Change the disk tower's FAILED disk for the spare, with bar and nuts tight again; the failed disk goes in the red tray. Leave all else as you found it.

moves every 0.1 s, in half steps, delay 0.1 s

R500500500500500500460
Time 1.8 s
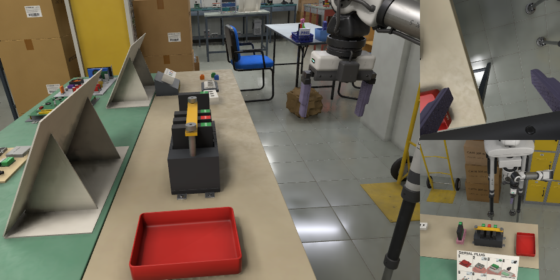C525 R559564412495600507600505502110e613538340

R486498502500510500460
R463496507498524498460
R433496512498536498460e435496522
R409496516498542498462e433474534
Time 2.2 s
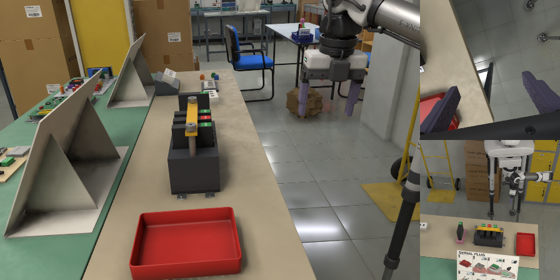C525 R552564414497600507599504488073e606538343

R397494516496542501500e426474542
R391492518496542501500e417486545
R389492518496542501500
R387494516496542501500
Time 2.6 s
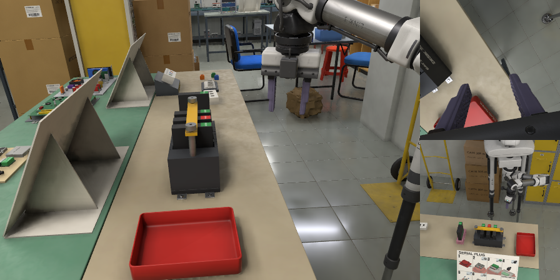C525 R531562417500600506591502459049e589535352

R389496518496542503500
R389498518496542503500
R387500518496542503500
R387502516496542503500
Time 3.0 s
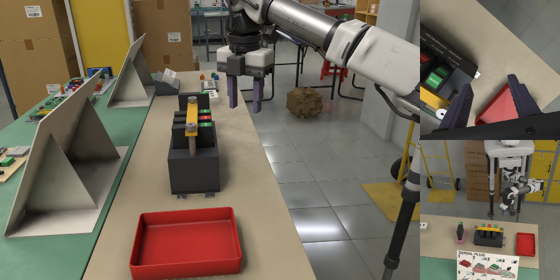C525 R509561421501600504576501435049e573536365

R389506516496542503500
R391510518496542503500
R405514515496542503500
R427520511497540505500
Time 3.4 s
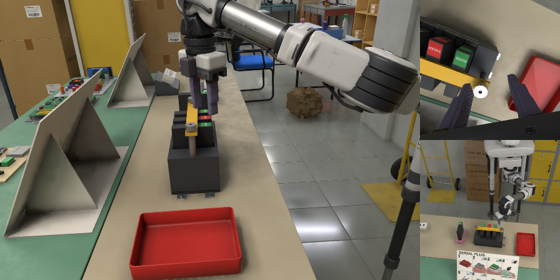C525 R488563425502600501553500415049e560538382

R454516506497530505500
R480508502
R494502499498504502500
hold
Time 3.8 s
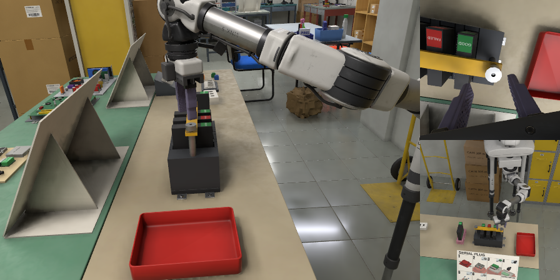C525 R482565426500600500541500409049e557538387

hold
R506508497
R511518494
R509530492
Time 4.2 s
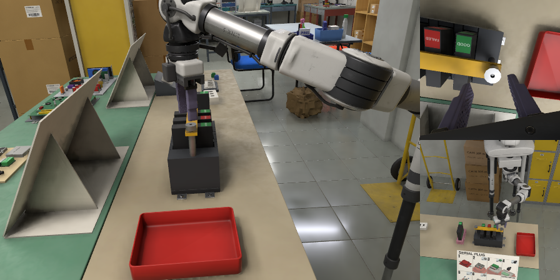C525 R483567425500600500541500409049e558539385

R504536497
R502534500
R500524500
R500514500
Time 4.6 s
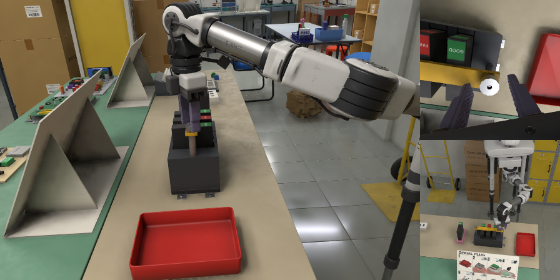C525 R483574425500600500541500409049e558543382

hold
R500504500
hold
hold
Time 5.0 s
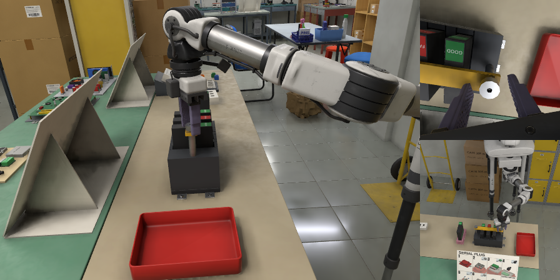C525 R483575425500600500541500409049e558543382

hold
R500498500500500500466
hold
hold
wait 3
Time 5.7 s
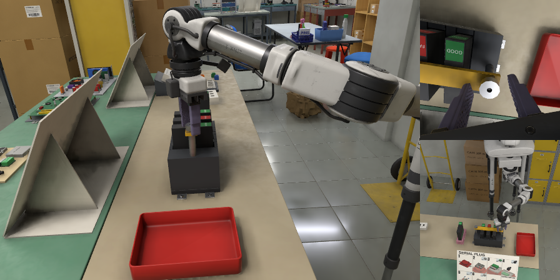C525 R483574425500600500541500409049e558543382

hold
hold
hold
hold
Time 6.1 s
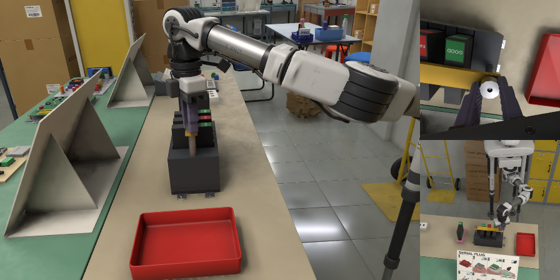C525 R483574425500600500541500409023e558543382

R500500500500498500500
R500500500500482500490
R500500500500458500500
R500500500500424500500
R500500500500400500500
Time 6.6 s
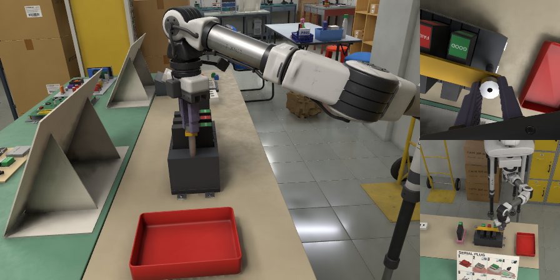C525 R483574425500600500565500424023e559542382

R500500500502386500500
R500500500502382500500
R500500500500382500500
R500500500500384500500
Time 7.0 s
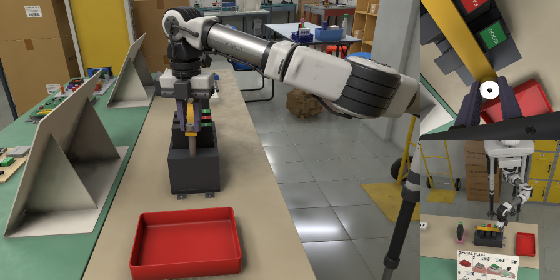C525 R483574425500600500600500494023e559540382

R500502500500384500500
R500502500500382500500
R498502500500382502500
R498502500500382502500
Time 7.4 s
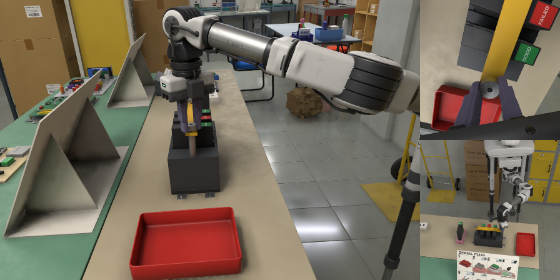C525 R483574425500600500573500569023e560538382

R498502498500382500500
R498502498500382500500
R498502498500384500500
R498502498500384500500
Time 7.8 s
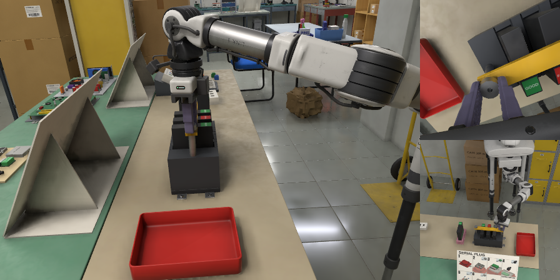C525 R483574425500600500500500600023e561536383

R498502498498382500500
R497502496498382500500
R497502496498382500500
R497502496498382500500
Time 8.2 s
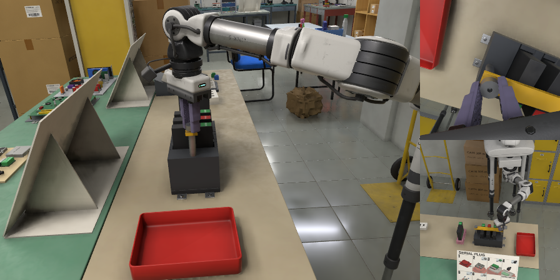C525 R483574425500600501427500568023e562533383

R497502496498382500500
R499502496498384500500
R499502496498384500500e500502500
R499502496498382500500
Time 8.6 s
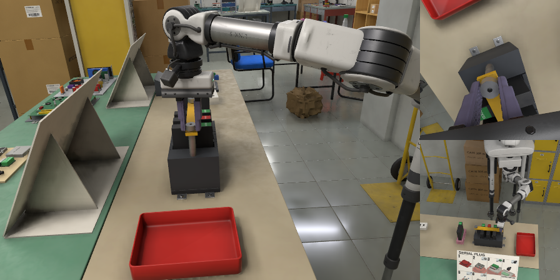C525 R483574425500600501400500493023e563530384

R499502494500382500500
R499502494500390498500
R501502496500428498500
R501502496500470498500
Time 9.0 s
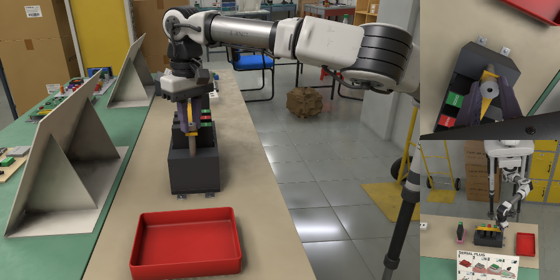C525 R483574425499600500429500430023e563528385

hold
hold
R501502496500502498515
R501502496500504498511
R501502496500510500500
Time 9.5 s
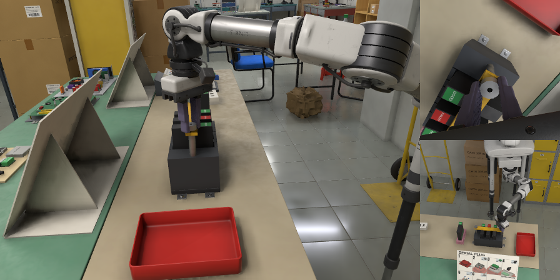C525 R483574425500600500430500428023e563528385

R501502496500520500500
R500500500500556500500
R500500502500594498500
R500500500500616498500
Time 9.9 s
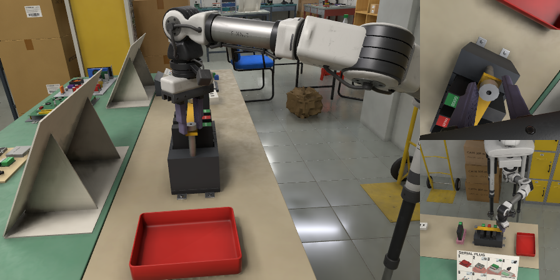C525 R483574425499600500414500449034e563530384

R500500500500620500500
R500500500500620500500
R500500500500620500500
R500500502500618500500
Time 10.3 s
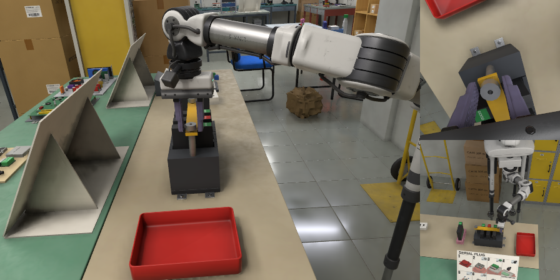C525 R483574425500600500405500530034e562533383

R500500500500618502500
R500498500500620502500
R500500500500620500500
R500500502500620500500
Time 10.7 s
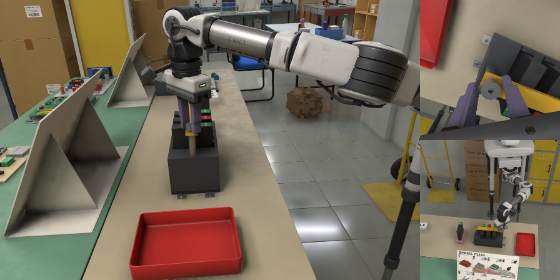C525 R483574425500600500458500591034e561536382

R498500500500620500500
R500500500500620500500
R500502500500618500500
R500500500500618500500
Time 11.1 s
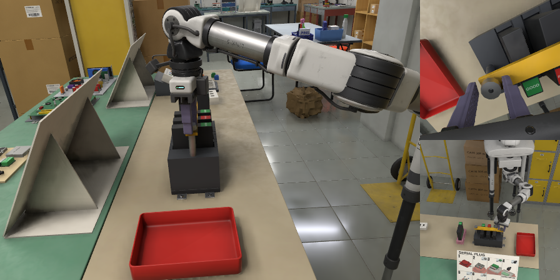C525 R483574425500600500539500592034e560539382

R500500500500620500500
R500500500500620500500
R500500500500620500500
R500500500500618500500
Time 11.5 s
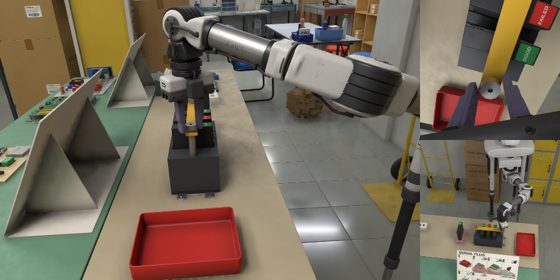C525 R483574425500600500595500533034e559541382

R500500500500618500500
R500500500500620500500
R500500500498620500500e500500500
R500500500498620500500e502490502
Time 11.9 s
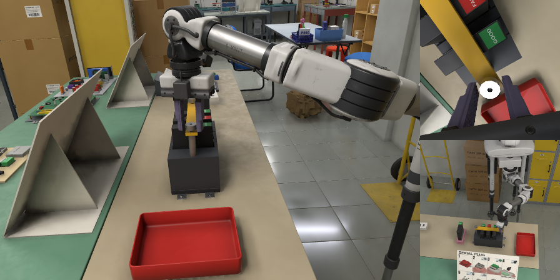C525 R483574425500600501588500452034e559542382

R500500500500618500500
R500500500500618500500
R500500500500612500500
R500500500500574500500
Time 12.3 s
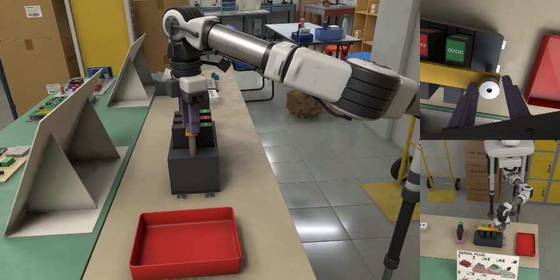C525 R483574425500600500524500403034e559542382

hold
R500500500500506500500
hold
hold
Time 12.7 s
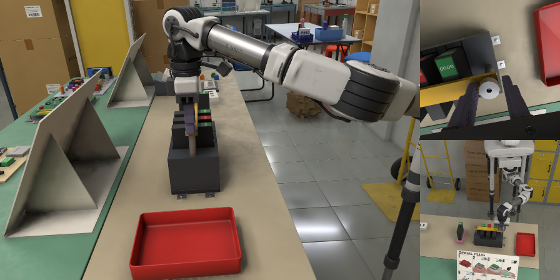C525 R483574425500600500501500400034e559543382

hold
R500500500500496500481
R500500500500494500500
R500500500500490500500
R500500500500482500500
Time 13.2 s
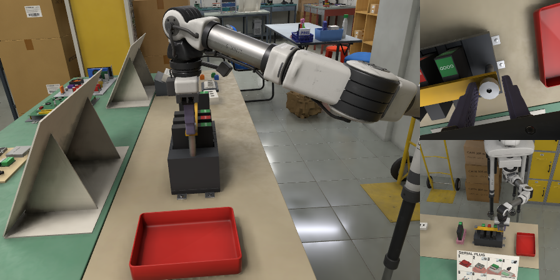C525 R483574425500600500503500400034e559543382

R500500500500448500500
R500498498500414500500
R500500498500394500500
R500500498500390500500
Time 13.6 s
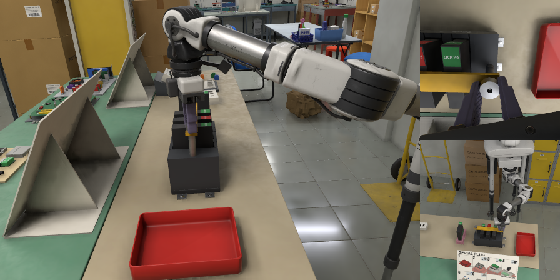C525 R483574425500600500544500410023e559541382

R500500500500388500500
R500500500500388500500
R500500498500388500500
R500500498500388500500
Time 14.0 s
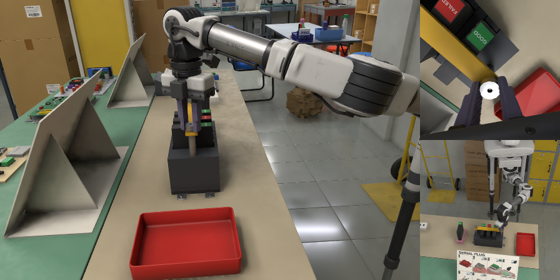C525 R483574425500600500594500467023e560539382

R500500498500388500500
R500500498500388500500
R500500498500390500500
R500500498500390500500
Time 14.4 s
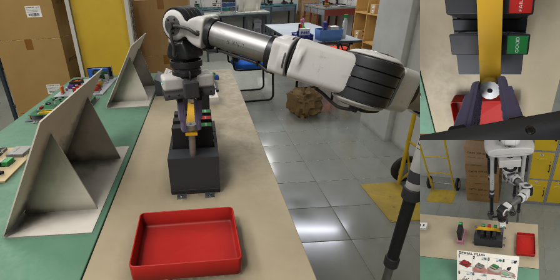C525 R483574425500600500590500543023e560537382

R500500498500388500500
R498500498500388500500
R498500498500388500500
R498500498500388500500
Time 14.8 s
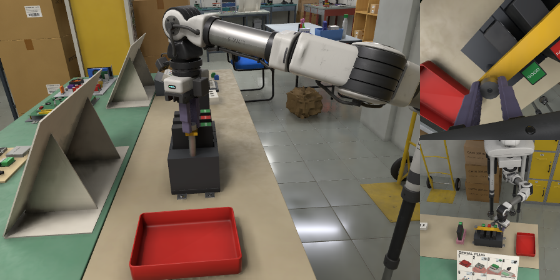C525 R483574425500600500534500594023e561534383

R500500498500388500500
R499500496500388500500
R499500496500388500500
R499500496500388500500
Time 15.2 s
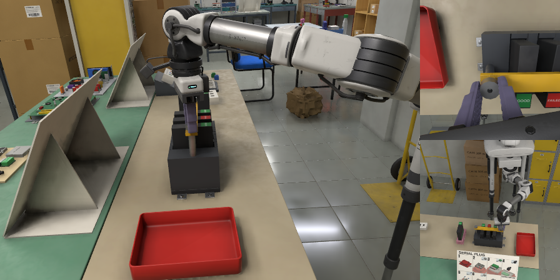C525 R483574425500600500458500591023e562531384

R499500496500390500500
R499500496498390500500e500500498
R499500496498388500500
R499500496498388500500
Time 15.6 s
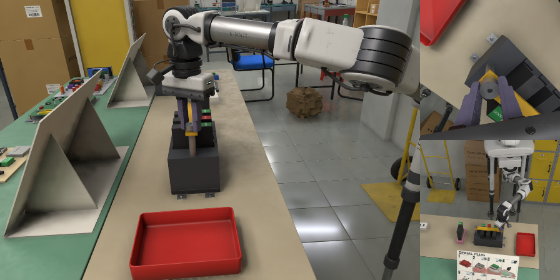C525 R483574425500600500407500536023e563530384

R499500496498388500500e500504500
R499500496500388500500
R499500496500388500500
R499500496500396500500
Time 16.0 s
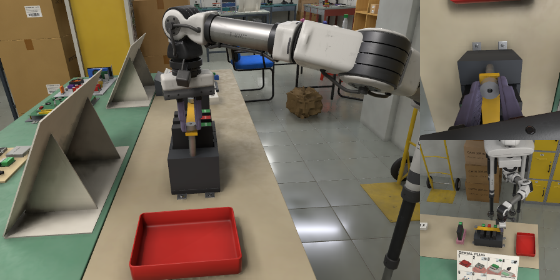C525 R483574425500600501409500459023e563529384

R499500496500432500500
hold
R499500496500494500500
hold
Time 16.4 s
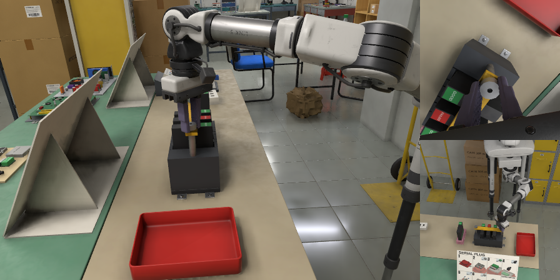C525 R483574425500600500432500427023e564528385

hold
R499500496500504500515
R499500496500506500511
R499500496500510500500
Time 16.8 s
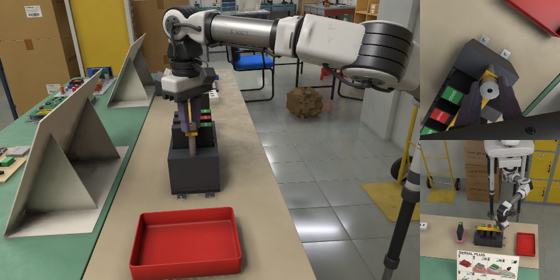C525 R483574425500600500431500427023e564528385

R499500496500520500500
R499500496500552500500
R499500496500588500500
R500500498500608500500
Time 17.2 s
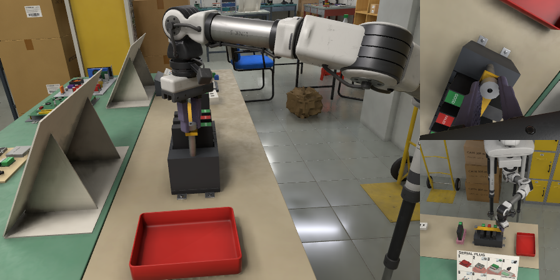C525 R483574425500600500416500446034e563530384

R500500502500612500500
R500500502498612500500
R500500500500612500500
R500500500500612500500
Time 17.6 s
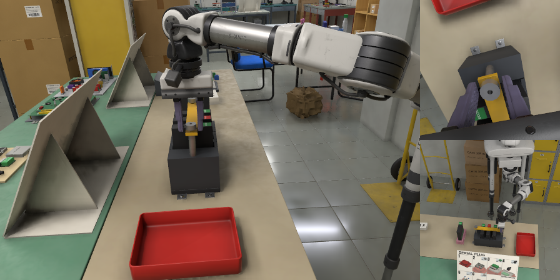C525 R483574425500600500402500521034e562533383

R500500500500610500500
R500500502500610500500
R500500502500612500500
R500500500500612500500
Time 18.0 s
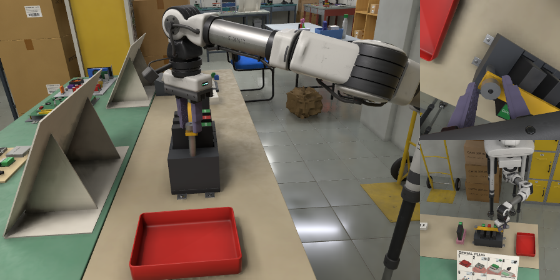C525 R483574425500600500445500583034e561536383

R500500500500612500500
R500500500500610500500
R500500500500610500500
R500500500500610500500
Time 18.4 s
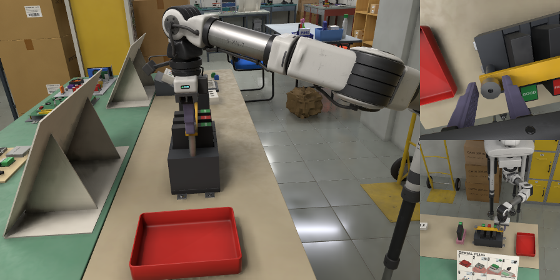C525 R483574425500600500520500598034e560538382

R500500500500612500500
R500500500500612500500
R500500500500612500500
R500500502500610500500
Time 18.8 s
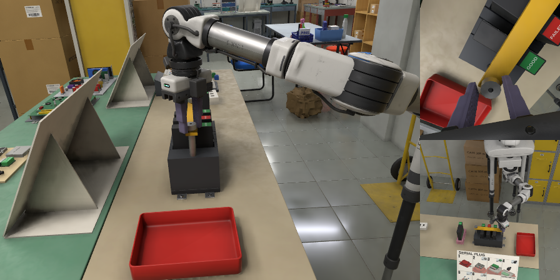C525 R483574425500600500583500556034e559540382

R500500500500610500500
R500500500500610500500
R500500500500612500500
R500502500500612500500
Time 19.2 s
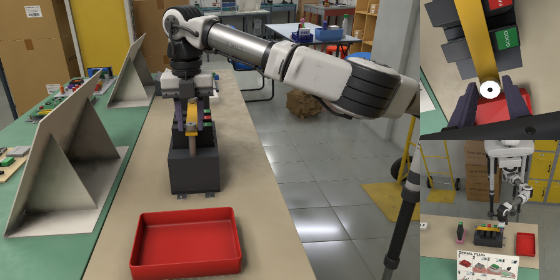C525 R483574425500600500598500482034e559542382

R500502500500612500500e498502500
R500500500500610500500e500490502
R500498500498610500500
R500498500498610500500
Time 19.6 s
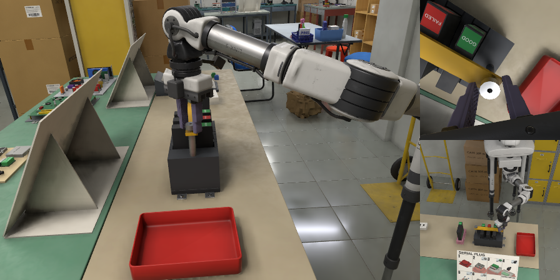C525 R483574425500600500557500418034e559541382

R500500500500604500500
R500502500500568500500
R500500500500528500500
hold
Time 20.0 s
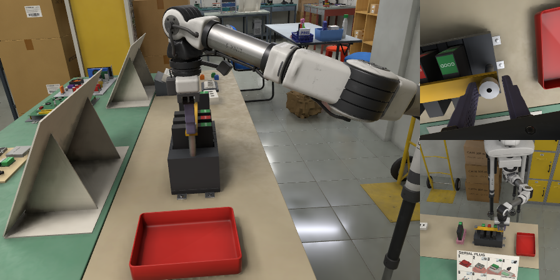C525 R483574425500600500502500400034e559542382

hold
hold
R500500500500498500481
R500500500500496500500
R500500500500492500500
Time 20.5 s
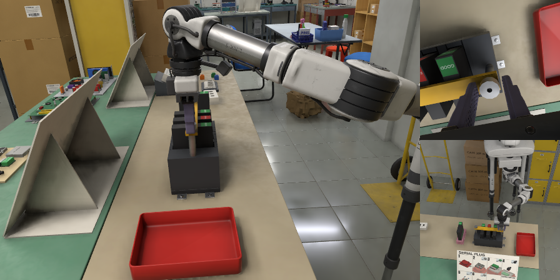C525 R483574425500600500503500400034e559542382

R500500500500482500500
R500500500500448500500
R500500498500412500500
R500500498500392500500
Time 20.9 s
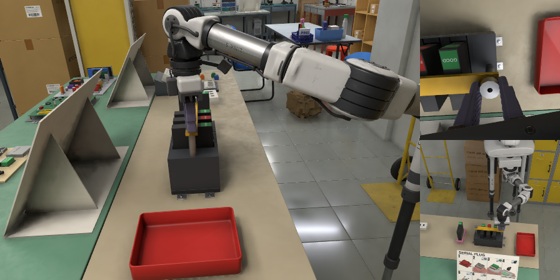C525 R483574425500600500536500407024e559542382

R500500498500390500500
R500500500500390500500
R500500500500388500500
R500500500500388500500
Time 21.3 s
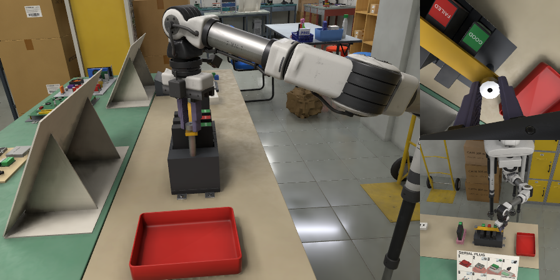C525 R483574425500600500591500458024e559540382

R500500498500388500500
R500500498500390500500
R500500498500390500500
R500500498500388500500
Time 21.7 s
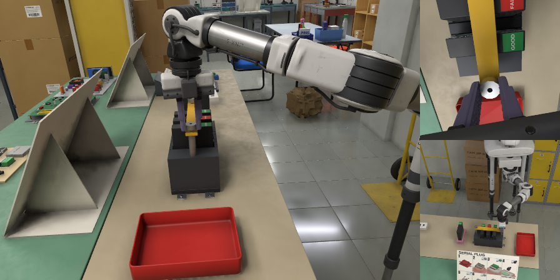C525 R483574425500600500594500534024e560537382

R500502498500388500500
R498502498500388500500
R498502498500390500500
R498502498500390500500
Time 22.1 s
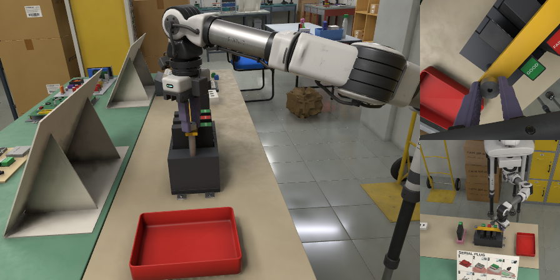C525 R483574425500600500543500590024e561535383

R498502498500388500500
R498502498498388500500
R497502496498388500500
R497502496498388500500
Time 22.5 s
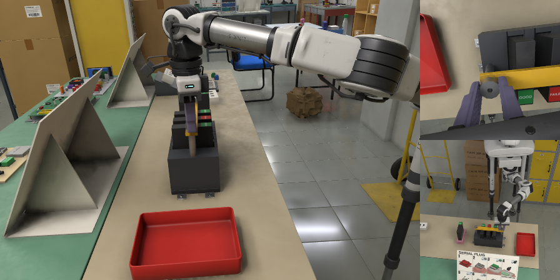C525 R483574425500600500468500595024e562532384

R499502496498388500500
R499502496498390500500e502494502
R499502496498390500500e500502498
R499502496498388500500
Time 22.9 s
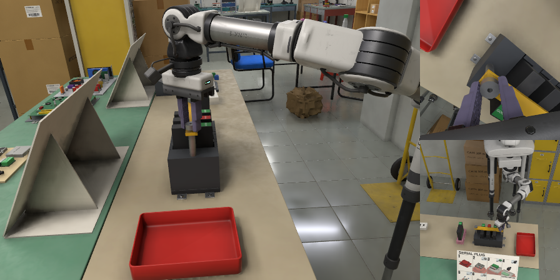C525 R483574425500600500411500545024e563531384

R499502496500388500500
R499502496500388500500e500504498
R499502496498388500500
R499502496498388500500
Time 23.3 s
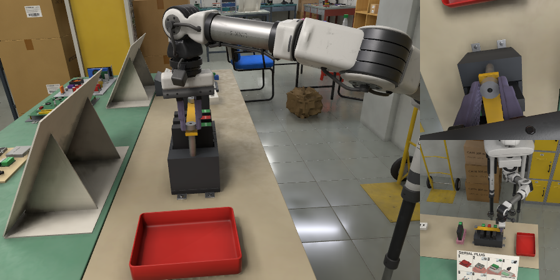C525 R483574425500600501405500469024e563530384

R499502496500396500500
R499502496500432498500
hold
hold
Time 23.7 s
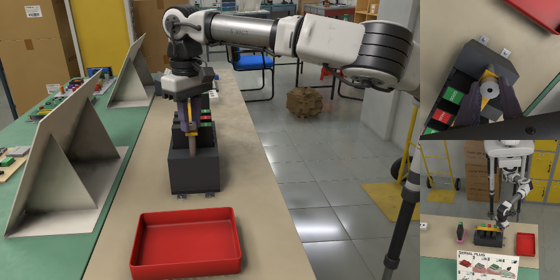C525 R483573425500600500431500427024e563528385

R499502496500500500500
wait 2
R499502496498502500514
R499502496498506500510
R499502496500510500500
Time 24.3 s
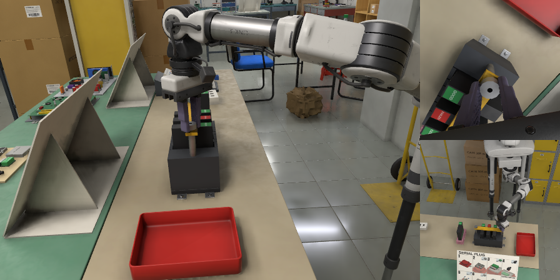C525 R483574425500600500431500428024e564528385

R499502496500520500500
R500500500500556500500
R502500502500594500500
R500500500500616500500
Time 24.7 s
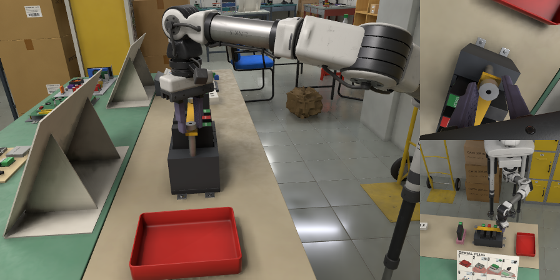C525 R483574425500600500410500457034e563530384

R500500500500620500500
R500500500500620500500
R500500502500620500500
R500500500500620500500
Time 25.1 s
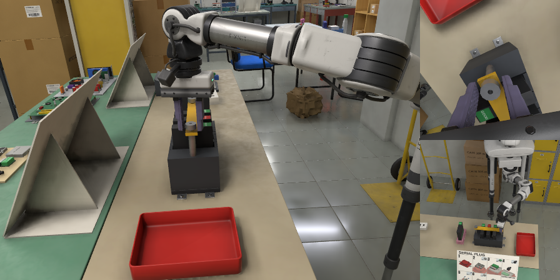C525 R483574425500600500408500539034e562533383

R500500500500618500500
R500500500500618500500
R500500500500620500500
R500500502500620500500
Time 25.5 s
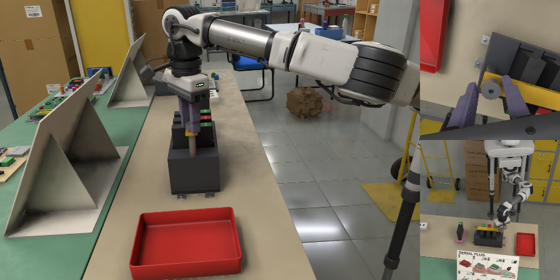C525 R483574425500600500467500594034e561536383

R498500500500620500500
R500500500500620500500
R500502500500620500500
R500500500500618500500
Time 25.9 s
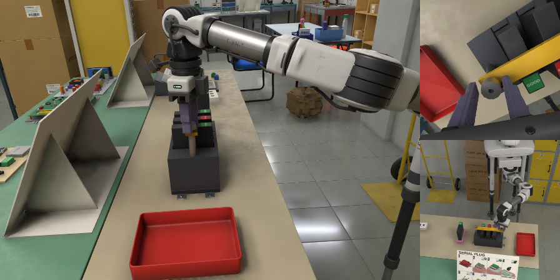C525 R483574425500600500548500588034e560539382

R500500500500618500500
R500500500500620500500
R500500500500620500500
R500500500500620500500
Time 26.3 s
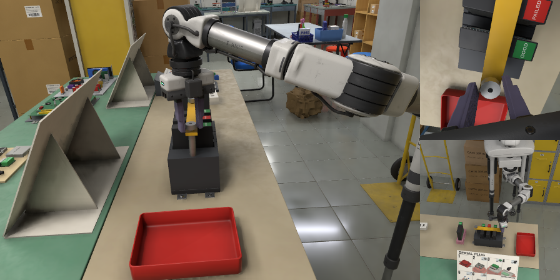C525 R483574425500600500597500524034e559541382

R500500502500620500500
R500500502500620500500
R500500500500618498500
R500500500500618498500e501492504
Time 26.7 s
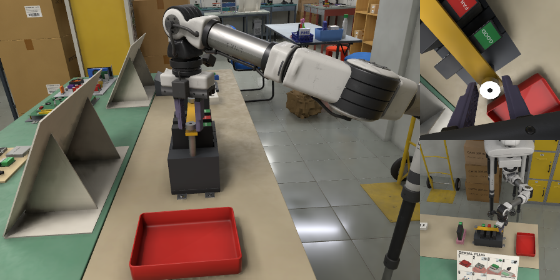C525 R483574425500600500583500444034e559542382

R500500500500620500500
R500498500500620502500
R500500500500612500500
R500502500500572500500
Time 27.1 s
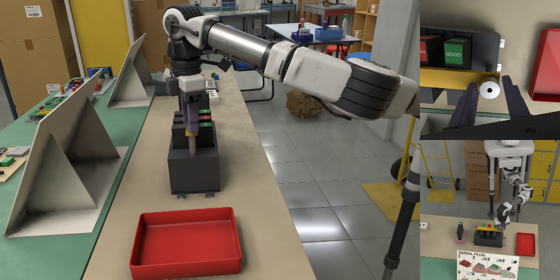C525 R483574425500600500515500401034e559542382

R500500500500530500500
hold
hold
hold
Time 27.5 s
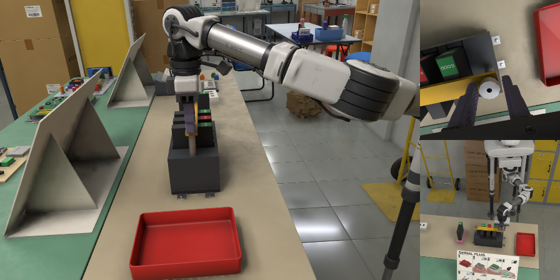C525 R483574425500600500502500400034e559542382

R500500500500498500481
R500500500500496500500
R500500500500490500500
R500500500500480500500
R500500498500448500500
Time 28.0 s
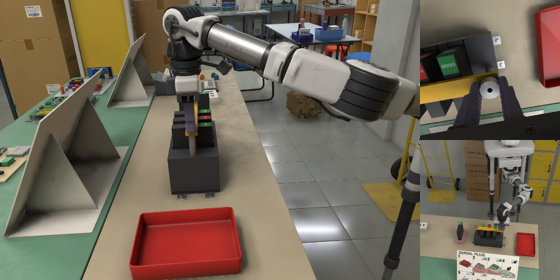C525 R483574425500600501509501400024e559542382

R500500498500414500500
R500500498500394500500
R500500498500388500500
R500500498500388500500
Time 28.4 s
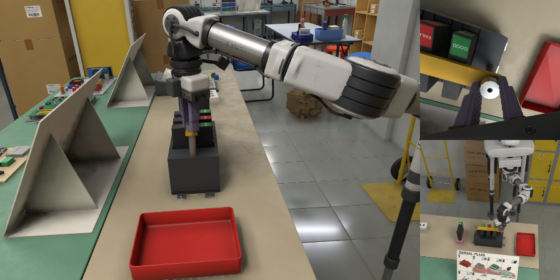C525 R483574425500600500569501428024e559541382

R500500498500388500500
R500500498500390500500
R500500498500390500500
R500500498500388500500
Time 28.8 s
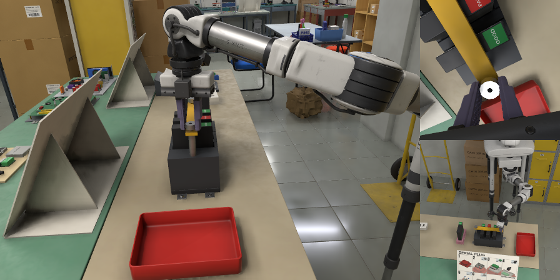C525 R483574425499600500600501496024e560539382

R500500498500388500500
R500500498500388500500
R500500498500390500500
R500502498500390500500
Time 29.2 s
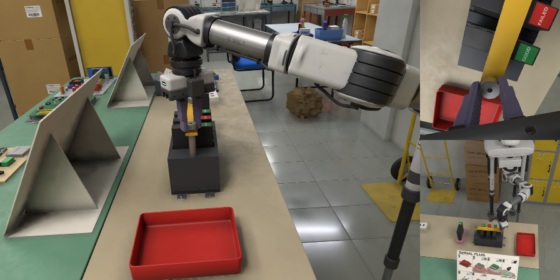C525 R483573425500600500574500568024e561536382

R500502498500388500500
R500502498500388500500
R500502498500388500500
R500502498500390500500
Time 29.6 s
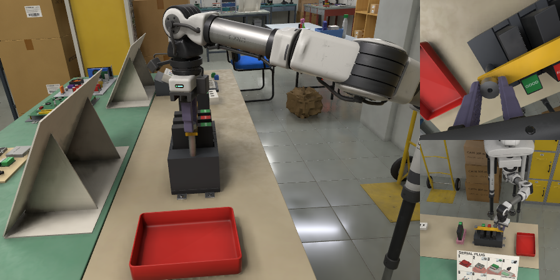C525 R483573425500600500505500600024e562533383

R500502498500388500500
R499502496500388500500
R499502496500388500500
R499502496500390500500e502494500
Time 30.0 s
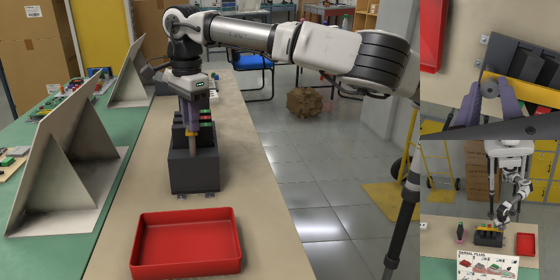C525 R483573425500600500434500575024e563530384

R499502496500390500500e500502498
R499502496500388500500
R499502496500388500500e502496500
R499502496498388500500e498504498
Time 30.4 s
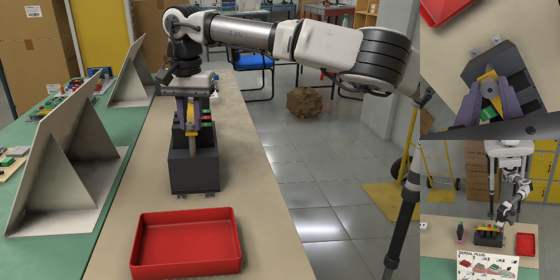C525 R483573425500600501400500507024e563530384

R499502496498388500500
R499502496500388500500
R499502496500396500500
R499502496500432500500
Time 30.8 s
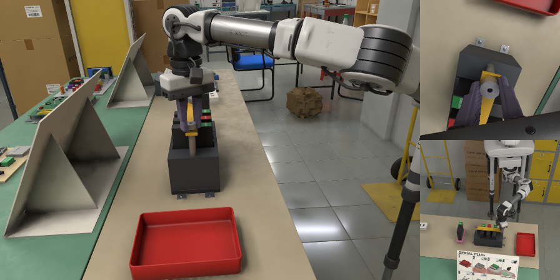C525 R483573425500600501423500436024e563529384

hold
hold
hold
R499502496500502498514
R499502496500504498510
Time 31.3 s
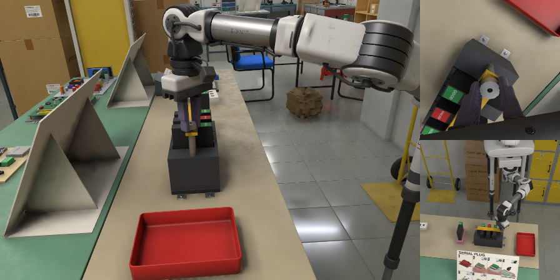C525 R483573425500600500431500427024e563528385

R499502496500510500500
R499502496500520500500
R499502496500552500500
R500500500500588500500
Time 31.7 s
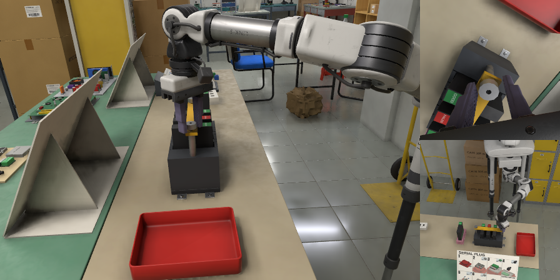C525 R483574425500600500420500440034e563529384

R500500502500608500500
R500500502500612500500
R500500500500612500500
R500500500500612500500
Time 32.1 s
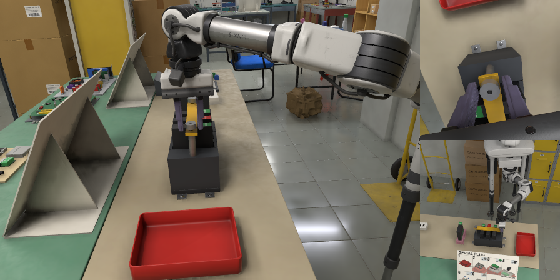C525 R483574425500600500401500512034e562532383

R500500500500612500500
R500500500500612500500
R500500502500612500500
R500500500500612500500
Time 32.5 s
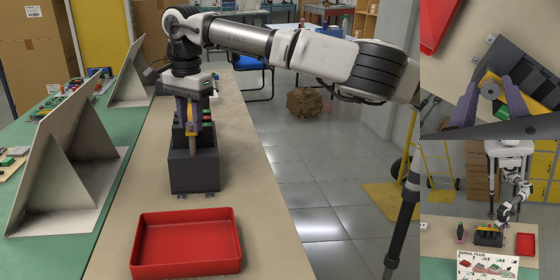C525 R483573425500600500438500578034e561535383

R500500502500612500500
R500500500500612500500
R500500500500612500500
R500500500500610500500
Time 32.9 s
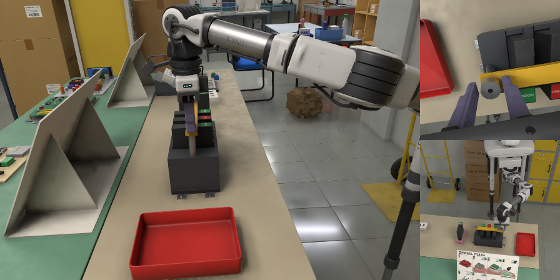C525 R483573425500600500512500599034e560537383

R500500500500610500500
R500500500500612500500
R500500500500612500500
R500500500500612500500
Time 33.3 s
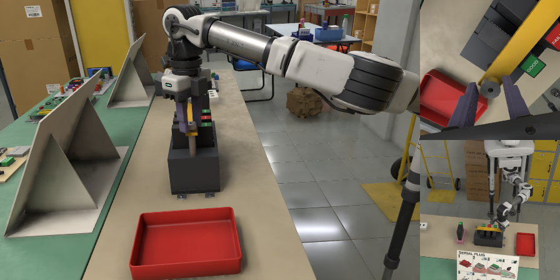C525 R483573425500600500578500563034e560539382

R500500500500612500500
R500500500500612500500
R500500500500612498500
R500500502500612498500
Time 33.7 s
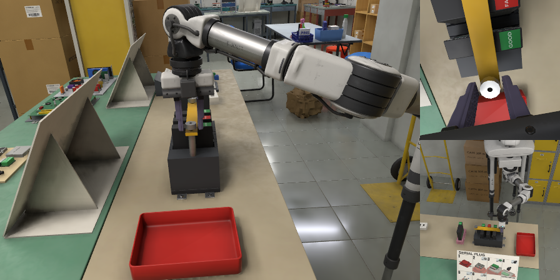C525 R483573425500600500599500489034e559541382

R500500500500610500500
R500500500500610500500e500500500
R500500500500612500500e500492502
R500500500500612500500
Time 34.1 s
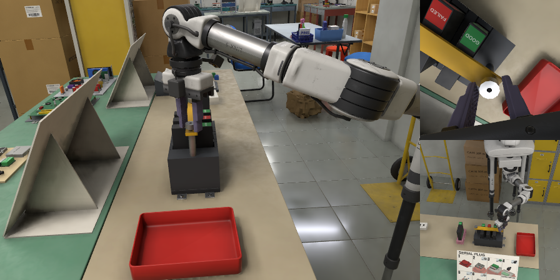C525 R483573425500600500563500422034e559541382

R500500500500612500500
R500500500500612500500
R500500500500612500500
R500500500500604500500
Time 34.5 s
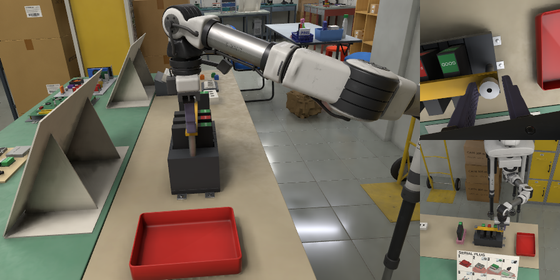C525 R483573425500600500490500401034e559543382

R500500500500568500500
hold
hold
R500500500500500500500
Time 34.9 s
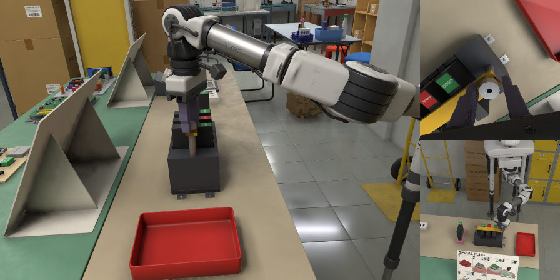C525 R483573425500600501461500408034e558543382

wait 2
R500500500500498500481
R500500500500496500500
R500500500500490500500
R500500500500480500500
R498500498500446500500
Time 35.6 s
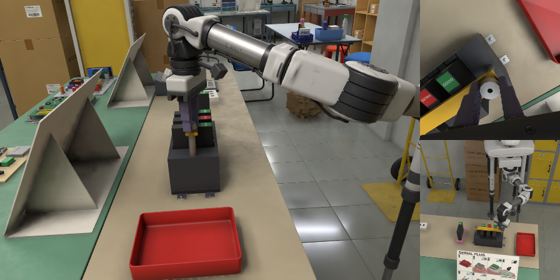C525 R483573425500600500467500406024e558543382

R498498498500410500500
R498498498498388500500
R498498498500382500500
R498498498500382500500
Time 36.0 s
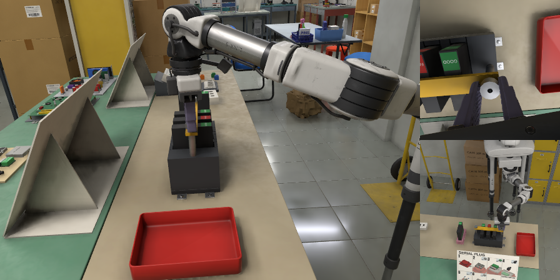C525 R483573425500600500535500406024e559542382

R498498498498382500500
R500498498498382500500
R500498498500382500500
R500498498500382500500
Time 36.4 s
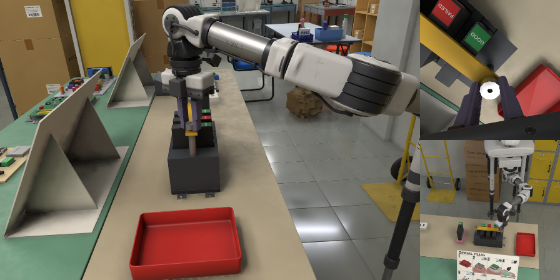C525 R483573425500600500592500462024e559539382

R500498498498384500500
R500496498498384500500
R500496498500384500500
R500496498500382500500
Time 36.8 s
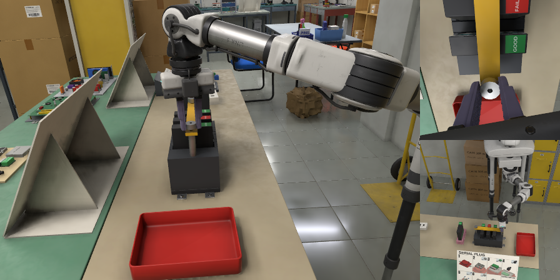C525 R483573425500600500591500541024e560537383

R500496498500382500500
R500496498500382500500
R500496498500384500500
R500496498500384500500
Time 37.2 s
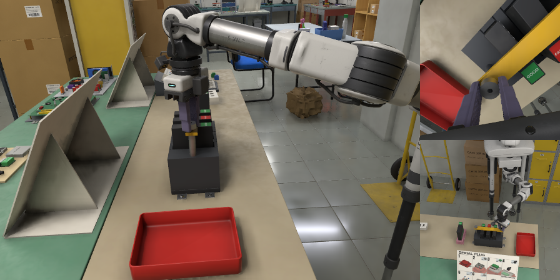C525 R483573425500600500532500595024e561534383

R500496498500384500500
R499496496500382500500
R499496496500384500500
R500496498500384500500
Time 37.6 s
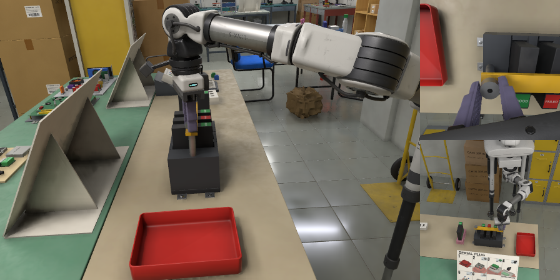C525 R483573425500600501453499589024e562531384

R500498498498390500500
R500498498498428500500e500496502
R500500498500470500500
hold
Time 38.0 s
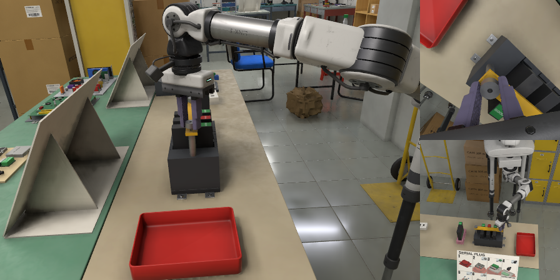C525 R483572425500600500415500553024e563530384

hold
R500496498
R500490498
R500480498
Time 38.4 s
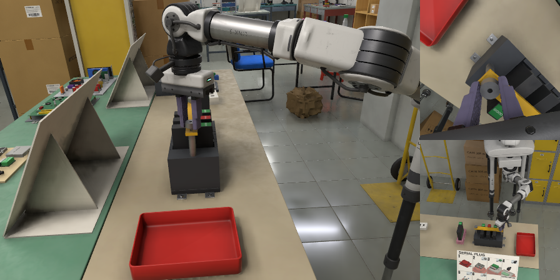C525 R483572425500600501415500553024e563530384

R504474497498504500500
R518470497500516500500
R537474493500532500500
R568494484500540498500e536506439
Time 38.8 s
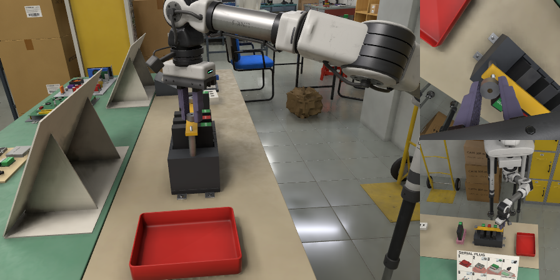C525 R486566424499600500421500562024e565527382

R592516479500542498500e551520413
R601538476502542498500
R600552478502542498500
R592570479502542498500
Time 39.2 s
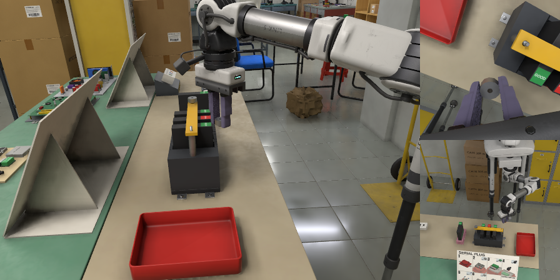C525 R505573419500600500443500582024e576531365

R580582483502542500500
R565594486502542498500
R553602490500542498500
R537610493500542500500
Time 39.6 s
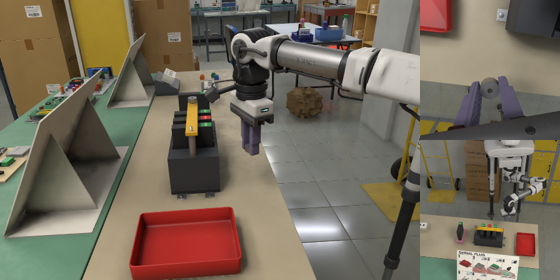C525 R519591416500600500469500595024e585540354

R528610495500542500500
R518596497502542500500
R510576498502542500500
R504552499500542500500
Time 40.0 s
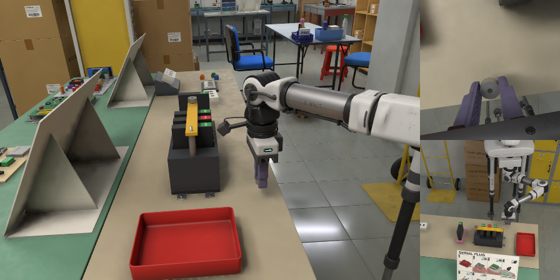C525 R523610415500600500498500600024e586551349

R502534500500538500500
R500520500500524500500
R500514500
R500510500
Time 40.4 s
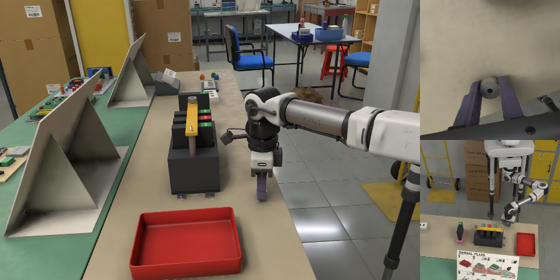C525 R523616415500600500516500599024e585554349

R500510500e500512498
hold
R500506500500500500500
hold
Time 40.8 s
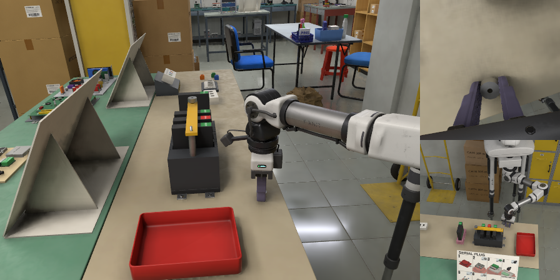C525 R523616415500600500517500599024e585555349

hold
R500506500500500500525
hold
hold
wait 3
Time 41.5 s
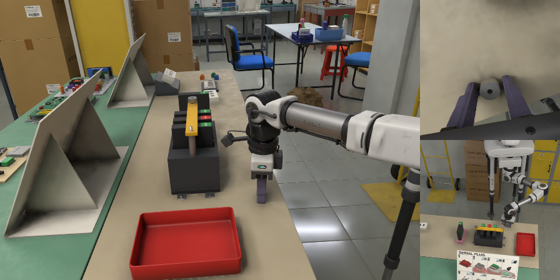C525 R523617415500600500517500599049e585556349

hold
hold
R500498498
R499492496
R498480498500508500500
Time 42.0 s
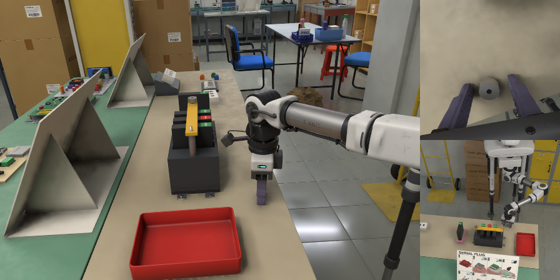C525 R523617415500600500517500599049e585555349

R498470500500522500500
R497456505500534500500
R492438510500540500500
R485416521500542500500
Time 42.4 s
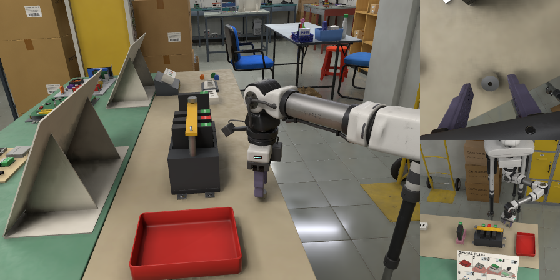C525 R522608416500600500536500593049e585552350

R479398528500542500500
R472392538500542500500
R467394544500542500500
R463402553500542500500
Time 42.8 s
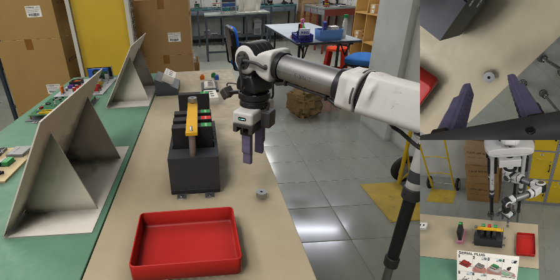C525 R517587423500600500562500578049e579543357

R456408561500542500500
R450418570500542500500
R445428577498542500500
R440442584498542500500
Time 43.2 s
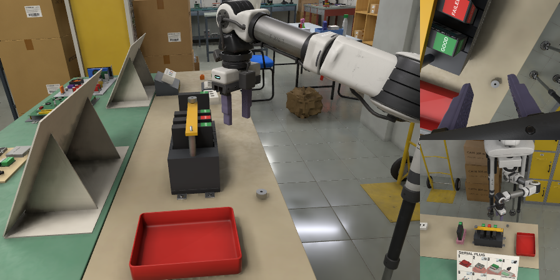C525 R508569437500600500583500556049e567536373

R435456591500542502500
R432472594500542502500
R432484596500540502500
R430494598500540502500
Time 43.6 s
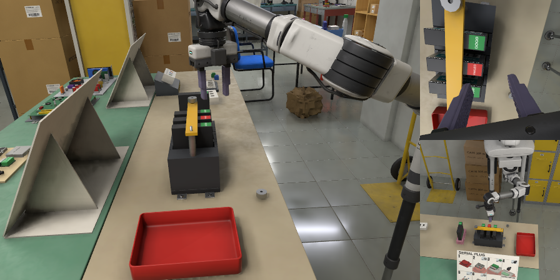C525 R495562456500600500595499530049e556534395

R430506598498542502500
R438522584498542502500
R454542563498542502500
R472548536500542502500
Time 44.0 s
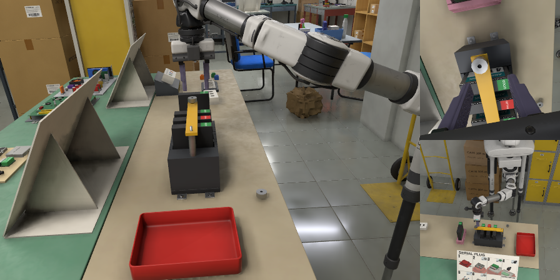C525 R484566473501600500600499501049e550537419

R486544513500542502500
R494530501500540502500
R500522498500540500500
R500514500500530500500
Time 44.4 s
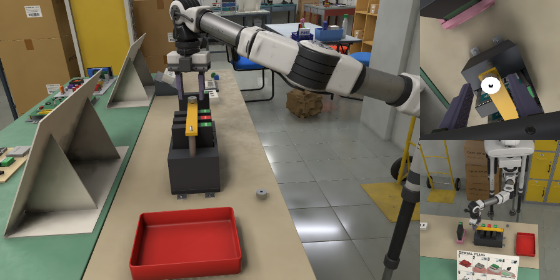C525 R482573475500600500596500472049e549540420

R500510500500516500500
hold
R500502500
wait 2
R500500500500500500466
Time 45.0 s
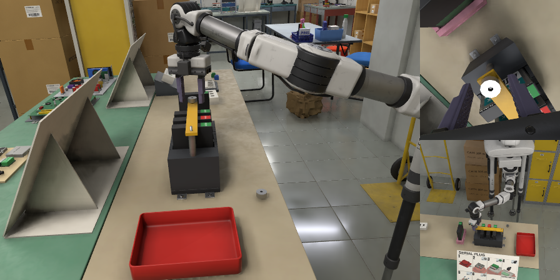C525 R482574475500600500594500465049e549541419

hold
hold
hold
hold
hold
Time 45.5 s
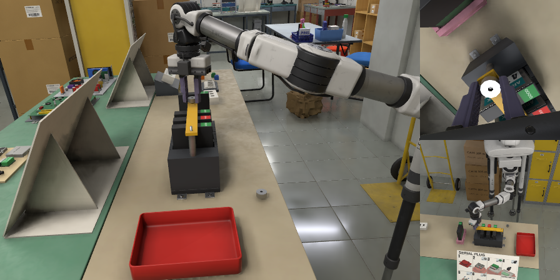C525 R482574475500600500594500465023e549541419

hold
hold
R498500500500490502490
R498500500500470502500
R498500500500442502500
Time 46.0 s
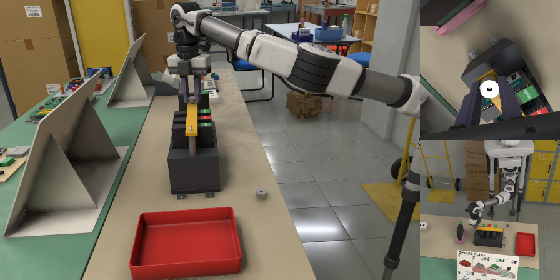C525 R482574475500600500596500473023e549541419

R498500500500414502500
R498500500500396502500
R498500500500388502500
R498500500500386502500
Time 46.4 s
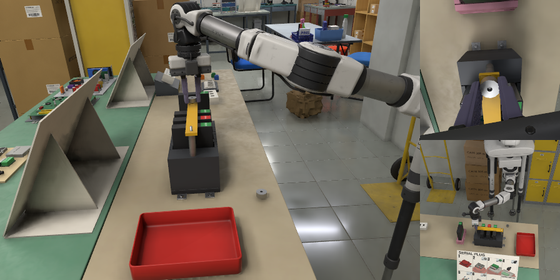C525 R482574475501600500593499538023e549540419

R498500500500386502500
R496500499500386502500
R496500499500386502500
R496500499500384502500
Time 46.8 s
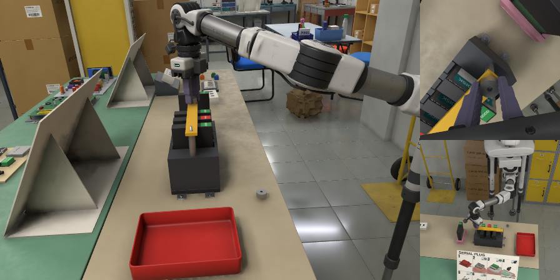C525 R483574475501600500538499592023e549539419

R496500499498384502500
R496500499498386502500
R495500497498386502500
R495500497498386500500
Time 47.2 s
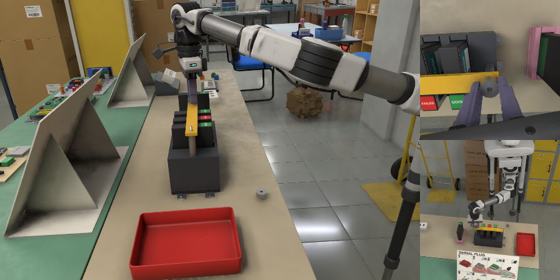C525 R483574475500600501461500592023e550538419

R495500497498386500500
R495500497498386500500
R497500494498386500500
R497500494498386500500
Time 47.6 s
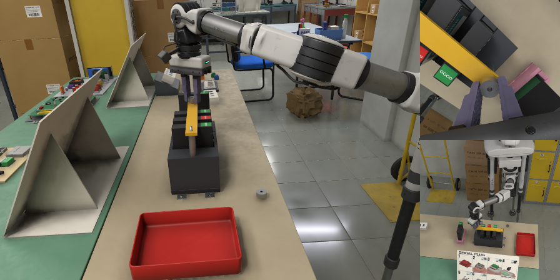C525 R482574475500600501407500538023e550536419

R497500494498384500500
R497500494498384500500e502500500
R497500494498386500500
R499500494498410500500
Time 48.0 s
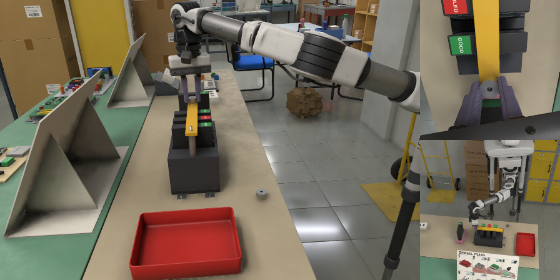C525 R482574475500600501408500461023e551535419

R499500494498450500500
hold
hold
hold
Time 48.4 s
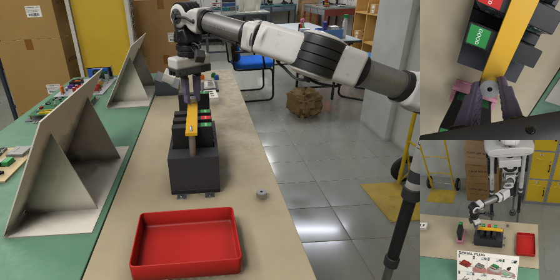C525 R482574475500600501419500442023e551535419

R499500494500502500514
R499502494500504500511
R499502494498508500500
R499500496498518500500
R500500500500552500500
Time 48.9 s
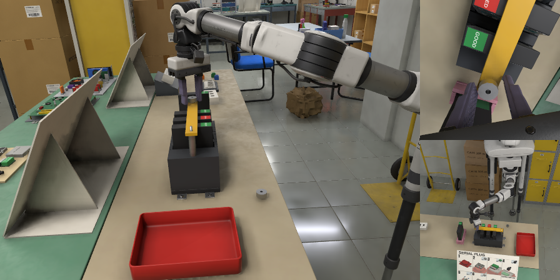C525 R482574474500600500415500447034e551535419

R500500502500588500500
R500502500500608498500
R502500500500612498500
R500500500500612500500
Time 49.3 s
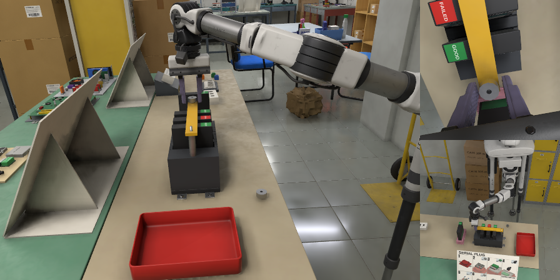C525 R482574475501600500401501512034e550536419

R500500500500612502500
R500500500500612500500
R500500500500612500500
R500500500500612500500
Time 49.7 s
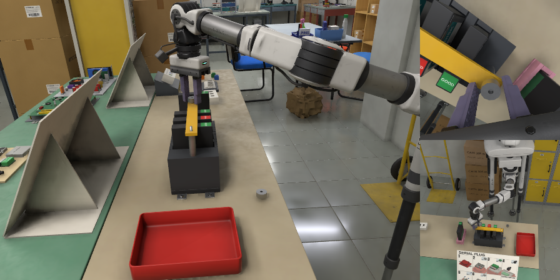C525 R482574475500600500438500579034e550538419

R500500500500612500500
R500500500500610500500
R500500502500610500500
R500500500500612500500
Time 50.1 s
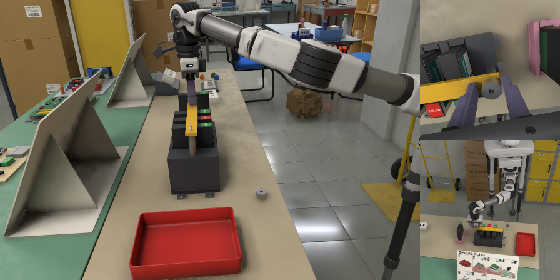C525 R482574475500600500511500599034e549539419

R500500500500612500500
R500502500500612500500
R500502500500612500500
R500500500500612500500
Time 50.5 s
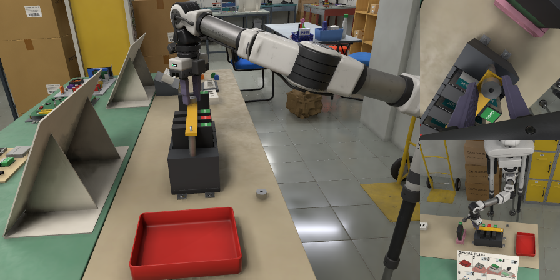C525 R482574475500600500578500562034e549540419

R500500500500612500500
R500500500500612500500
R500500500500612500500
R500500500500612500500
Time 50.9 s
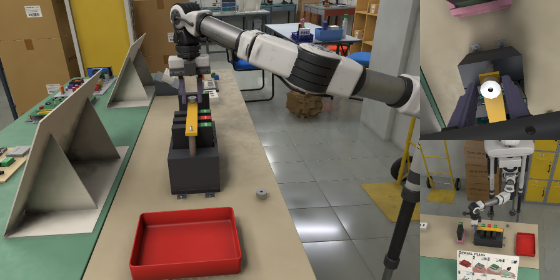C525 R482574475500600500599500489034e549541418

R500500500500612500500
R500500500498610500500
R500500500498610500500
R500500502500612500500
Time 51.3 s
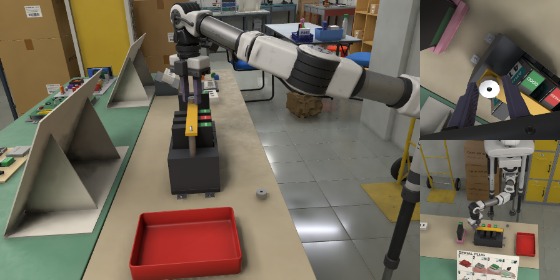C525 R482574475500600500563500422034e548542419

R500500502500612500500
R500500500500612500500
R500502500500604500500
R500502498500568500500
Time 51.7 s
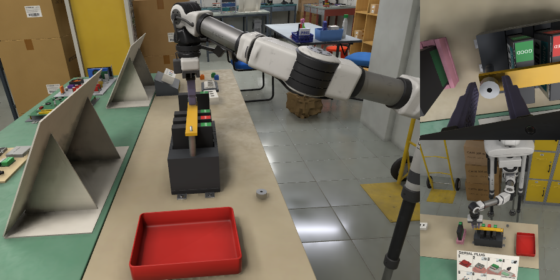C525 R482574475500600501491501400034e548543418

R500500500498528500500
hold
R500498500500500500500
hold
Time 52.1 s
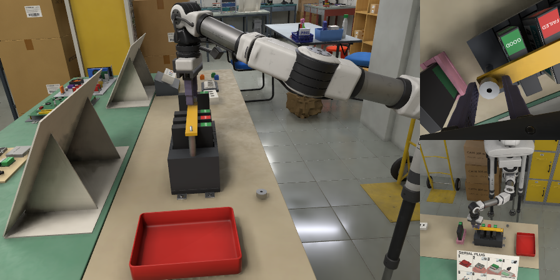C525 R482574475500600500479500402034e548543419

hold
R500500500500498500481
R500500500500496500500
R500500500500490500500
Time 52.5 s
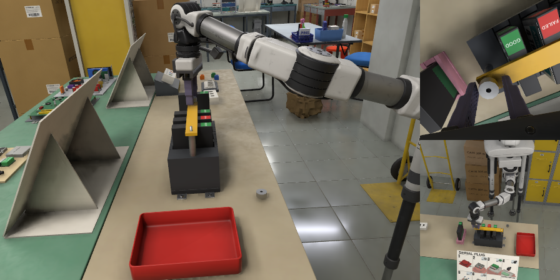C525 R482574475500600500480500402034e548543418

R500500500500480500500
R500500500500448500500
R500500498500414500500
R500500498500392500500
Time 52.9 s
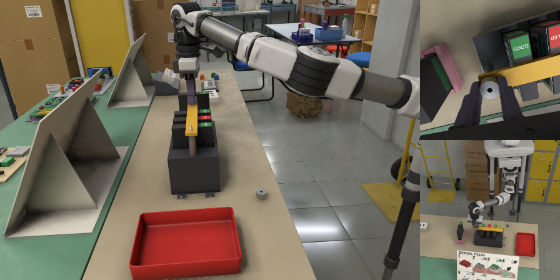C525 R482574475500600500513500401023e548542418

R500500498500388500500
R500500498500388500500
R500500498500388500500
R500500498500388500500
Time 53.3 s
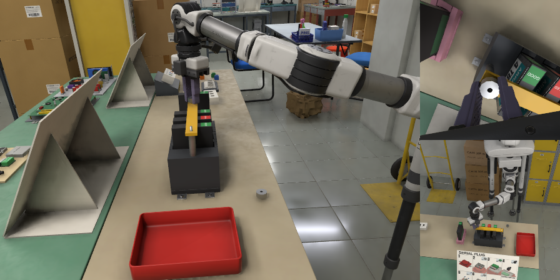C525 R482574475500600500579500439023e549541418

R500500498500388500500
R498500500500388500500
R498500500500388500500
R498500498500388500500
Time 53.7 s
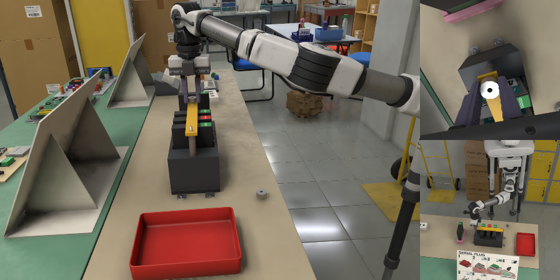C525 R482574475500600500599500513023e549540419

R498500498500388502500
R498500498500388502500
R498500498500386502500
R498500498500386502500
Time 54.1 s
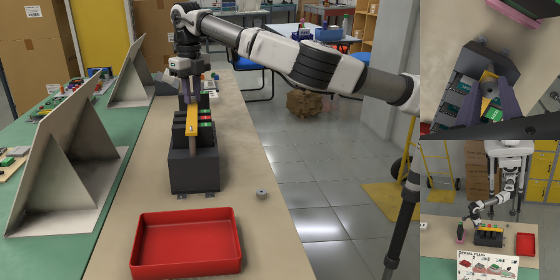C525 R482574475500600500561500579023e549539419

R496500499500388502500
R496500499500388502500
R496500499500388502500e500500498
R495500497500388502500
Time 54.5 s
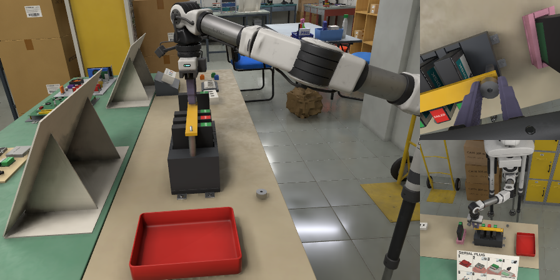C525 R483574475501600500487500599023e550538419

R495500497500388502500
R497500496500388502500
R497500496498386502500
R497500496498386502500
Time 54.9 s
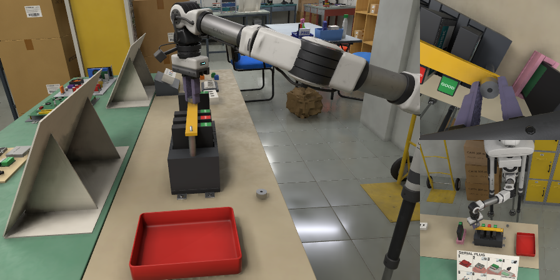C525 R482574475501600500421500561023e550537419

R497502496498388502500
R497502496498388500500
R497502494498388500500
R497502494498388500500
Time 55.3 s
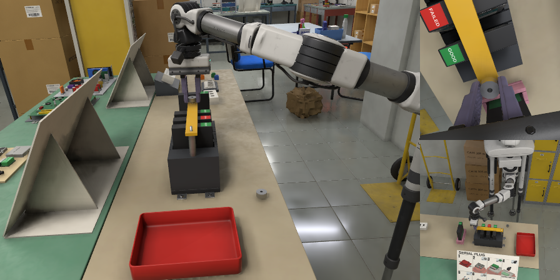C525 R482574475500600501401500488023e550536419

R499502494498394500500
R499502494498430500500
hold
hold
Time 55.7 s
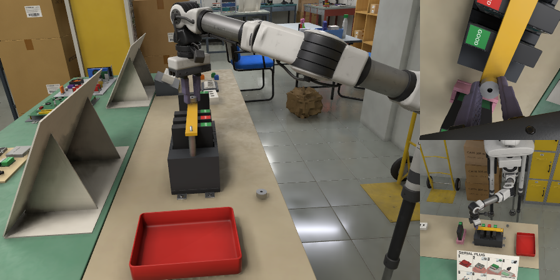C525 R482574475500600501419500441023e551535419

hold
R499502496498502500514
R499502496498504500511
R499502496498510500500
R499500496500520500500
R500500500500554500500
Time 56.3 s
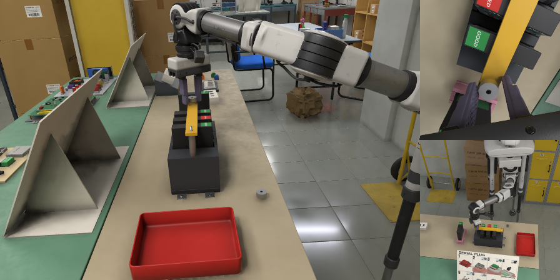C525 R482574474500600500417500445034e551535419

R500500500500588500500
R500500502500608500500
R500500500500610500500
R500500500500610500500
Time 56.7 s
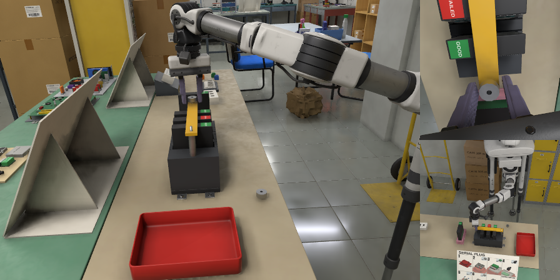C525 R482574475500600500400500502034e550536419

R500500500500612500500
R500500500500612500500
R500500500500612500500
R500500500500612500500
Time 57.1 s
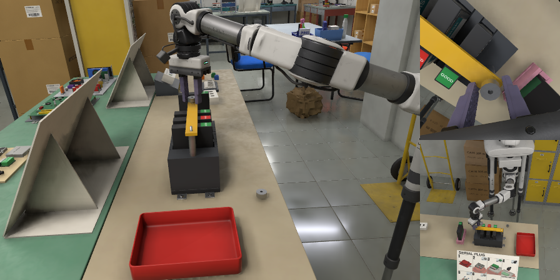C525 R482574475500600500430500572034e550538419

R500500502500612500500
R500500502500612500500
R500500500500610500500
R500500500500610500500
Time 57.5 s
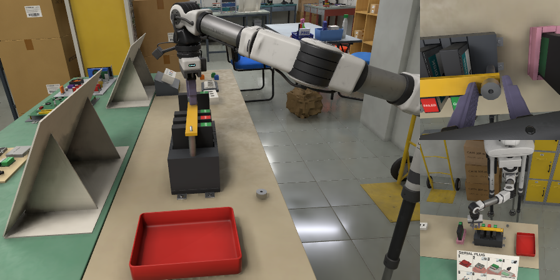C525 R482574475500600500501500600034e549539419

R500500500500612500500
R500500500500612500500
R500500500500612500500
R500500500500612500500
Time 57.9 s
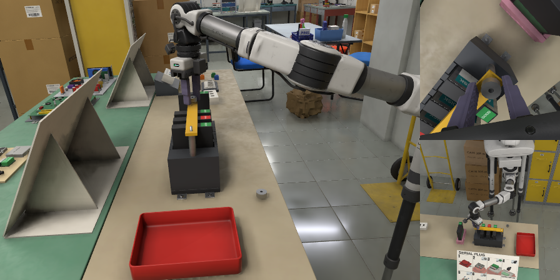C525 R482574475500600500571500570034e549540419

R500500500500612500500
R500500500500610500500
R500500500500610500500
R500500500500612500500
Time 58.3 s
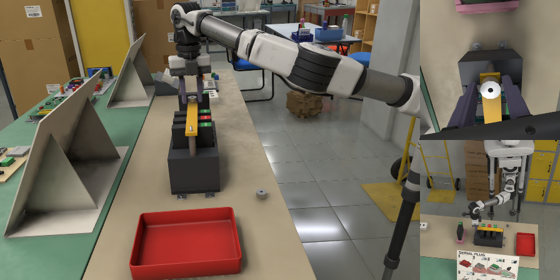C525 R482574475500600500600500500034e549541418

R500500500500612500500
R500500500500612500500
R500500500498612500500
R500500500498612500500
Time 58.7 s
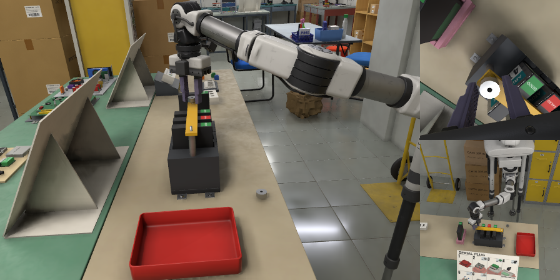C525 R482574475500600501571501429034e548542418

R500500500500612500500
R500500500500610498500
R500500500500604500500
R500500502500568500500
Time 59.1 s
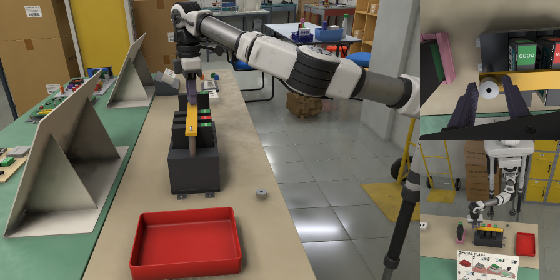C525 R482574475500600500501500400034e548542419

R500500500500528500500
hold
hold
R500500500498498500481
R500500500498496500500
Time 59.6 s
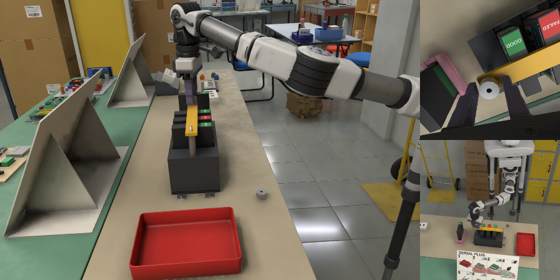C525 R482574475500600500480500402034e548542419

R500500500500490500500
R500500500500480500500
R500500500500448500500
R500500498500414500500
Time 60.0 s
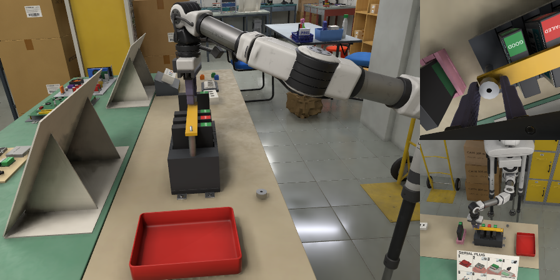C525 R482574475500600500491500400024e548542419

R500500498502392500500
R500500498500388500500
R500500498500388502500
R500500498500388502490
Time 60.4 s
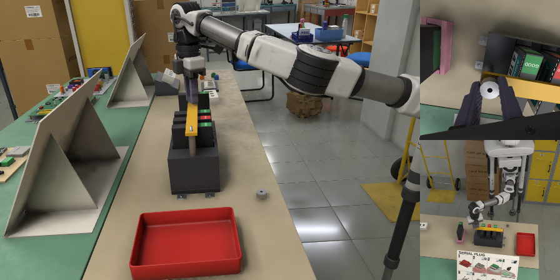C525 R482574475500600500560500420023e549541419

R500500498500388502500
R498500498500388502500
R498500498500388502500
R498500498500388502500
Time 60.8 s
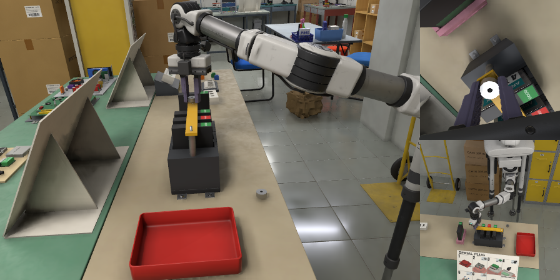C525 R482574475500600500599500485023e549540419

R498500498500388502500
R498500498500388502500e500502498
R498500498500388502500
R498500498500388502500
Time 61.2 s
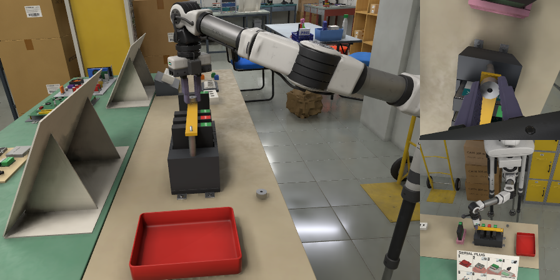C525 R482574475501600500581499559023e549540419

R498500498500388502500
R498500498500388502500
R498500498500388500500
R498500498500388500500
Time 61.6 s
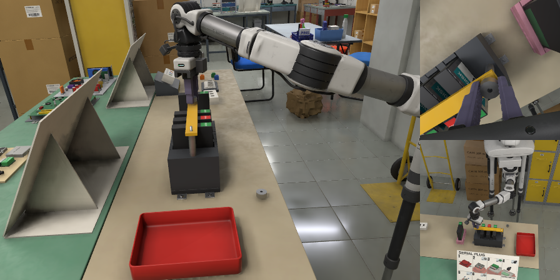C525 R482574475500600500516500599023e549539419

R497500496500388500500
R497500496498388500500
R497500496498388500500
R497500496498388500500
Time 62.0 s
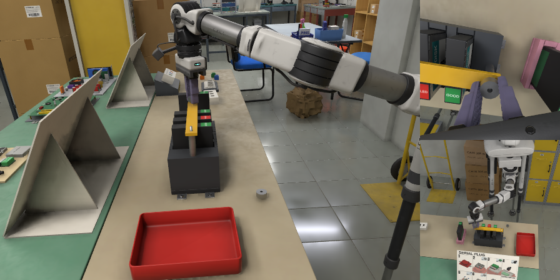C525 R482574475500600501442500581023e550538419

R497500496498388500500
R497500496498388500500
R497500496500388500500
R497502496500388500500
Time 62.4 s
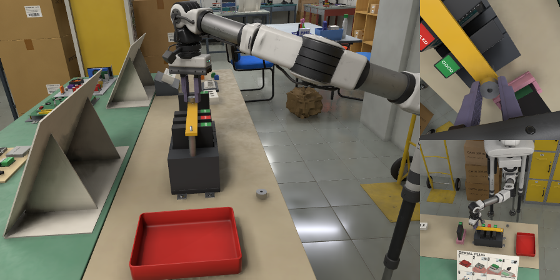C525 R482574475500600501401500517023e550536419

R497502496500388500500
R497502496500394500500
R499502496500430500500
hold
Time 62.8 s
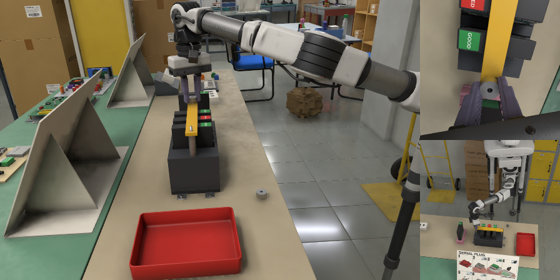C525 R482574475500600501416500446023e551535419

hold
hold
R499502496500502500514
R499502496500504500511
R499502496500510500500
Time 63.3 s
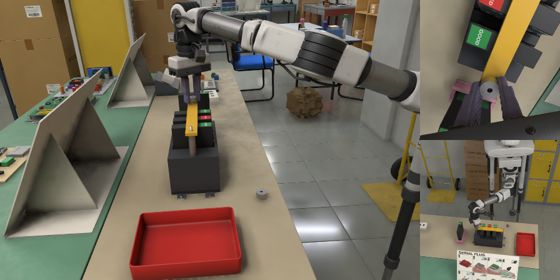C525 R482574475500600500419500442023e551534419

R499502496500520500500
R500500500500552500500
R500498502500588500500
R500500500500608500500
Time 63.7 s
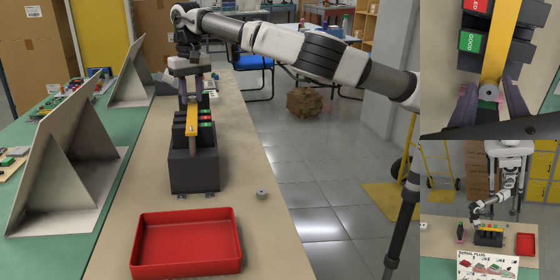C525 R482574475500600501404500473034e551535419

R500500500498610500500
R500500500498610500500
R500500500500612500500
R500500500500612500500
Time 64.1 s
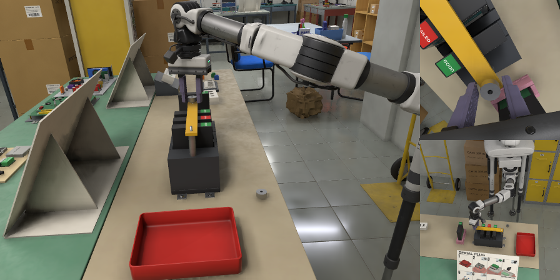C525 R482574475500600500412500548034e550537419

R500500500500612500500
R500500500500612500500
R500500500500610500500
R500500500500610500500
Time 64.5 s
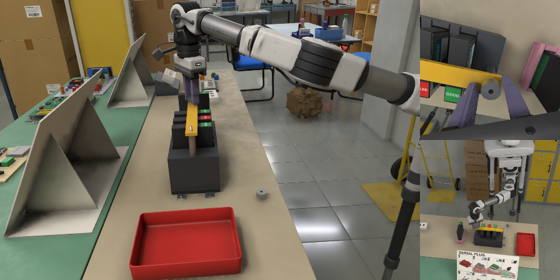C525 R482574475500600500471499596034e550538418

R500500500498612500500
R500500500500612500500
R500500502500612500500
R498500500500610500500
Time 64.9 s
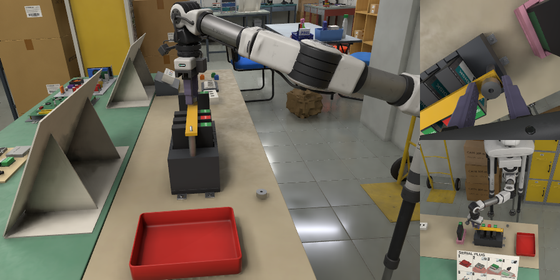C525 R482574475500600500547500588034e549539418

R500500500500610500500
R500500500500610500500
R500500500500612500500
R500500500498612500500
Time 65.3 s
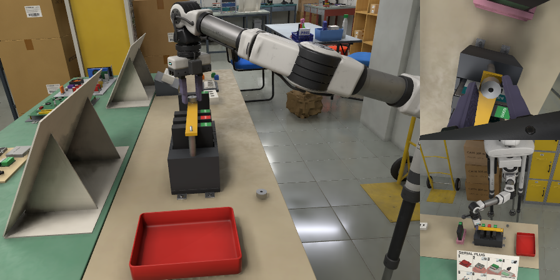C525 R482574475500600501595500530034e549540418

R500500500498612500500
R500500500500612500500
R500500500500610498500
R500500500500610500500
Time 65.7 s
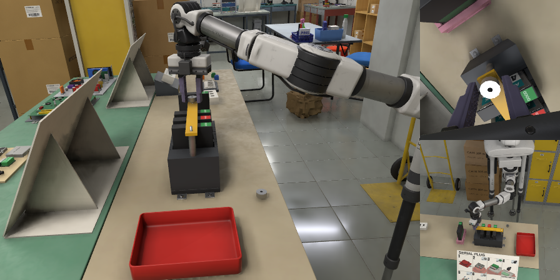C525 R482574474500600500589500454034e549541419

R500500502500612500500
R500500500500612500500
R500500500498612500500
R500500500498610500500
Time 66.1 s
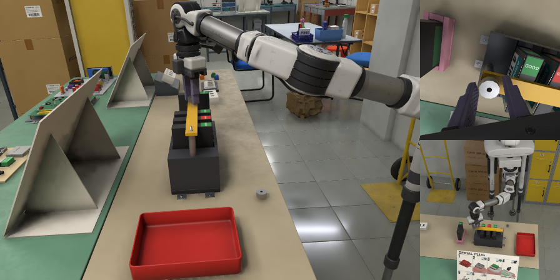C525 R482574475500600500531500405034e548542419

R500500500500604500500
R500500500500568500500
R500500500500528500500
R500500500
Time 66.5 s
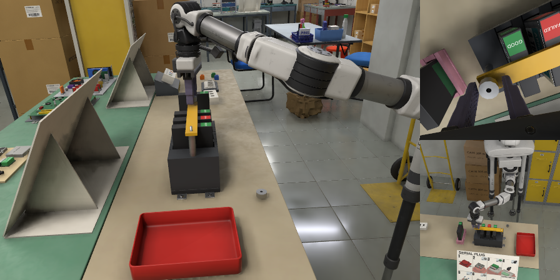C525 R482574475500600500482500402034e548542419

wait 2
R500500500500498500481
R500500500500496500500
R500500500500490500500
R500500500500480500500
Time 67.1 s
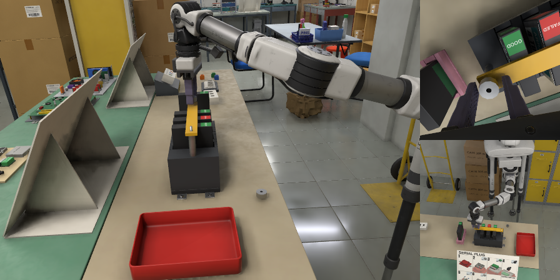C525 R482574475500600500484500401034e548542419

R500500500500448500500
R500500498500414500500
R500500498500394500500
R500500498500388500500
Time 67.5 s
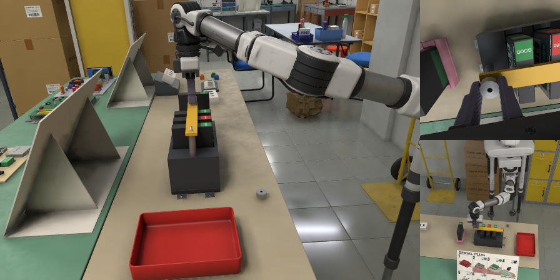C525 R482574475500600500526500403023e549542419

R500500498500388500500
R500500498500388500500
R500500500500388500500
R500500500500388500500
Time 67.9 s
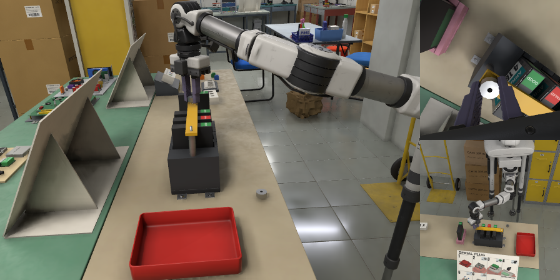C525 R482574475500600500587500450023e549541419

R498500500500390500500
R498500498500390500500
R498500498500388502500
R498500498500388502500
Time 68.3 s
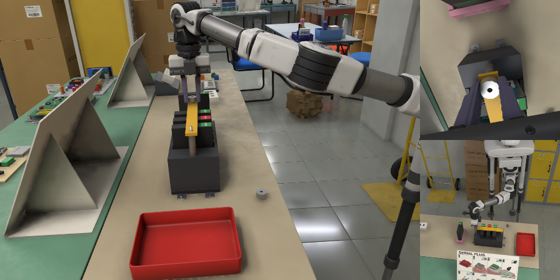C525 R482574475500600500597500525023e549540419

R498500498500388502500e500502498
R498500498500388502500
R496500499500388502500
R496500499500388502500
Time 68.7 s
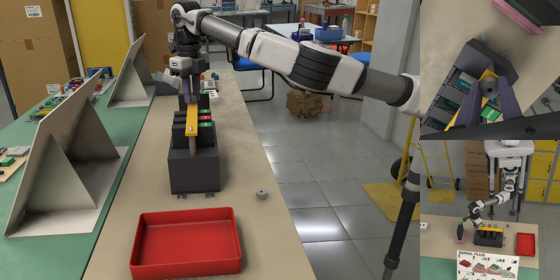C525 R482574475500600500551500586023e549540419

R496500499500388502500
R496500499500388502500
R495500497500388502500
R495500497500388502500
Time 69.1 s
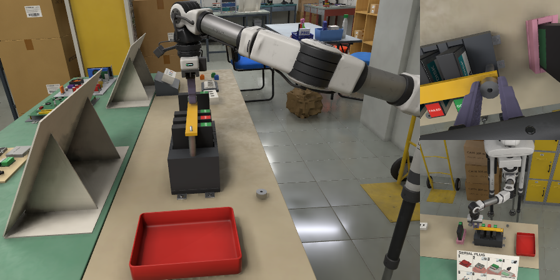C525 R483574475501600500476500597023e550538419

R495500497500388502500
R495500497500388502500
R497500496498388502500
R497500496498388502500
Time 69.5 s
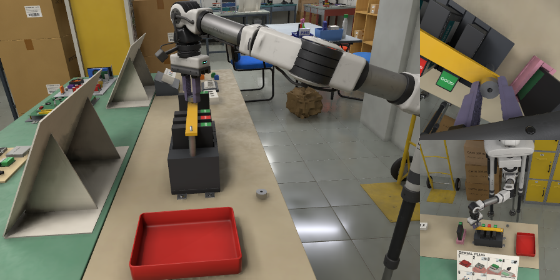C525 R482574475500600501415500552023e550537419

R497500494498388500500
R497500494498388500500
R497500494498388500500
R499502494498396500500
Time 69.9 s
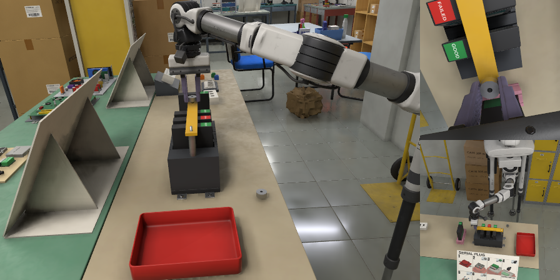C525 R482574475500600501403500477023e551535419

R499502494498432500500
R499502494498472500500
hold
hold
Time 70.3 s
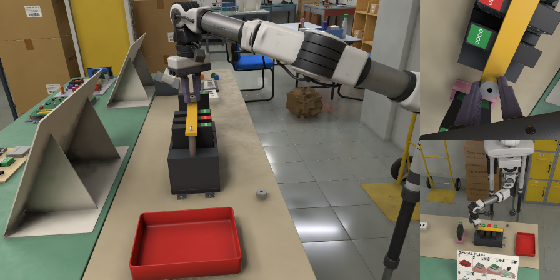C525 R482574475500600501419500441023e551535419

R499502496498502500515
R499502496498504500511
R499502496498510500500
R499502494498520500500
R499500496500556500500
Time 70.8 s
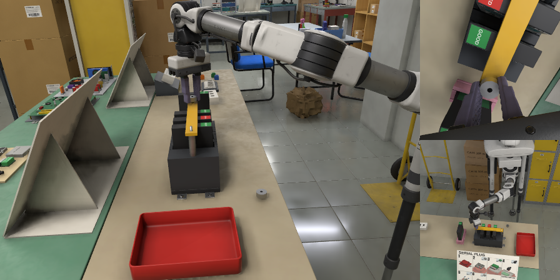C525 R482574475500600500417500444034e551535419

R500498500500594500500
R500500502500614500500
R500500502498618500500
R500500500500620500500
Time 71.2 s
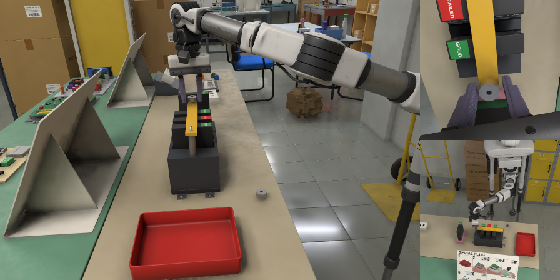C525 R482574475500600500400500505034e550536419

R500500500500620500500
R500500500500618500500
R500500500500618500500
R500500500500620500500
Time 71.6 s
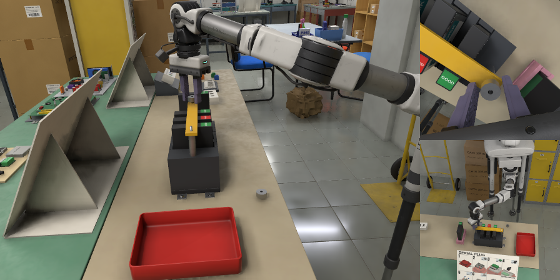C525 R482574475500600500436500577034e550538419

R500500500500620500500
R500500500500618500500
R500500500500618500500
R500500502500618500500
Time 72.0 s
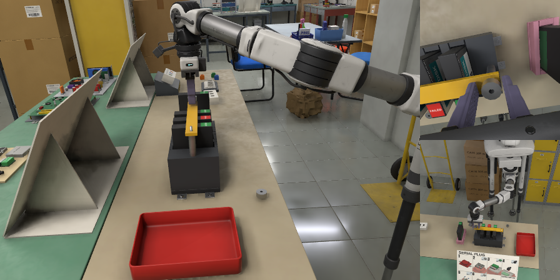C525 R482574475500600500514500599034e549539419

R500500500500620500500
R500500500500620500500
R500500500500618500500
R500500500500618500500
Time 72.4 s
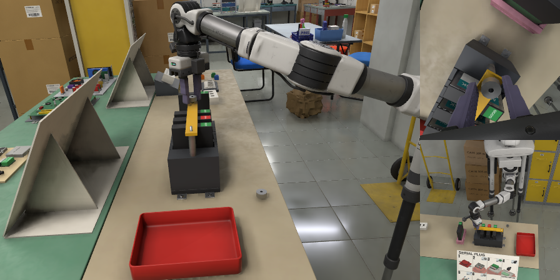C525 R482574475500600500583500556034e549540419

R500500500500618500500
R500500500500620500500
R500500500498620500500
R500500500498618500500
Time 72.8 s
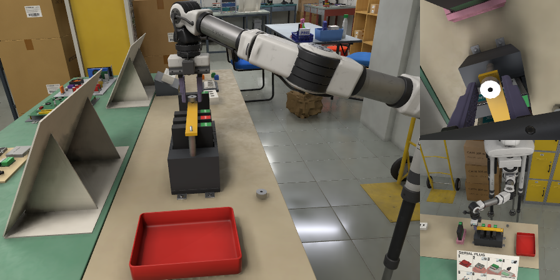C525 R482574475500600500597500476034e549541419

R500500502500618500500
R500500500500618500500
R500500500500620500500
R500500500498620500500
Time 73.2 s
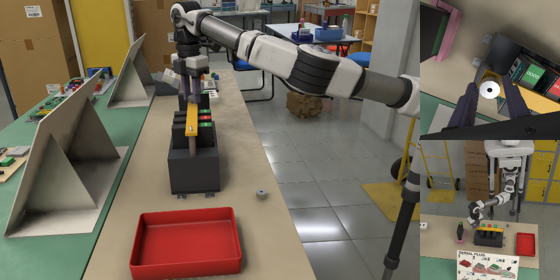C525 R482574475499600500548501412034e549542419

R500500500498612498500
R500502500500572498500
R500502500500530500500
hold
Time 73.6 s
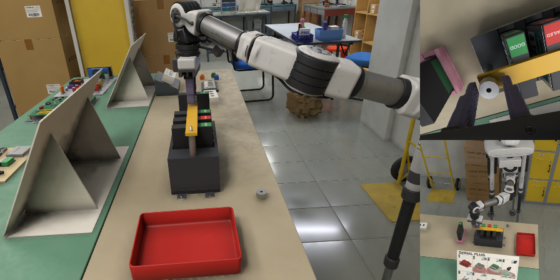C525 R482574475500600500487500401034e548542419

hold
R500498500500496500481
R500498500500494500500
R500498500500490500500
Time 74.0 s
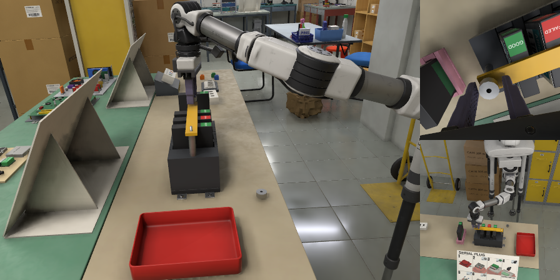C525 R482574475500600500487500401034e548542419

R500500500500482500500
R500500500500446500500
R500500498500408500500
R500500498500386500500
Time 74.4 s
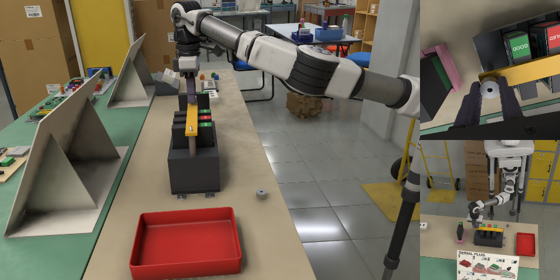C525 R482573475500600500513500401024e549542419

R500500498500382500500
R500500498500382500500
R500500498500382500500
R500500498500382500500
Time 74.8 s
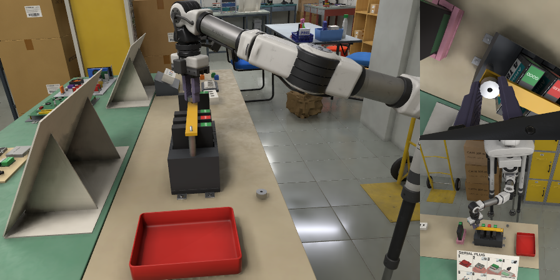C525 R482573475500600500581500442023e549541419

R498500500500382502500
R498498500500382502500
R498498500500380502500
R498498500500380502500
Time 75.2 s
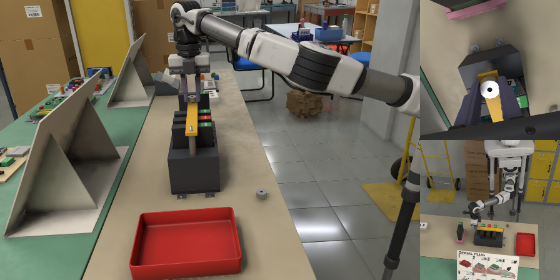C525 R482573475500600500598500520023e549540419

R498498498500382502500
R498498498500382502500e498500498
R496498499500382502500
R496498499500382502500
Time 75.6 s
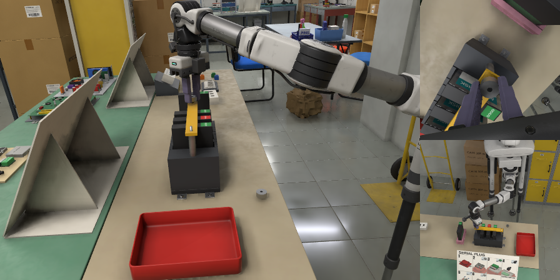C525 R483573475501600500551500586023e549540419

R496498499500382502500
R496498499500380502500
R495498497498380502500
R495498497498382502500
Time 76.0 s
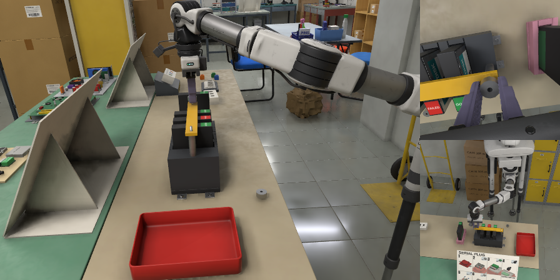C525 R483573475501600501471500596023e550538419

R495498497498382502500
R495496497500382502500
R497496496500380502500
R497496494498380500500
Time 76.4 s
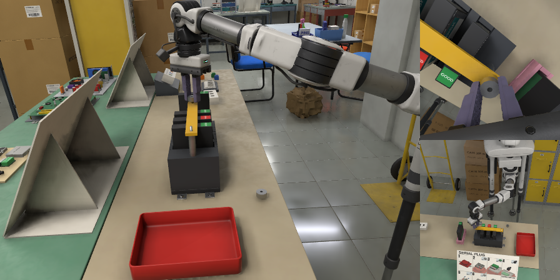C525 R482573475500600501410500544023e550537419

R497496494498382500500
R497498496498382500500
R497498496498390500500
R499500496500428500500
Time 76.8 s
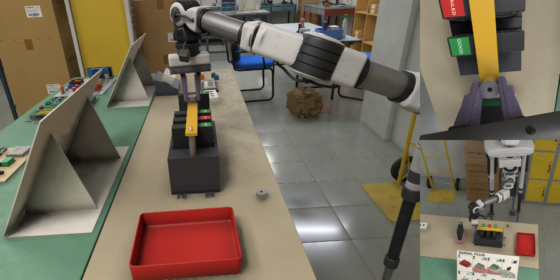C525 R482573475500600500407500464023e551535420

R499500496500470502500
R499500496
hold
hold
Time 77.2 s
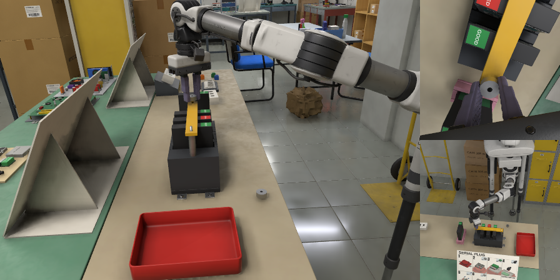C525 R482573475500600501417500444023e551534419

R499494496
R499488496
R499480496
R502474498498504500500
R517470503498516500500
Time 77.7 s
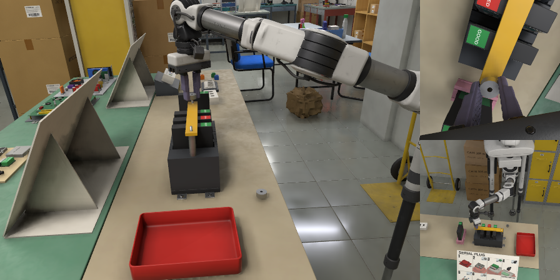C525 R482570474500600500417500444023e551533420

R537476514500530500500
R567494522500540498500
R590516528500542498500
R601538531500542498500
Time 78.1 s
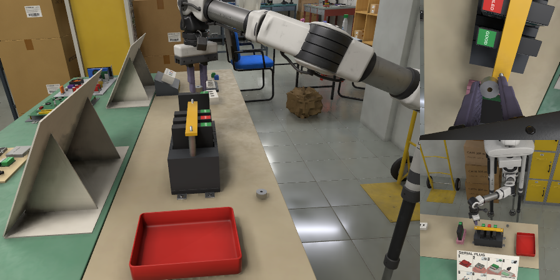C525 R492567478500600500407499463023e553530413

R599552531502542498500
R589568529502544498500
R578582525502544498500e492538465
R563596521502542498500
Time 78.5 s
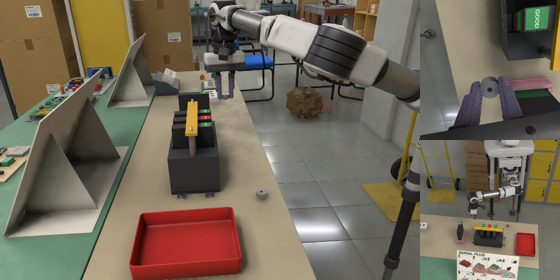C525 R510578483499600500400499492023e554533404

R552604517500542498500
R539608511500542498500
R528608507500542500500
R515596503502542500500
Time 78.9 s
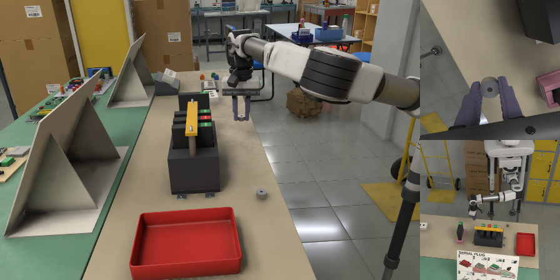C525 R520600486500600500402500521023e551544401

R509578503502542500500
R504552501502542500500
R502534502500538500500
R500520502500524500500
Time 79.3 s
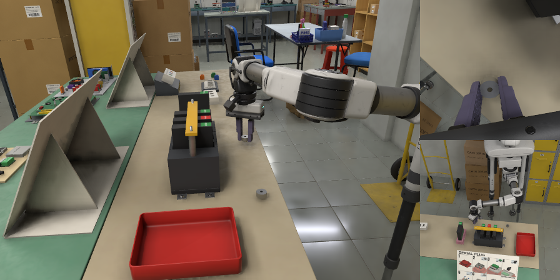C525 R521614487500600500413500549023e549551400

R500514500
R500512500
R500510500
R500510500
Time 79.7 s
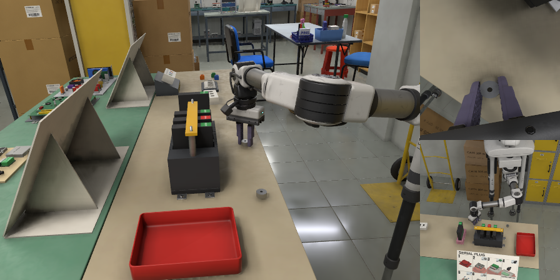C525 R521616487500600500416500555023e549552400

hold
hold
R500506500
R500500500
R500500500500500500500
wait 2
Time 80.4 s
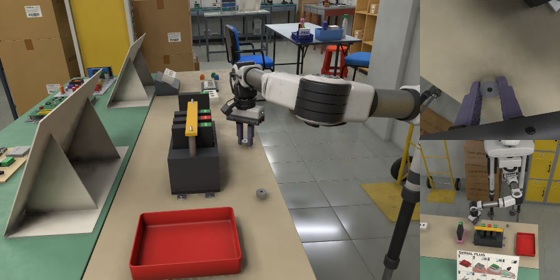C525 R521616487500600500416500555023e549552400

R500500500500500500523
hold
hold
hold
hold
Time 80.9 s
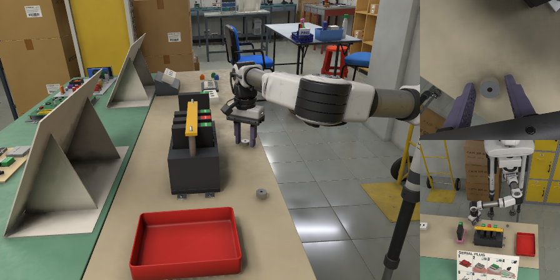C525 R521616487500600500416500555046e549552400

hold
R500498500
R500492500
R500484500500498500500
R500474500500494500500
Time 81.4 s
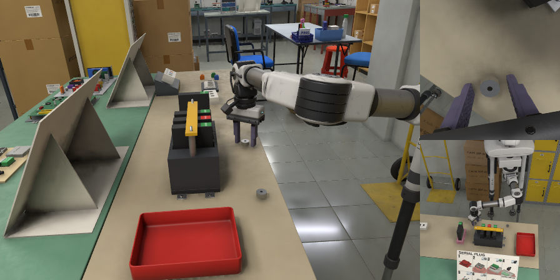C525 R521615487500600500416500555046e549551400

R498458498500488500500
R493436495500482500500
R488416490500478500500e510464498
R483398485500478500500e512458498
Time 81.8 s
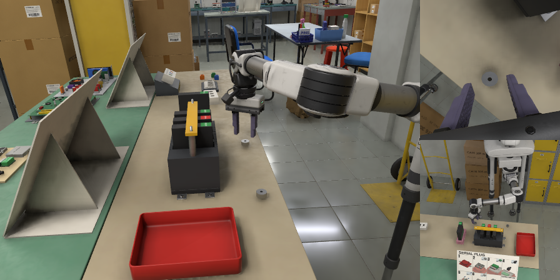C525 R520603486500600500411500545046e551545400

R478392478500480500500
R471390473500480500500
R463396466498478500500
R456402457498478500500
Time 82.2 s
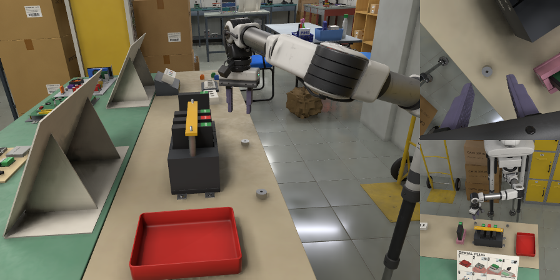C525 R515581480500600500405500531046e554535399

R446414447500478500500
R436430436500478500500
R426450430500478500500
R421470423498480500500
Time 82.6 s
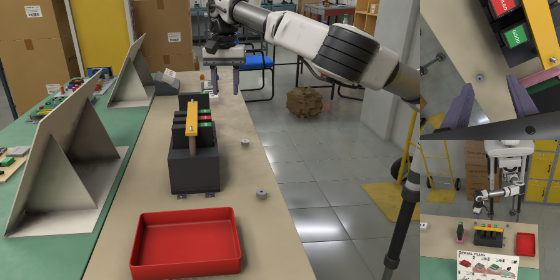C525 R502566469500600501401500516046e557530399

R418490419498480500500
R418506419500478500500
R429526432500480502500
R449544452498486502500
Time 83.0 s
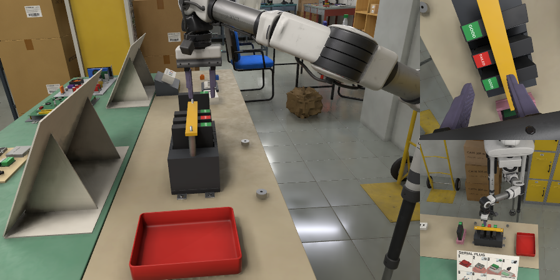C525 R486566453500600501400500501046e555532399

R473550474498492500500
R490542490
R498530498500498502500
R500522500
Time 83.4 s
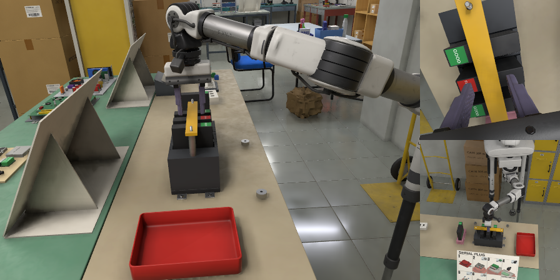C525 R483575450500600500400500498046e554536398

R500514500
R500508500
R500504500
R500502500
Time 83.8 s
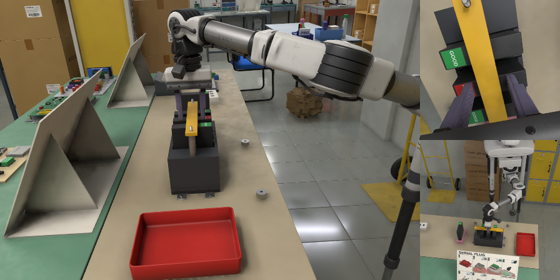C525 R483577450500600500400500497046e554536397

hold
hold
R500502500500500500460
R500502500500500500460
R500502500500500500460
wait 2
R500502500500500500468
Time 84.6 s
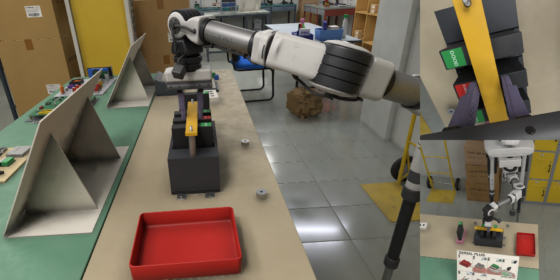C525 R483577450500600500400500497027e554536397

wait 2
R498500500
R498498498
R500490498
R500482500
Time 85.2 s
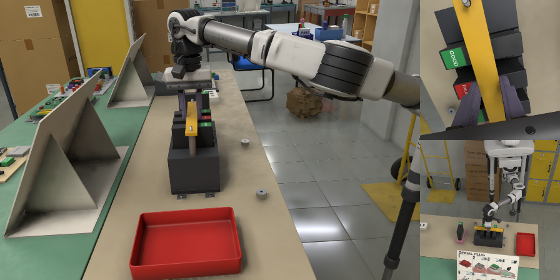C525 R483577450500600500400500497027e554536397

R500472500
R500466500
R512462500
R531464501
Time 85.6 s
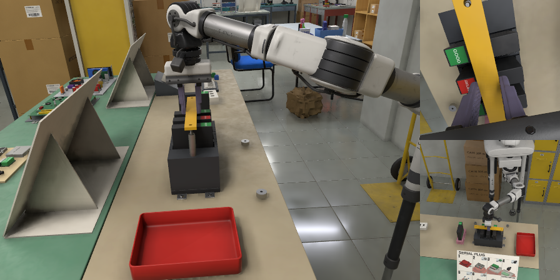C525 R483571449500600500400500497027e555533398

R558476504e522486462
R586494503
R602520504
R606538503
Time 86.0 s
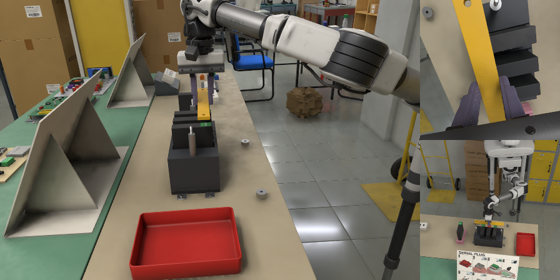C525 R496568450499600500400499497027e561531387

R596558505
R584576503
R567592502e510536455
R551600501
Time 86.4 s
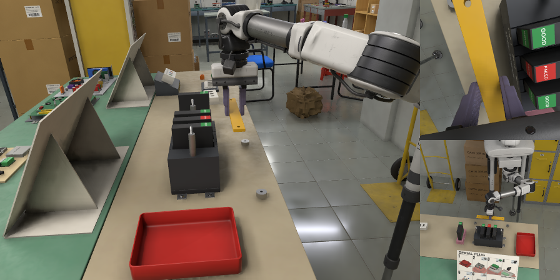C525 R514580450499600500400499498027e566534375

R537606503502500498500
R527610501
R516602501
R508584501
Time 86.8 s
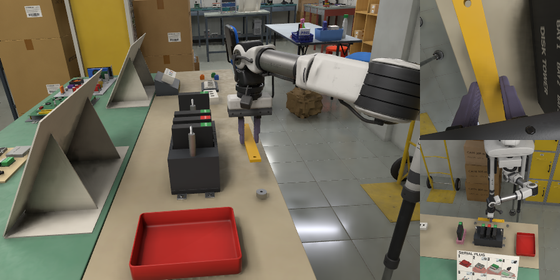C525 R521602450500600500400500497027e565543371

R504562501
R502540500
R502526500
R500516500
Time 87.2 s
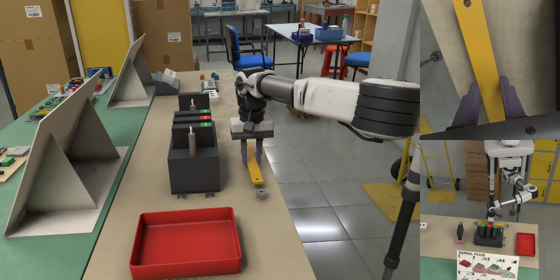C525 R521614451500600500400500497027e564547371

R500512500
R500508500
R500504500
R500502500
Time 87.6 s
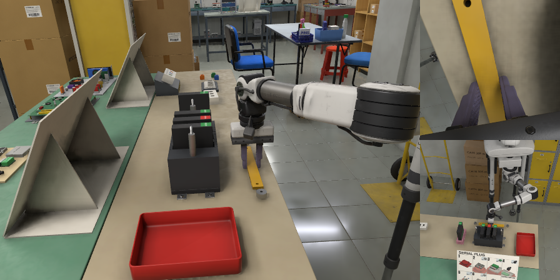C525 R521617451500600500400500497027e564548371

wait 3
R500502500
R500504500
hold
hold
R500504500500500500515
R500504500500500500508
hold
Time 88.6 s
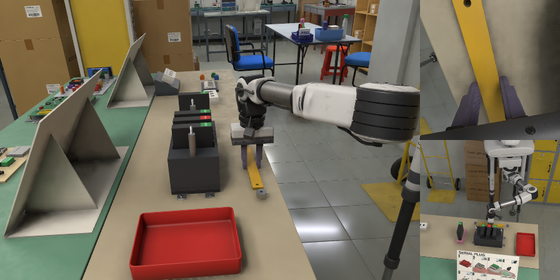C525 R521617451499600500400499497027e564548371

hold
hold
hold
R498502500
R498494500
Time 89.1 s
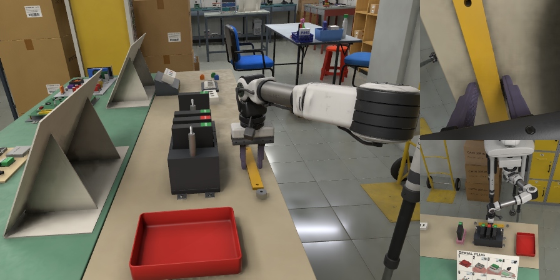C525 R522617451499600500400499497035e564548371

R498484498498504498500
R500472498494512499500
R499468496488522500500
R497468496484530501500
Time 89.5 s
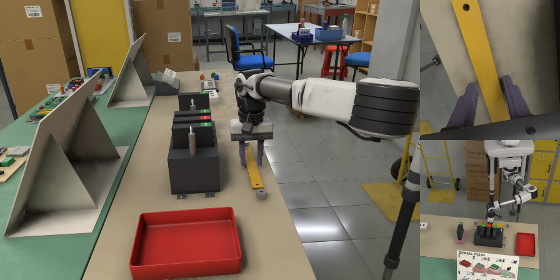C525 R521612450499600496400500505035e563545373

R495466495480536502500e490476526
R495460495480538504500
R493454495481536506500
R489448496479536508500
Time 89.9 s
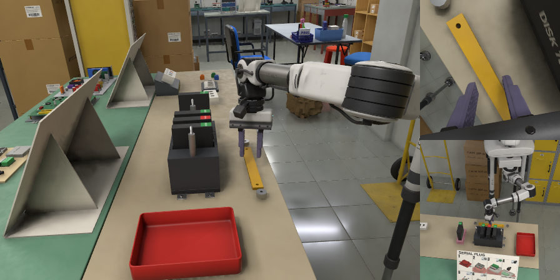C525 R520604449494598483405500530035e562539377

R487446496479536508500
R485446495481536507500
R483446495481536509500e504480509
R481446497484538511500e499498504
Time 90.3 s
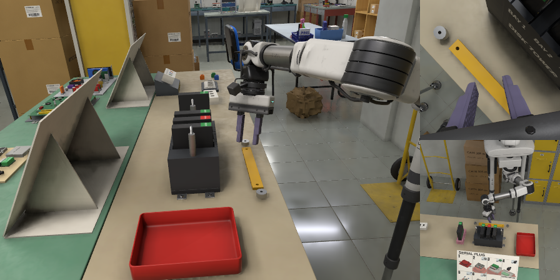C525 R517593448483595473415500553035e563532381

R482448499484538513500e502494502
R477448498484536513500e509480503
R475446498484536515500
R471448499486536515500e513480496
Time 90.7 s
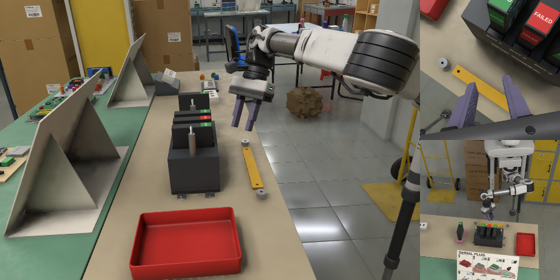C525 R513582448466589469432500573035e565529381

R467450500487536517500e504504489
R464454500489536516500e502512487
R460458503489536518500e507506484
R454462504489538520500e504518479
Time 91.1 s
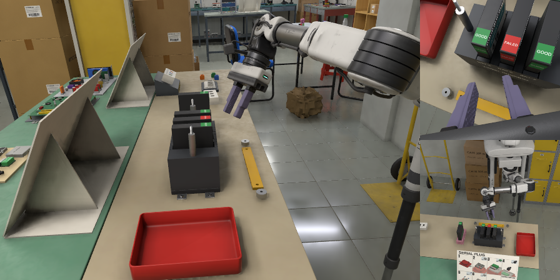C525 R506573448449582473453500588035e566530379

R450470503491538520500e500532476
R444480504493536519500e501532473
R446488504496536521500
R454494506496536521500
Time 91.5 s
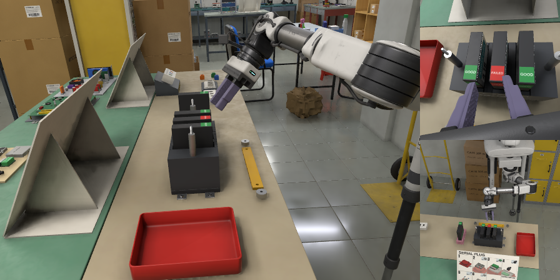C525 R495568449433572484477500597035e566535374

R464500504497534519500
R472504505499528516500
R482504503500518510500
R492502503501510504500
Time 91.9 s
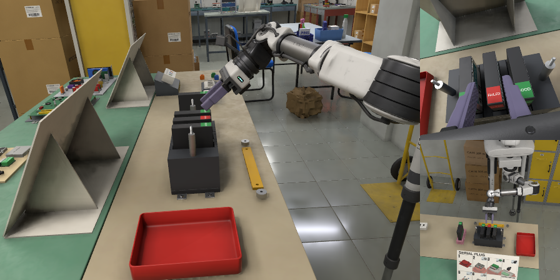C525 R489568450423564497496500600035e569540368

hold
hold
hold
R492510499
R481522497
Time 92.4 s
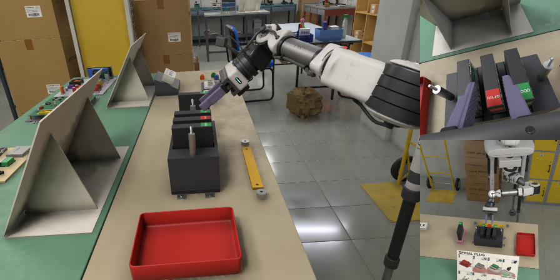C525 R489568450423564498498500600035e569540368

R473534497
R469540495
R469542497
R473540499
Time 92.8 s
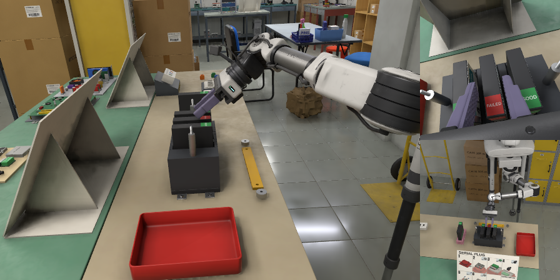C525 R483575450423564498498500600035e567545369

R480534500
R484524499
R490514500
R494508499
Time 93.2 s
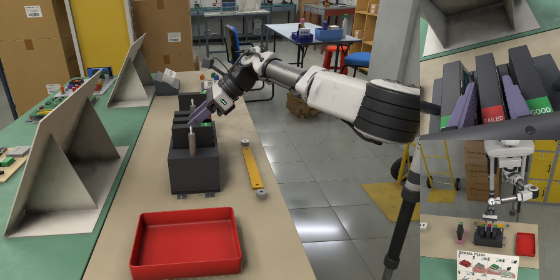C525 R479581450423564498498500600035e565548370

hold
hold
hold
R500500500500500500465
hold
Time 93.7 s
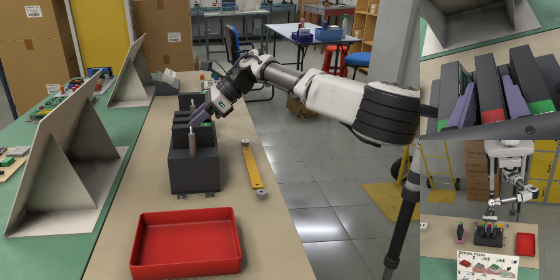C525 R479582449423564498498500600035e565548370

hold
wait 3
R500498500
R500492500
R500482500
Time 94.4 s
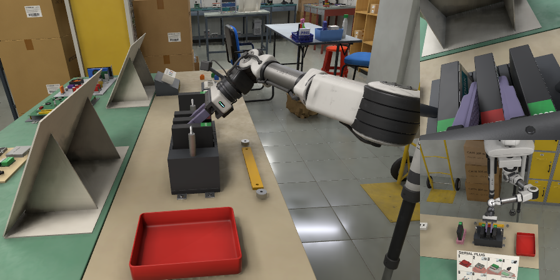C525 R479582450423564498498500600026e565548370

R500466500
R502444500
R502424500
R500408500
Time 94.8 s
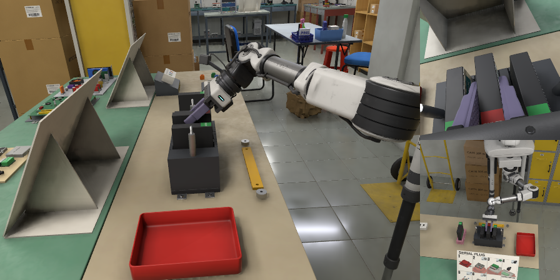C525 R479575450423564498498500600026e566544370

R500398500
R500394500498498502500
R500392502e497474519
R501392494e497484515
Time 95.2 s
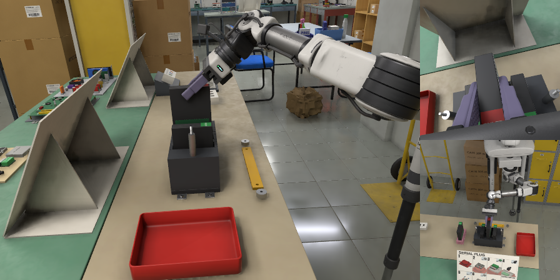C525 R479555449423564497497500600026e566536374

R500394478e503482508
R499408451501496504500e507498493
R500436421501494504500e515514471
R498470397500494502500
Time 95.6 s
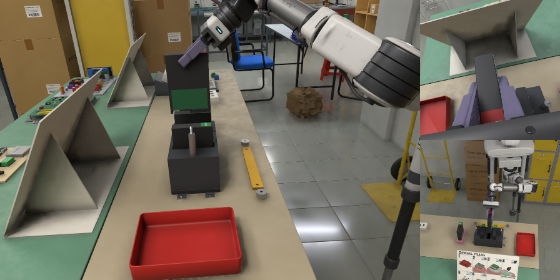C525 R479536443423564497496500600026e567536373

R497490383500494500500
R501502382500494500500
R501512384500494500500
R502520386500494500500
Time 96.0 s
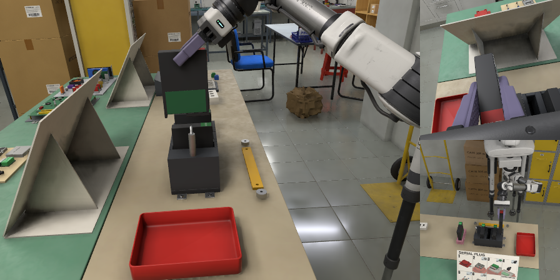C525 R478535420423564493491500600026e576540360

R502526386500492500500
R502534388500492502500
R501544394500494500500
R501558402500494500500
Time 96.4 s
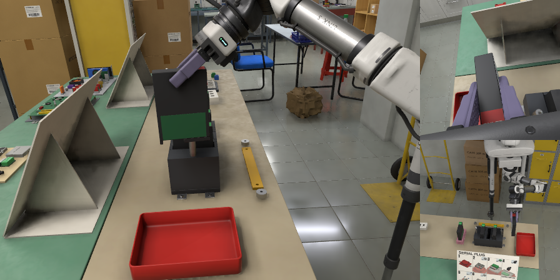C525 R478541397423563490487500599026e586548350

R500570411500494500500
R502582422500494500500
R503592436500494500500
R502588455500494500500e523566482
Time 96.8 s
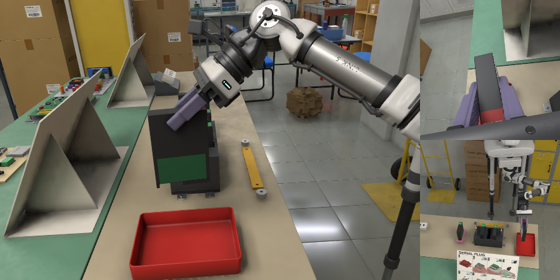C525 R477557379424563487483500598026e593559343

R503574473e514556489
R504548487500498500500e509532494
R503522495500498500500e508508497
hold
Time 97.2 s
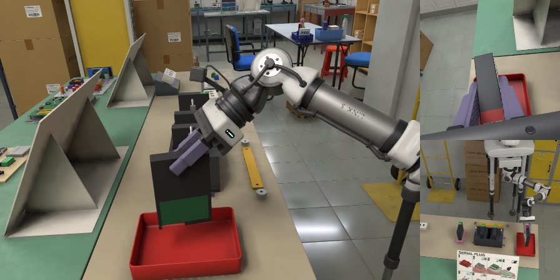C525 R477571373424563484480500598026e596567342

hold
hold
hold
hold
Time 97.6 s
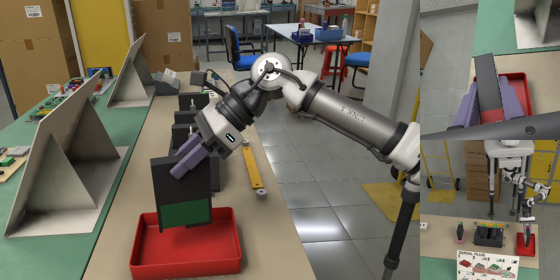C525 R477571374424564484480500598026e596567342

R502510500
R502524500
R502538500
R502540502
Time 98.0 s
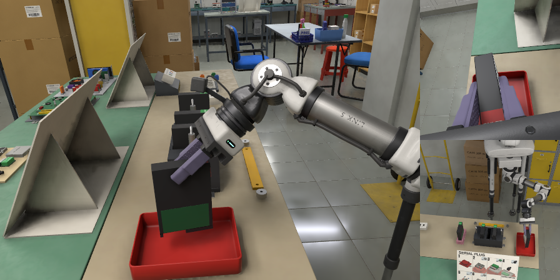C525 R477576374424563484480500598026e596570341

R502538502
R502532500
R502522500
R502516502
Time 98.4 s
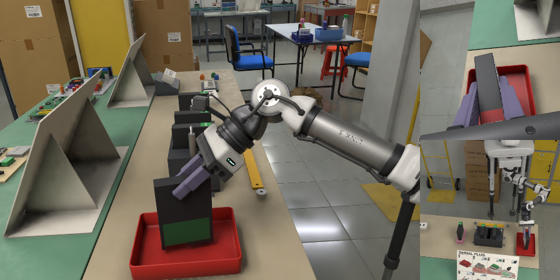C525 R477583374424563484480500598026e597574341

R502510502
R502508502
hold
R500502500
hold
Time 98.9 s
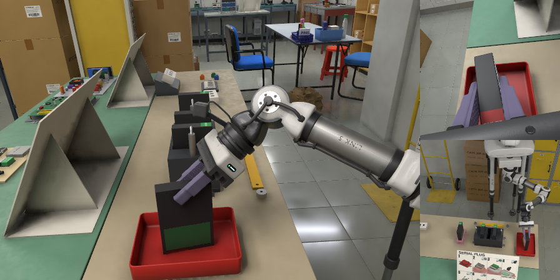C525 R477585374424563484479500598026e598575341

hold
hold
R500504500500500500527
hold
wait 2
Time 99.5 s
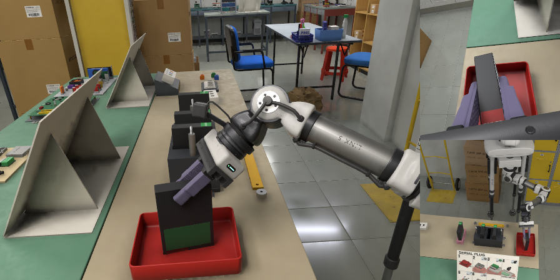C525 R477585374425564484480500598037e597575341

hold
hold
R502496500
R504488501
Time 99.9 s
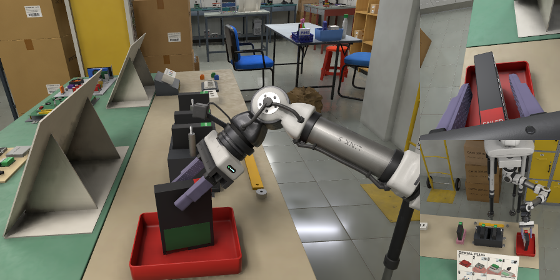C525 R477585374425564484480500598053e598575341

R511474502
R515464503
R521452504
R525442506
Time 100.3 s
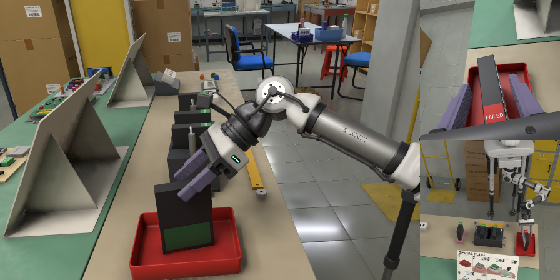C525 R480579374424564484480500598053e599572340

R528432521
R527428550500502500500
R522436579
R516454601500504500500
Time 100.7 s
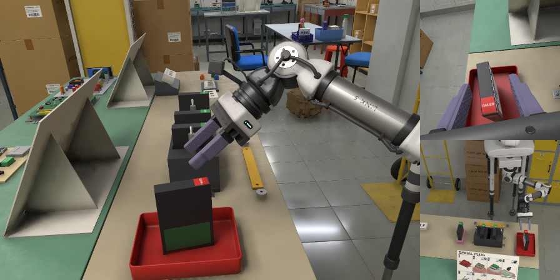C525 R486565383424563485480500598053e597563341

R508474612500504500500
R503490617500506502500
R499498620
R497500620500504502500
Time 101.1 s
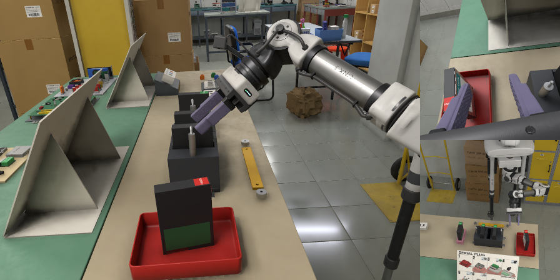C525 R487561407423563487484500599053e586557348

R497500620498504500500
R497500618498506500500
R497500618500506500500
R497500618500506502500
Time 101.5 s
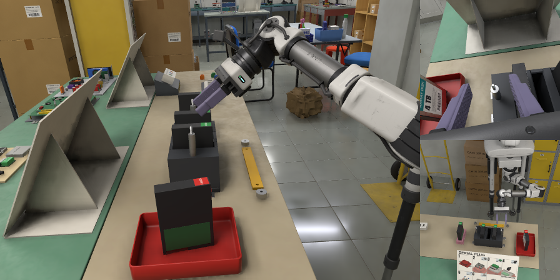C525 R487561431422562490487500599053e572552360

R497500620
R497500618500504502500
R499498620500506502500
R499500618
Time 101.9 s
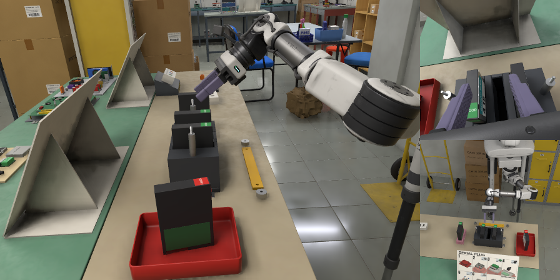C525 R487561455421561492490500599053e560548376

R497500618500504500500
R497500620500506500500
R497502620500506502500
R499504618500506502500
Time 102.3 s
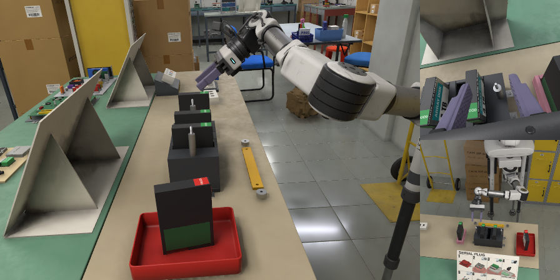C525 R487561480421561495493500600053e552545396

R499512616500506502500
R499522616
R500530602500504502500
R502534577500504502500
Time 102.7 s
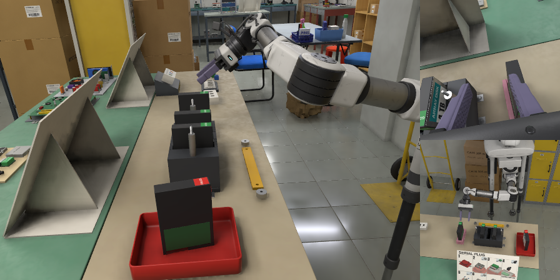C525 R487565503420561497496500600053e548545416

R500528545
R499516518
hold
hold
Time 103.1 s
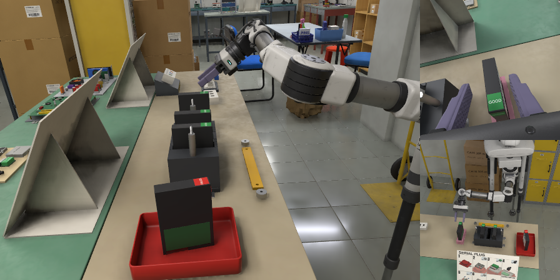C525 R487569509420560498497500600053e547547421

R496510499
R487524498
R477536498
R473542499
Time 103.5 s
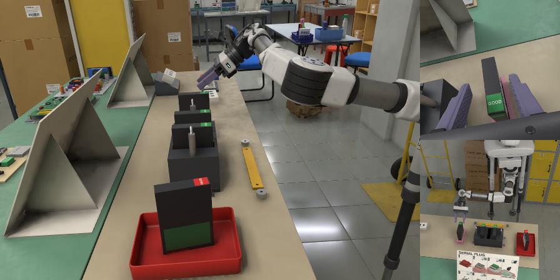C525 R484573508420560498497500600053e547549421

R471542499
R473540499
R477532498
R484522499
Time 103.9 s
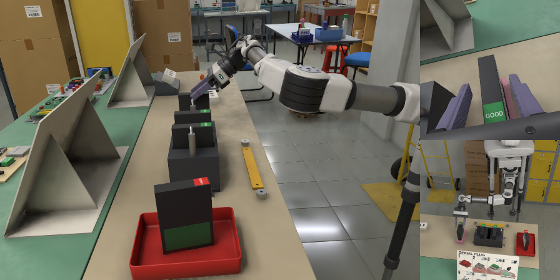C525 R479581508420560498497500600053e546553421

R490512500
R494508501
R498504500
hold
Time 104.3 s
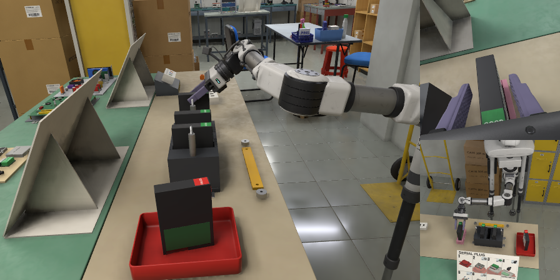C525 R477583508420560498497500600053e546555421

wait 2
R500500500500500500460
R500500500500500500460
R500500500500500500460
R500500500500500500460
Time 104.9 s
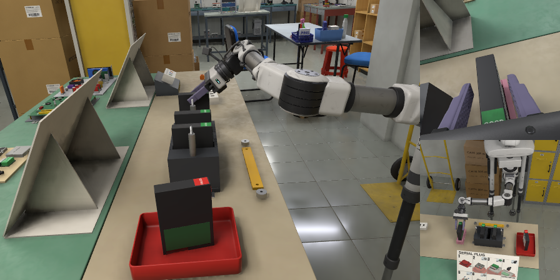C525 R477583508420560498497500600034e546555421

R500500500500500500466
hold
R500498500
R500494500
R500482500
R500466500
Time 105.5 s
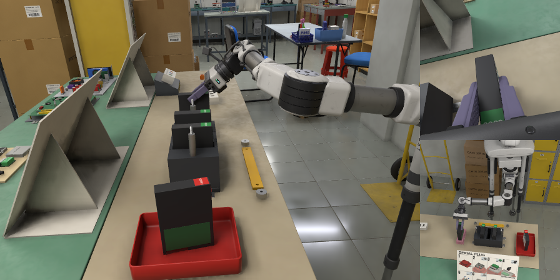C525 R477583508420560498497500600026e546554421

R502444500
R502424500
R501404494
R501390484
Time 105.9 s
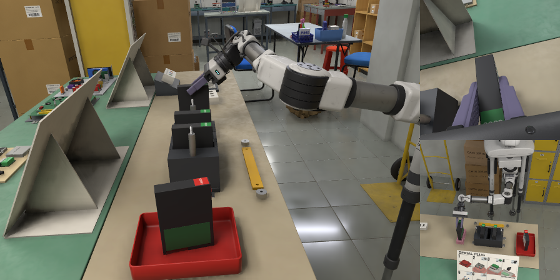C525 R477571508420560498497500600026e547548422

R501382469
R501380461
R501386447
R502396433
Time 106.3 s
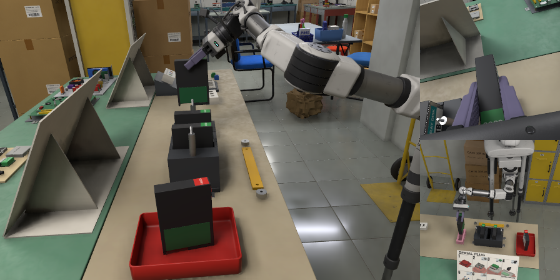C525 R477549502420561498497500600026e550537418

R503418414
R504444398
R504472386
R503488380e520514399
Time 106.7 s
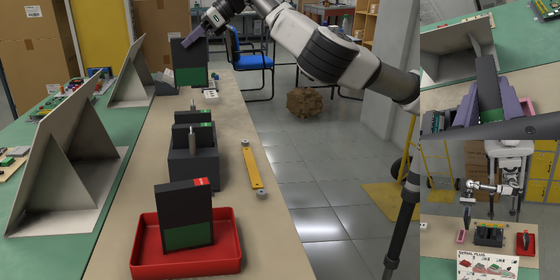C525 R478534484420560498498500600026e554533403

R502500378
R505506379
R505528391
R503556416
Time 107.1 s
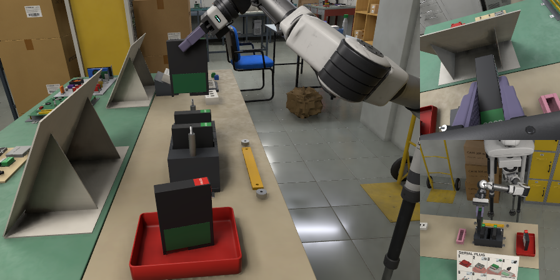C525 R478535459420560498497500600026e560538383

R503582447
R502590475
R503578493
R504556501
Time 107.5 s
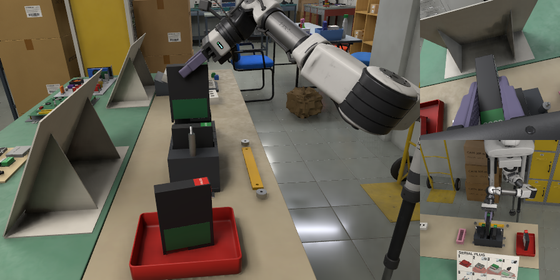C525 R478551450420560498497500600026e562548373

R504536499
R502524500
R502518500
R502514502
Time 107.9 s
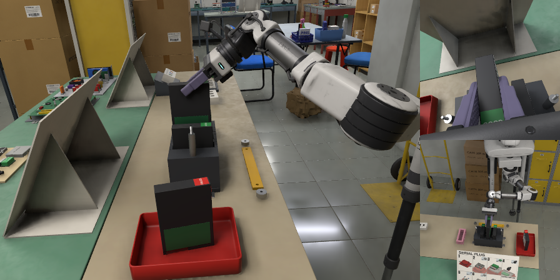C525 R478559449420560498497500600026e562551372

R502510500
R500504500
hold
hold
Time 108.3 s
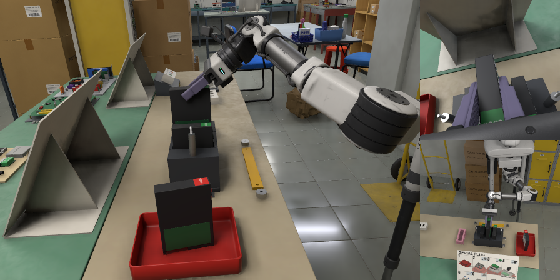C525 R478561449420560498497500600026e562552372

hold
R500508500
R500524500
R502544500
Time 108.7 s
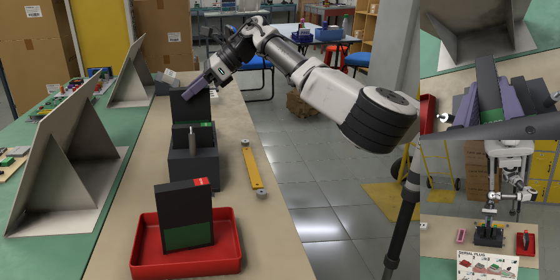C525 R478563450420560498497500600026e562553372

R502552500
R502556500
R500552500
R500544500
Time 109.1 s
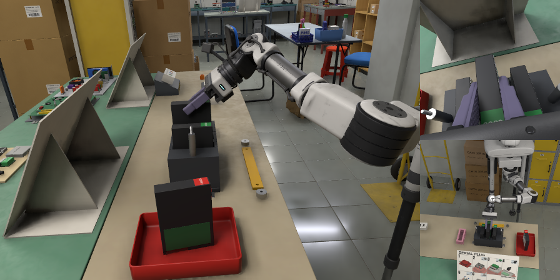C525 R478573450420560498497500600026e562559370

R500534500
R500524500
R500518500
R500510500
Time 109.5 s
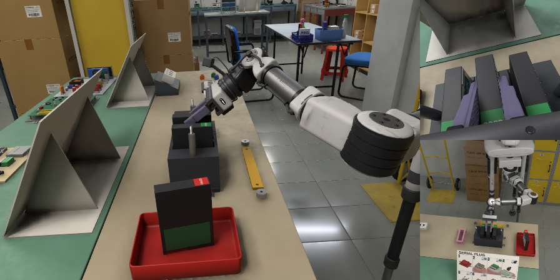C525 R478581450420560498497500600026e562562370

R500504500
R500502500
hold
hold
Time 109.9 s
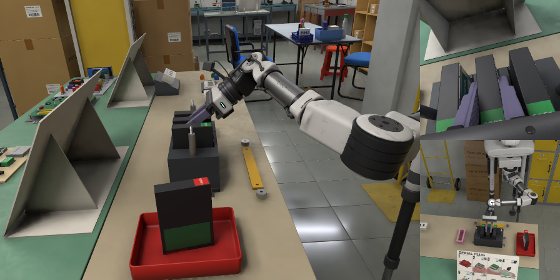C525 R478582450420560498497500600026e562563369

R500502500500500500514
R500502500500500500509
hold
hold
R502498502
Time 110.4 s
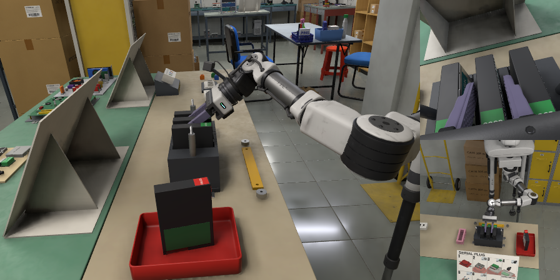C525 R478582449420560498497500600040e562563369

R506492501
R512480500
R520470500
R531460501
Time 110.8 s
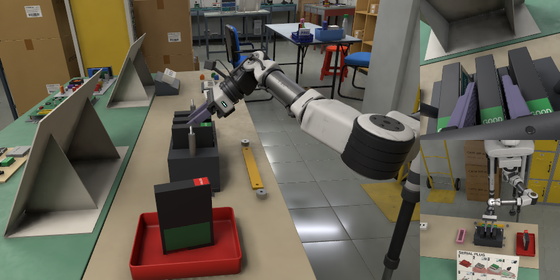C525 R480579450420560498497500600035e563561369

R541454503
R547458500499496496500
R544474498501486492500
R544490496501476486500
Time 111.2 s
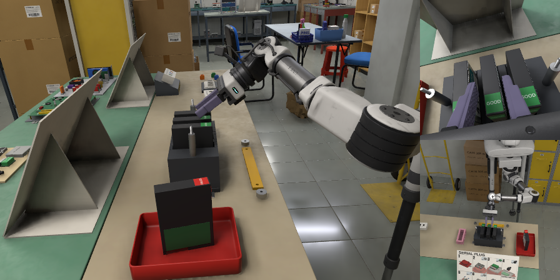C525 R488571450421561496495500600035e564556369

R544496498503470481500
R548500495504466479500e490448532
R550506495504462479500e499426529
R550510493504462479500e507418527
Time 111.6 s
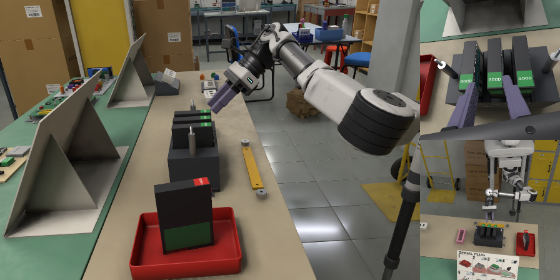C525 R498571449431570482474499597035e562546374

R548516495508462478500e507434525
R546522498511464480500e498468523
R544526498511464480500e491490520
R540532499511464482500e497484517
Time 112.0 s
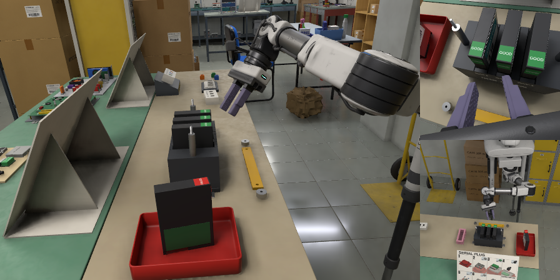C525 R508574448448580471450499587035e562538379

R535536500513464481500e498486513
R533538500513464483500e494502509
R529542501515464483500e495502507
R524544500516462485500e500498502
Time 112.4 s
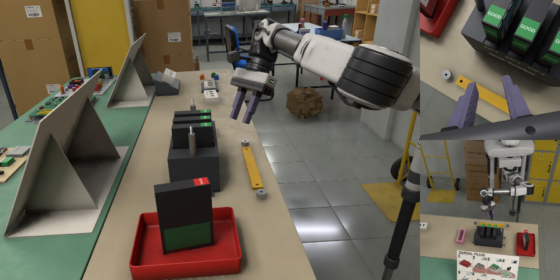C525 R515582448466588468430500571035e561537381

R520542500516462487500e498508498
R519544503518464487500e494526491
R515546503518466489500
R513546504519464491500
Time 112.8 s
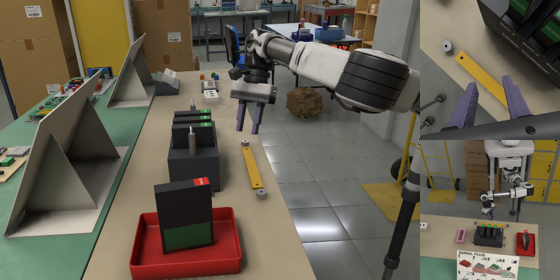C525 R519591448483595472414500551035e561540380

R511546504521464492500
R509544504521464492500
R505542505521464494500
R505536507521464494500
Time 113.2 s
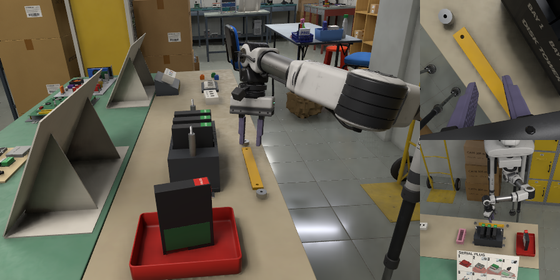C525 R521600449495598483404500528035e561548376

R505530505522464496500
R503524506520466498500
R501518504516472499500
R501510504512480500500
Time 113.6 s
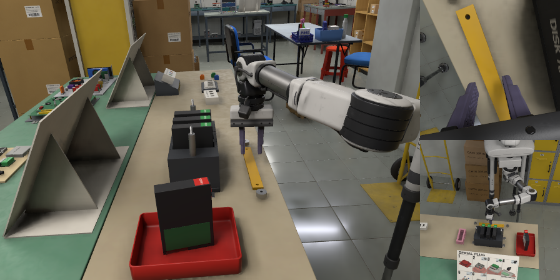C525 R521606450500600496400500503035e562554371

R500504502
hold
hold
R500516500500500500507
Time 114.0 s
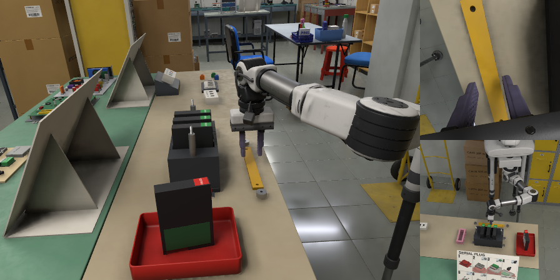C525 R521607451500600500400500497035e563555370

R500532500
R500540502
R500538502e496524501
R500530502e499522496
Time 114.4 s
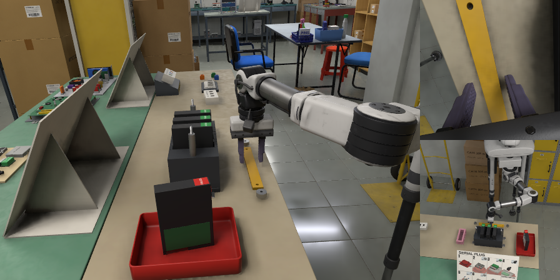C525 R521614451500600500400500497042e563558370

R500522498
R500514498
R500508500
hold
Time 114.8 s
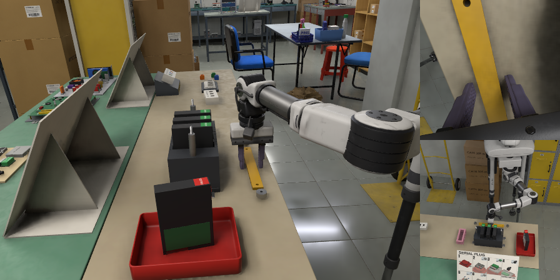C525 R521617451500600500400500497042e563560369

hold
R500502500500502500460
R500502500500502500460
R500502500500500500460
R500502500500500498460
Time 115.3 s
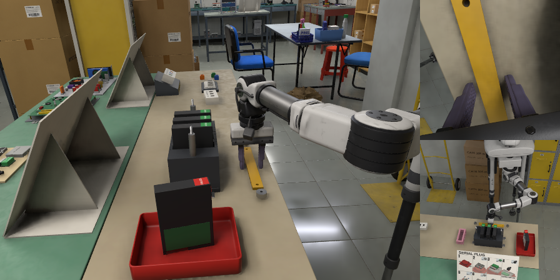C525 R521617451499600500400499498032e563560370

R500502500
hold
R500500500
R500496500
R500486500
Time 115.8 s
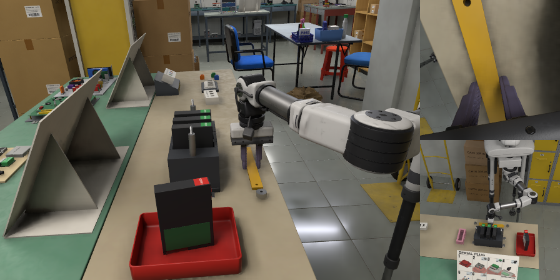C525 R521617451500600500400500498027e562560370

R500472500
R500450500
R498428500
R494406499
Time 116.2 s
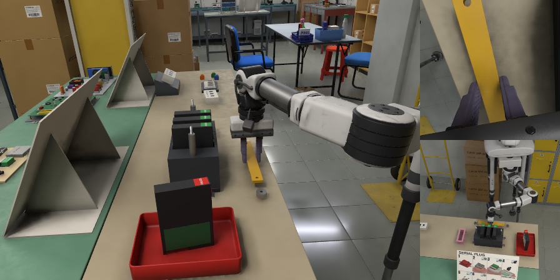C525 R521608451500600500400500498027e563555370

R490392500
R484384499e509424517
R475384498e509418525
R461388499
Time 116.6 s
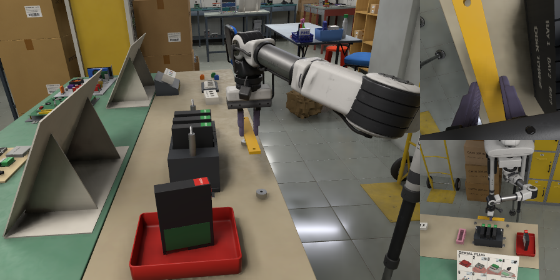C525 R518585450500600500400500498027e564541374

R447396499
R426412497
R408434496498498502500
R393462495
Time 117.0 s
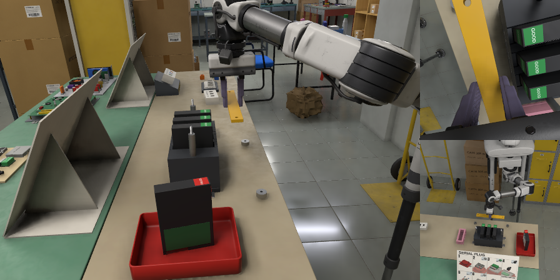C525 R505567450501600500400501498027e561533384

R385486494
R398508496
R424524497
R457530498
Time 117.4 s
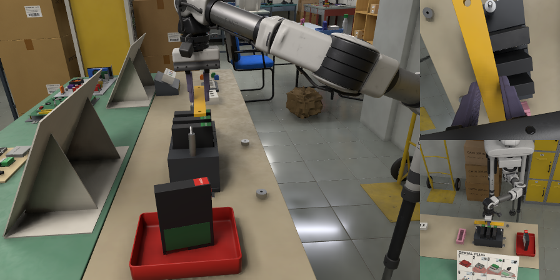C525 R485567450501600500400501497027e555535398

R481524497
R494514499
hold
hold
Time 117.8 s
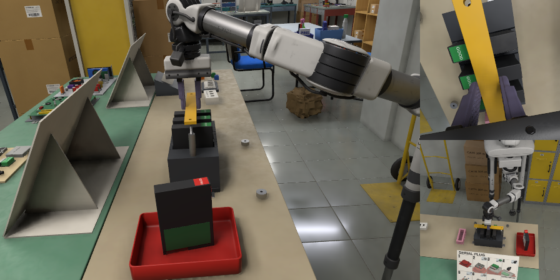C525 R483570450500600500400500497027e554536399

hold
R502502500
R502504502
R500508502
R500510502
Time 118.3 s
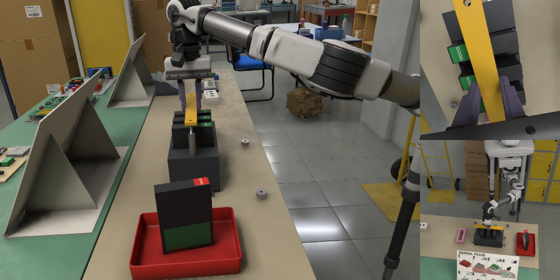C525 R483571450500600500400500497027e554537399

R500514500
R500514500
R500516500
R500516500
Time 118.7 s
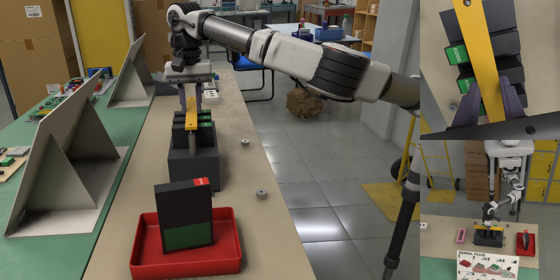C525 R483574450500600500400500497027e553538398

R500514500
R500510500
R500506500
R500504498
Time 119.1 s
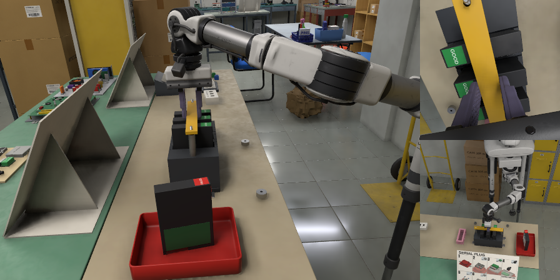C525 R483576450500600500400500497027e553539397

hold
R502502500
hold
R500500500500502500500
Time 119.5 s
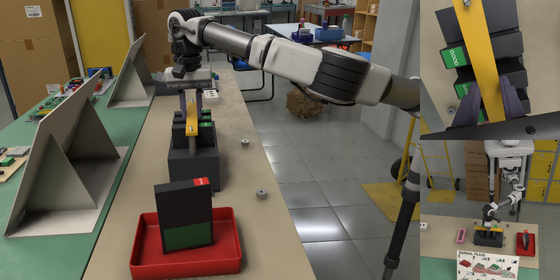C525 R483577450500600500400500497027e553539397

hold
R500500500500500500500
R500502500
R500504500
R500506500
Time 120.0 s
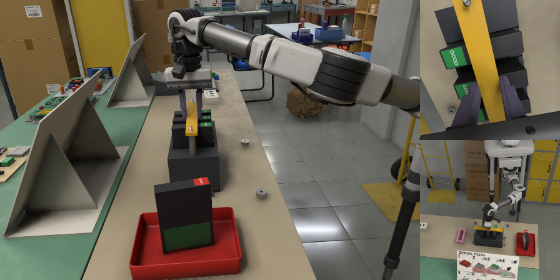C525 R483577450500600500400500497027e553539397

hold
hold
R500506500500500500522
hold
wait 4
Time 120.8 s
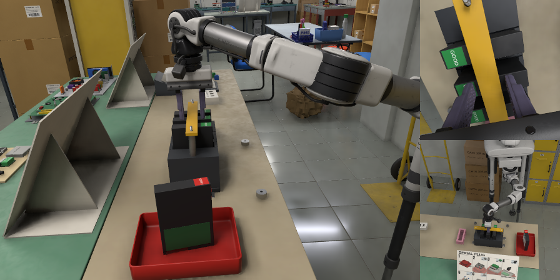C525 R483577450500600500400500497049e553539397

R500502500
R500494500
R500484500
R498474500
R505466495
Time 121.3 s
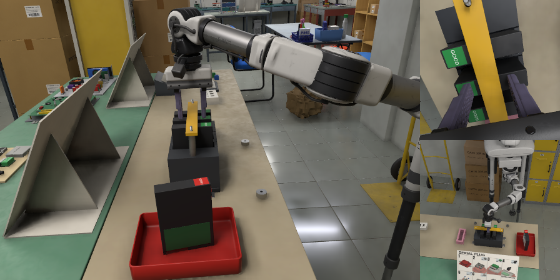C525 R483575450500600500400500497049e553538397

R514458487
R533462472500498500500
R557478453500496500500e532492429
R574498436500494500500
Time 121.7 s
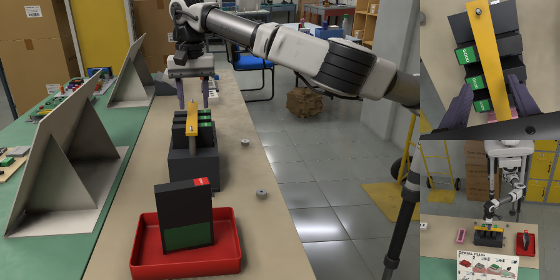C525 R487568446500600500400500497049e557535390

R581512431
R583524430500496498500
R581536432500496498500
R578548435502494498500
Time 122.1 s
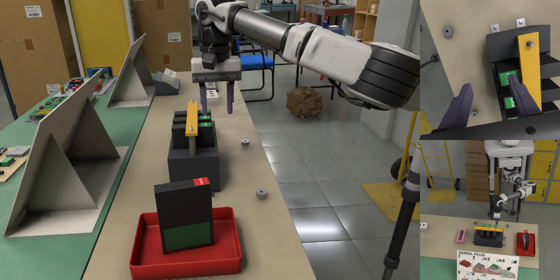C525 R503570432499600500400499493049e569536370

R573560440
R566572447500496498500
R557584455500496498500e548548440
R544592464500494498500
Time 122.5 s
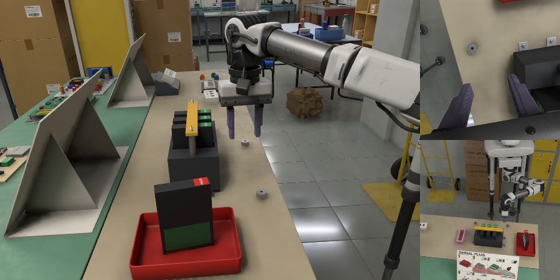C525 R517583420499600500400499490049e581543355

R534600474
R523592482500496498500
R515574491
R505548495
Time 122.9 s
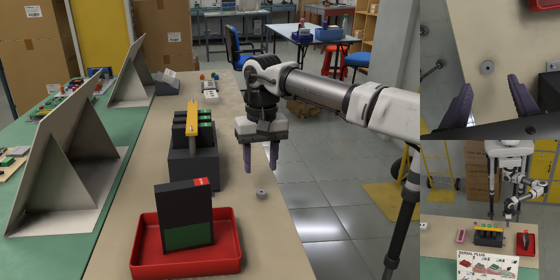C525 R523602415500600500401500487049e585552349

R502522498
hold
hold
hold
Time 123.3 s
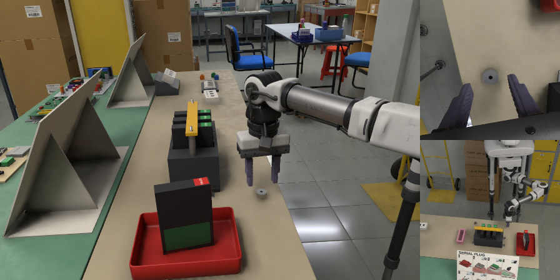C525 R523606414500600500401500487049e586553349

R500514502
R498530502
R498540502
R500538502
R500530502
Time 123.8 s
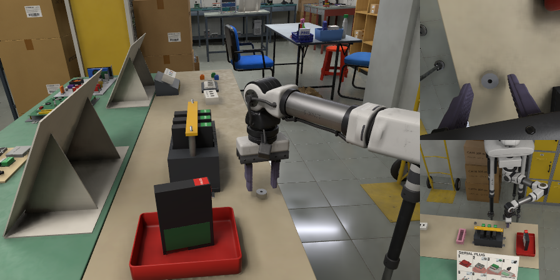C525 R523612415500600500401500487049e585556349

R500522500
R500514500
R500508500
hold
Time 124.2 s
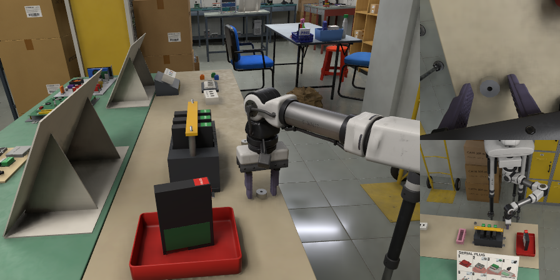C525 R523616415500600500401500487049e585557349

hold
hold
R500500500500498500466
hold
hold
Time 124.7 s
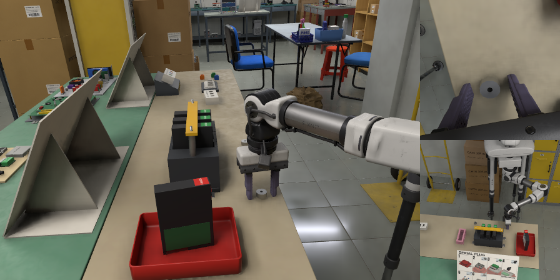C525 R523617415500600500401500486048e585557349

hold
hold
hold
R500498500
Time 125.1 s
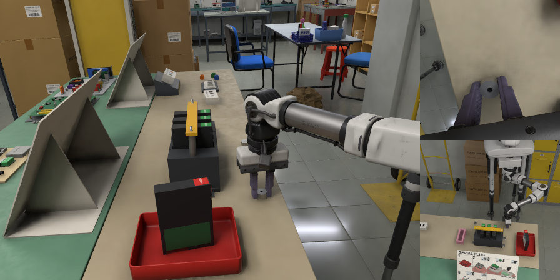C525 R523617415500600500401500486023e585557349

R500494500
R500484500e502504498
R500472498500496500500e502494500
R498456498500490500500
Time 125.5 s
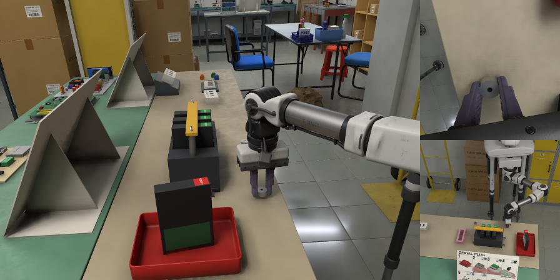C525 R523614415500600500401500485023e585557349

R494436501500486500500
R491416504500484500500
R486404502500482500500
R482396503500482500500
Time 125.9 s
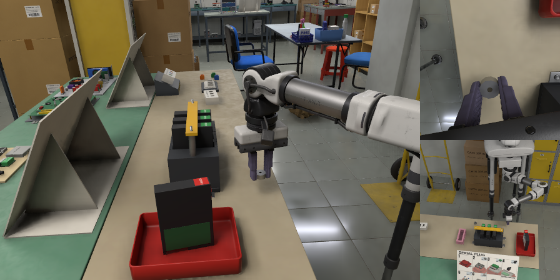C525 R521598415500600500403500474023e585548351

R476394504500482500500
R471396507500482500500e481450532
R465398508500482500500e476454537
R455402510500482500500
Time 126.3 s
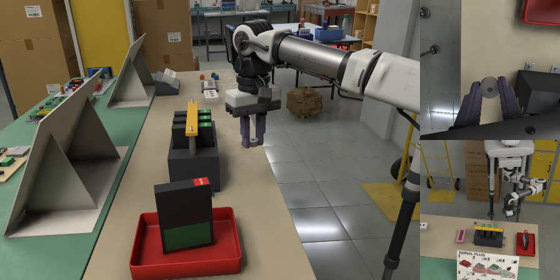C525 R516577417500600500407500462023e581538357

R443408512498482500500
R428424517498482500500
R414442520498484500500
R404462521500484502500
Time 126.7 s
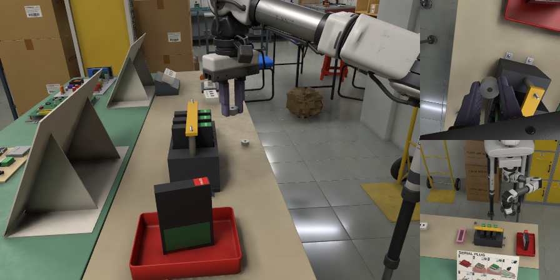C525 R503560420501600500413501451023e573530370

R398482522498482502500
R410500520498484502500
R432516516498488502500
R461522507500492502500
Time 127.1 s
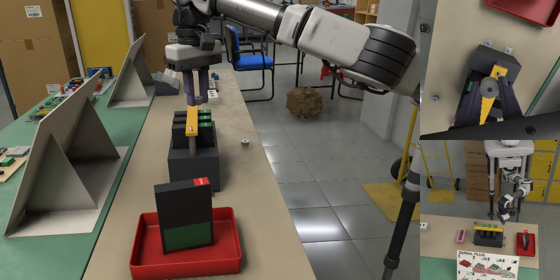C525 R485559425501600500418501442023e562530386

R482522501
hold
R500506500
hold
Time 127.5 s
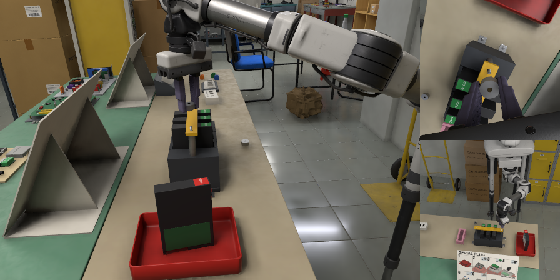C525 R483562425500600500419500441023e561531387

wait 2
R500516502
R501530504
R498538502
R498536500
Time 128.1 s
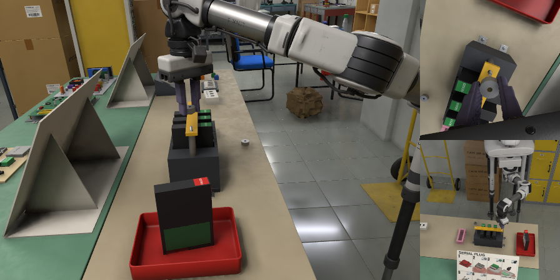C525 R483566425500600500419500441023e560533385

R500530500
R502522500
R500514500
R500512500
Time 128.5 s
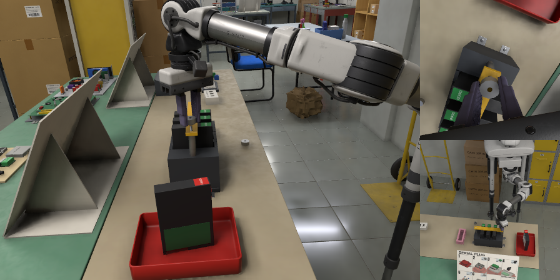C525 R483571425500600500419500441023e560535384

R500510500
R500510500
R500508500
R500508500
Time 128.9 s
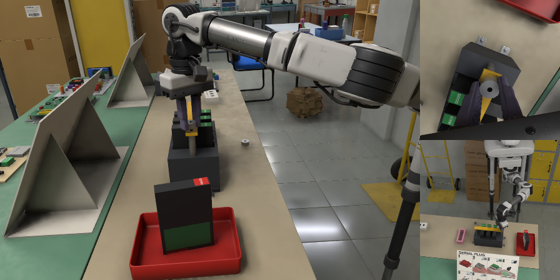C525 R483573425500600500419500441023e560536383

hold
hold
R500506502500520500500
R500506502500542500500
R500506502500574500500
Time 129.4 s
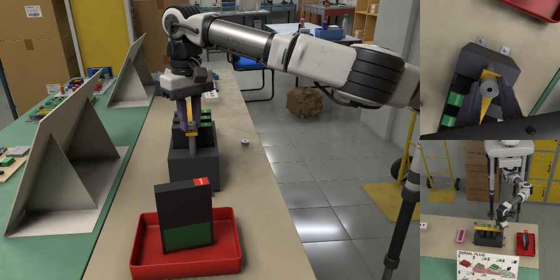C525 R483573425500600500415500448023e560536383

R500506500500598500500
R500504500500614500500
R500504500500616500500e493520497
R498504500500616500500
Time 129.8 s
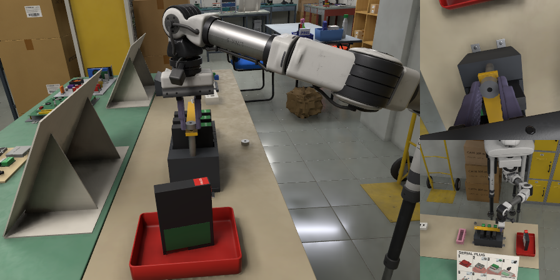C525 R483573425500600500401500512023e560539383

R498504500500616500500
R498504500500616500500
R496504501500616500500
R496504503500616500500
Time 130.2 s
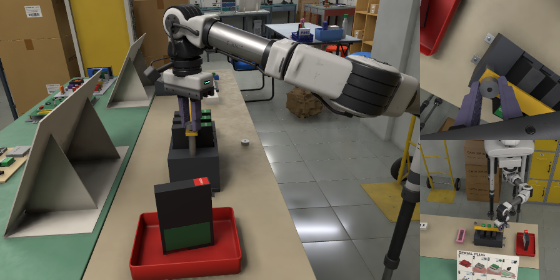C525 R484573425500600500440500580023e559541382

R496504503500618500500
R496504503500618500500
R496504503500616500500e500494502
R496504503500616500500
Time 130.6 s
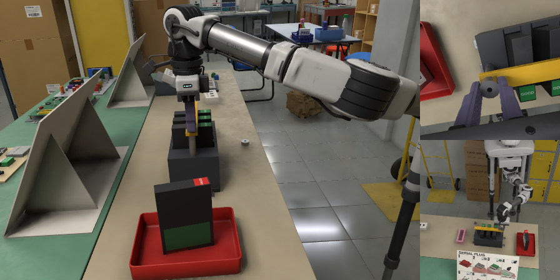C525 R484574425500600500516500599023e559542382

R497504505500616500500
R497502505500616500500
R497502505500618500500
R497502507500618500500
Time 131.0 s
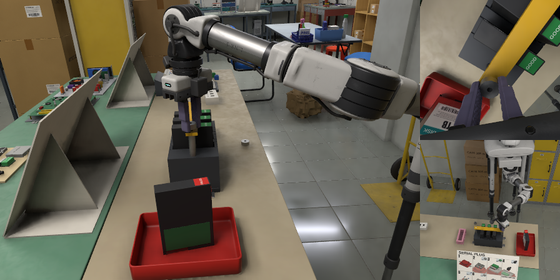C525 R483574425500600500582500558023e559542382

R497502507500616500500
R497502507500616500500e503488504
R499502506500618500500
R499502506500618500500
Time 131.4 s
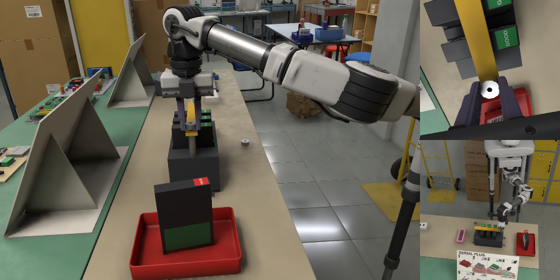C525 R483574425500600500598500481023e559541382

R499502506500616498500
R499502506500616498500
R501502506500618500500
R501502506500618500500
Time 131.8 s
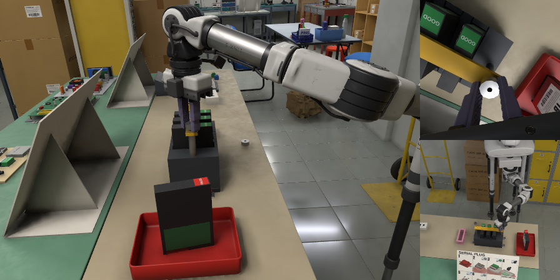C525 R483574425500600500555500416023e558543382

R501502506500616498500
R501500506500616498500
R501500506500610500500
R501500504500572500500
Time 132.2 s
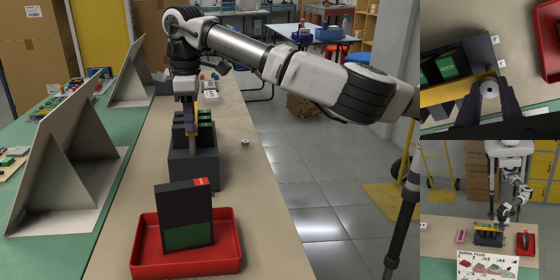C525 R483574425500600500478500403023e558544382

R501500504500532500500
hold
hold
R501500504500498500515
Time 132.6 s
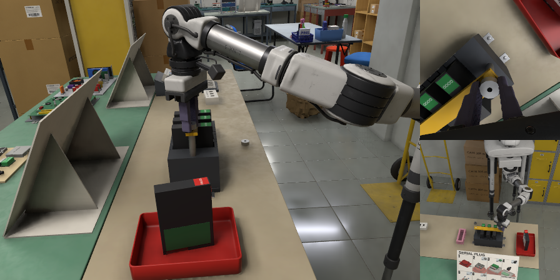C525 R483574425500600500457500410023e558544382

R501500504500496500511
R501500504500492500500
R501500504500482500500
R501500504500446500500
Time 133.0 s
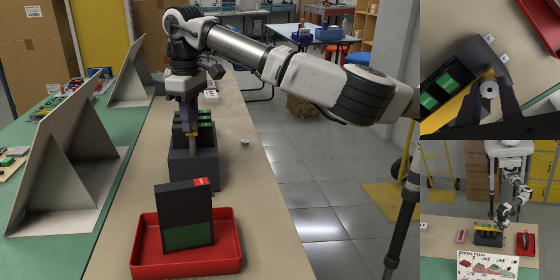C525 R483574425500600500460500408027e558544383

R500500500500410500500e508472501
R502500498500388500500
R502498498500384500500
R500500500500384500500
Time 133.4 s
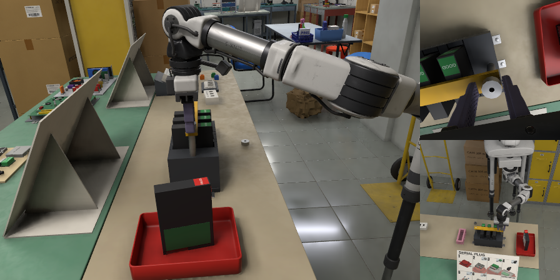C525 R483574426500600500522500402034e559540383

R498500498500384500500
R500500500500384500500
R500500500500384500500
R500500500500382500500
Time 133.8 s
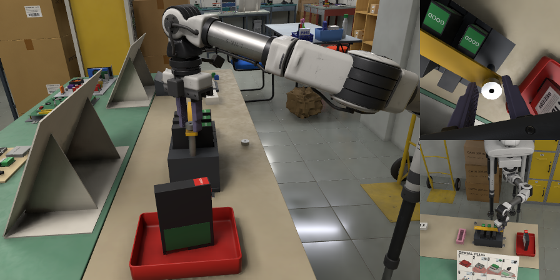C525 R483574425500600500586500448034e560538383

R500500500500382502500
R500500500500384502500
R500500500500384500500
R500500500502384500500
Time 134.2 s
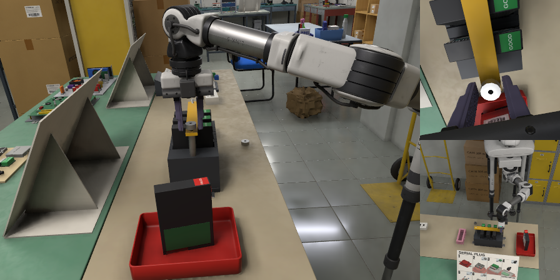C525 R483574426500600500596500527034e561535383

R500500500500384500500e500494502
R502500500500384500500
R500500500500384500500
R500500498500384500500
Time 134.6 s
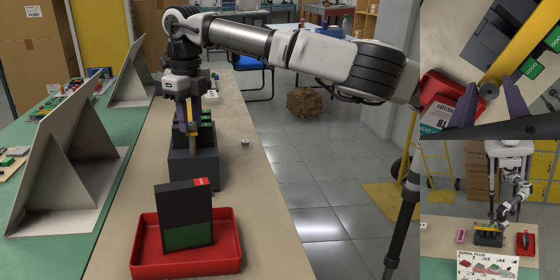C525 R483574426500600500546500589034e561534384

R500498500500384500500
R500500500500384500500
R500500500500384500500
R500500498498384500500
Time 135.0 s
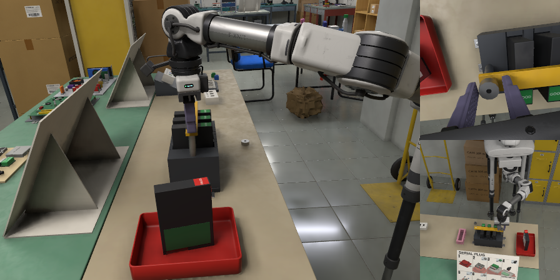C525 R483574426500600500468500595034e562530384

R500498500498384500500e502496502
R500500500500384500500e497510496
R500500500500384500500
R500500498500384500500
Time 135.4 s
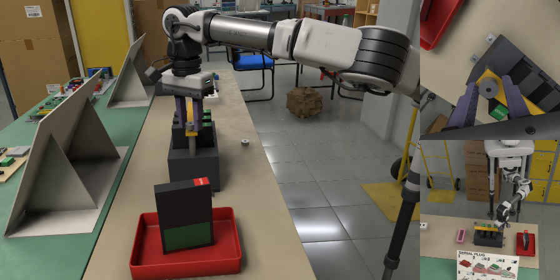C525 R483573425500600500409500541034e563530384

R500498502500384500500e500502498
R500500502500384500500
R500502500500390500500
R500500500500428500500
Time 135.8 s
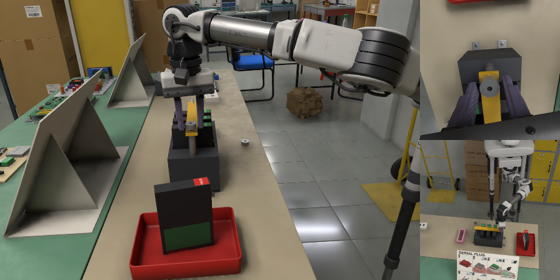C525 R483574426500600500407500463034e563529385

R500498500500470500500
hold
hold
hold
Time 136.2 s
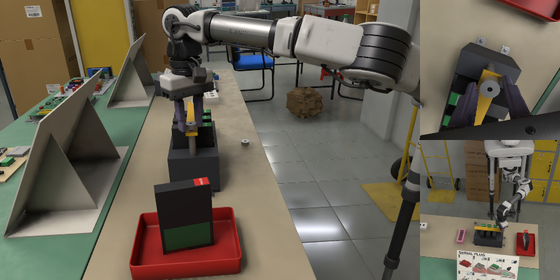C525 R483573425500600500418500443034e563529385

R500500500500502500481
R500500500500506500500
R500500500500510500500
R500500500500520500500
R500500500500552500500
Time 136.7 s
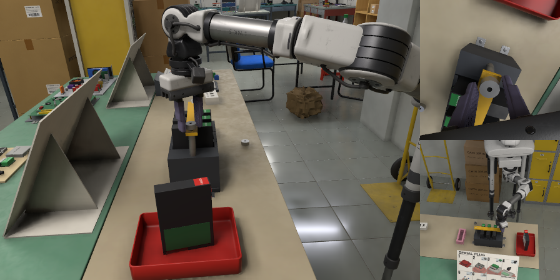C525 R483573426500600500415500447025e563529385

R500500500500590500500
R500500500500610500500
R500500500500616500500
R500500500500616500500
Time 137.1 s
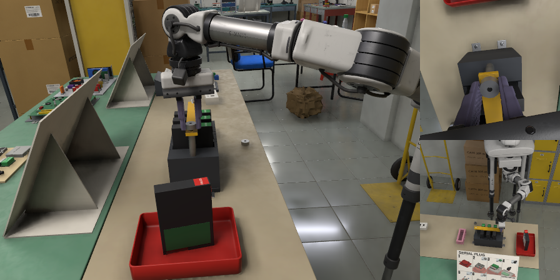C525 R483573426500600500400500506024e562532384

R498500500500616500500
R498500500500616500500
R498500500500616500500
R496500501502616500500
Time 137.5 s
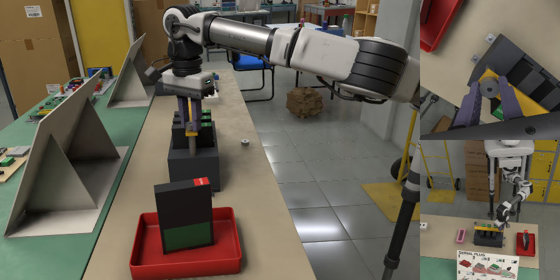C525 R483573425500600500436500577024e561535383

R496500501502616500500
R496500503500616500500
R499500504500616502500
R499500504500616502500
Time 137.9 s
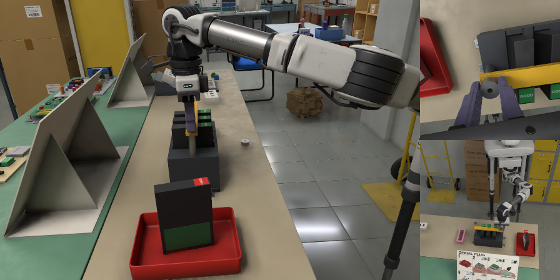C525 R483573425500600500511500599023e560537383

R498500502500616500500
R499500504500616500500
R499500504500616500500
R499500504502616500500
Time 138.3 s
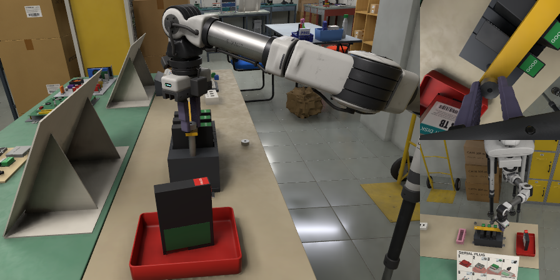C525 R483574425500600500579500561023e559539382

R499500504502616500500
R499500504500616500500
R499500504500616500500
R499500504500616500500
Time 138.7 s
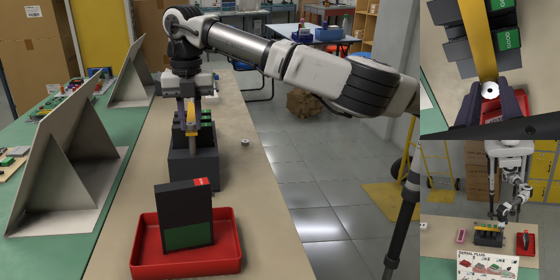C525 R483574425500600500599500485023e559541382

R499500504500616500500
R499500504500616500500e500496502
R499500504500616500500
R499500504500616500500
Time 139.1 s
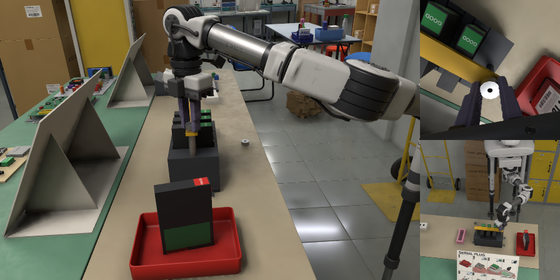C525 R483574425499600500557500418023e559542382

R499500504500616498500
R499500504500616498500
R499500504500608500500
R499500504500572500500
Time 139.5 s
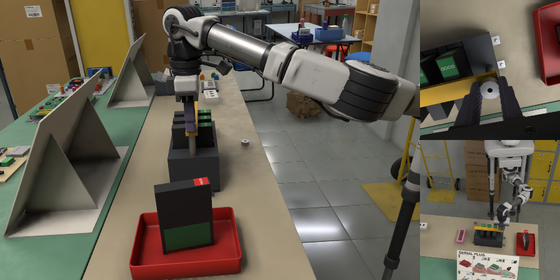C525 R483574425500600500480500402023e558543382

hold
hold
R499500504500500500490
hold
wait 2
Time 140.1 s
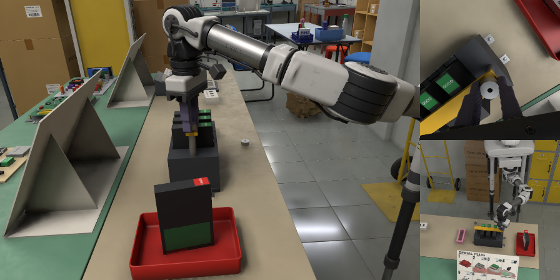C525 R483574425500600500459500409023e558543382

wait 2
R499500504500498500515
R499500504500496500511
R499500504500490500500
R499500504498480500500
R499500504498446500500
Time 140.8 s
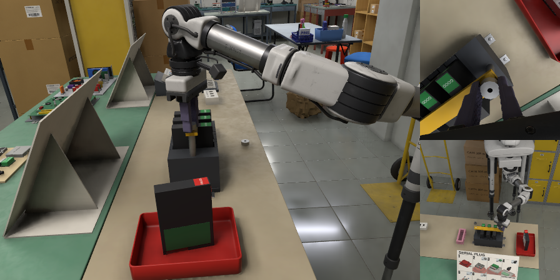C525 R483574425500600501463501407028e558543383

R500500502500408500500
R500500500500388502500
R500500498500384500500
R500500500500384500500
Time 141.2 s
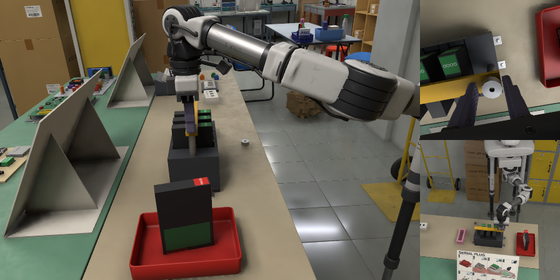C525 R483574426500600500524500403034e558542383

R500500500500384500500
R500500500500386500500
R500498500500386500500
R500500500500384500500
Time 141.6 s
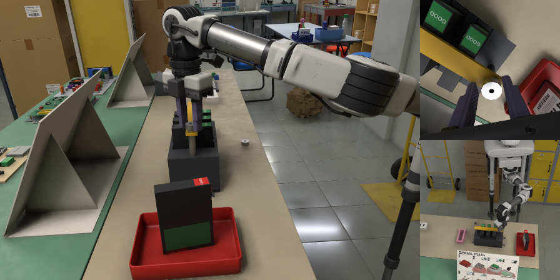C525 R483574425500600500587500451034e559540383

R500500500500384502500
R500500500500384502500
R500500498500384500500
R500500500500384500500
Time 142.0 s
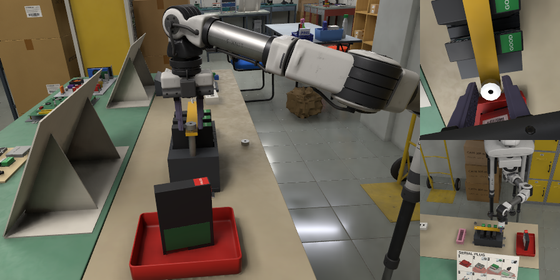C525 R483574426500600500596500529034e560537383

R500500500500384500500
R500500500500384500500
R500500500500384500500
R500500500500386500500
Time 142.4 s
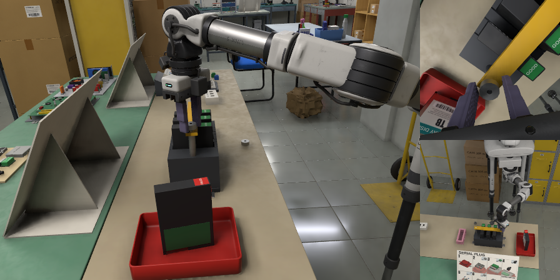C525 R483574425500600500545500590034e561535384

R502500500500386502500
R500500498500384502500
R500500500500384500500
R500500500500384500500
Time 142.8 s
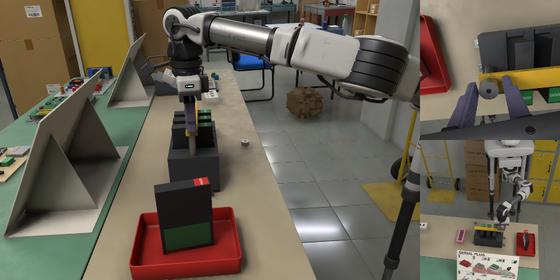C525 R483574425500600500466500594034e562532384

R500500500500384500500
R500498498500384500500e502496500
R500500500500386500500
R500502500500386500500e500498500
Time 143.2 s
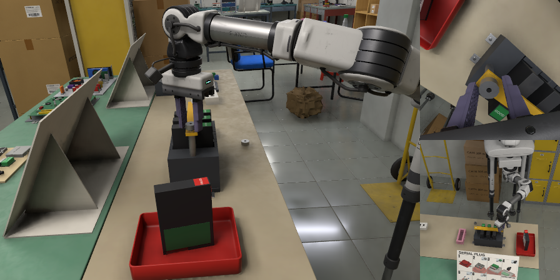C525 R483573425500600500409500540034e563530384

R500500500500384500500e498506500
R500500500500384500500
R500500500500392500500
R500498500500430500500
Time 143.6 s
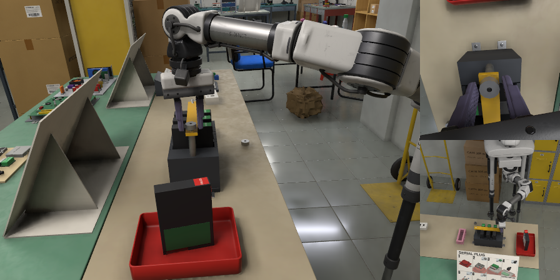C525 R483574425500600500407500462034e563530385

R500500500500470500500
R500500500
hold
hold
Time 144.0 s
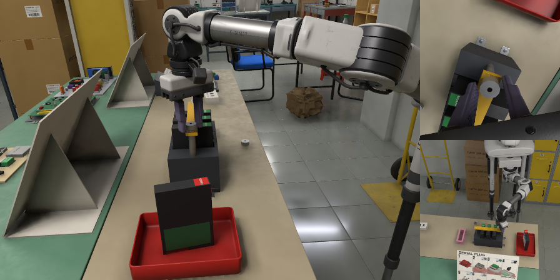C525 R483574425500600500418500443034e563529385

R500500500500504500481
R500500500500506500500
R500502500500508500500
R500500500500518500500
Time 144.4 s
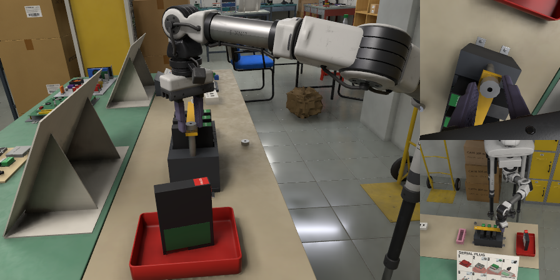C525 R483574425500600500416500446033e563529385

R500500500500554500500
R500500500500590500500
R500500500500612500500
R500500500500616500500
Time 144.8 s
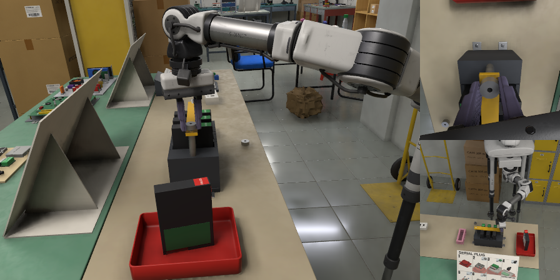C525 R483574425500600500400500496024e562531384

R498500500500616500500
R498500500500616500500
R498500500500616500500
R498498500500616500500
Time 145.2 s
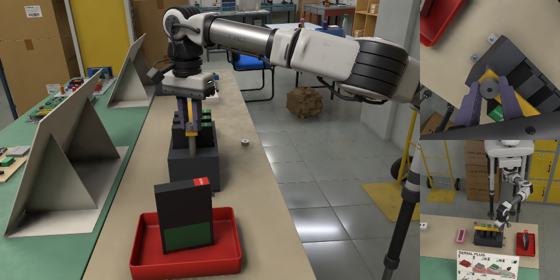C525 R483574425500600500428500570024e561534383

R498498502500614500500
R498498502500616500500
R496498503500616500500
R496498503500616500500
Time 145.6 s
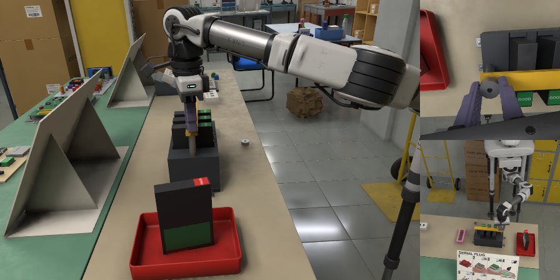C525 R483574425500600500501500600024e560537383

R499498504502616500500
R499498504502616500500
R499498504502616500500
R499498504502616500500
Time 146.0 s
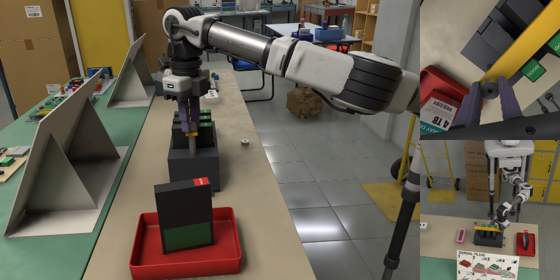C525 R483574425500600500573500568023e559539382

R499498504500616500500
R499498504500616500500
R498498502500616500500
R498498502500616500500
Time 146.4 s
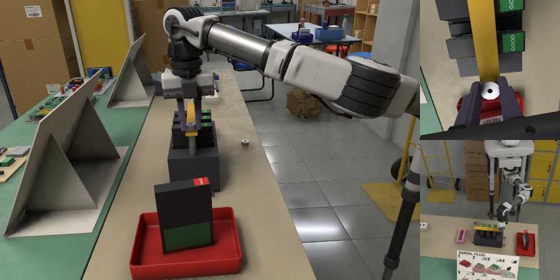C525 R483574425500600500600500495023e559541382

R498498502500616500500
R499498504500616498500
R499498504500616498500e503492504
R499498504500616500500
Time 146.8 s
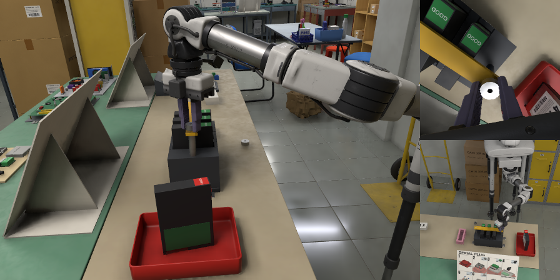C525 R483574425500600500565500424023e559542382

R498498502500616500500
R498498502500616500500
R499498504500616500500
R499498504500610500500
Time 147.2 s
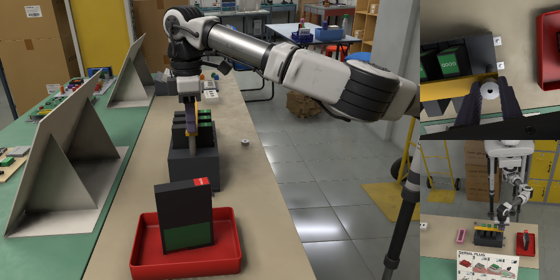C525 R483574425500600500490500401023e559543382

R499498504500572500500
R499498504500530500500
hold
hold
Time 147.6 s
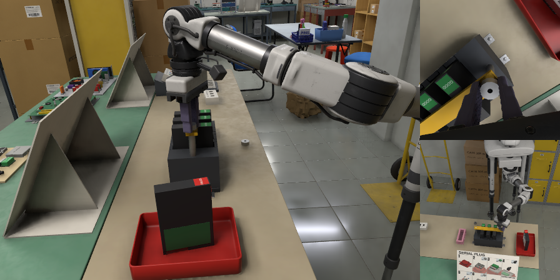C525 R483574425500600500459500409023e558543382

R499498504500498500514
R499498504500494500511
R499498504500490500500
R499498504500480500500
R498500502498446500500
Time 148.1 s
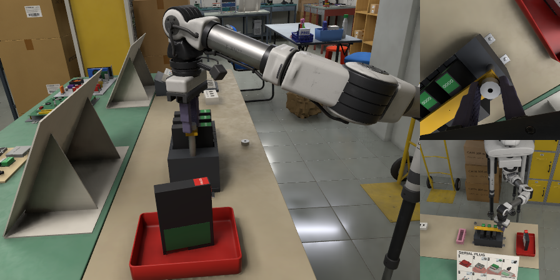C525 R483574425500600501463500407034e558543382

R500502500500410500500
R500500500500390500500
R500500498500384500500
R500500500500384500500
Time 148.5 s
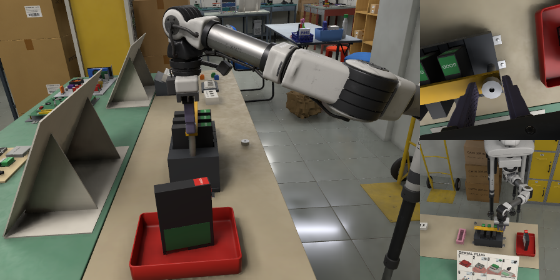C525 R483574426500600500524500403034e559542382

R500500500500384500500
R500500500500386500500
R500500500500384500500
R500500500500384500500
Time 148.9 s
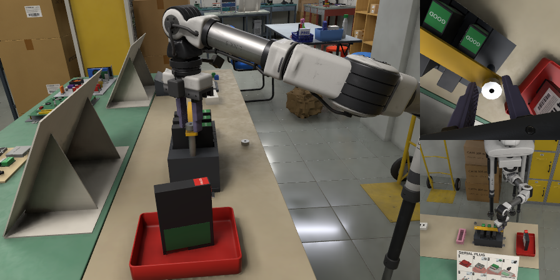C525 R483574426500600500587500450034e559540383

R500500500500384500500
R500500500500386500500
R500500500500386502500
R500498500500384502500
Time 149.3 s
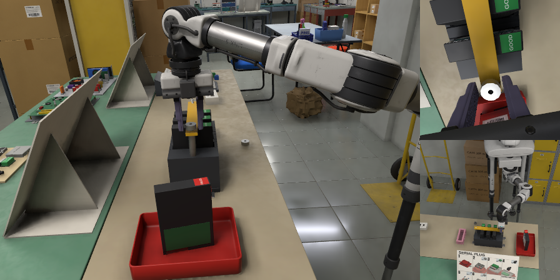C525 R483574426500600500596500528034e560537383

R502500498500384500500
R500500498500384500500
R500500500500386500500
R500500500500386500500
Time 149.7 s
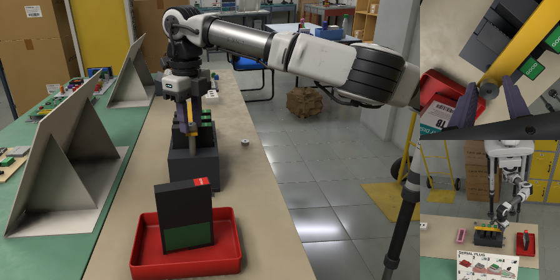C525 R483574425500600500546500589034e561535383

R500500500500384500500
R500500498500384502500
R500500500500384502500
R500500500500386500500
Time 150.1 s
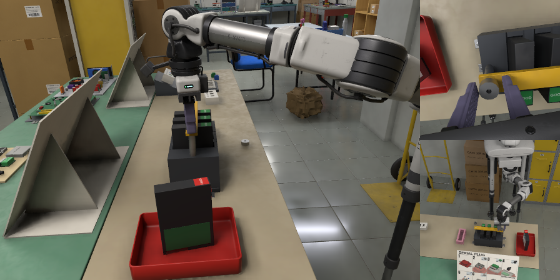C525 R483574425500600500468500595034e562532383

R500500500500386500500
R500500500500384500500e500498502
R500500500500384500500
R500500500500386500500e498500500
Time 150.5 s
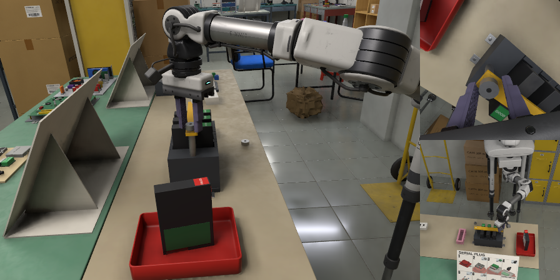C525 R483574426500600500409500542034e563530384

R500498500500386500500e498504498
R500500500500384500500
R500502500500392500500
R500500500500430500500
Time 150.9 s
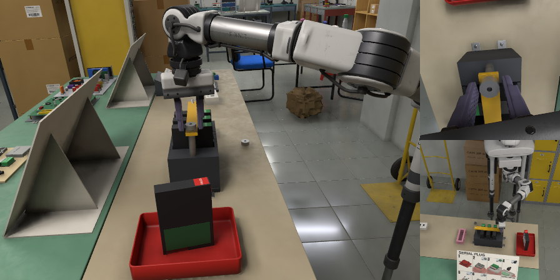C525 R483574425500600500407500464034e563530385

R500500500500470500500
hold
R500500500
hold
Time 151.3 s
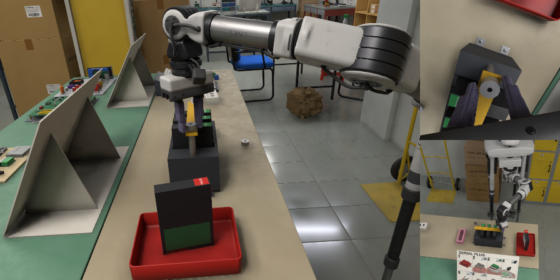C525 R483574425500600500417500444034e563529385

R500498500500502500481
R500500500500504500500
R500500500500508500500
R500500500500512500500
R500500500500534500500
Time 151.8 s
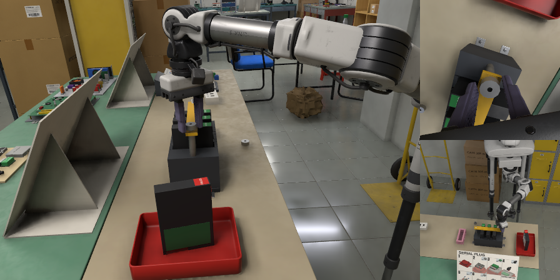C525 R483574425500600500415500448029e563529385

R500500500500572500500
R500500500500602500500
R500500500500614500500
R500500500500616500500
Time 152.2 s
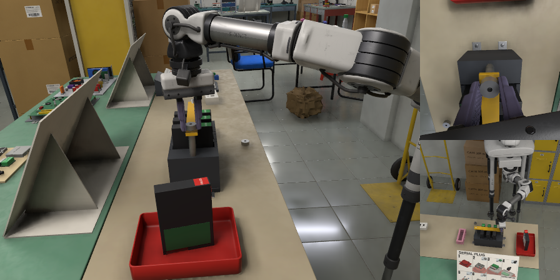C525 R483574425500600500400500497024e562532384

R498500500500616500500
R498500500500616500500
R498500500500616500500
R498500500500614500500
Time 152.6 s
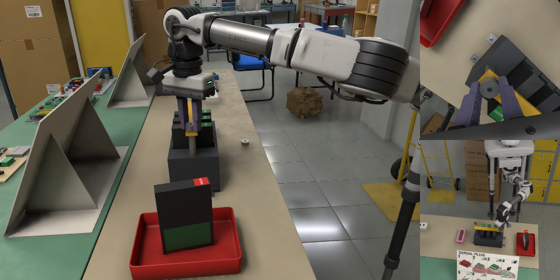C525 R483574425500600500429500571024e561535383

R496500503500614500500
R496500503500616500500
R496500503500616500500
R496500503500616500500
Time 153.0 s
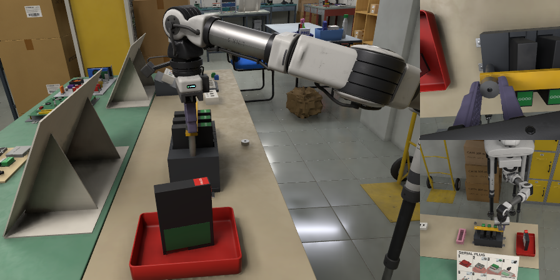C525 R483574425500600500502500600024e560537382

R499500504500616500500
R499500504500616500500
R499500504500616500500
R499500504500616500500
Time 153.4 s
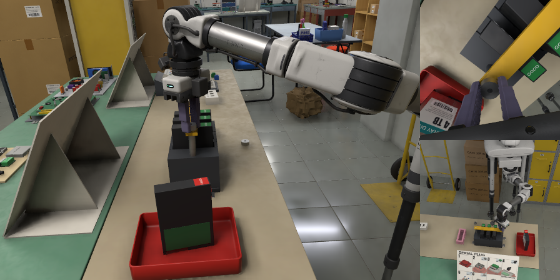C525 R483574425500600500574500568023e559540382

R499500504500616500500
R499500504500616500500
R499500504500616500500
R499500504500616500500
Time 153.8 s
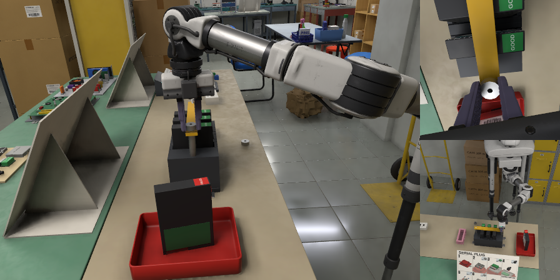C525 R483574425500600500600500494023e559542382

R499500504500616500500
R499500504500616498500e501496504
R499500504500616498500
R499500504500616500500
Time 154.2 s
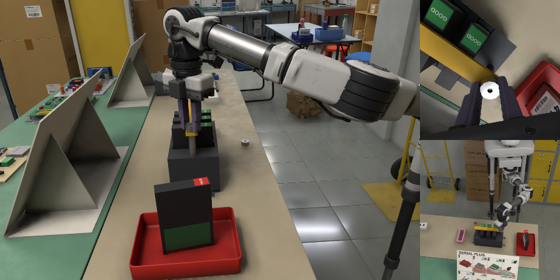C525 R483574425500600500564500423023e559542382

R499500504500616500500
R499500504500616500500
R499500504500616500500
R499500504500592500500
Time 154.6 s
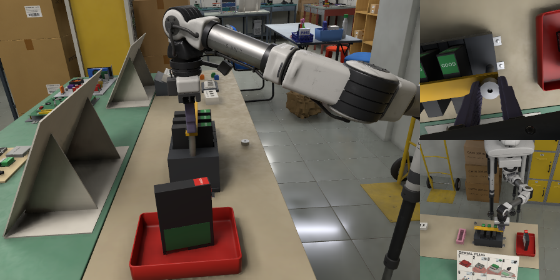C525 R483574425500600500489500401023e558543382

R499500504500548500500
hold
hold
R499500504500498500514
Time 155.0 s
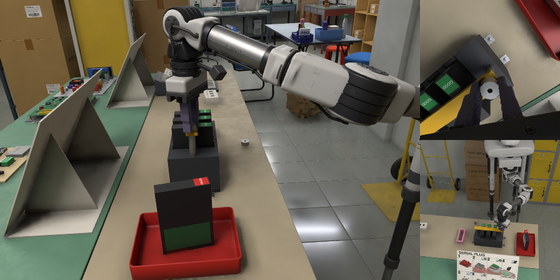C525 R483574425500600500459500409023e558544382

R499500504500496500511
R499500504500492500500
R499500504500480500500
R498500502498446500500
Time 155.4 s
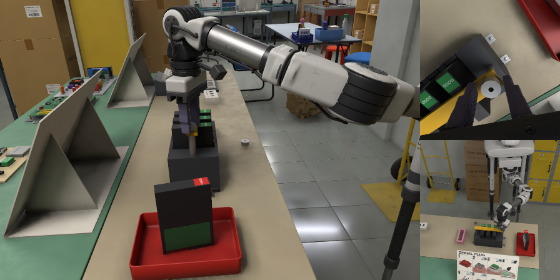C525 R483574426500600501465501406037e558544382

R500500500498412500500
R500500500500394500500
R500500500500388500500
R500500500500388500500
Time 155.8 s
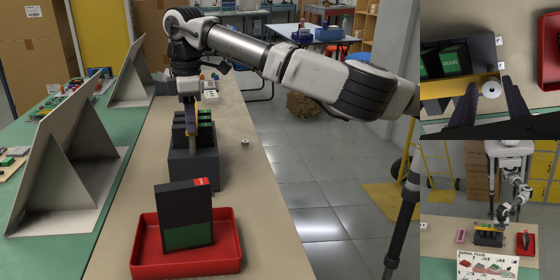C525 R483574425500600500531500405034e558542382

R500500500500388500500
R500500498500388500500
R500500500500388500500
R500500500500390502500
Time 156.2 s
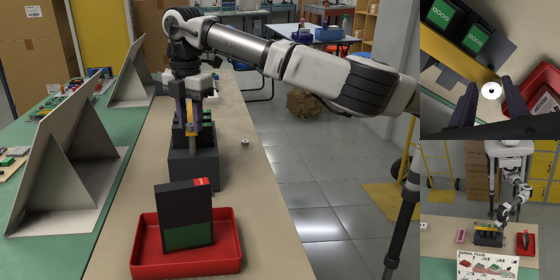C525 R483574425500600500589500455034e559540383

R500500500500390502500
R500500500500388500500
R500500500502388500500
R500500500500388500500
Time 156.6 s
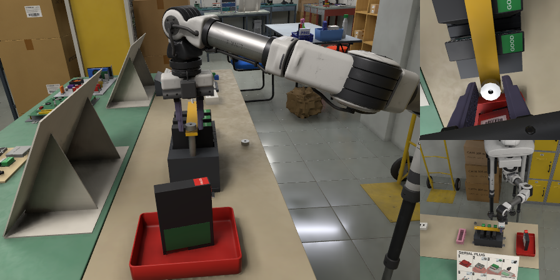C525 R483574426500600500595500531034e560538383

R502498498500388500500
R500500500500388500500
R500500500500388500500
R500500500500388500500
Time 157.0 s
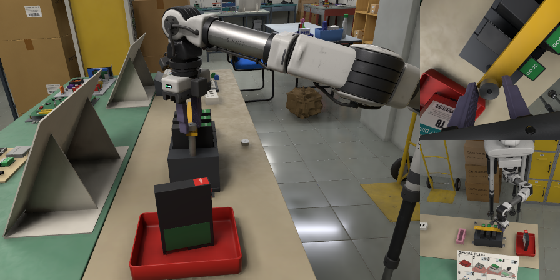C525 R483574426500600500546500589034e561536383

R500500498500388500500
R500500500500390500500
R500500500498390500500
R500500500498388500500
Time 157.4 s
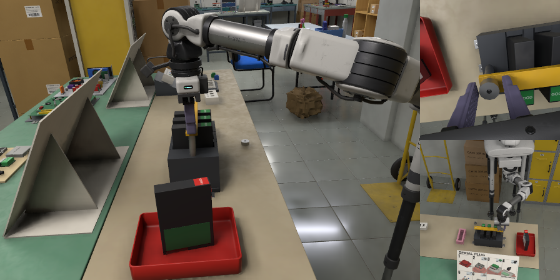C525 R483574426500600500470500595034e562533384

R500500498500388500500
R500500500500388502500
R500500500500388502500e502496500
R502500500500388500500
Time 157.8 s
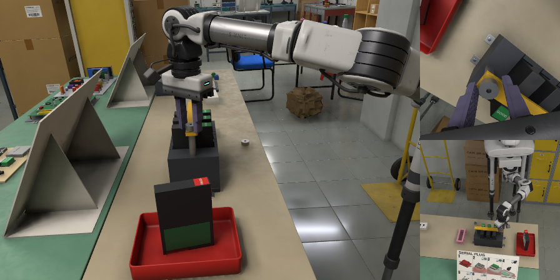C525 R483574426499600500411500546034e563530384

R500500500500390500500
R500498500500390500500e498500500
R500498502500388500500
R500502498500388500500
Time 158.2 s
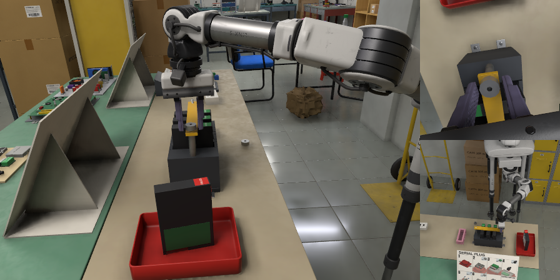C525 R483574426500600500404500471034e563530384

R500502498500396500500
R500500500500432500500
hold
hold
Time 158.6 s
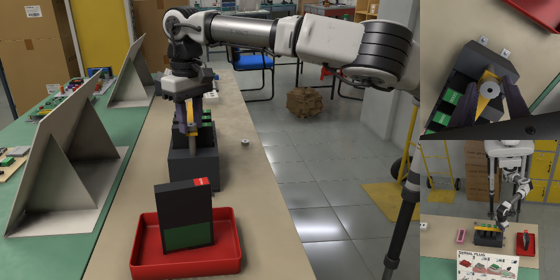C525 R483574425500600500430500429034e563528385

R500500500500500500500
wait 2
R500500500500502500466
R500500500500504500500
R500500500500508500500
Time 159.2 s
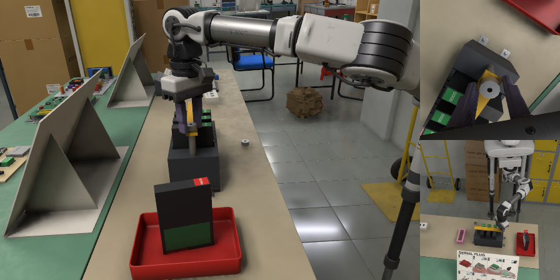C525 R483574425500600500429500429033e563528385

R500500500500520500500
R500500500500552500500
R500500500500586500500
R500500500500606500500
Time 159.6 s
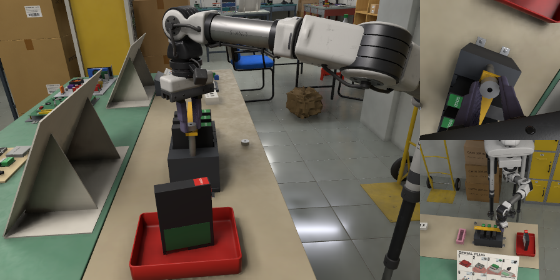C525 R483574425500600500410500457025e563529384

R500500500500610500500
R500500500500612500500
R500500500500612500500
R498500500500612500500
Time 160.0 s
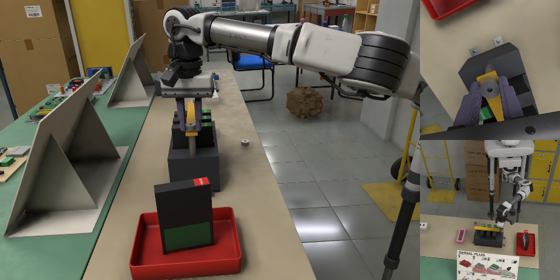C525 R483574425500600500405500533025e562532383

R498500500500610500500
R498500502500610500500
R498500502500610500500
R498498502500612500500
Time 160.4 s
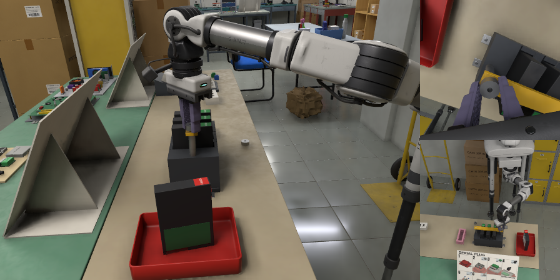C525 R483574425500600500455500589025e561535382

R496498503500612500500
R496498503500612500500
R496498503500610500500
R496498503500610500500
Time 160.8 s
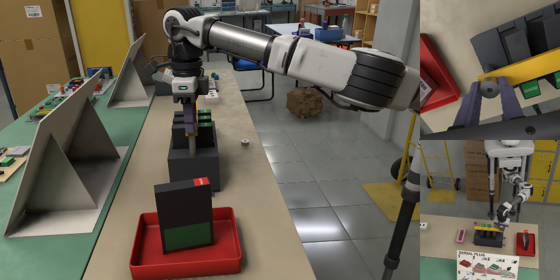C525 R483574425500600500531500595025e560538382

R497498505500612500500
R497498505500612502500
R497498505500612502500
R497498505500610500500
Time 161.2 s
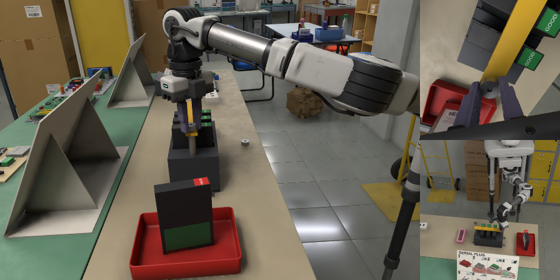C525 R483574425500600500589500547025e559540382

R497498505502610500500
R499498506502612500500
R499498506502612500500
R499498506502612500500
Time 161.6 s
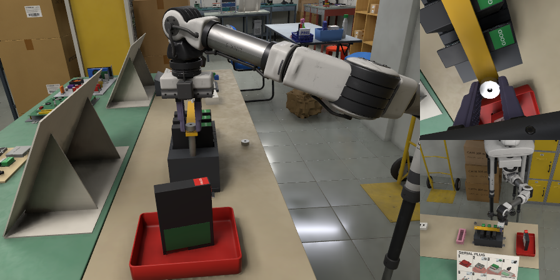C525 R483574425500600500596500472025e559542382

R499498506502610500500
R499498506500598500500e501492504
R499498506500584500500
R499498504500568500500
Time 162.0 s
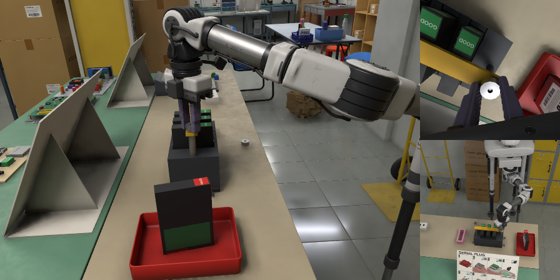C525 R483574425500600499557500418025e559542382

R499498504502556500500
R499498504500546500500
R499498504500538500500
R499498504500524500500
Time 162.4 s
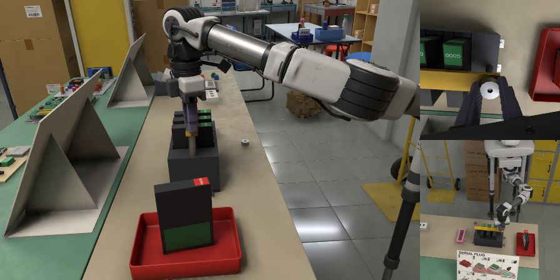C525 R483574425500600500527500404023e559542382

hold
hold
R499498504500504500526
hold
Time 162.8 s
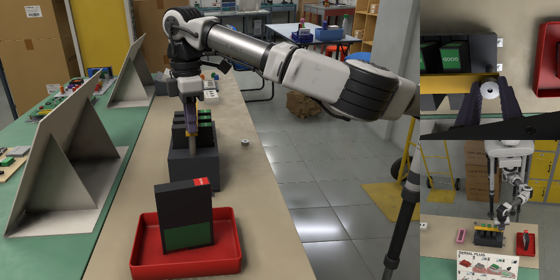C525 R483574425500600500523500403023e559542382

hold
hold
hold
R500502500
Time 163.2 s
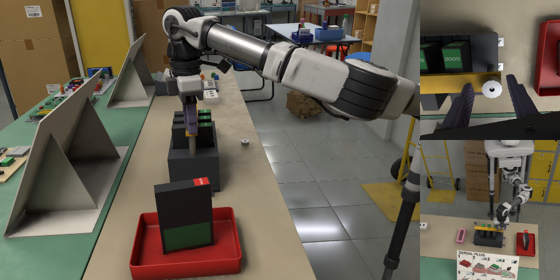C525 R483574426500600500522500402049e558542383

R500500500500498500500
R500496500500484500500
R500490500500470500500
R500482500500460500500
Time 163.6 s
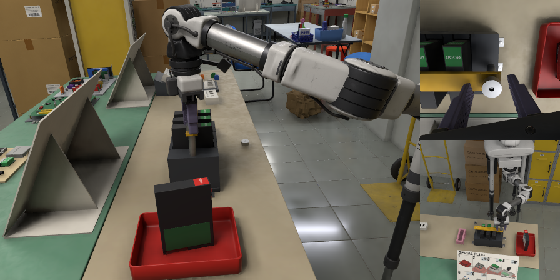C525 R483573425500600500532500405049e558541383

R500476502500458500500
R509468517500458500500
R521468535500458500500
R537480560500458502500
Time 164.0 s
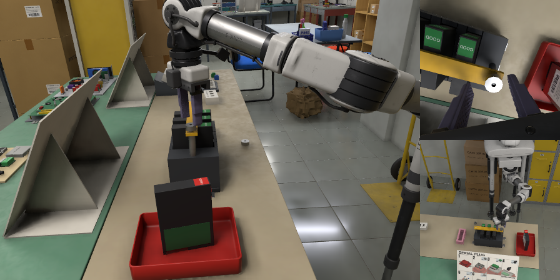C525 R485567429500600500558500419049e559538385

R551496580500458500500
R557506593500458500500
R558512597502458500500
R558520597502458500500
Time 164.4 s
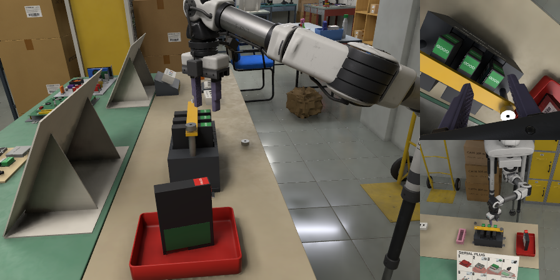C525 R496568446499600500579500439049e559536386

R558526595502458500500
R557532591500458498500
R555538590500458498500
R552548586500458500500
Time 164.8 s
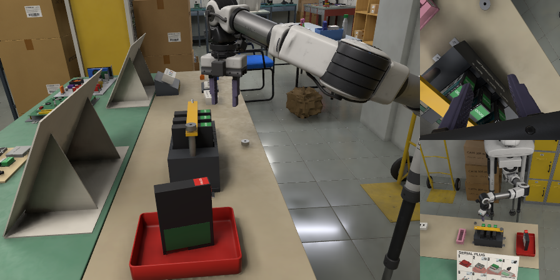C525 R508574465500600499594500465049e557535391

R549556583502458500500
R546568575502458500500
R540578566502458500500
R534590553500458500500
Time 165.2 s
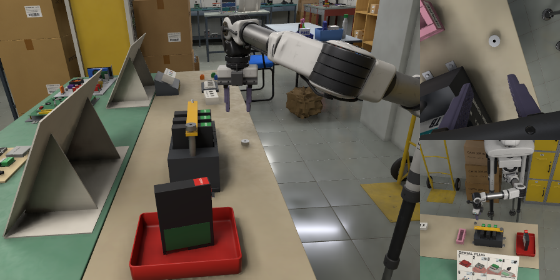C525 R517587480500600500600500494049e554538398

R526594540500458500500e485524519
R517584525500458500500e488520514
R508564513502462500500e493514507
R503534506502476500500e496510501
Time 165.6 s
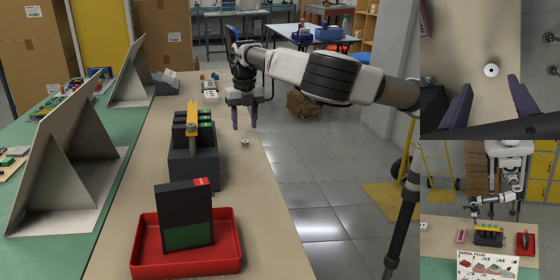C525 R521604486500600500597500522049e551542401

R502512502
hold
hold
hold
R500514500
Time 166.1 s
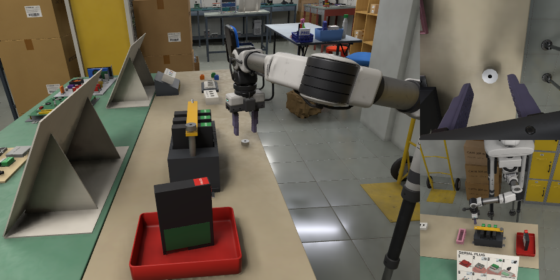C525 R521606487500600500596500526049e551542401

R500530500
R500540502
R500538502
R502530500
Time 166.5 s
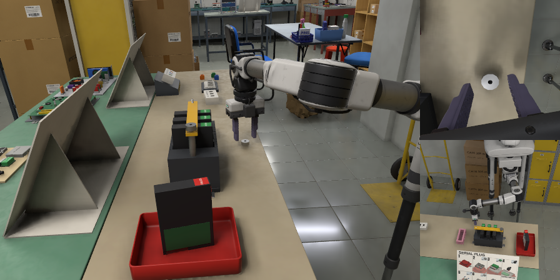C525 R521613487500600500596500526049e550545401

R500520500
R500514500
R500508500
hold
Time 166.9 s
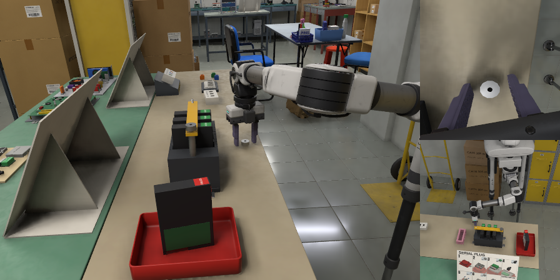C525 R521616487500600500596500526049e550547401

hold
R500500500
hold
hold
R500500500500500500466
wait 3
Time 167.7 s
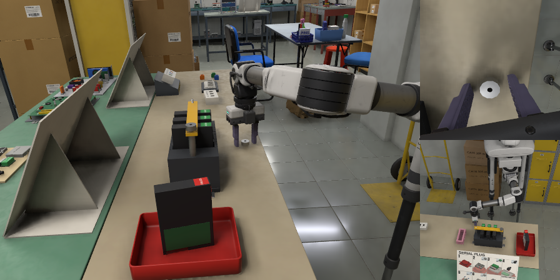C525 R521616487500600500596500526036e550547401

hold
hold
R500498500
R500494500
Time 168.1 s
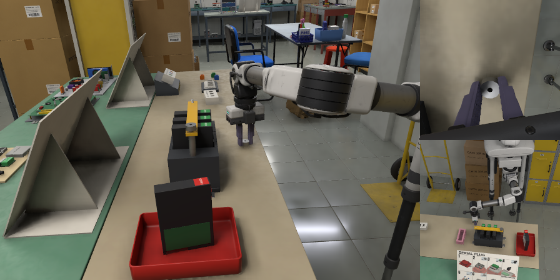C525 R521616487500600500596500526024e550547401

R500484500500494500500
R500472500500484500500
R498458500500474500500
R496444499500466500500
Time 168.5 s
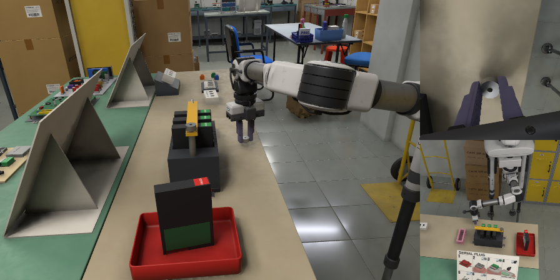C525 R521611487500600500593500536024e551544401

R491428497500460500500
R489416498498458500500e509470504
R485408497498458500500e505480507
R483406495500458500500e508474509
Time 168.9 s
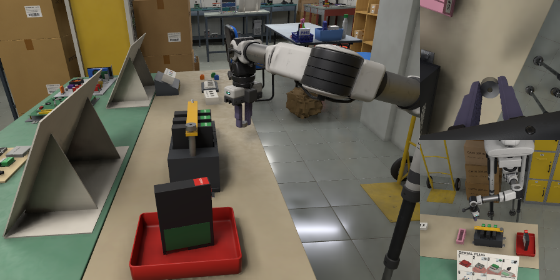C525 R519594486500600500580500561024e552538402

R479406494500458500500
R474408492500458500500
R466410492500458500500e504482520
R459414487500458500500e500488522
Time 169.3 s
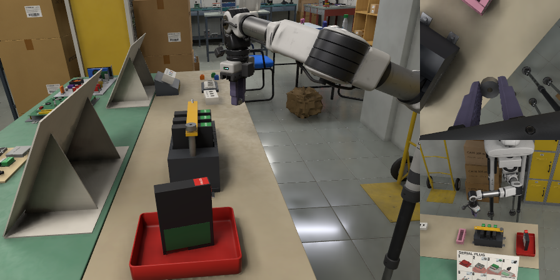C525 R514575485500600500558500581024e555531404

R450422485498458500500e501484530
R442430482498458500500e505474538
R429444478498460500500
R418460474500460502500
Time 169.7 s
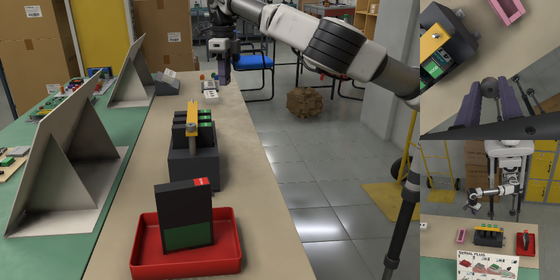C525 R503561481501600500532500595024e555528412

R414478473500458502500
R412490473498458502500
R425504477498462502500
R446516483498468502500
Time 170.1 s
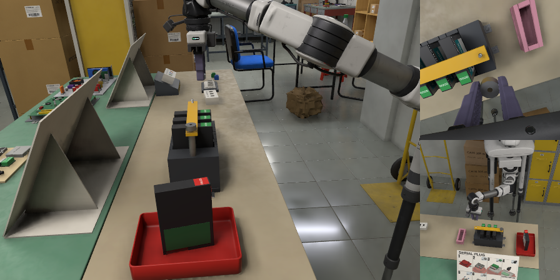C525 R486558476501600500504500600024e553529423

R470522491500478502500
R487518496
R496512501
R500506500
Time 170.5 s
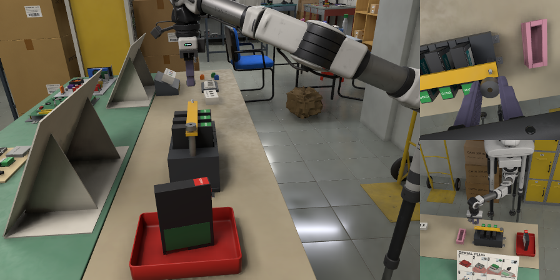C525 R482562475500600500494500600024e552531425

hold
hold
hold
R502514500
R502528500
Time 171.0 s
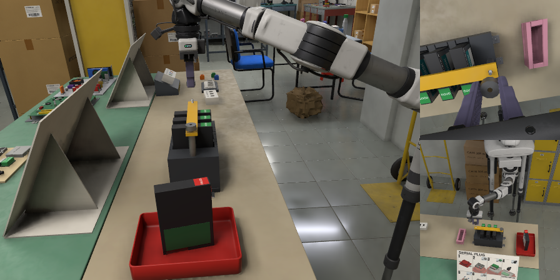C525 R482562475500600500494500600024e552531424

R502538500
R502536500
R502530500
R500520500
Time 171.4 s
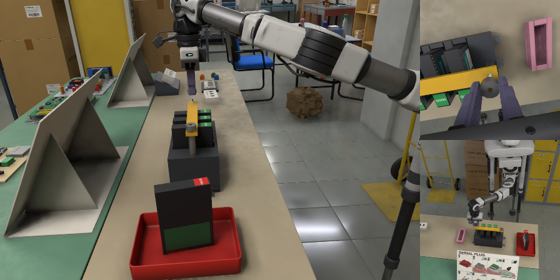C525 R483569475500600500494500600024e551534420

R500514500
R500512500
R500512500
R500514500
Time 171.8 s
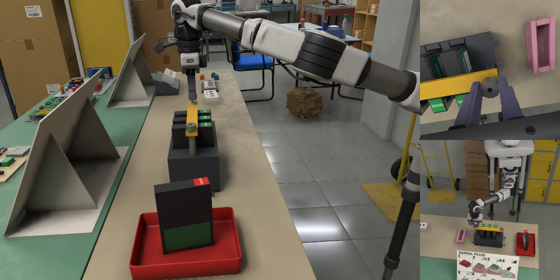C525 R483572475499600500494499600023e551535419

R500510500
R502508500
hold
hold
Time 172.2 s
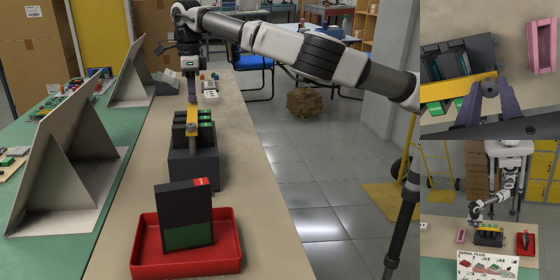C525 R482573475500600501494499600023e551535419

R502508500500518498500
R502508500500542498500
R502506500500574500500
R502506500498600500500
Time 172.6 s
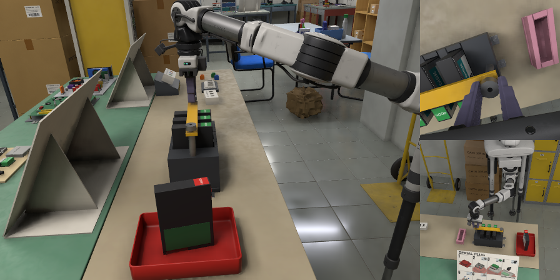C525 R482573475499600501521500598023e551536419

R502506500498614498500
R502506500498616498500
R502506500498616498500
R502504500498618498500
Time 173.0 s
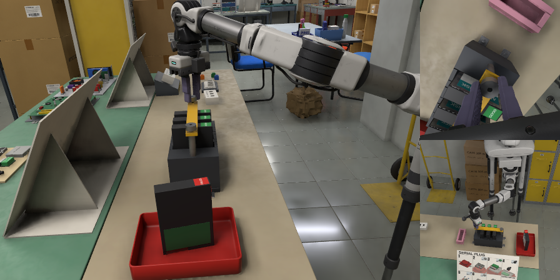C525 R482573475499600501584500554023e550537419

R502504500498618498500
R502504500498618500500
R502504500498616500500
R502504500498618500500
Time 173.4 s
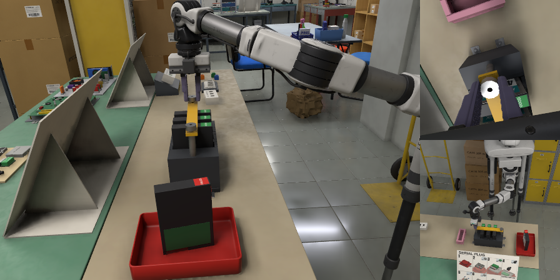C525 R482573475500600501597501476023e549539418

R502504500498618498500
R502502500498618498500
R502502500498616500500
R502502500498616500500
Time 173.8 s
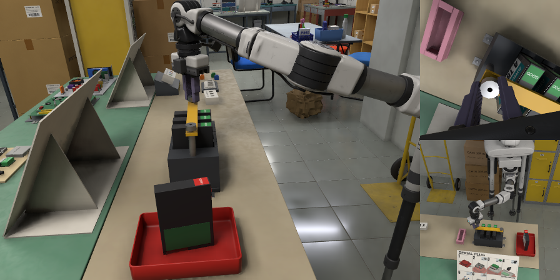C525 R482573475500600501550501413023e549540419

R502502500498618500500
R502502500498618500500
R502500500498618498500
R502500500498610498500
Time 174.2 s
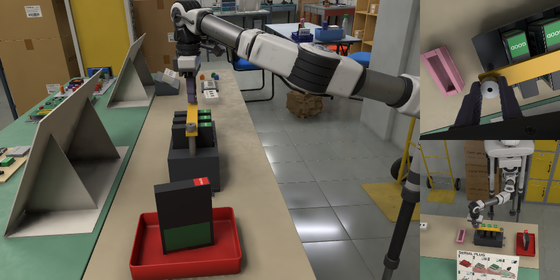C525 R482573475500600501471501404023e549541419

R502500500498572500500
hold
hold
hold
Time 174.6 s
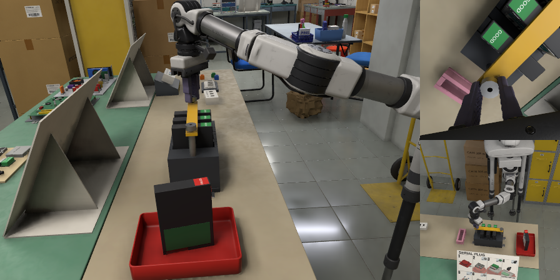C525 R482573475500600501443500418023e549541419

R502500500498498500514
R502500500498496500511
R502500500498492500500
R502500500500482500500
R500500500500448500500
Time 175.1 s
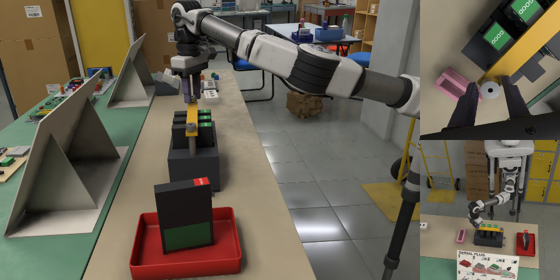C525 R483573475500600500448500414034e549541419

R500500500500412500500
R500500500500392500500
R500498500500388500500
R500498500500388500500
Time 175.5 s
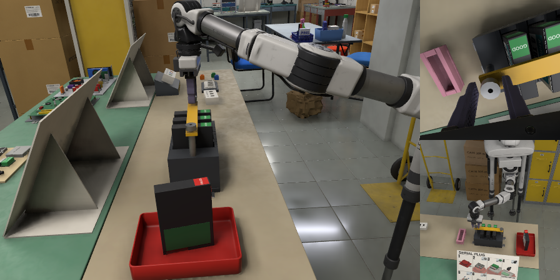C525 R483573475500600500514500401034e549540419

R500500500500388500500
R500500500500388500500
R500500500500388500500
R500500500500388500500
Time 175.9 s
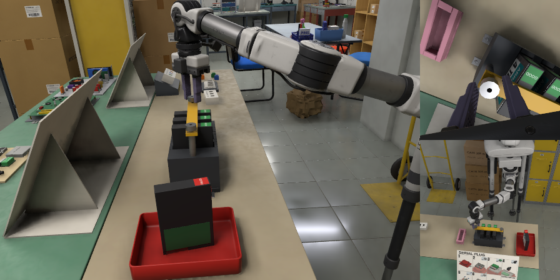C525 R483573475500600500580500439034e549539419

R500500500500390500500
R500500500500390502500
R500500500500388502500
R500500500502388500500
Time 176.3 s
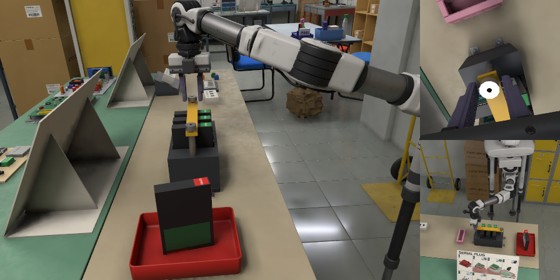C525 R483573475500600500599500513034e550538419

R500500500502388500500
R500500500500388500500
R500500500500388500500
R500500500500388500500
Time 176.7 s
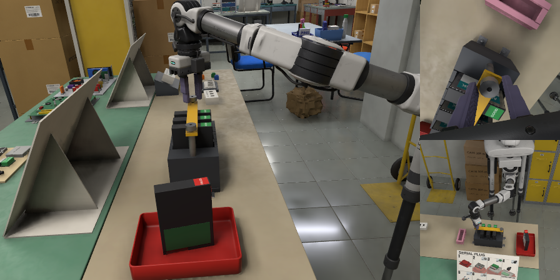C525 R483573475500600500561500579034e550537419

R500500498500388500500
R500500498500388500500
R500498500500388502500
R500500500500388500500
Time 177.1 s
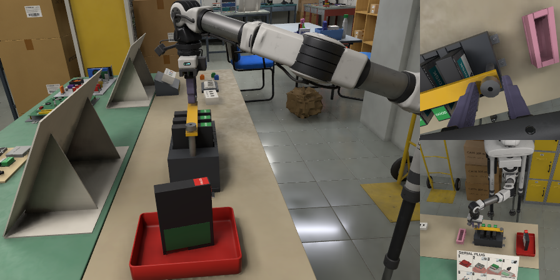C525 R482573475500600500487500599034e551535419

R500500500500390500500
R500500500500390500500
R500500500500388500500
R500500500500388500500
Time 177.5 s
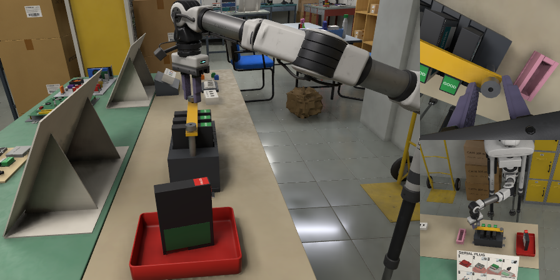C525 R483573475500600500421500562034e551534419

R500500500500388500500
R500500500500388500500
R500500500500388500500
R500500500500388500500
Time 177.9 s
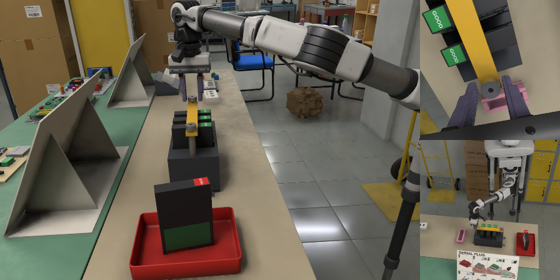C525 R482573475500600500401500488034e552532420

R500500500500396500500
R500500500500432500500
R500500500500472500500
hold
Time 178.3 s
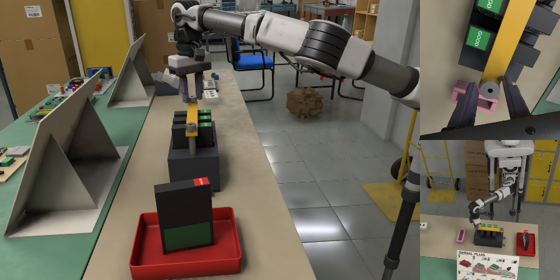C525 R482573475500600500419500442034e553530420

hold
R500500500500504500481
R500500500500506500500
R500500500500508500500
R500500500500518500500
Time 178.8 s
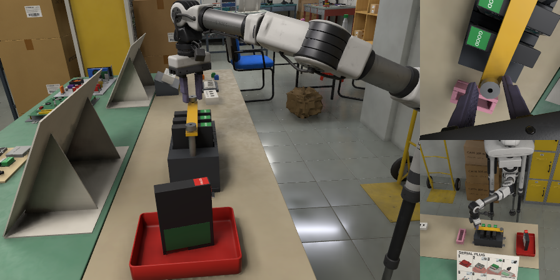C525 R482573475500600500417500444026e553530420

R500500500500552500500
R500500500500588500500
R502500500500608500500
R502500500500612500500
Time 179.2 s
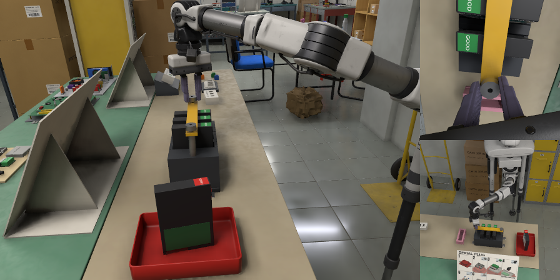C525 R482573475500600500401500483025e552532419

R502500500500612500500
R502500502500612500500
R502500502500612500500
R502500502500612500500
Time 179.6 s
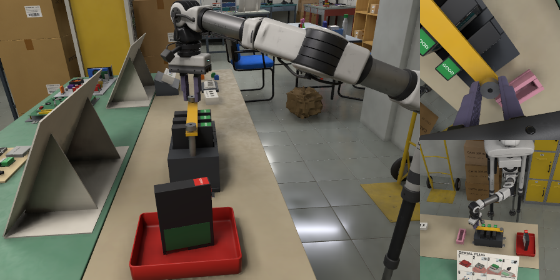C525 R482573475500600500418500558025e551534419

R502500500500612500500
R504498499500612500500
R504498499498612500500
R504498499498612500500
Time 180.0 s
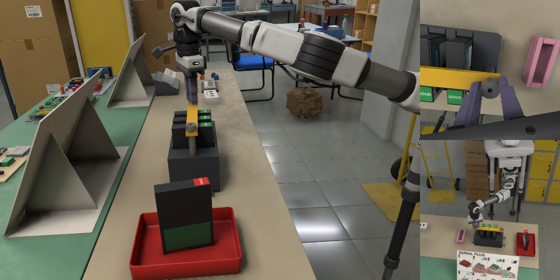C525 R482573475500600500483499599025e551536419

R504498499500612498500
R504498499500612498500
R504498499498612498500
R504498499498612498500
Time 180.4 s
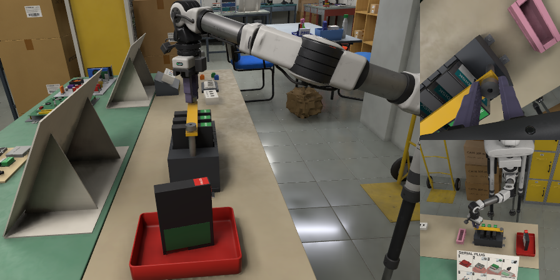C525 R482573475500600501557500582025e550537419

R504498499498612500500
R504498497500612500500
R504498497500612500500
R502498498498612500500
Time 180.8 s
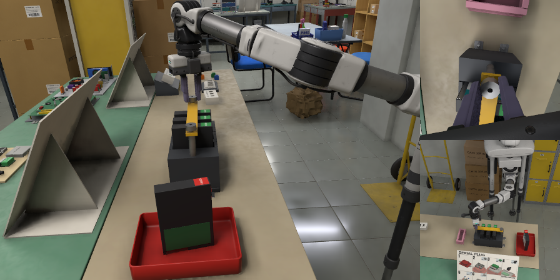C525 R482573475500600501598500518025e550539419

R502498498498612500500
R502498498498612500500
R502498498498612500500
R502498498498612500500
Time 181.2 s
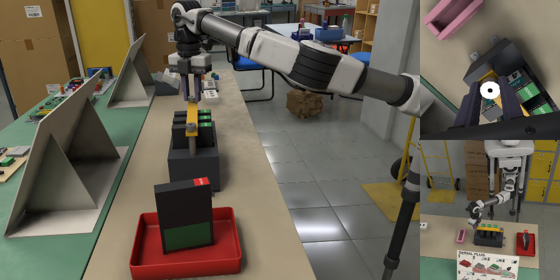C525 R482573475500600500582500443025e549540419

R502498498498612500500
R500498498498612500500
R500498500498612500500
R500498500498612500500
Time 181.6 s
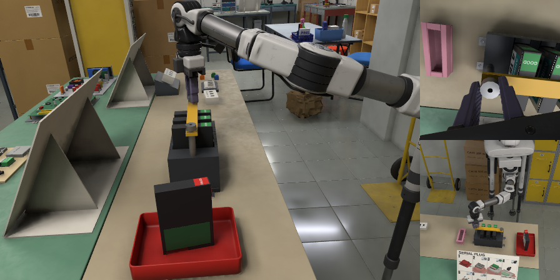C525 R483573475500600500518501402025e549541419

R500498500498612500500
R500498500498604500500
R500498500498568500500
R500498500498528500500
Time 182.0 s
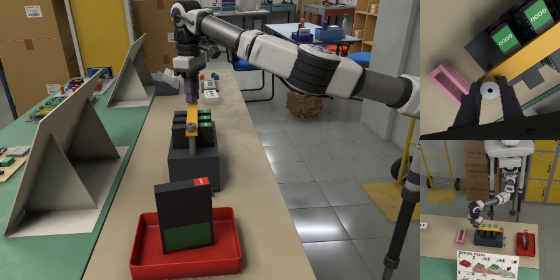C525 R482573475500600500447500415025e549542419

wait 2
R500498500500500500500
hold
R500498502500500500514
R500498502500498500509
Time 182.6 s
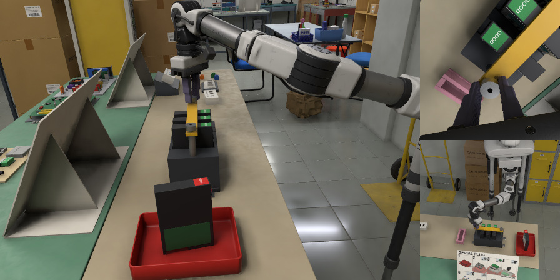C525 R482573475500600500442500418025e549542419

R500498502500494500500
R500498500500488500500
R500500498500466500500
R500502498500428500500
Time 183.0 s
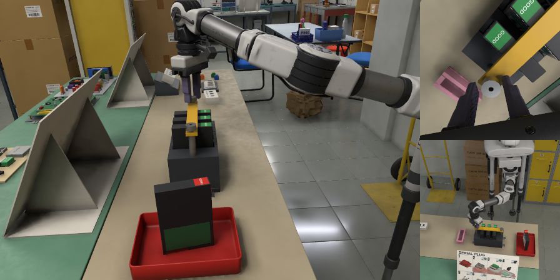C525 R482573475500600500452500412034e549541419

R500500500500400500500
R500500500500390500500
R500500500500388500500
R500500500500388500500
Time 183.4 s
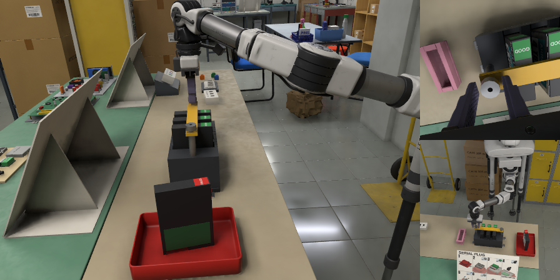C525 R483573475500600500523500403034e549540419

R500500500500388500500
R500500500500390500500
R500500500500388500500
R500500500500388500500
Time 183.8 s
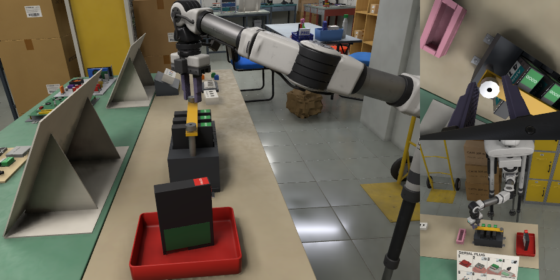C525 R482573475500600500585500447034e549539419

R500500500500388502500
R500500500500390502500
R500500500500388500500
R500500500500388500500
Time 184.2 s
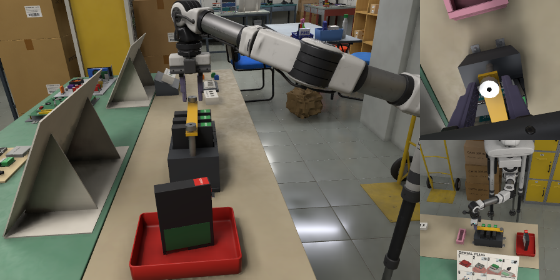C525 R483573475500600500598500522034e550538419

R500500500500388500500
R500500500500388502500
R500500500500388502500
R500500500502390500500
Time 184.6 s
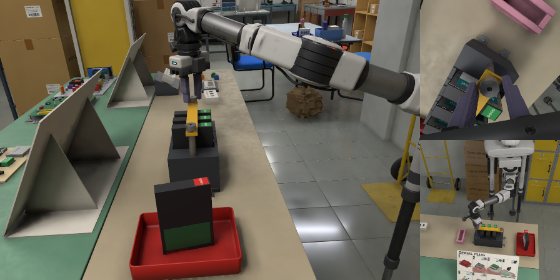C525 R483573475500600500554500584034e550537419

R500500498502390500500
R500500498500388500500
R500500500500388500500
R500500502500388500500
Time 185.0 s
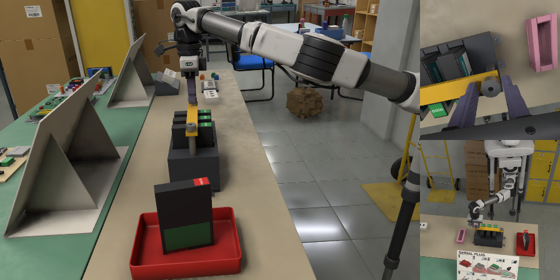C525 R482573475500600500479500598034e551535419

R500500500500388500500
R500500500500388500500
R500500500500388500500
R500500500500388500500
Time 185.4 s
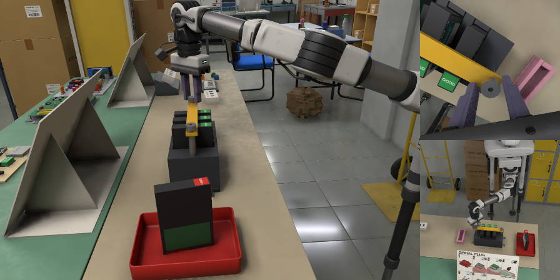C525 R483573475500600500416500554034e551534419

R500500500500390500500
R500500500500390500500
R500500500500388500500
R500500500500388500500
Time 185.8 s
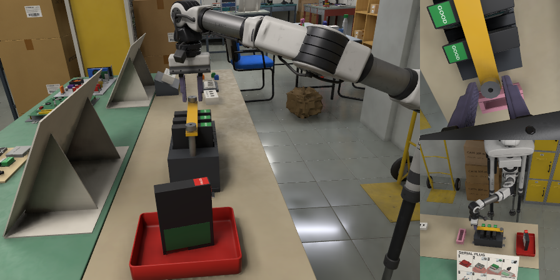C525 R482573475500600500402500480034e552532420

R500500500500412500500
R500500500500454500500
R500500500500486500500
hold
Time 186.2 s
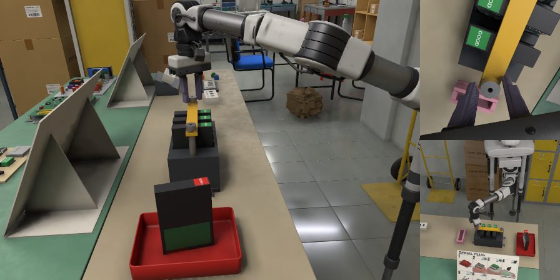C525 R482573475500600500418500443034e553531420

hold
R500500500500502500482
R500500500500504500500
R500500500500510500500
R500500500500520500500
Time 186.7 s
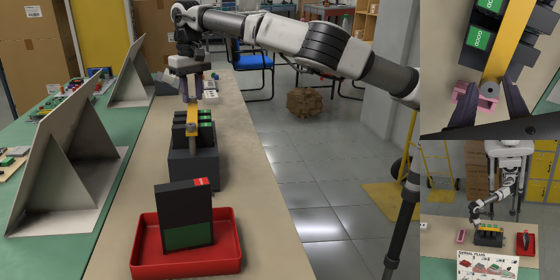C525 R482573475500600500416500445030e553531420

R500500500500552500500
R502500500500586500500
R502500500500608500500
R502500500500612500500
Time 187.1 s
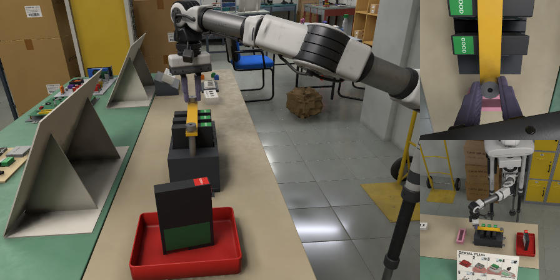C525 R482573475500600500400500494023e552532419

R502500500500612500490
R502500500500612500500
R502500500500612500500
R502500500498612500500
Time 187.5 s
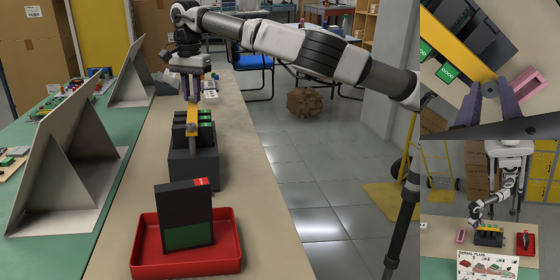C525 R482573475500600501425500566023e551534419

R502500500498612500500
R504500499500612500500
R504500499500612500500
R504500499500612500500
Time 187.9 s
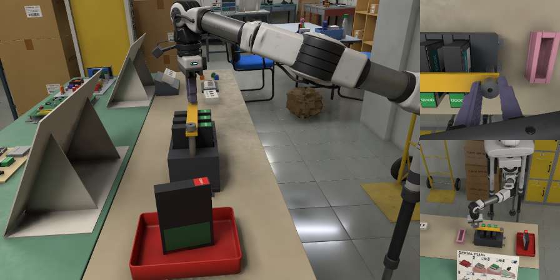C525 R482573475500600500493500600023e551536419

R504500499500612498500
R504500499498612498500
R504500499498612500500
R504500499498612500500
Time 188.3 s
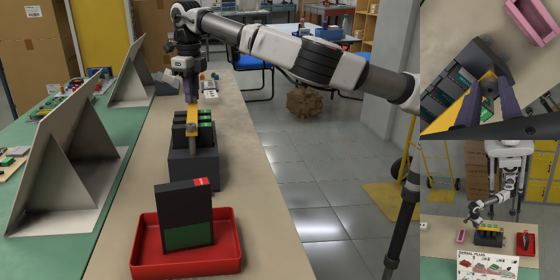C525 R482573475499600501566500575023e550538419

R504500497498612498500
R504500497498612498500
R504500497498612500500
R502500498498612500500
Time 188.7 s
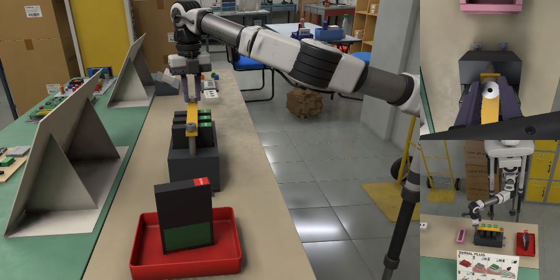C525 R482573475500600501600500507023e549539418

R502500498498612500500
R502500498498610500500
R502500498498610500500
R502500498498612500500
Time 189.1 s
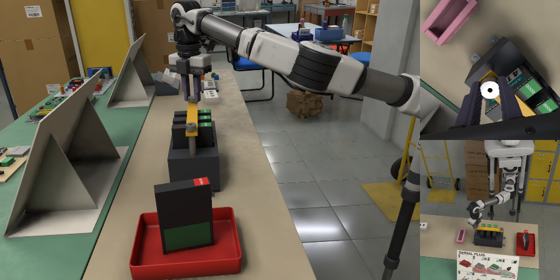C525 R482573475500600501576500435023e549540419

R502498498498612500500
R500498500498612500500
R500498500498612502500
R500498500498612502500
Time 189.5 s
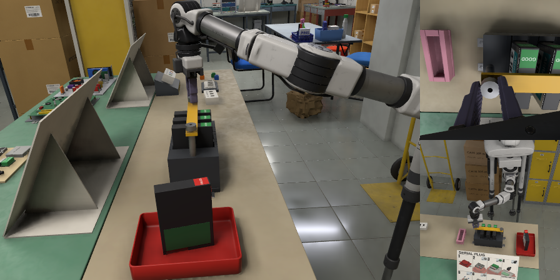C525 R483573475500600501508501400023e549541419

R500498500498612500500
R500498500498604500500
R500498500500568500500
R500498500500528500500
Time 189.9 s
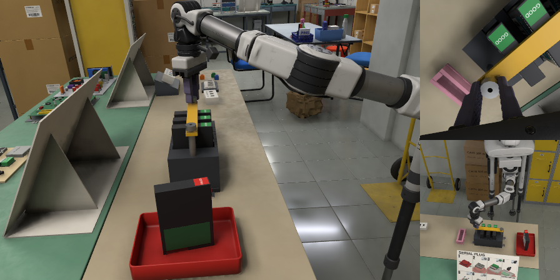C525 R482573475500600500444500417023e549542419

hold
hold
R500498502500498500515
R500498502500496500511
R500498502500492500500
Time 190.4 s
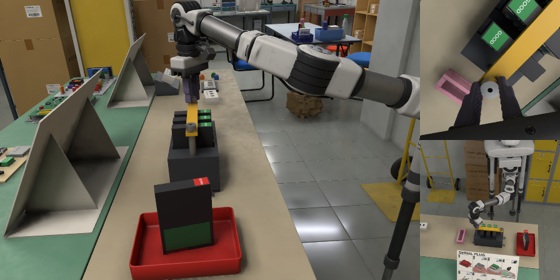C525 R482573475500600500443500418023e549542419

R500498500500480500500
R500500500500444500500
R500502498500406500500
R500500500500386500500
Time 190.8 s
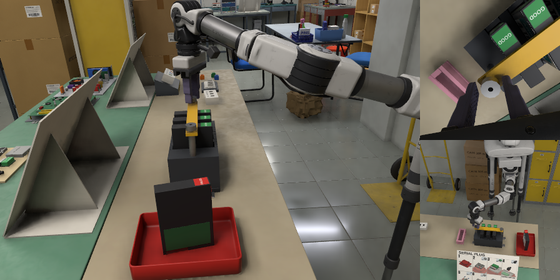C525 R482573475500600500476500403034e549541419

R500500500500382500500
R500500500500382500500
R500500500500380500500
R500500500500380500500
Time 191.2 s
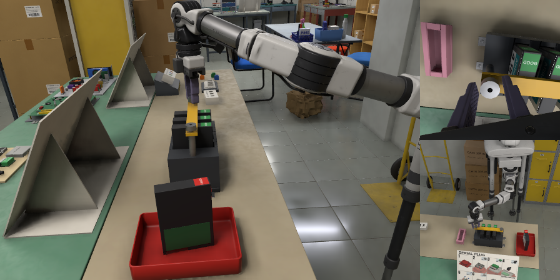C525 R482573475500600500556500417034e549540419

R500500500500380500500
R500500500500382500500
R500500500500382500500
R500500500500380500500
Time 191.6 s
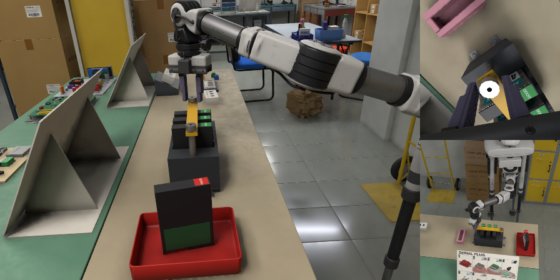C525 R483573475500600500599500485034e549539419

R500500500500380502500
R500500500500380502500
R500500500500382500500
R500500498500382500500
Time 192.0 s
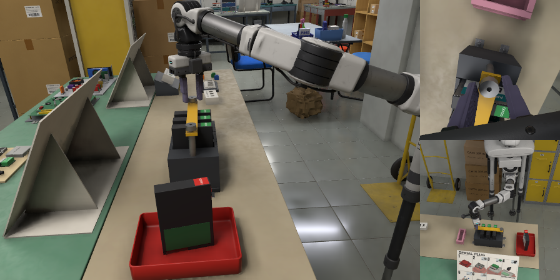C525 R482573475500600500577500564034e550538419

R500500500500380500500
R500500500500380502500
R500500500500380500500
R500500498500382500500
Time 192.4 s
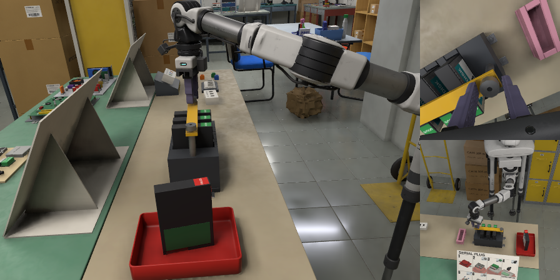C525 R482573475500600500505500600034e550536419

R500500500500382500500
R500500500500380502500
R500500500500380502500
R500500500500380500500
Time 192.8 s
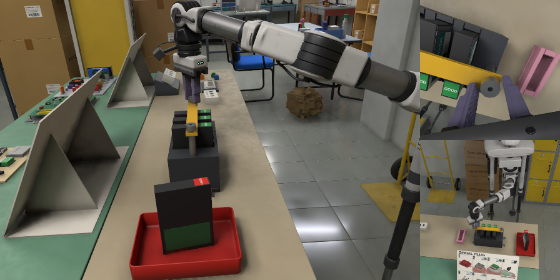C525 R482573475500600500429500570034e551534419

R500500500500382500500
R500500500500382500500
R500500500500380500500
R502500500500380500500
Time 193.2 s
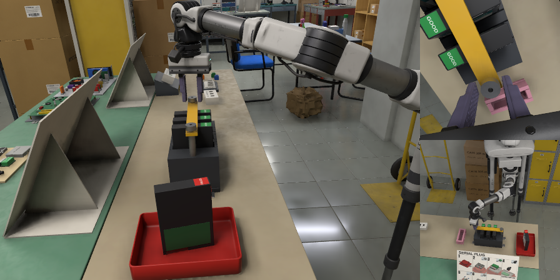C525 R482573475500600500400500495034e552532420

R500500500500388500500
R500500500500428500500
R500500500500470500500
hold
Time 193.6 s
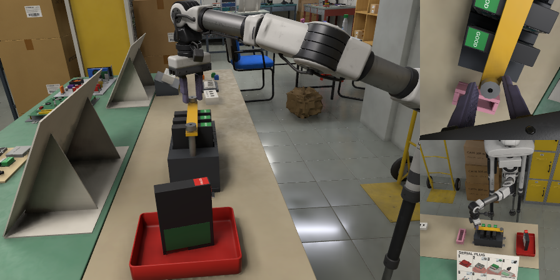C525 R483573475500600500417500445034e552531420

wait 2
R500500500500502500481
R500500500500504500500
R500500500500510500500
R500500500500520500500
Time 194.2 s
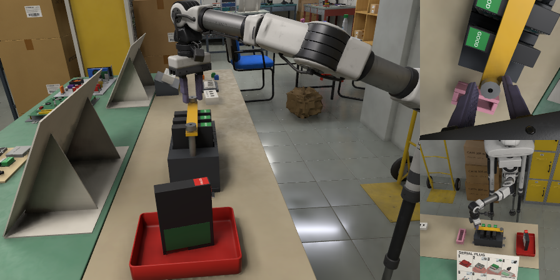C525 R483573475500600500416500446026e552531420

R500500500500556500500
R500500502500592500500
R500500502500614500500
R500500502500620500500
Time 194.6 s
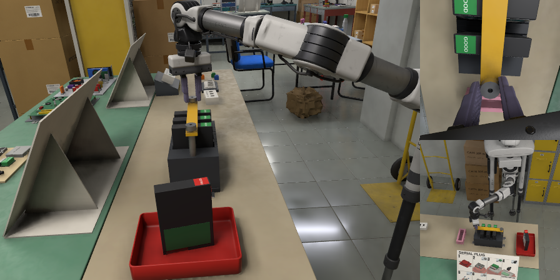C525 R482573475500600500401500489025e552533419

R502500502500620500500
R502500502500620500500
R502500502500620498500
R504500501500620498500
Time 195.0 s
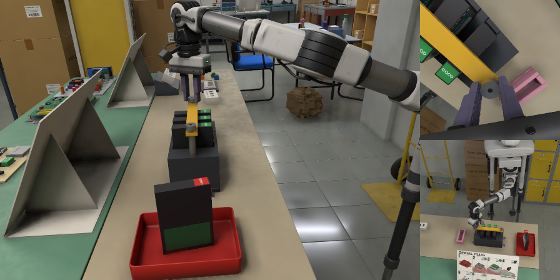C525 R482573475499600500425500566025e551535419

R504500501500620498500
R504500501500620498500
R504500501500620498500
R504500499498620498500
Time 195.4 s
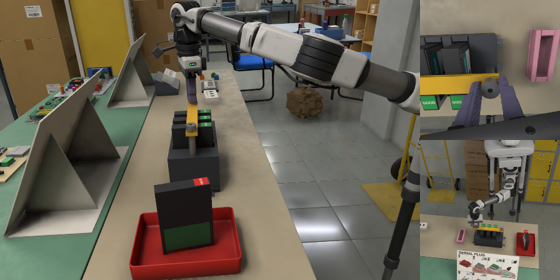C525 R482573475499600501499499600025e550537419

R506500499498620498500
R506500499498618498500
R504500499498618498500
R504500497498620500500
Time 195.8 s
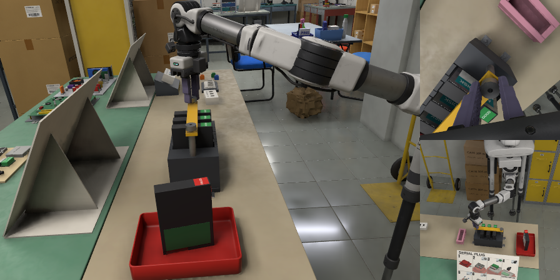C525 R482573475500600501573500568025e550538419

R504500497498620500500
R504500497498620500500
R504500497498620500500
R502500498498620500500
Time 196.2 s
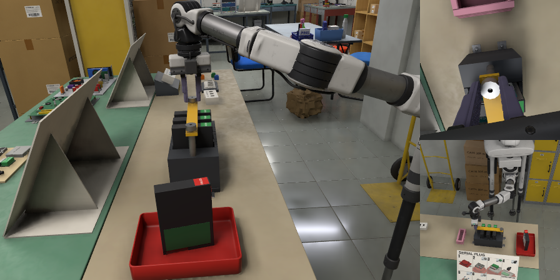C525 R482574475500600501600500491025e549539418

R502500498498618500500
R502500498498618500500
R502500498498620500500
R500500498498620500500
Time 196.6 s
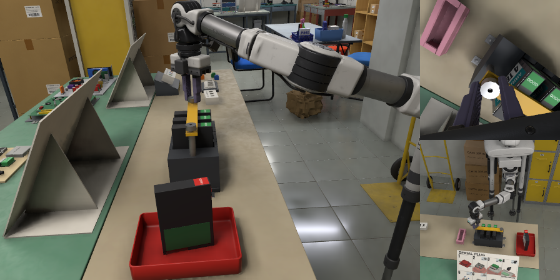C525 R483574475500600501560501420025e549541418

R500500498498620500500
R500500498498618500500
R500500500498618500500
R500500500498612500500
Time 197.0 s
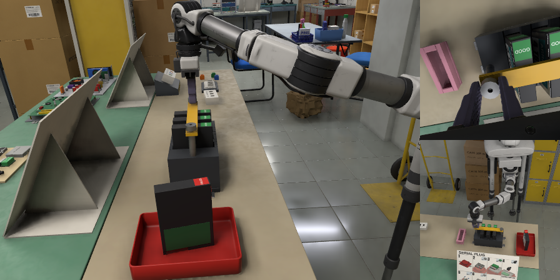C525 R483574475500600501482501402025e549542418

R500500500498574500500
R500500500498532500500
hold
hold
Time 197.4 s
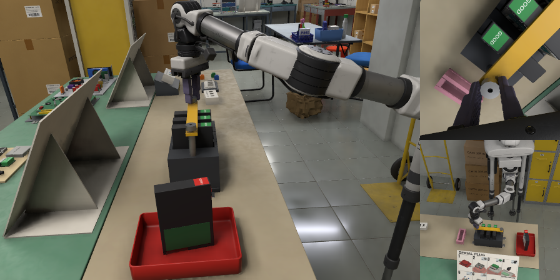C525 R483574475500600500442500419025e548542418

R500500502500498500514
R500500502500494500509
R500500502498490500500
R500500502500482500500
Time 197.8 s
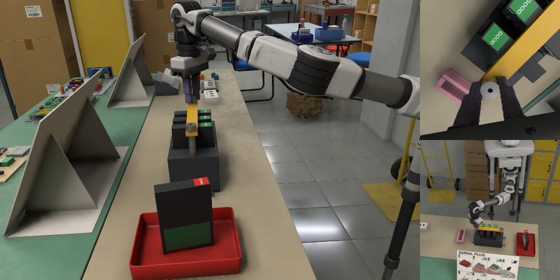C525 R483574475500600500445500417030e549542419

R500500500500448500500
R500500498500412500500
R500500498500392500500
R500498500500388500500
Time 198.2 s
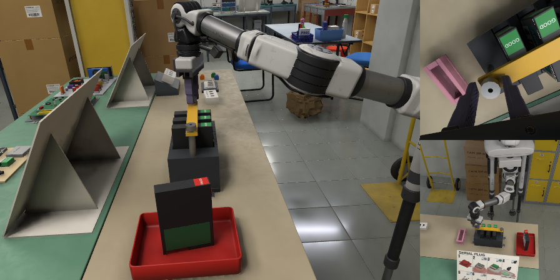C525 R483574475500600500493500400034e549541419

R500498500500388500500
R500500500500388500500
R500500500500388502500
R498500500500388502500
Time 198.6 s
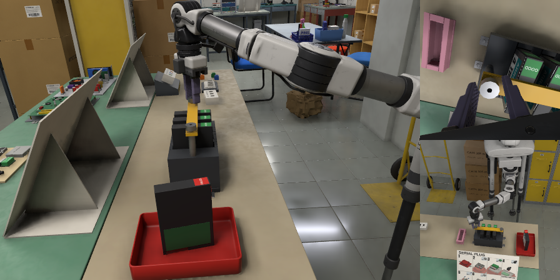C525 R483574475500600500566500425034e549540418

R500500500500390500500
R500502500500390500500
R500500500500388500500
R500500500500388500500
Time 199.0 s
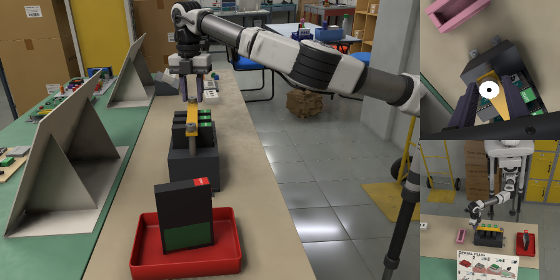C525 R483574475500600500600500492034e549539419

R500500500502388500500
R500500500500388500500
R500498500500388502500
R500500500500388502500
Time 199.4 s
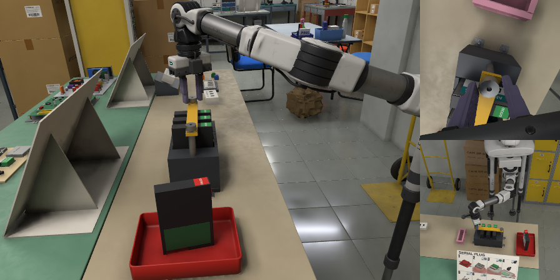C525 R483573475500600500576500565034e550538419

R500500498500388500500
R500500498500390500500
R500500500500390500500
R500500500500388500500
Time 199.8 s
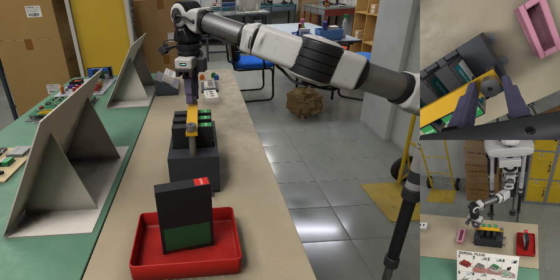C525 R483574475500600500509500600034e550536419

R500500500500388500500
R500500500500388502500
R500500500500388502500
R500500500500388500500
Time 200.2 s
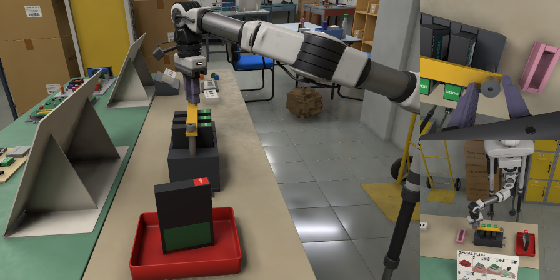C525 R483574475500600500436500577034e551535419

R500500500500388500500
R500500500500388500500
R500500500500388500500
R500500500500390500500
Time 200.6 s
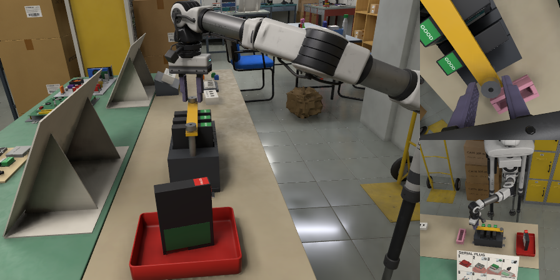C525 R483574475500600500400500509034e552533419

R500500500500390500500
R500500500500396500500
R500500500500432500500
R500500500500472500500
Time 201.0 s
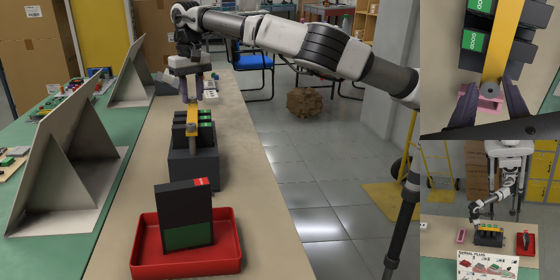C525 R482574475500600500416500445034e552531420

hold
hold
R500500500500502500466
R500500500500504500500
R500500500500508500500
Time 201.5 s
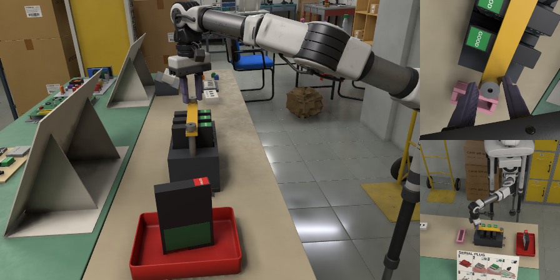C525 R482573475500600500417500444034e552531420

R500500500500518500500
R500500500500552500500
R500500500500588500500
R500500502500608500500
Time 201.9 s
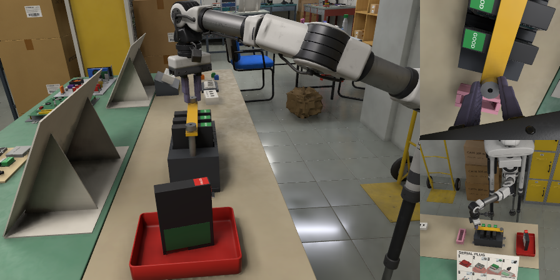C525 R482573475500600500406500466023e552532419

R500500502500610500500
R502500502500610500500
R502500502500612500500
R502500502500612500500
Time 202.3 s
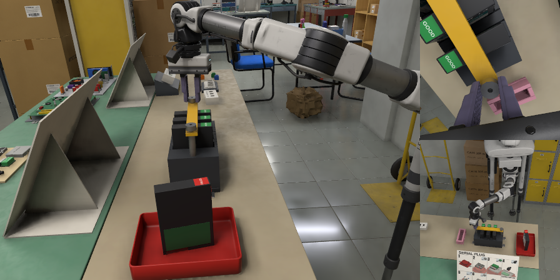C525 R482574475500600500408500540023e551534419

R502500502500612498500
R504500501500612498500
R504500501500612498500
R504500501500610498500
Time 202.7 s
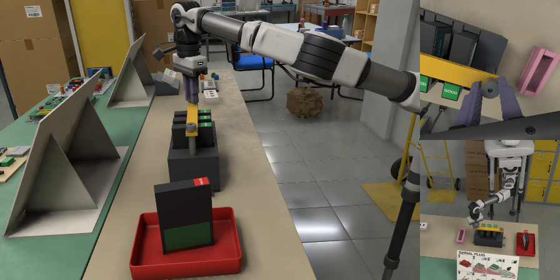C525 R482574475499600500463499593023e551536419

R504500499498610498500
R504500499498612498500
R504500499498612498500
R504500499498612500500
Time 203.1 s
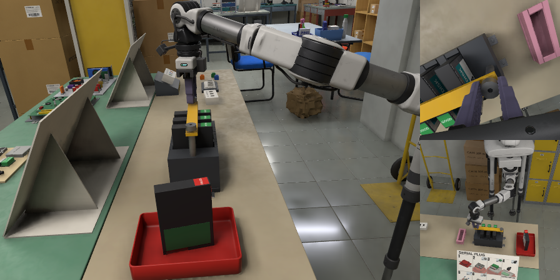C525 R482574475500600501538500592023e550537419

R504500499498612500500
R504500497498612498500
R504500497498612498500
R504500497498612500500
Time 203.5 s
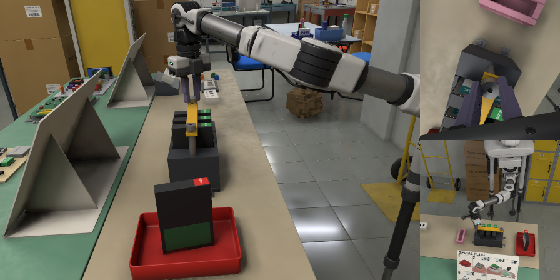C525 R482574475500600501592500540023e550539419

R504500497498614500500
R502500498498614500500
R502500498498612500500
R502500498498612500500
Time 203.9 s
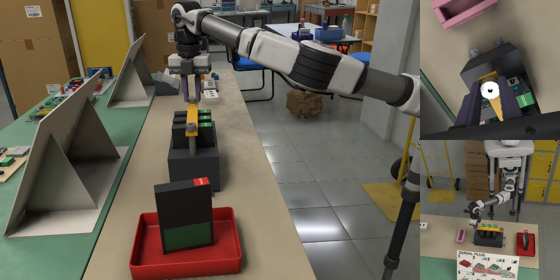C525 R482574475500600501593501464023e549540418

R502500498498612500500
R502500500500602498500
R502500500500586498500
R502500500500568500500
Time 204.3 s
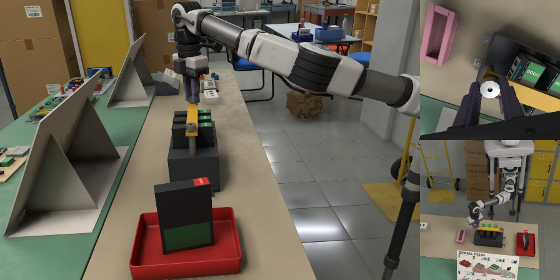C525 R482574475500600500547500412024e549541419

R500500500498556500500
R502500500498548500500
R500500500500540500500
R500500500500524500500
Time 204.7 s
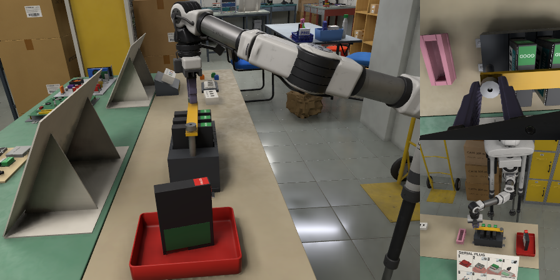C525 R483574475500600500512500401025e549541418

hold
R500500500500504500500
hold
hold
R500500500500502500540
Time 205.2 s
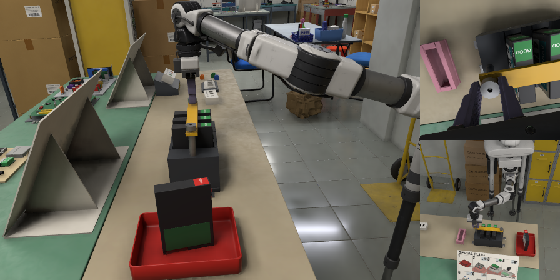C525 R482574475500600500505500400025e549541419

R500500500500502500540
R500500500500502500540
R500500500500502500540
R500500500500502500536
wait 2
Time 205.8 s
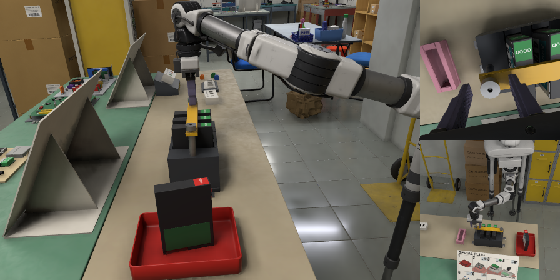C525 R482574475500600500505500400064e549541419

hold
R500496500
R500492500
R498484500503496506500
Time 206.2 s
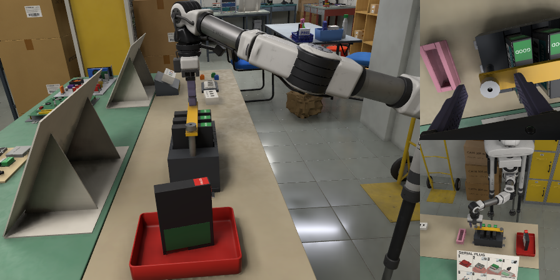C525 R482573475500600500504500400066e549541419

R496476503509490517500
R498462502514486524500
R504450499517484527500
R514446498517482527500
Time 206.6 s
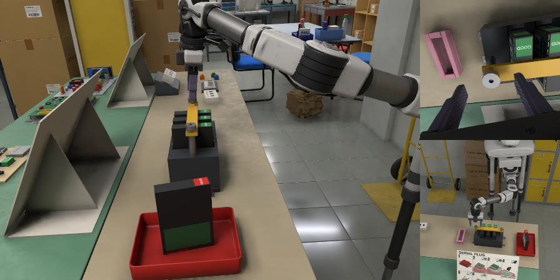C525 R482566475485599508512510401066e551538409

R525448493517482527500
R537454489517484527500
R544462486517484527500
R548468485517484525500
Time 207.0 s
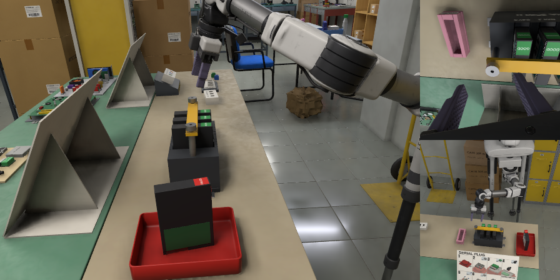C525 R489556473464592516521525405066e557534393

R550472485517484525500e528512428
R552476483517484525500e522528433
R551480481517484525500
R549482481515484526500
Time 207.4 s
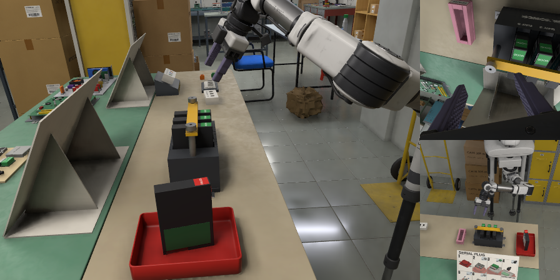C525 R499551470446581521526540412066e563537379

R546484486515484528500
R535490490514488522500
R517496495
hold
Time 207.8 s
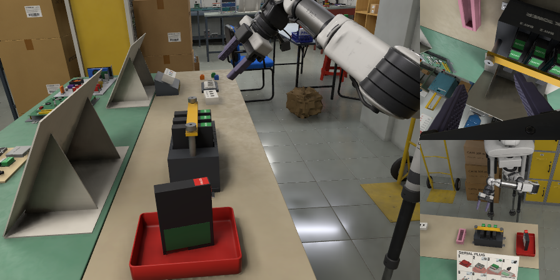C525 R506549467433570523526552418066e568537370

hold
hold
hold
hold
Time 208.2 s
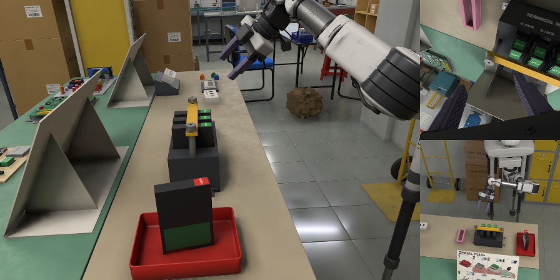C525 R506549467433571523526552418066e568537371

hold
hold
hold
hold
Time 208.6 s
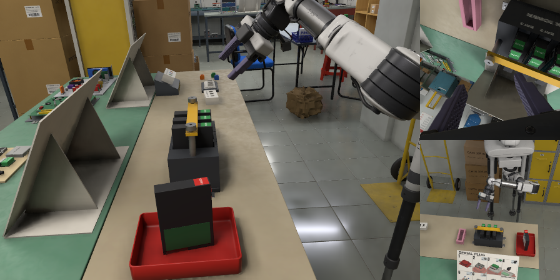C525 R506549467433571523526551418066e568537371

hold
hold
hold
hold
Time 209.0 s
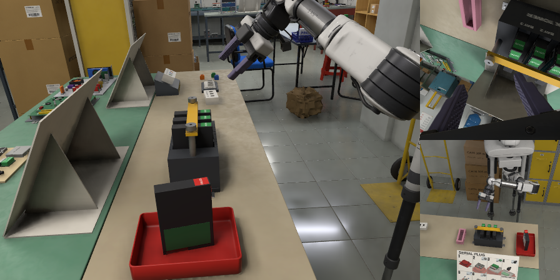C525 R506549467433571523526551418066e568537371

done
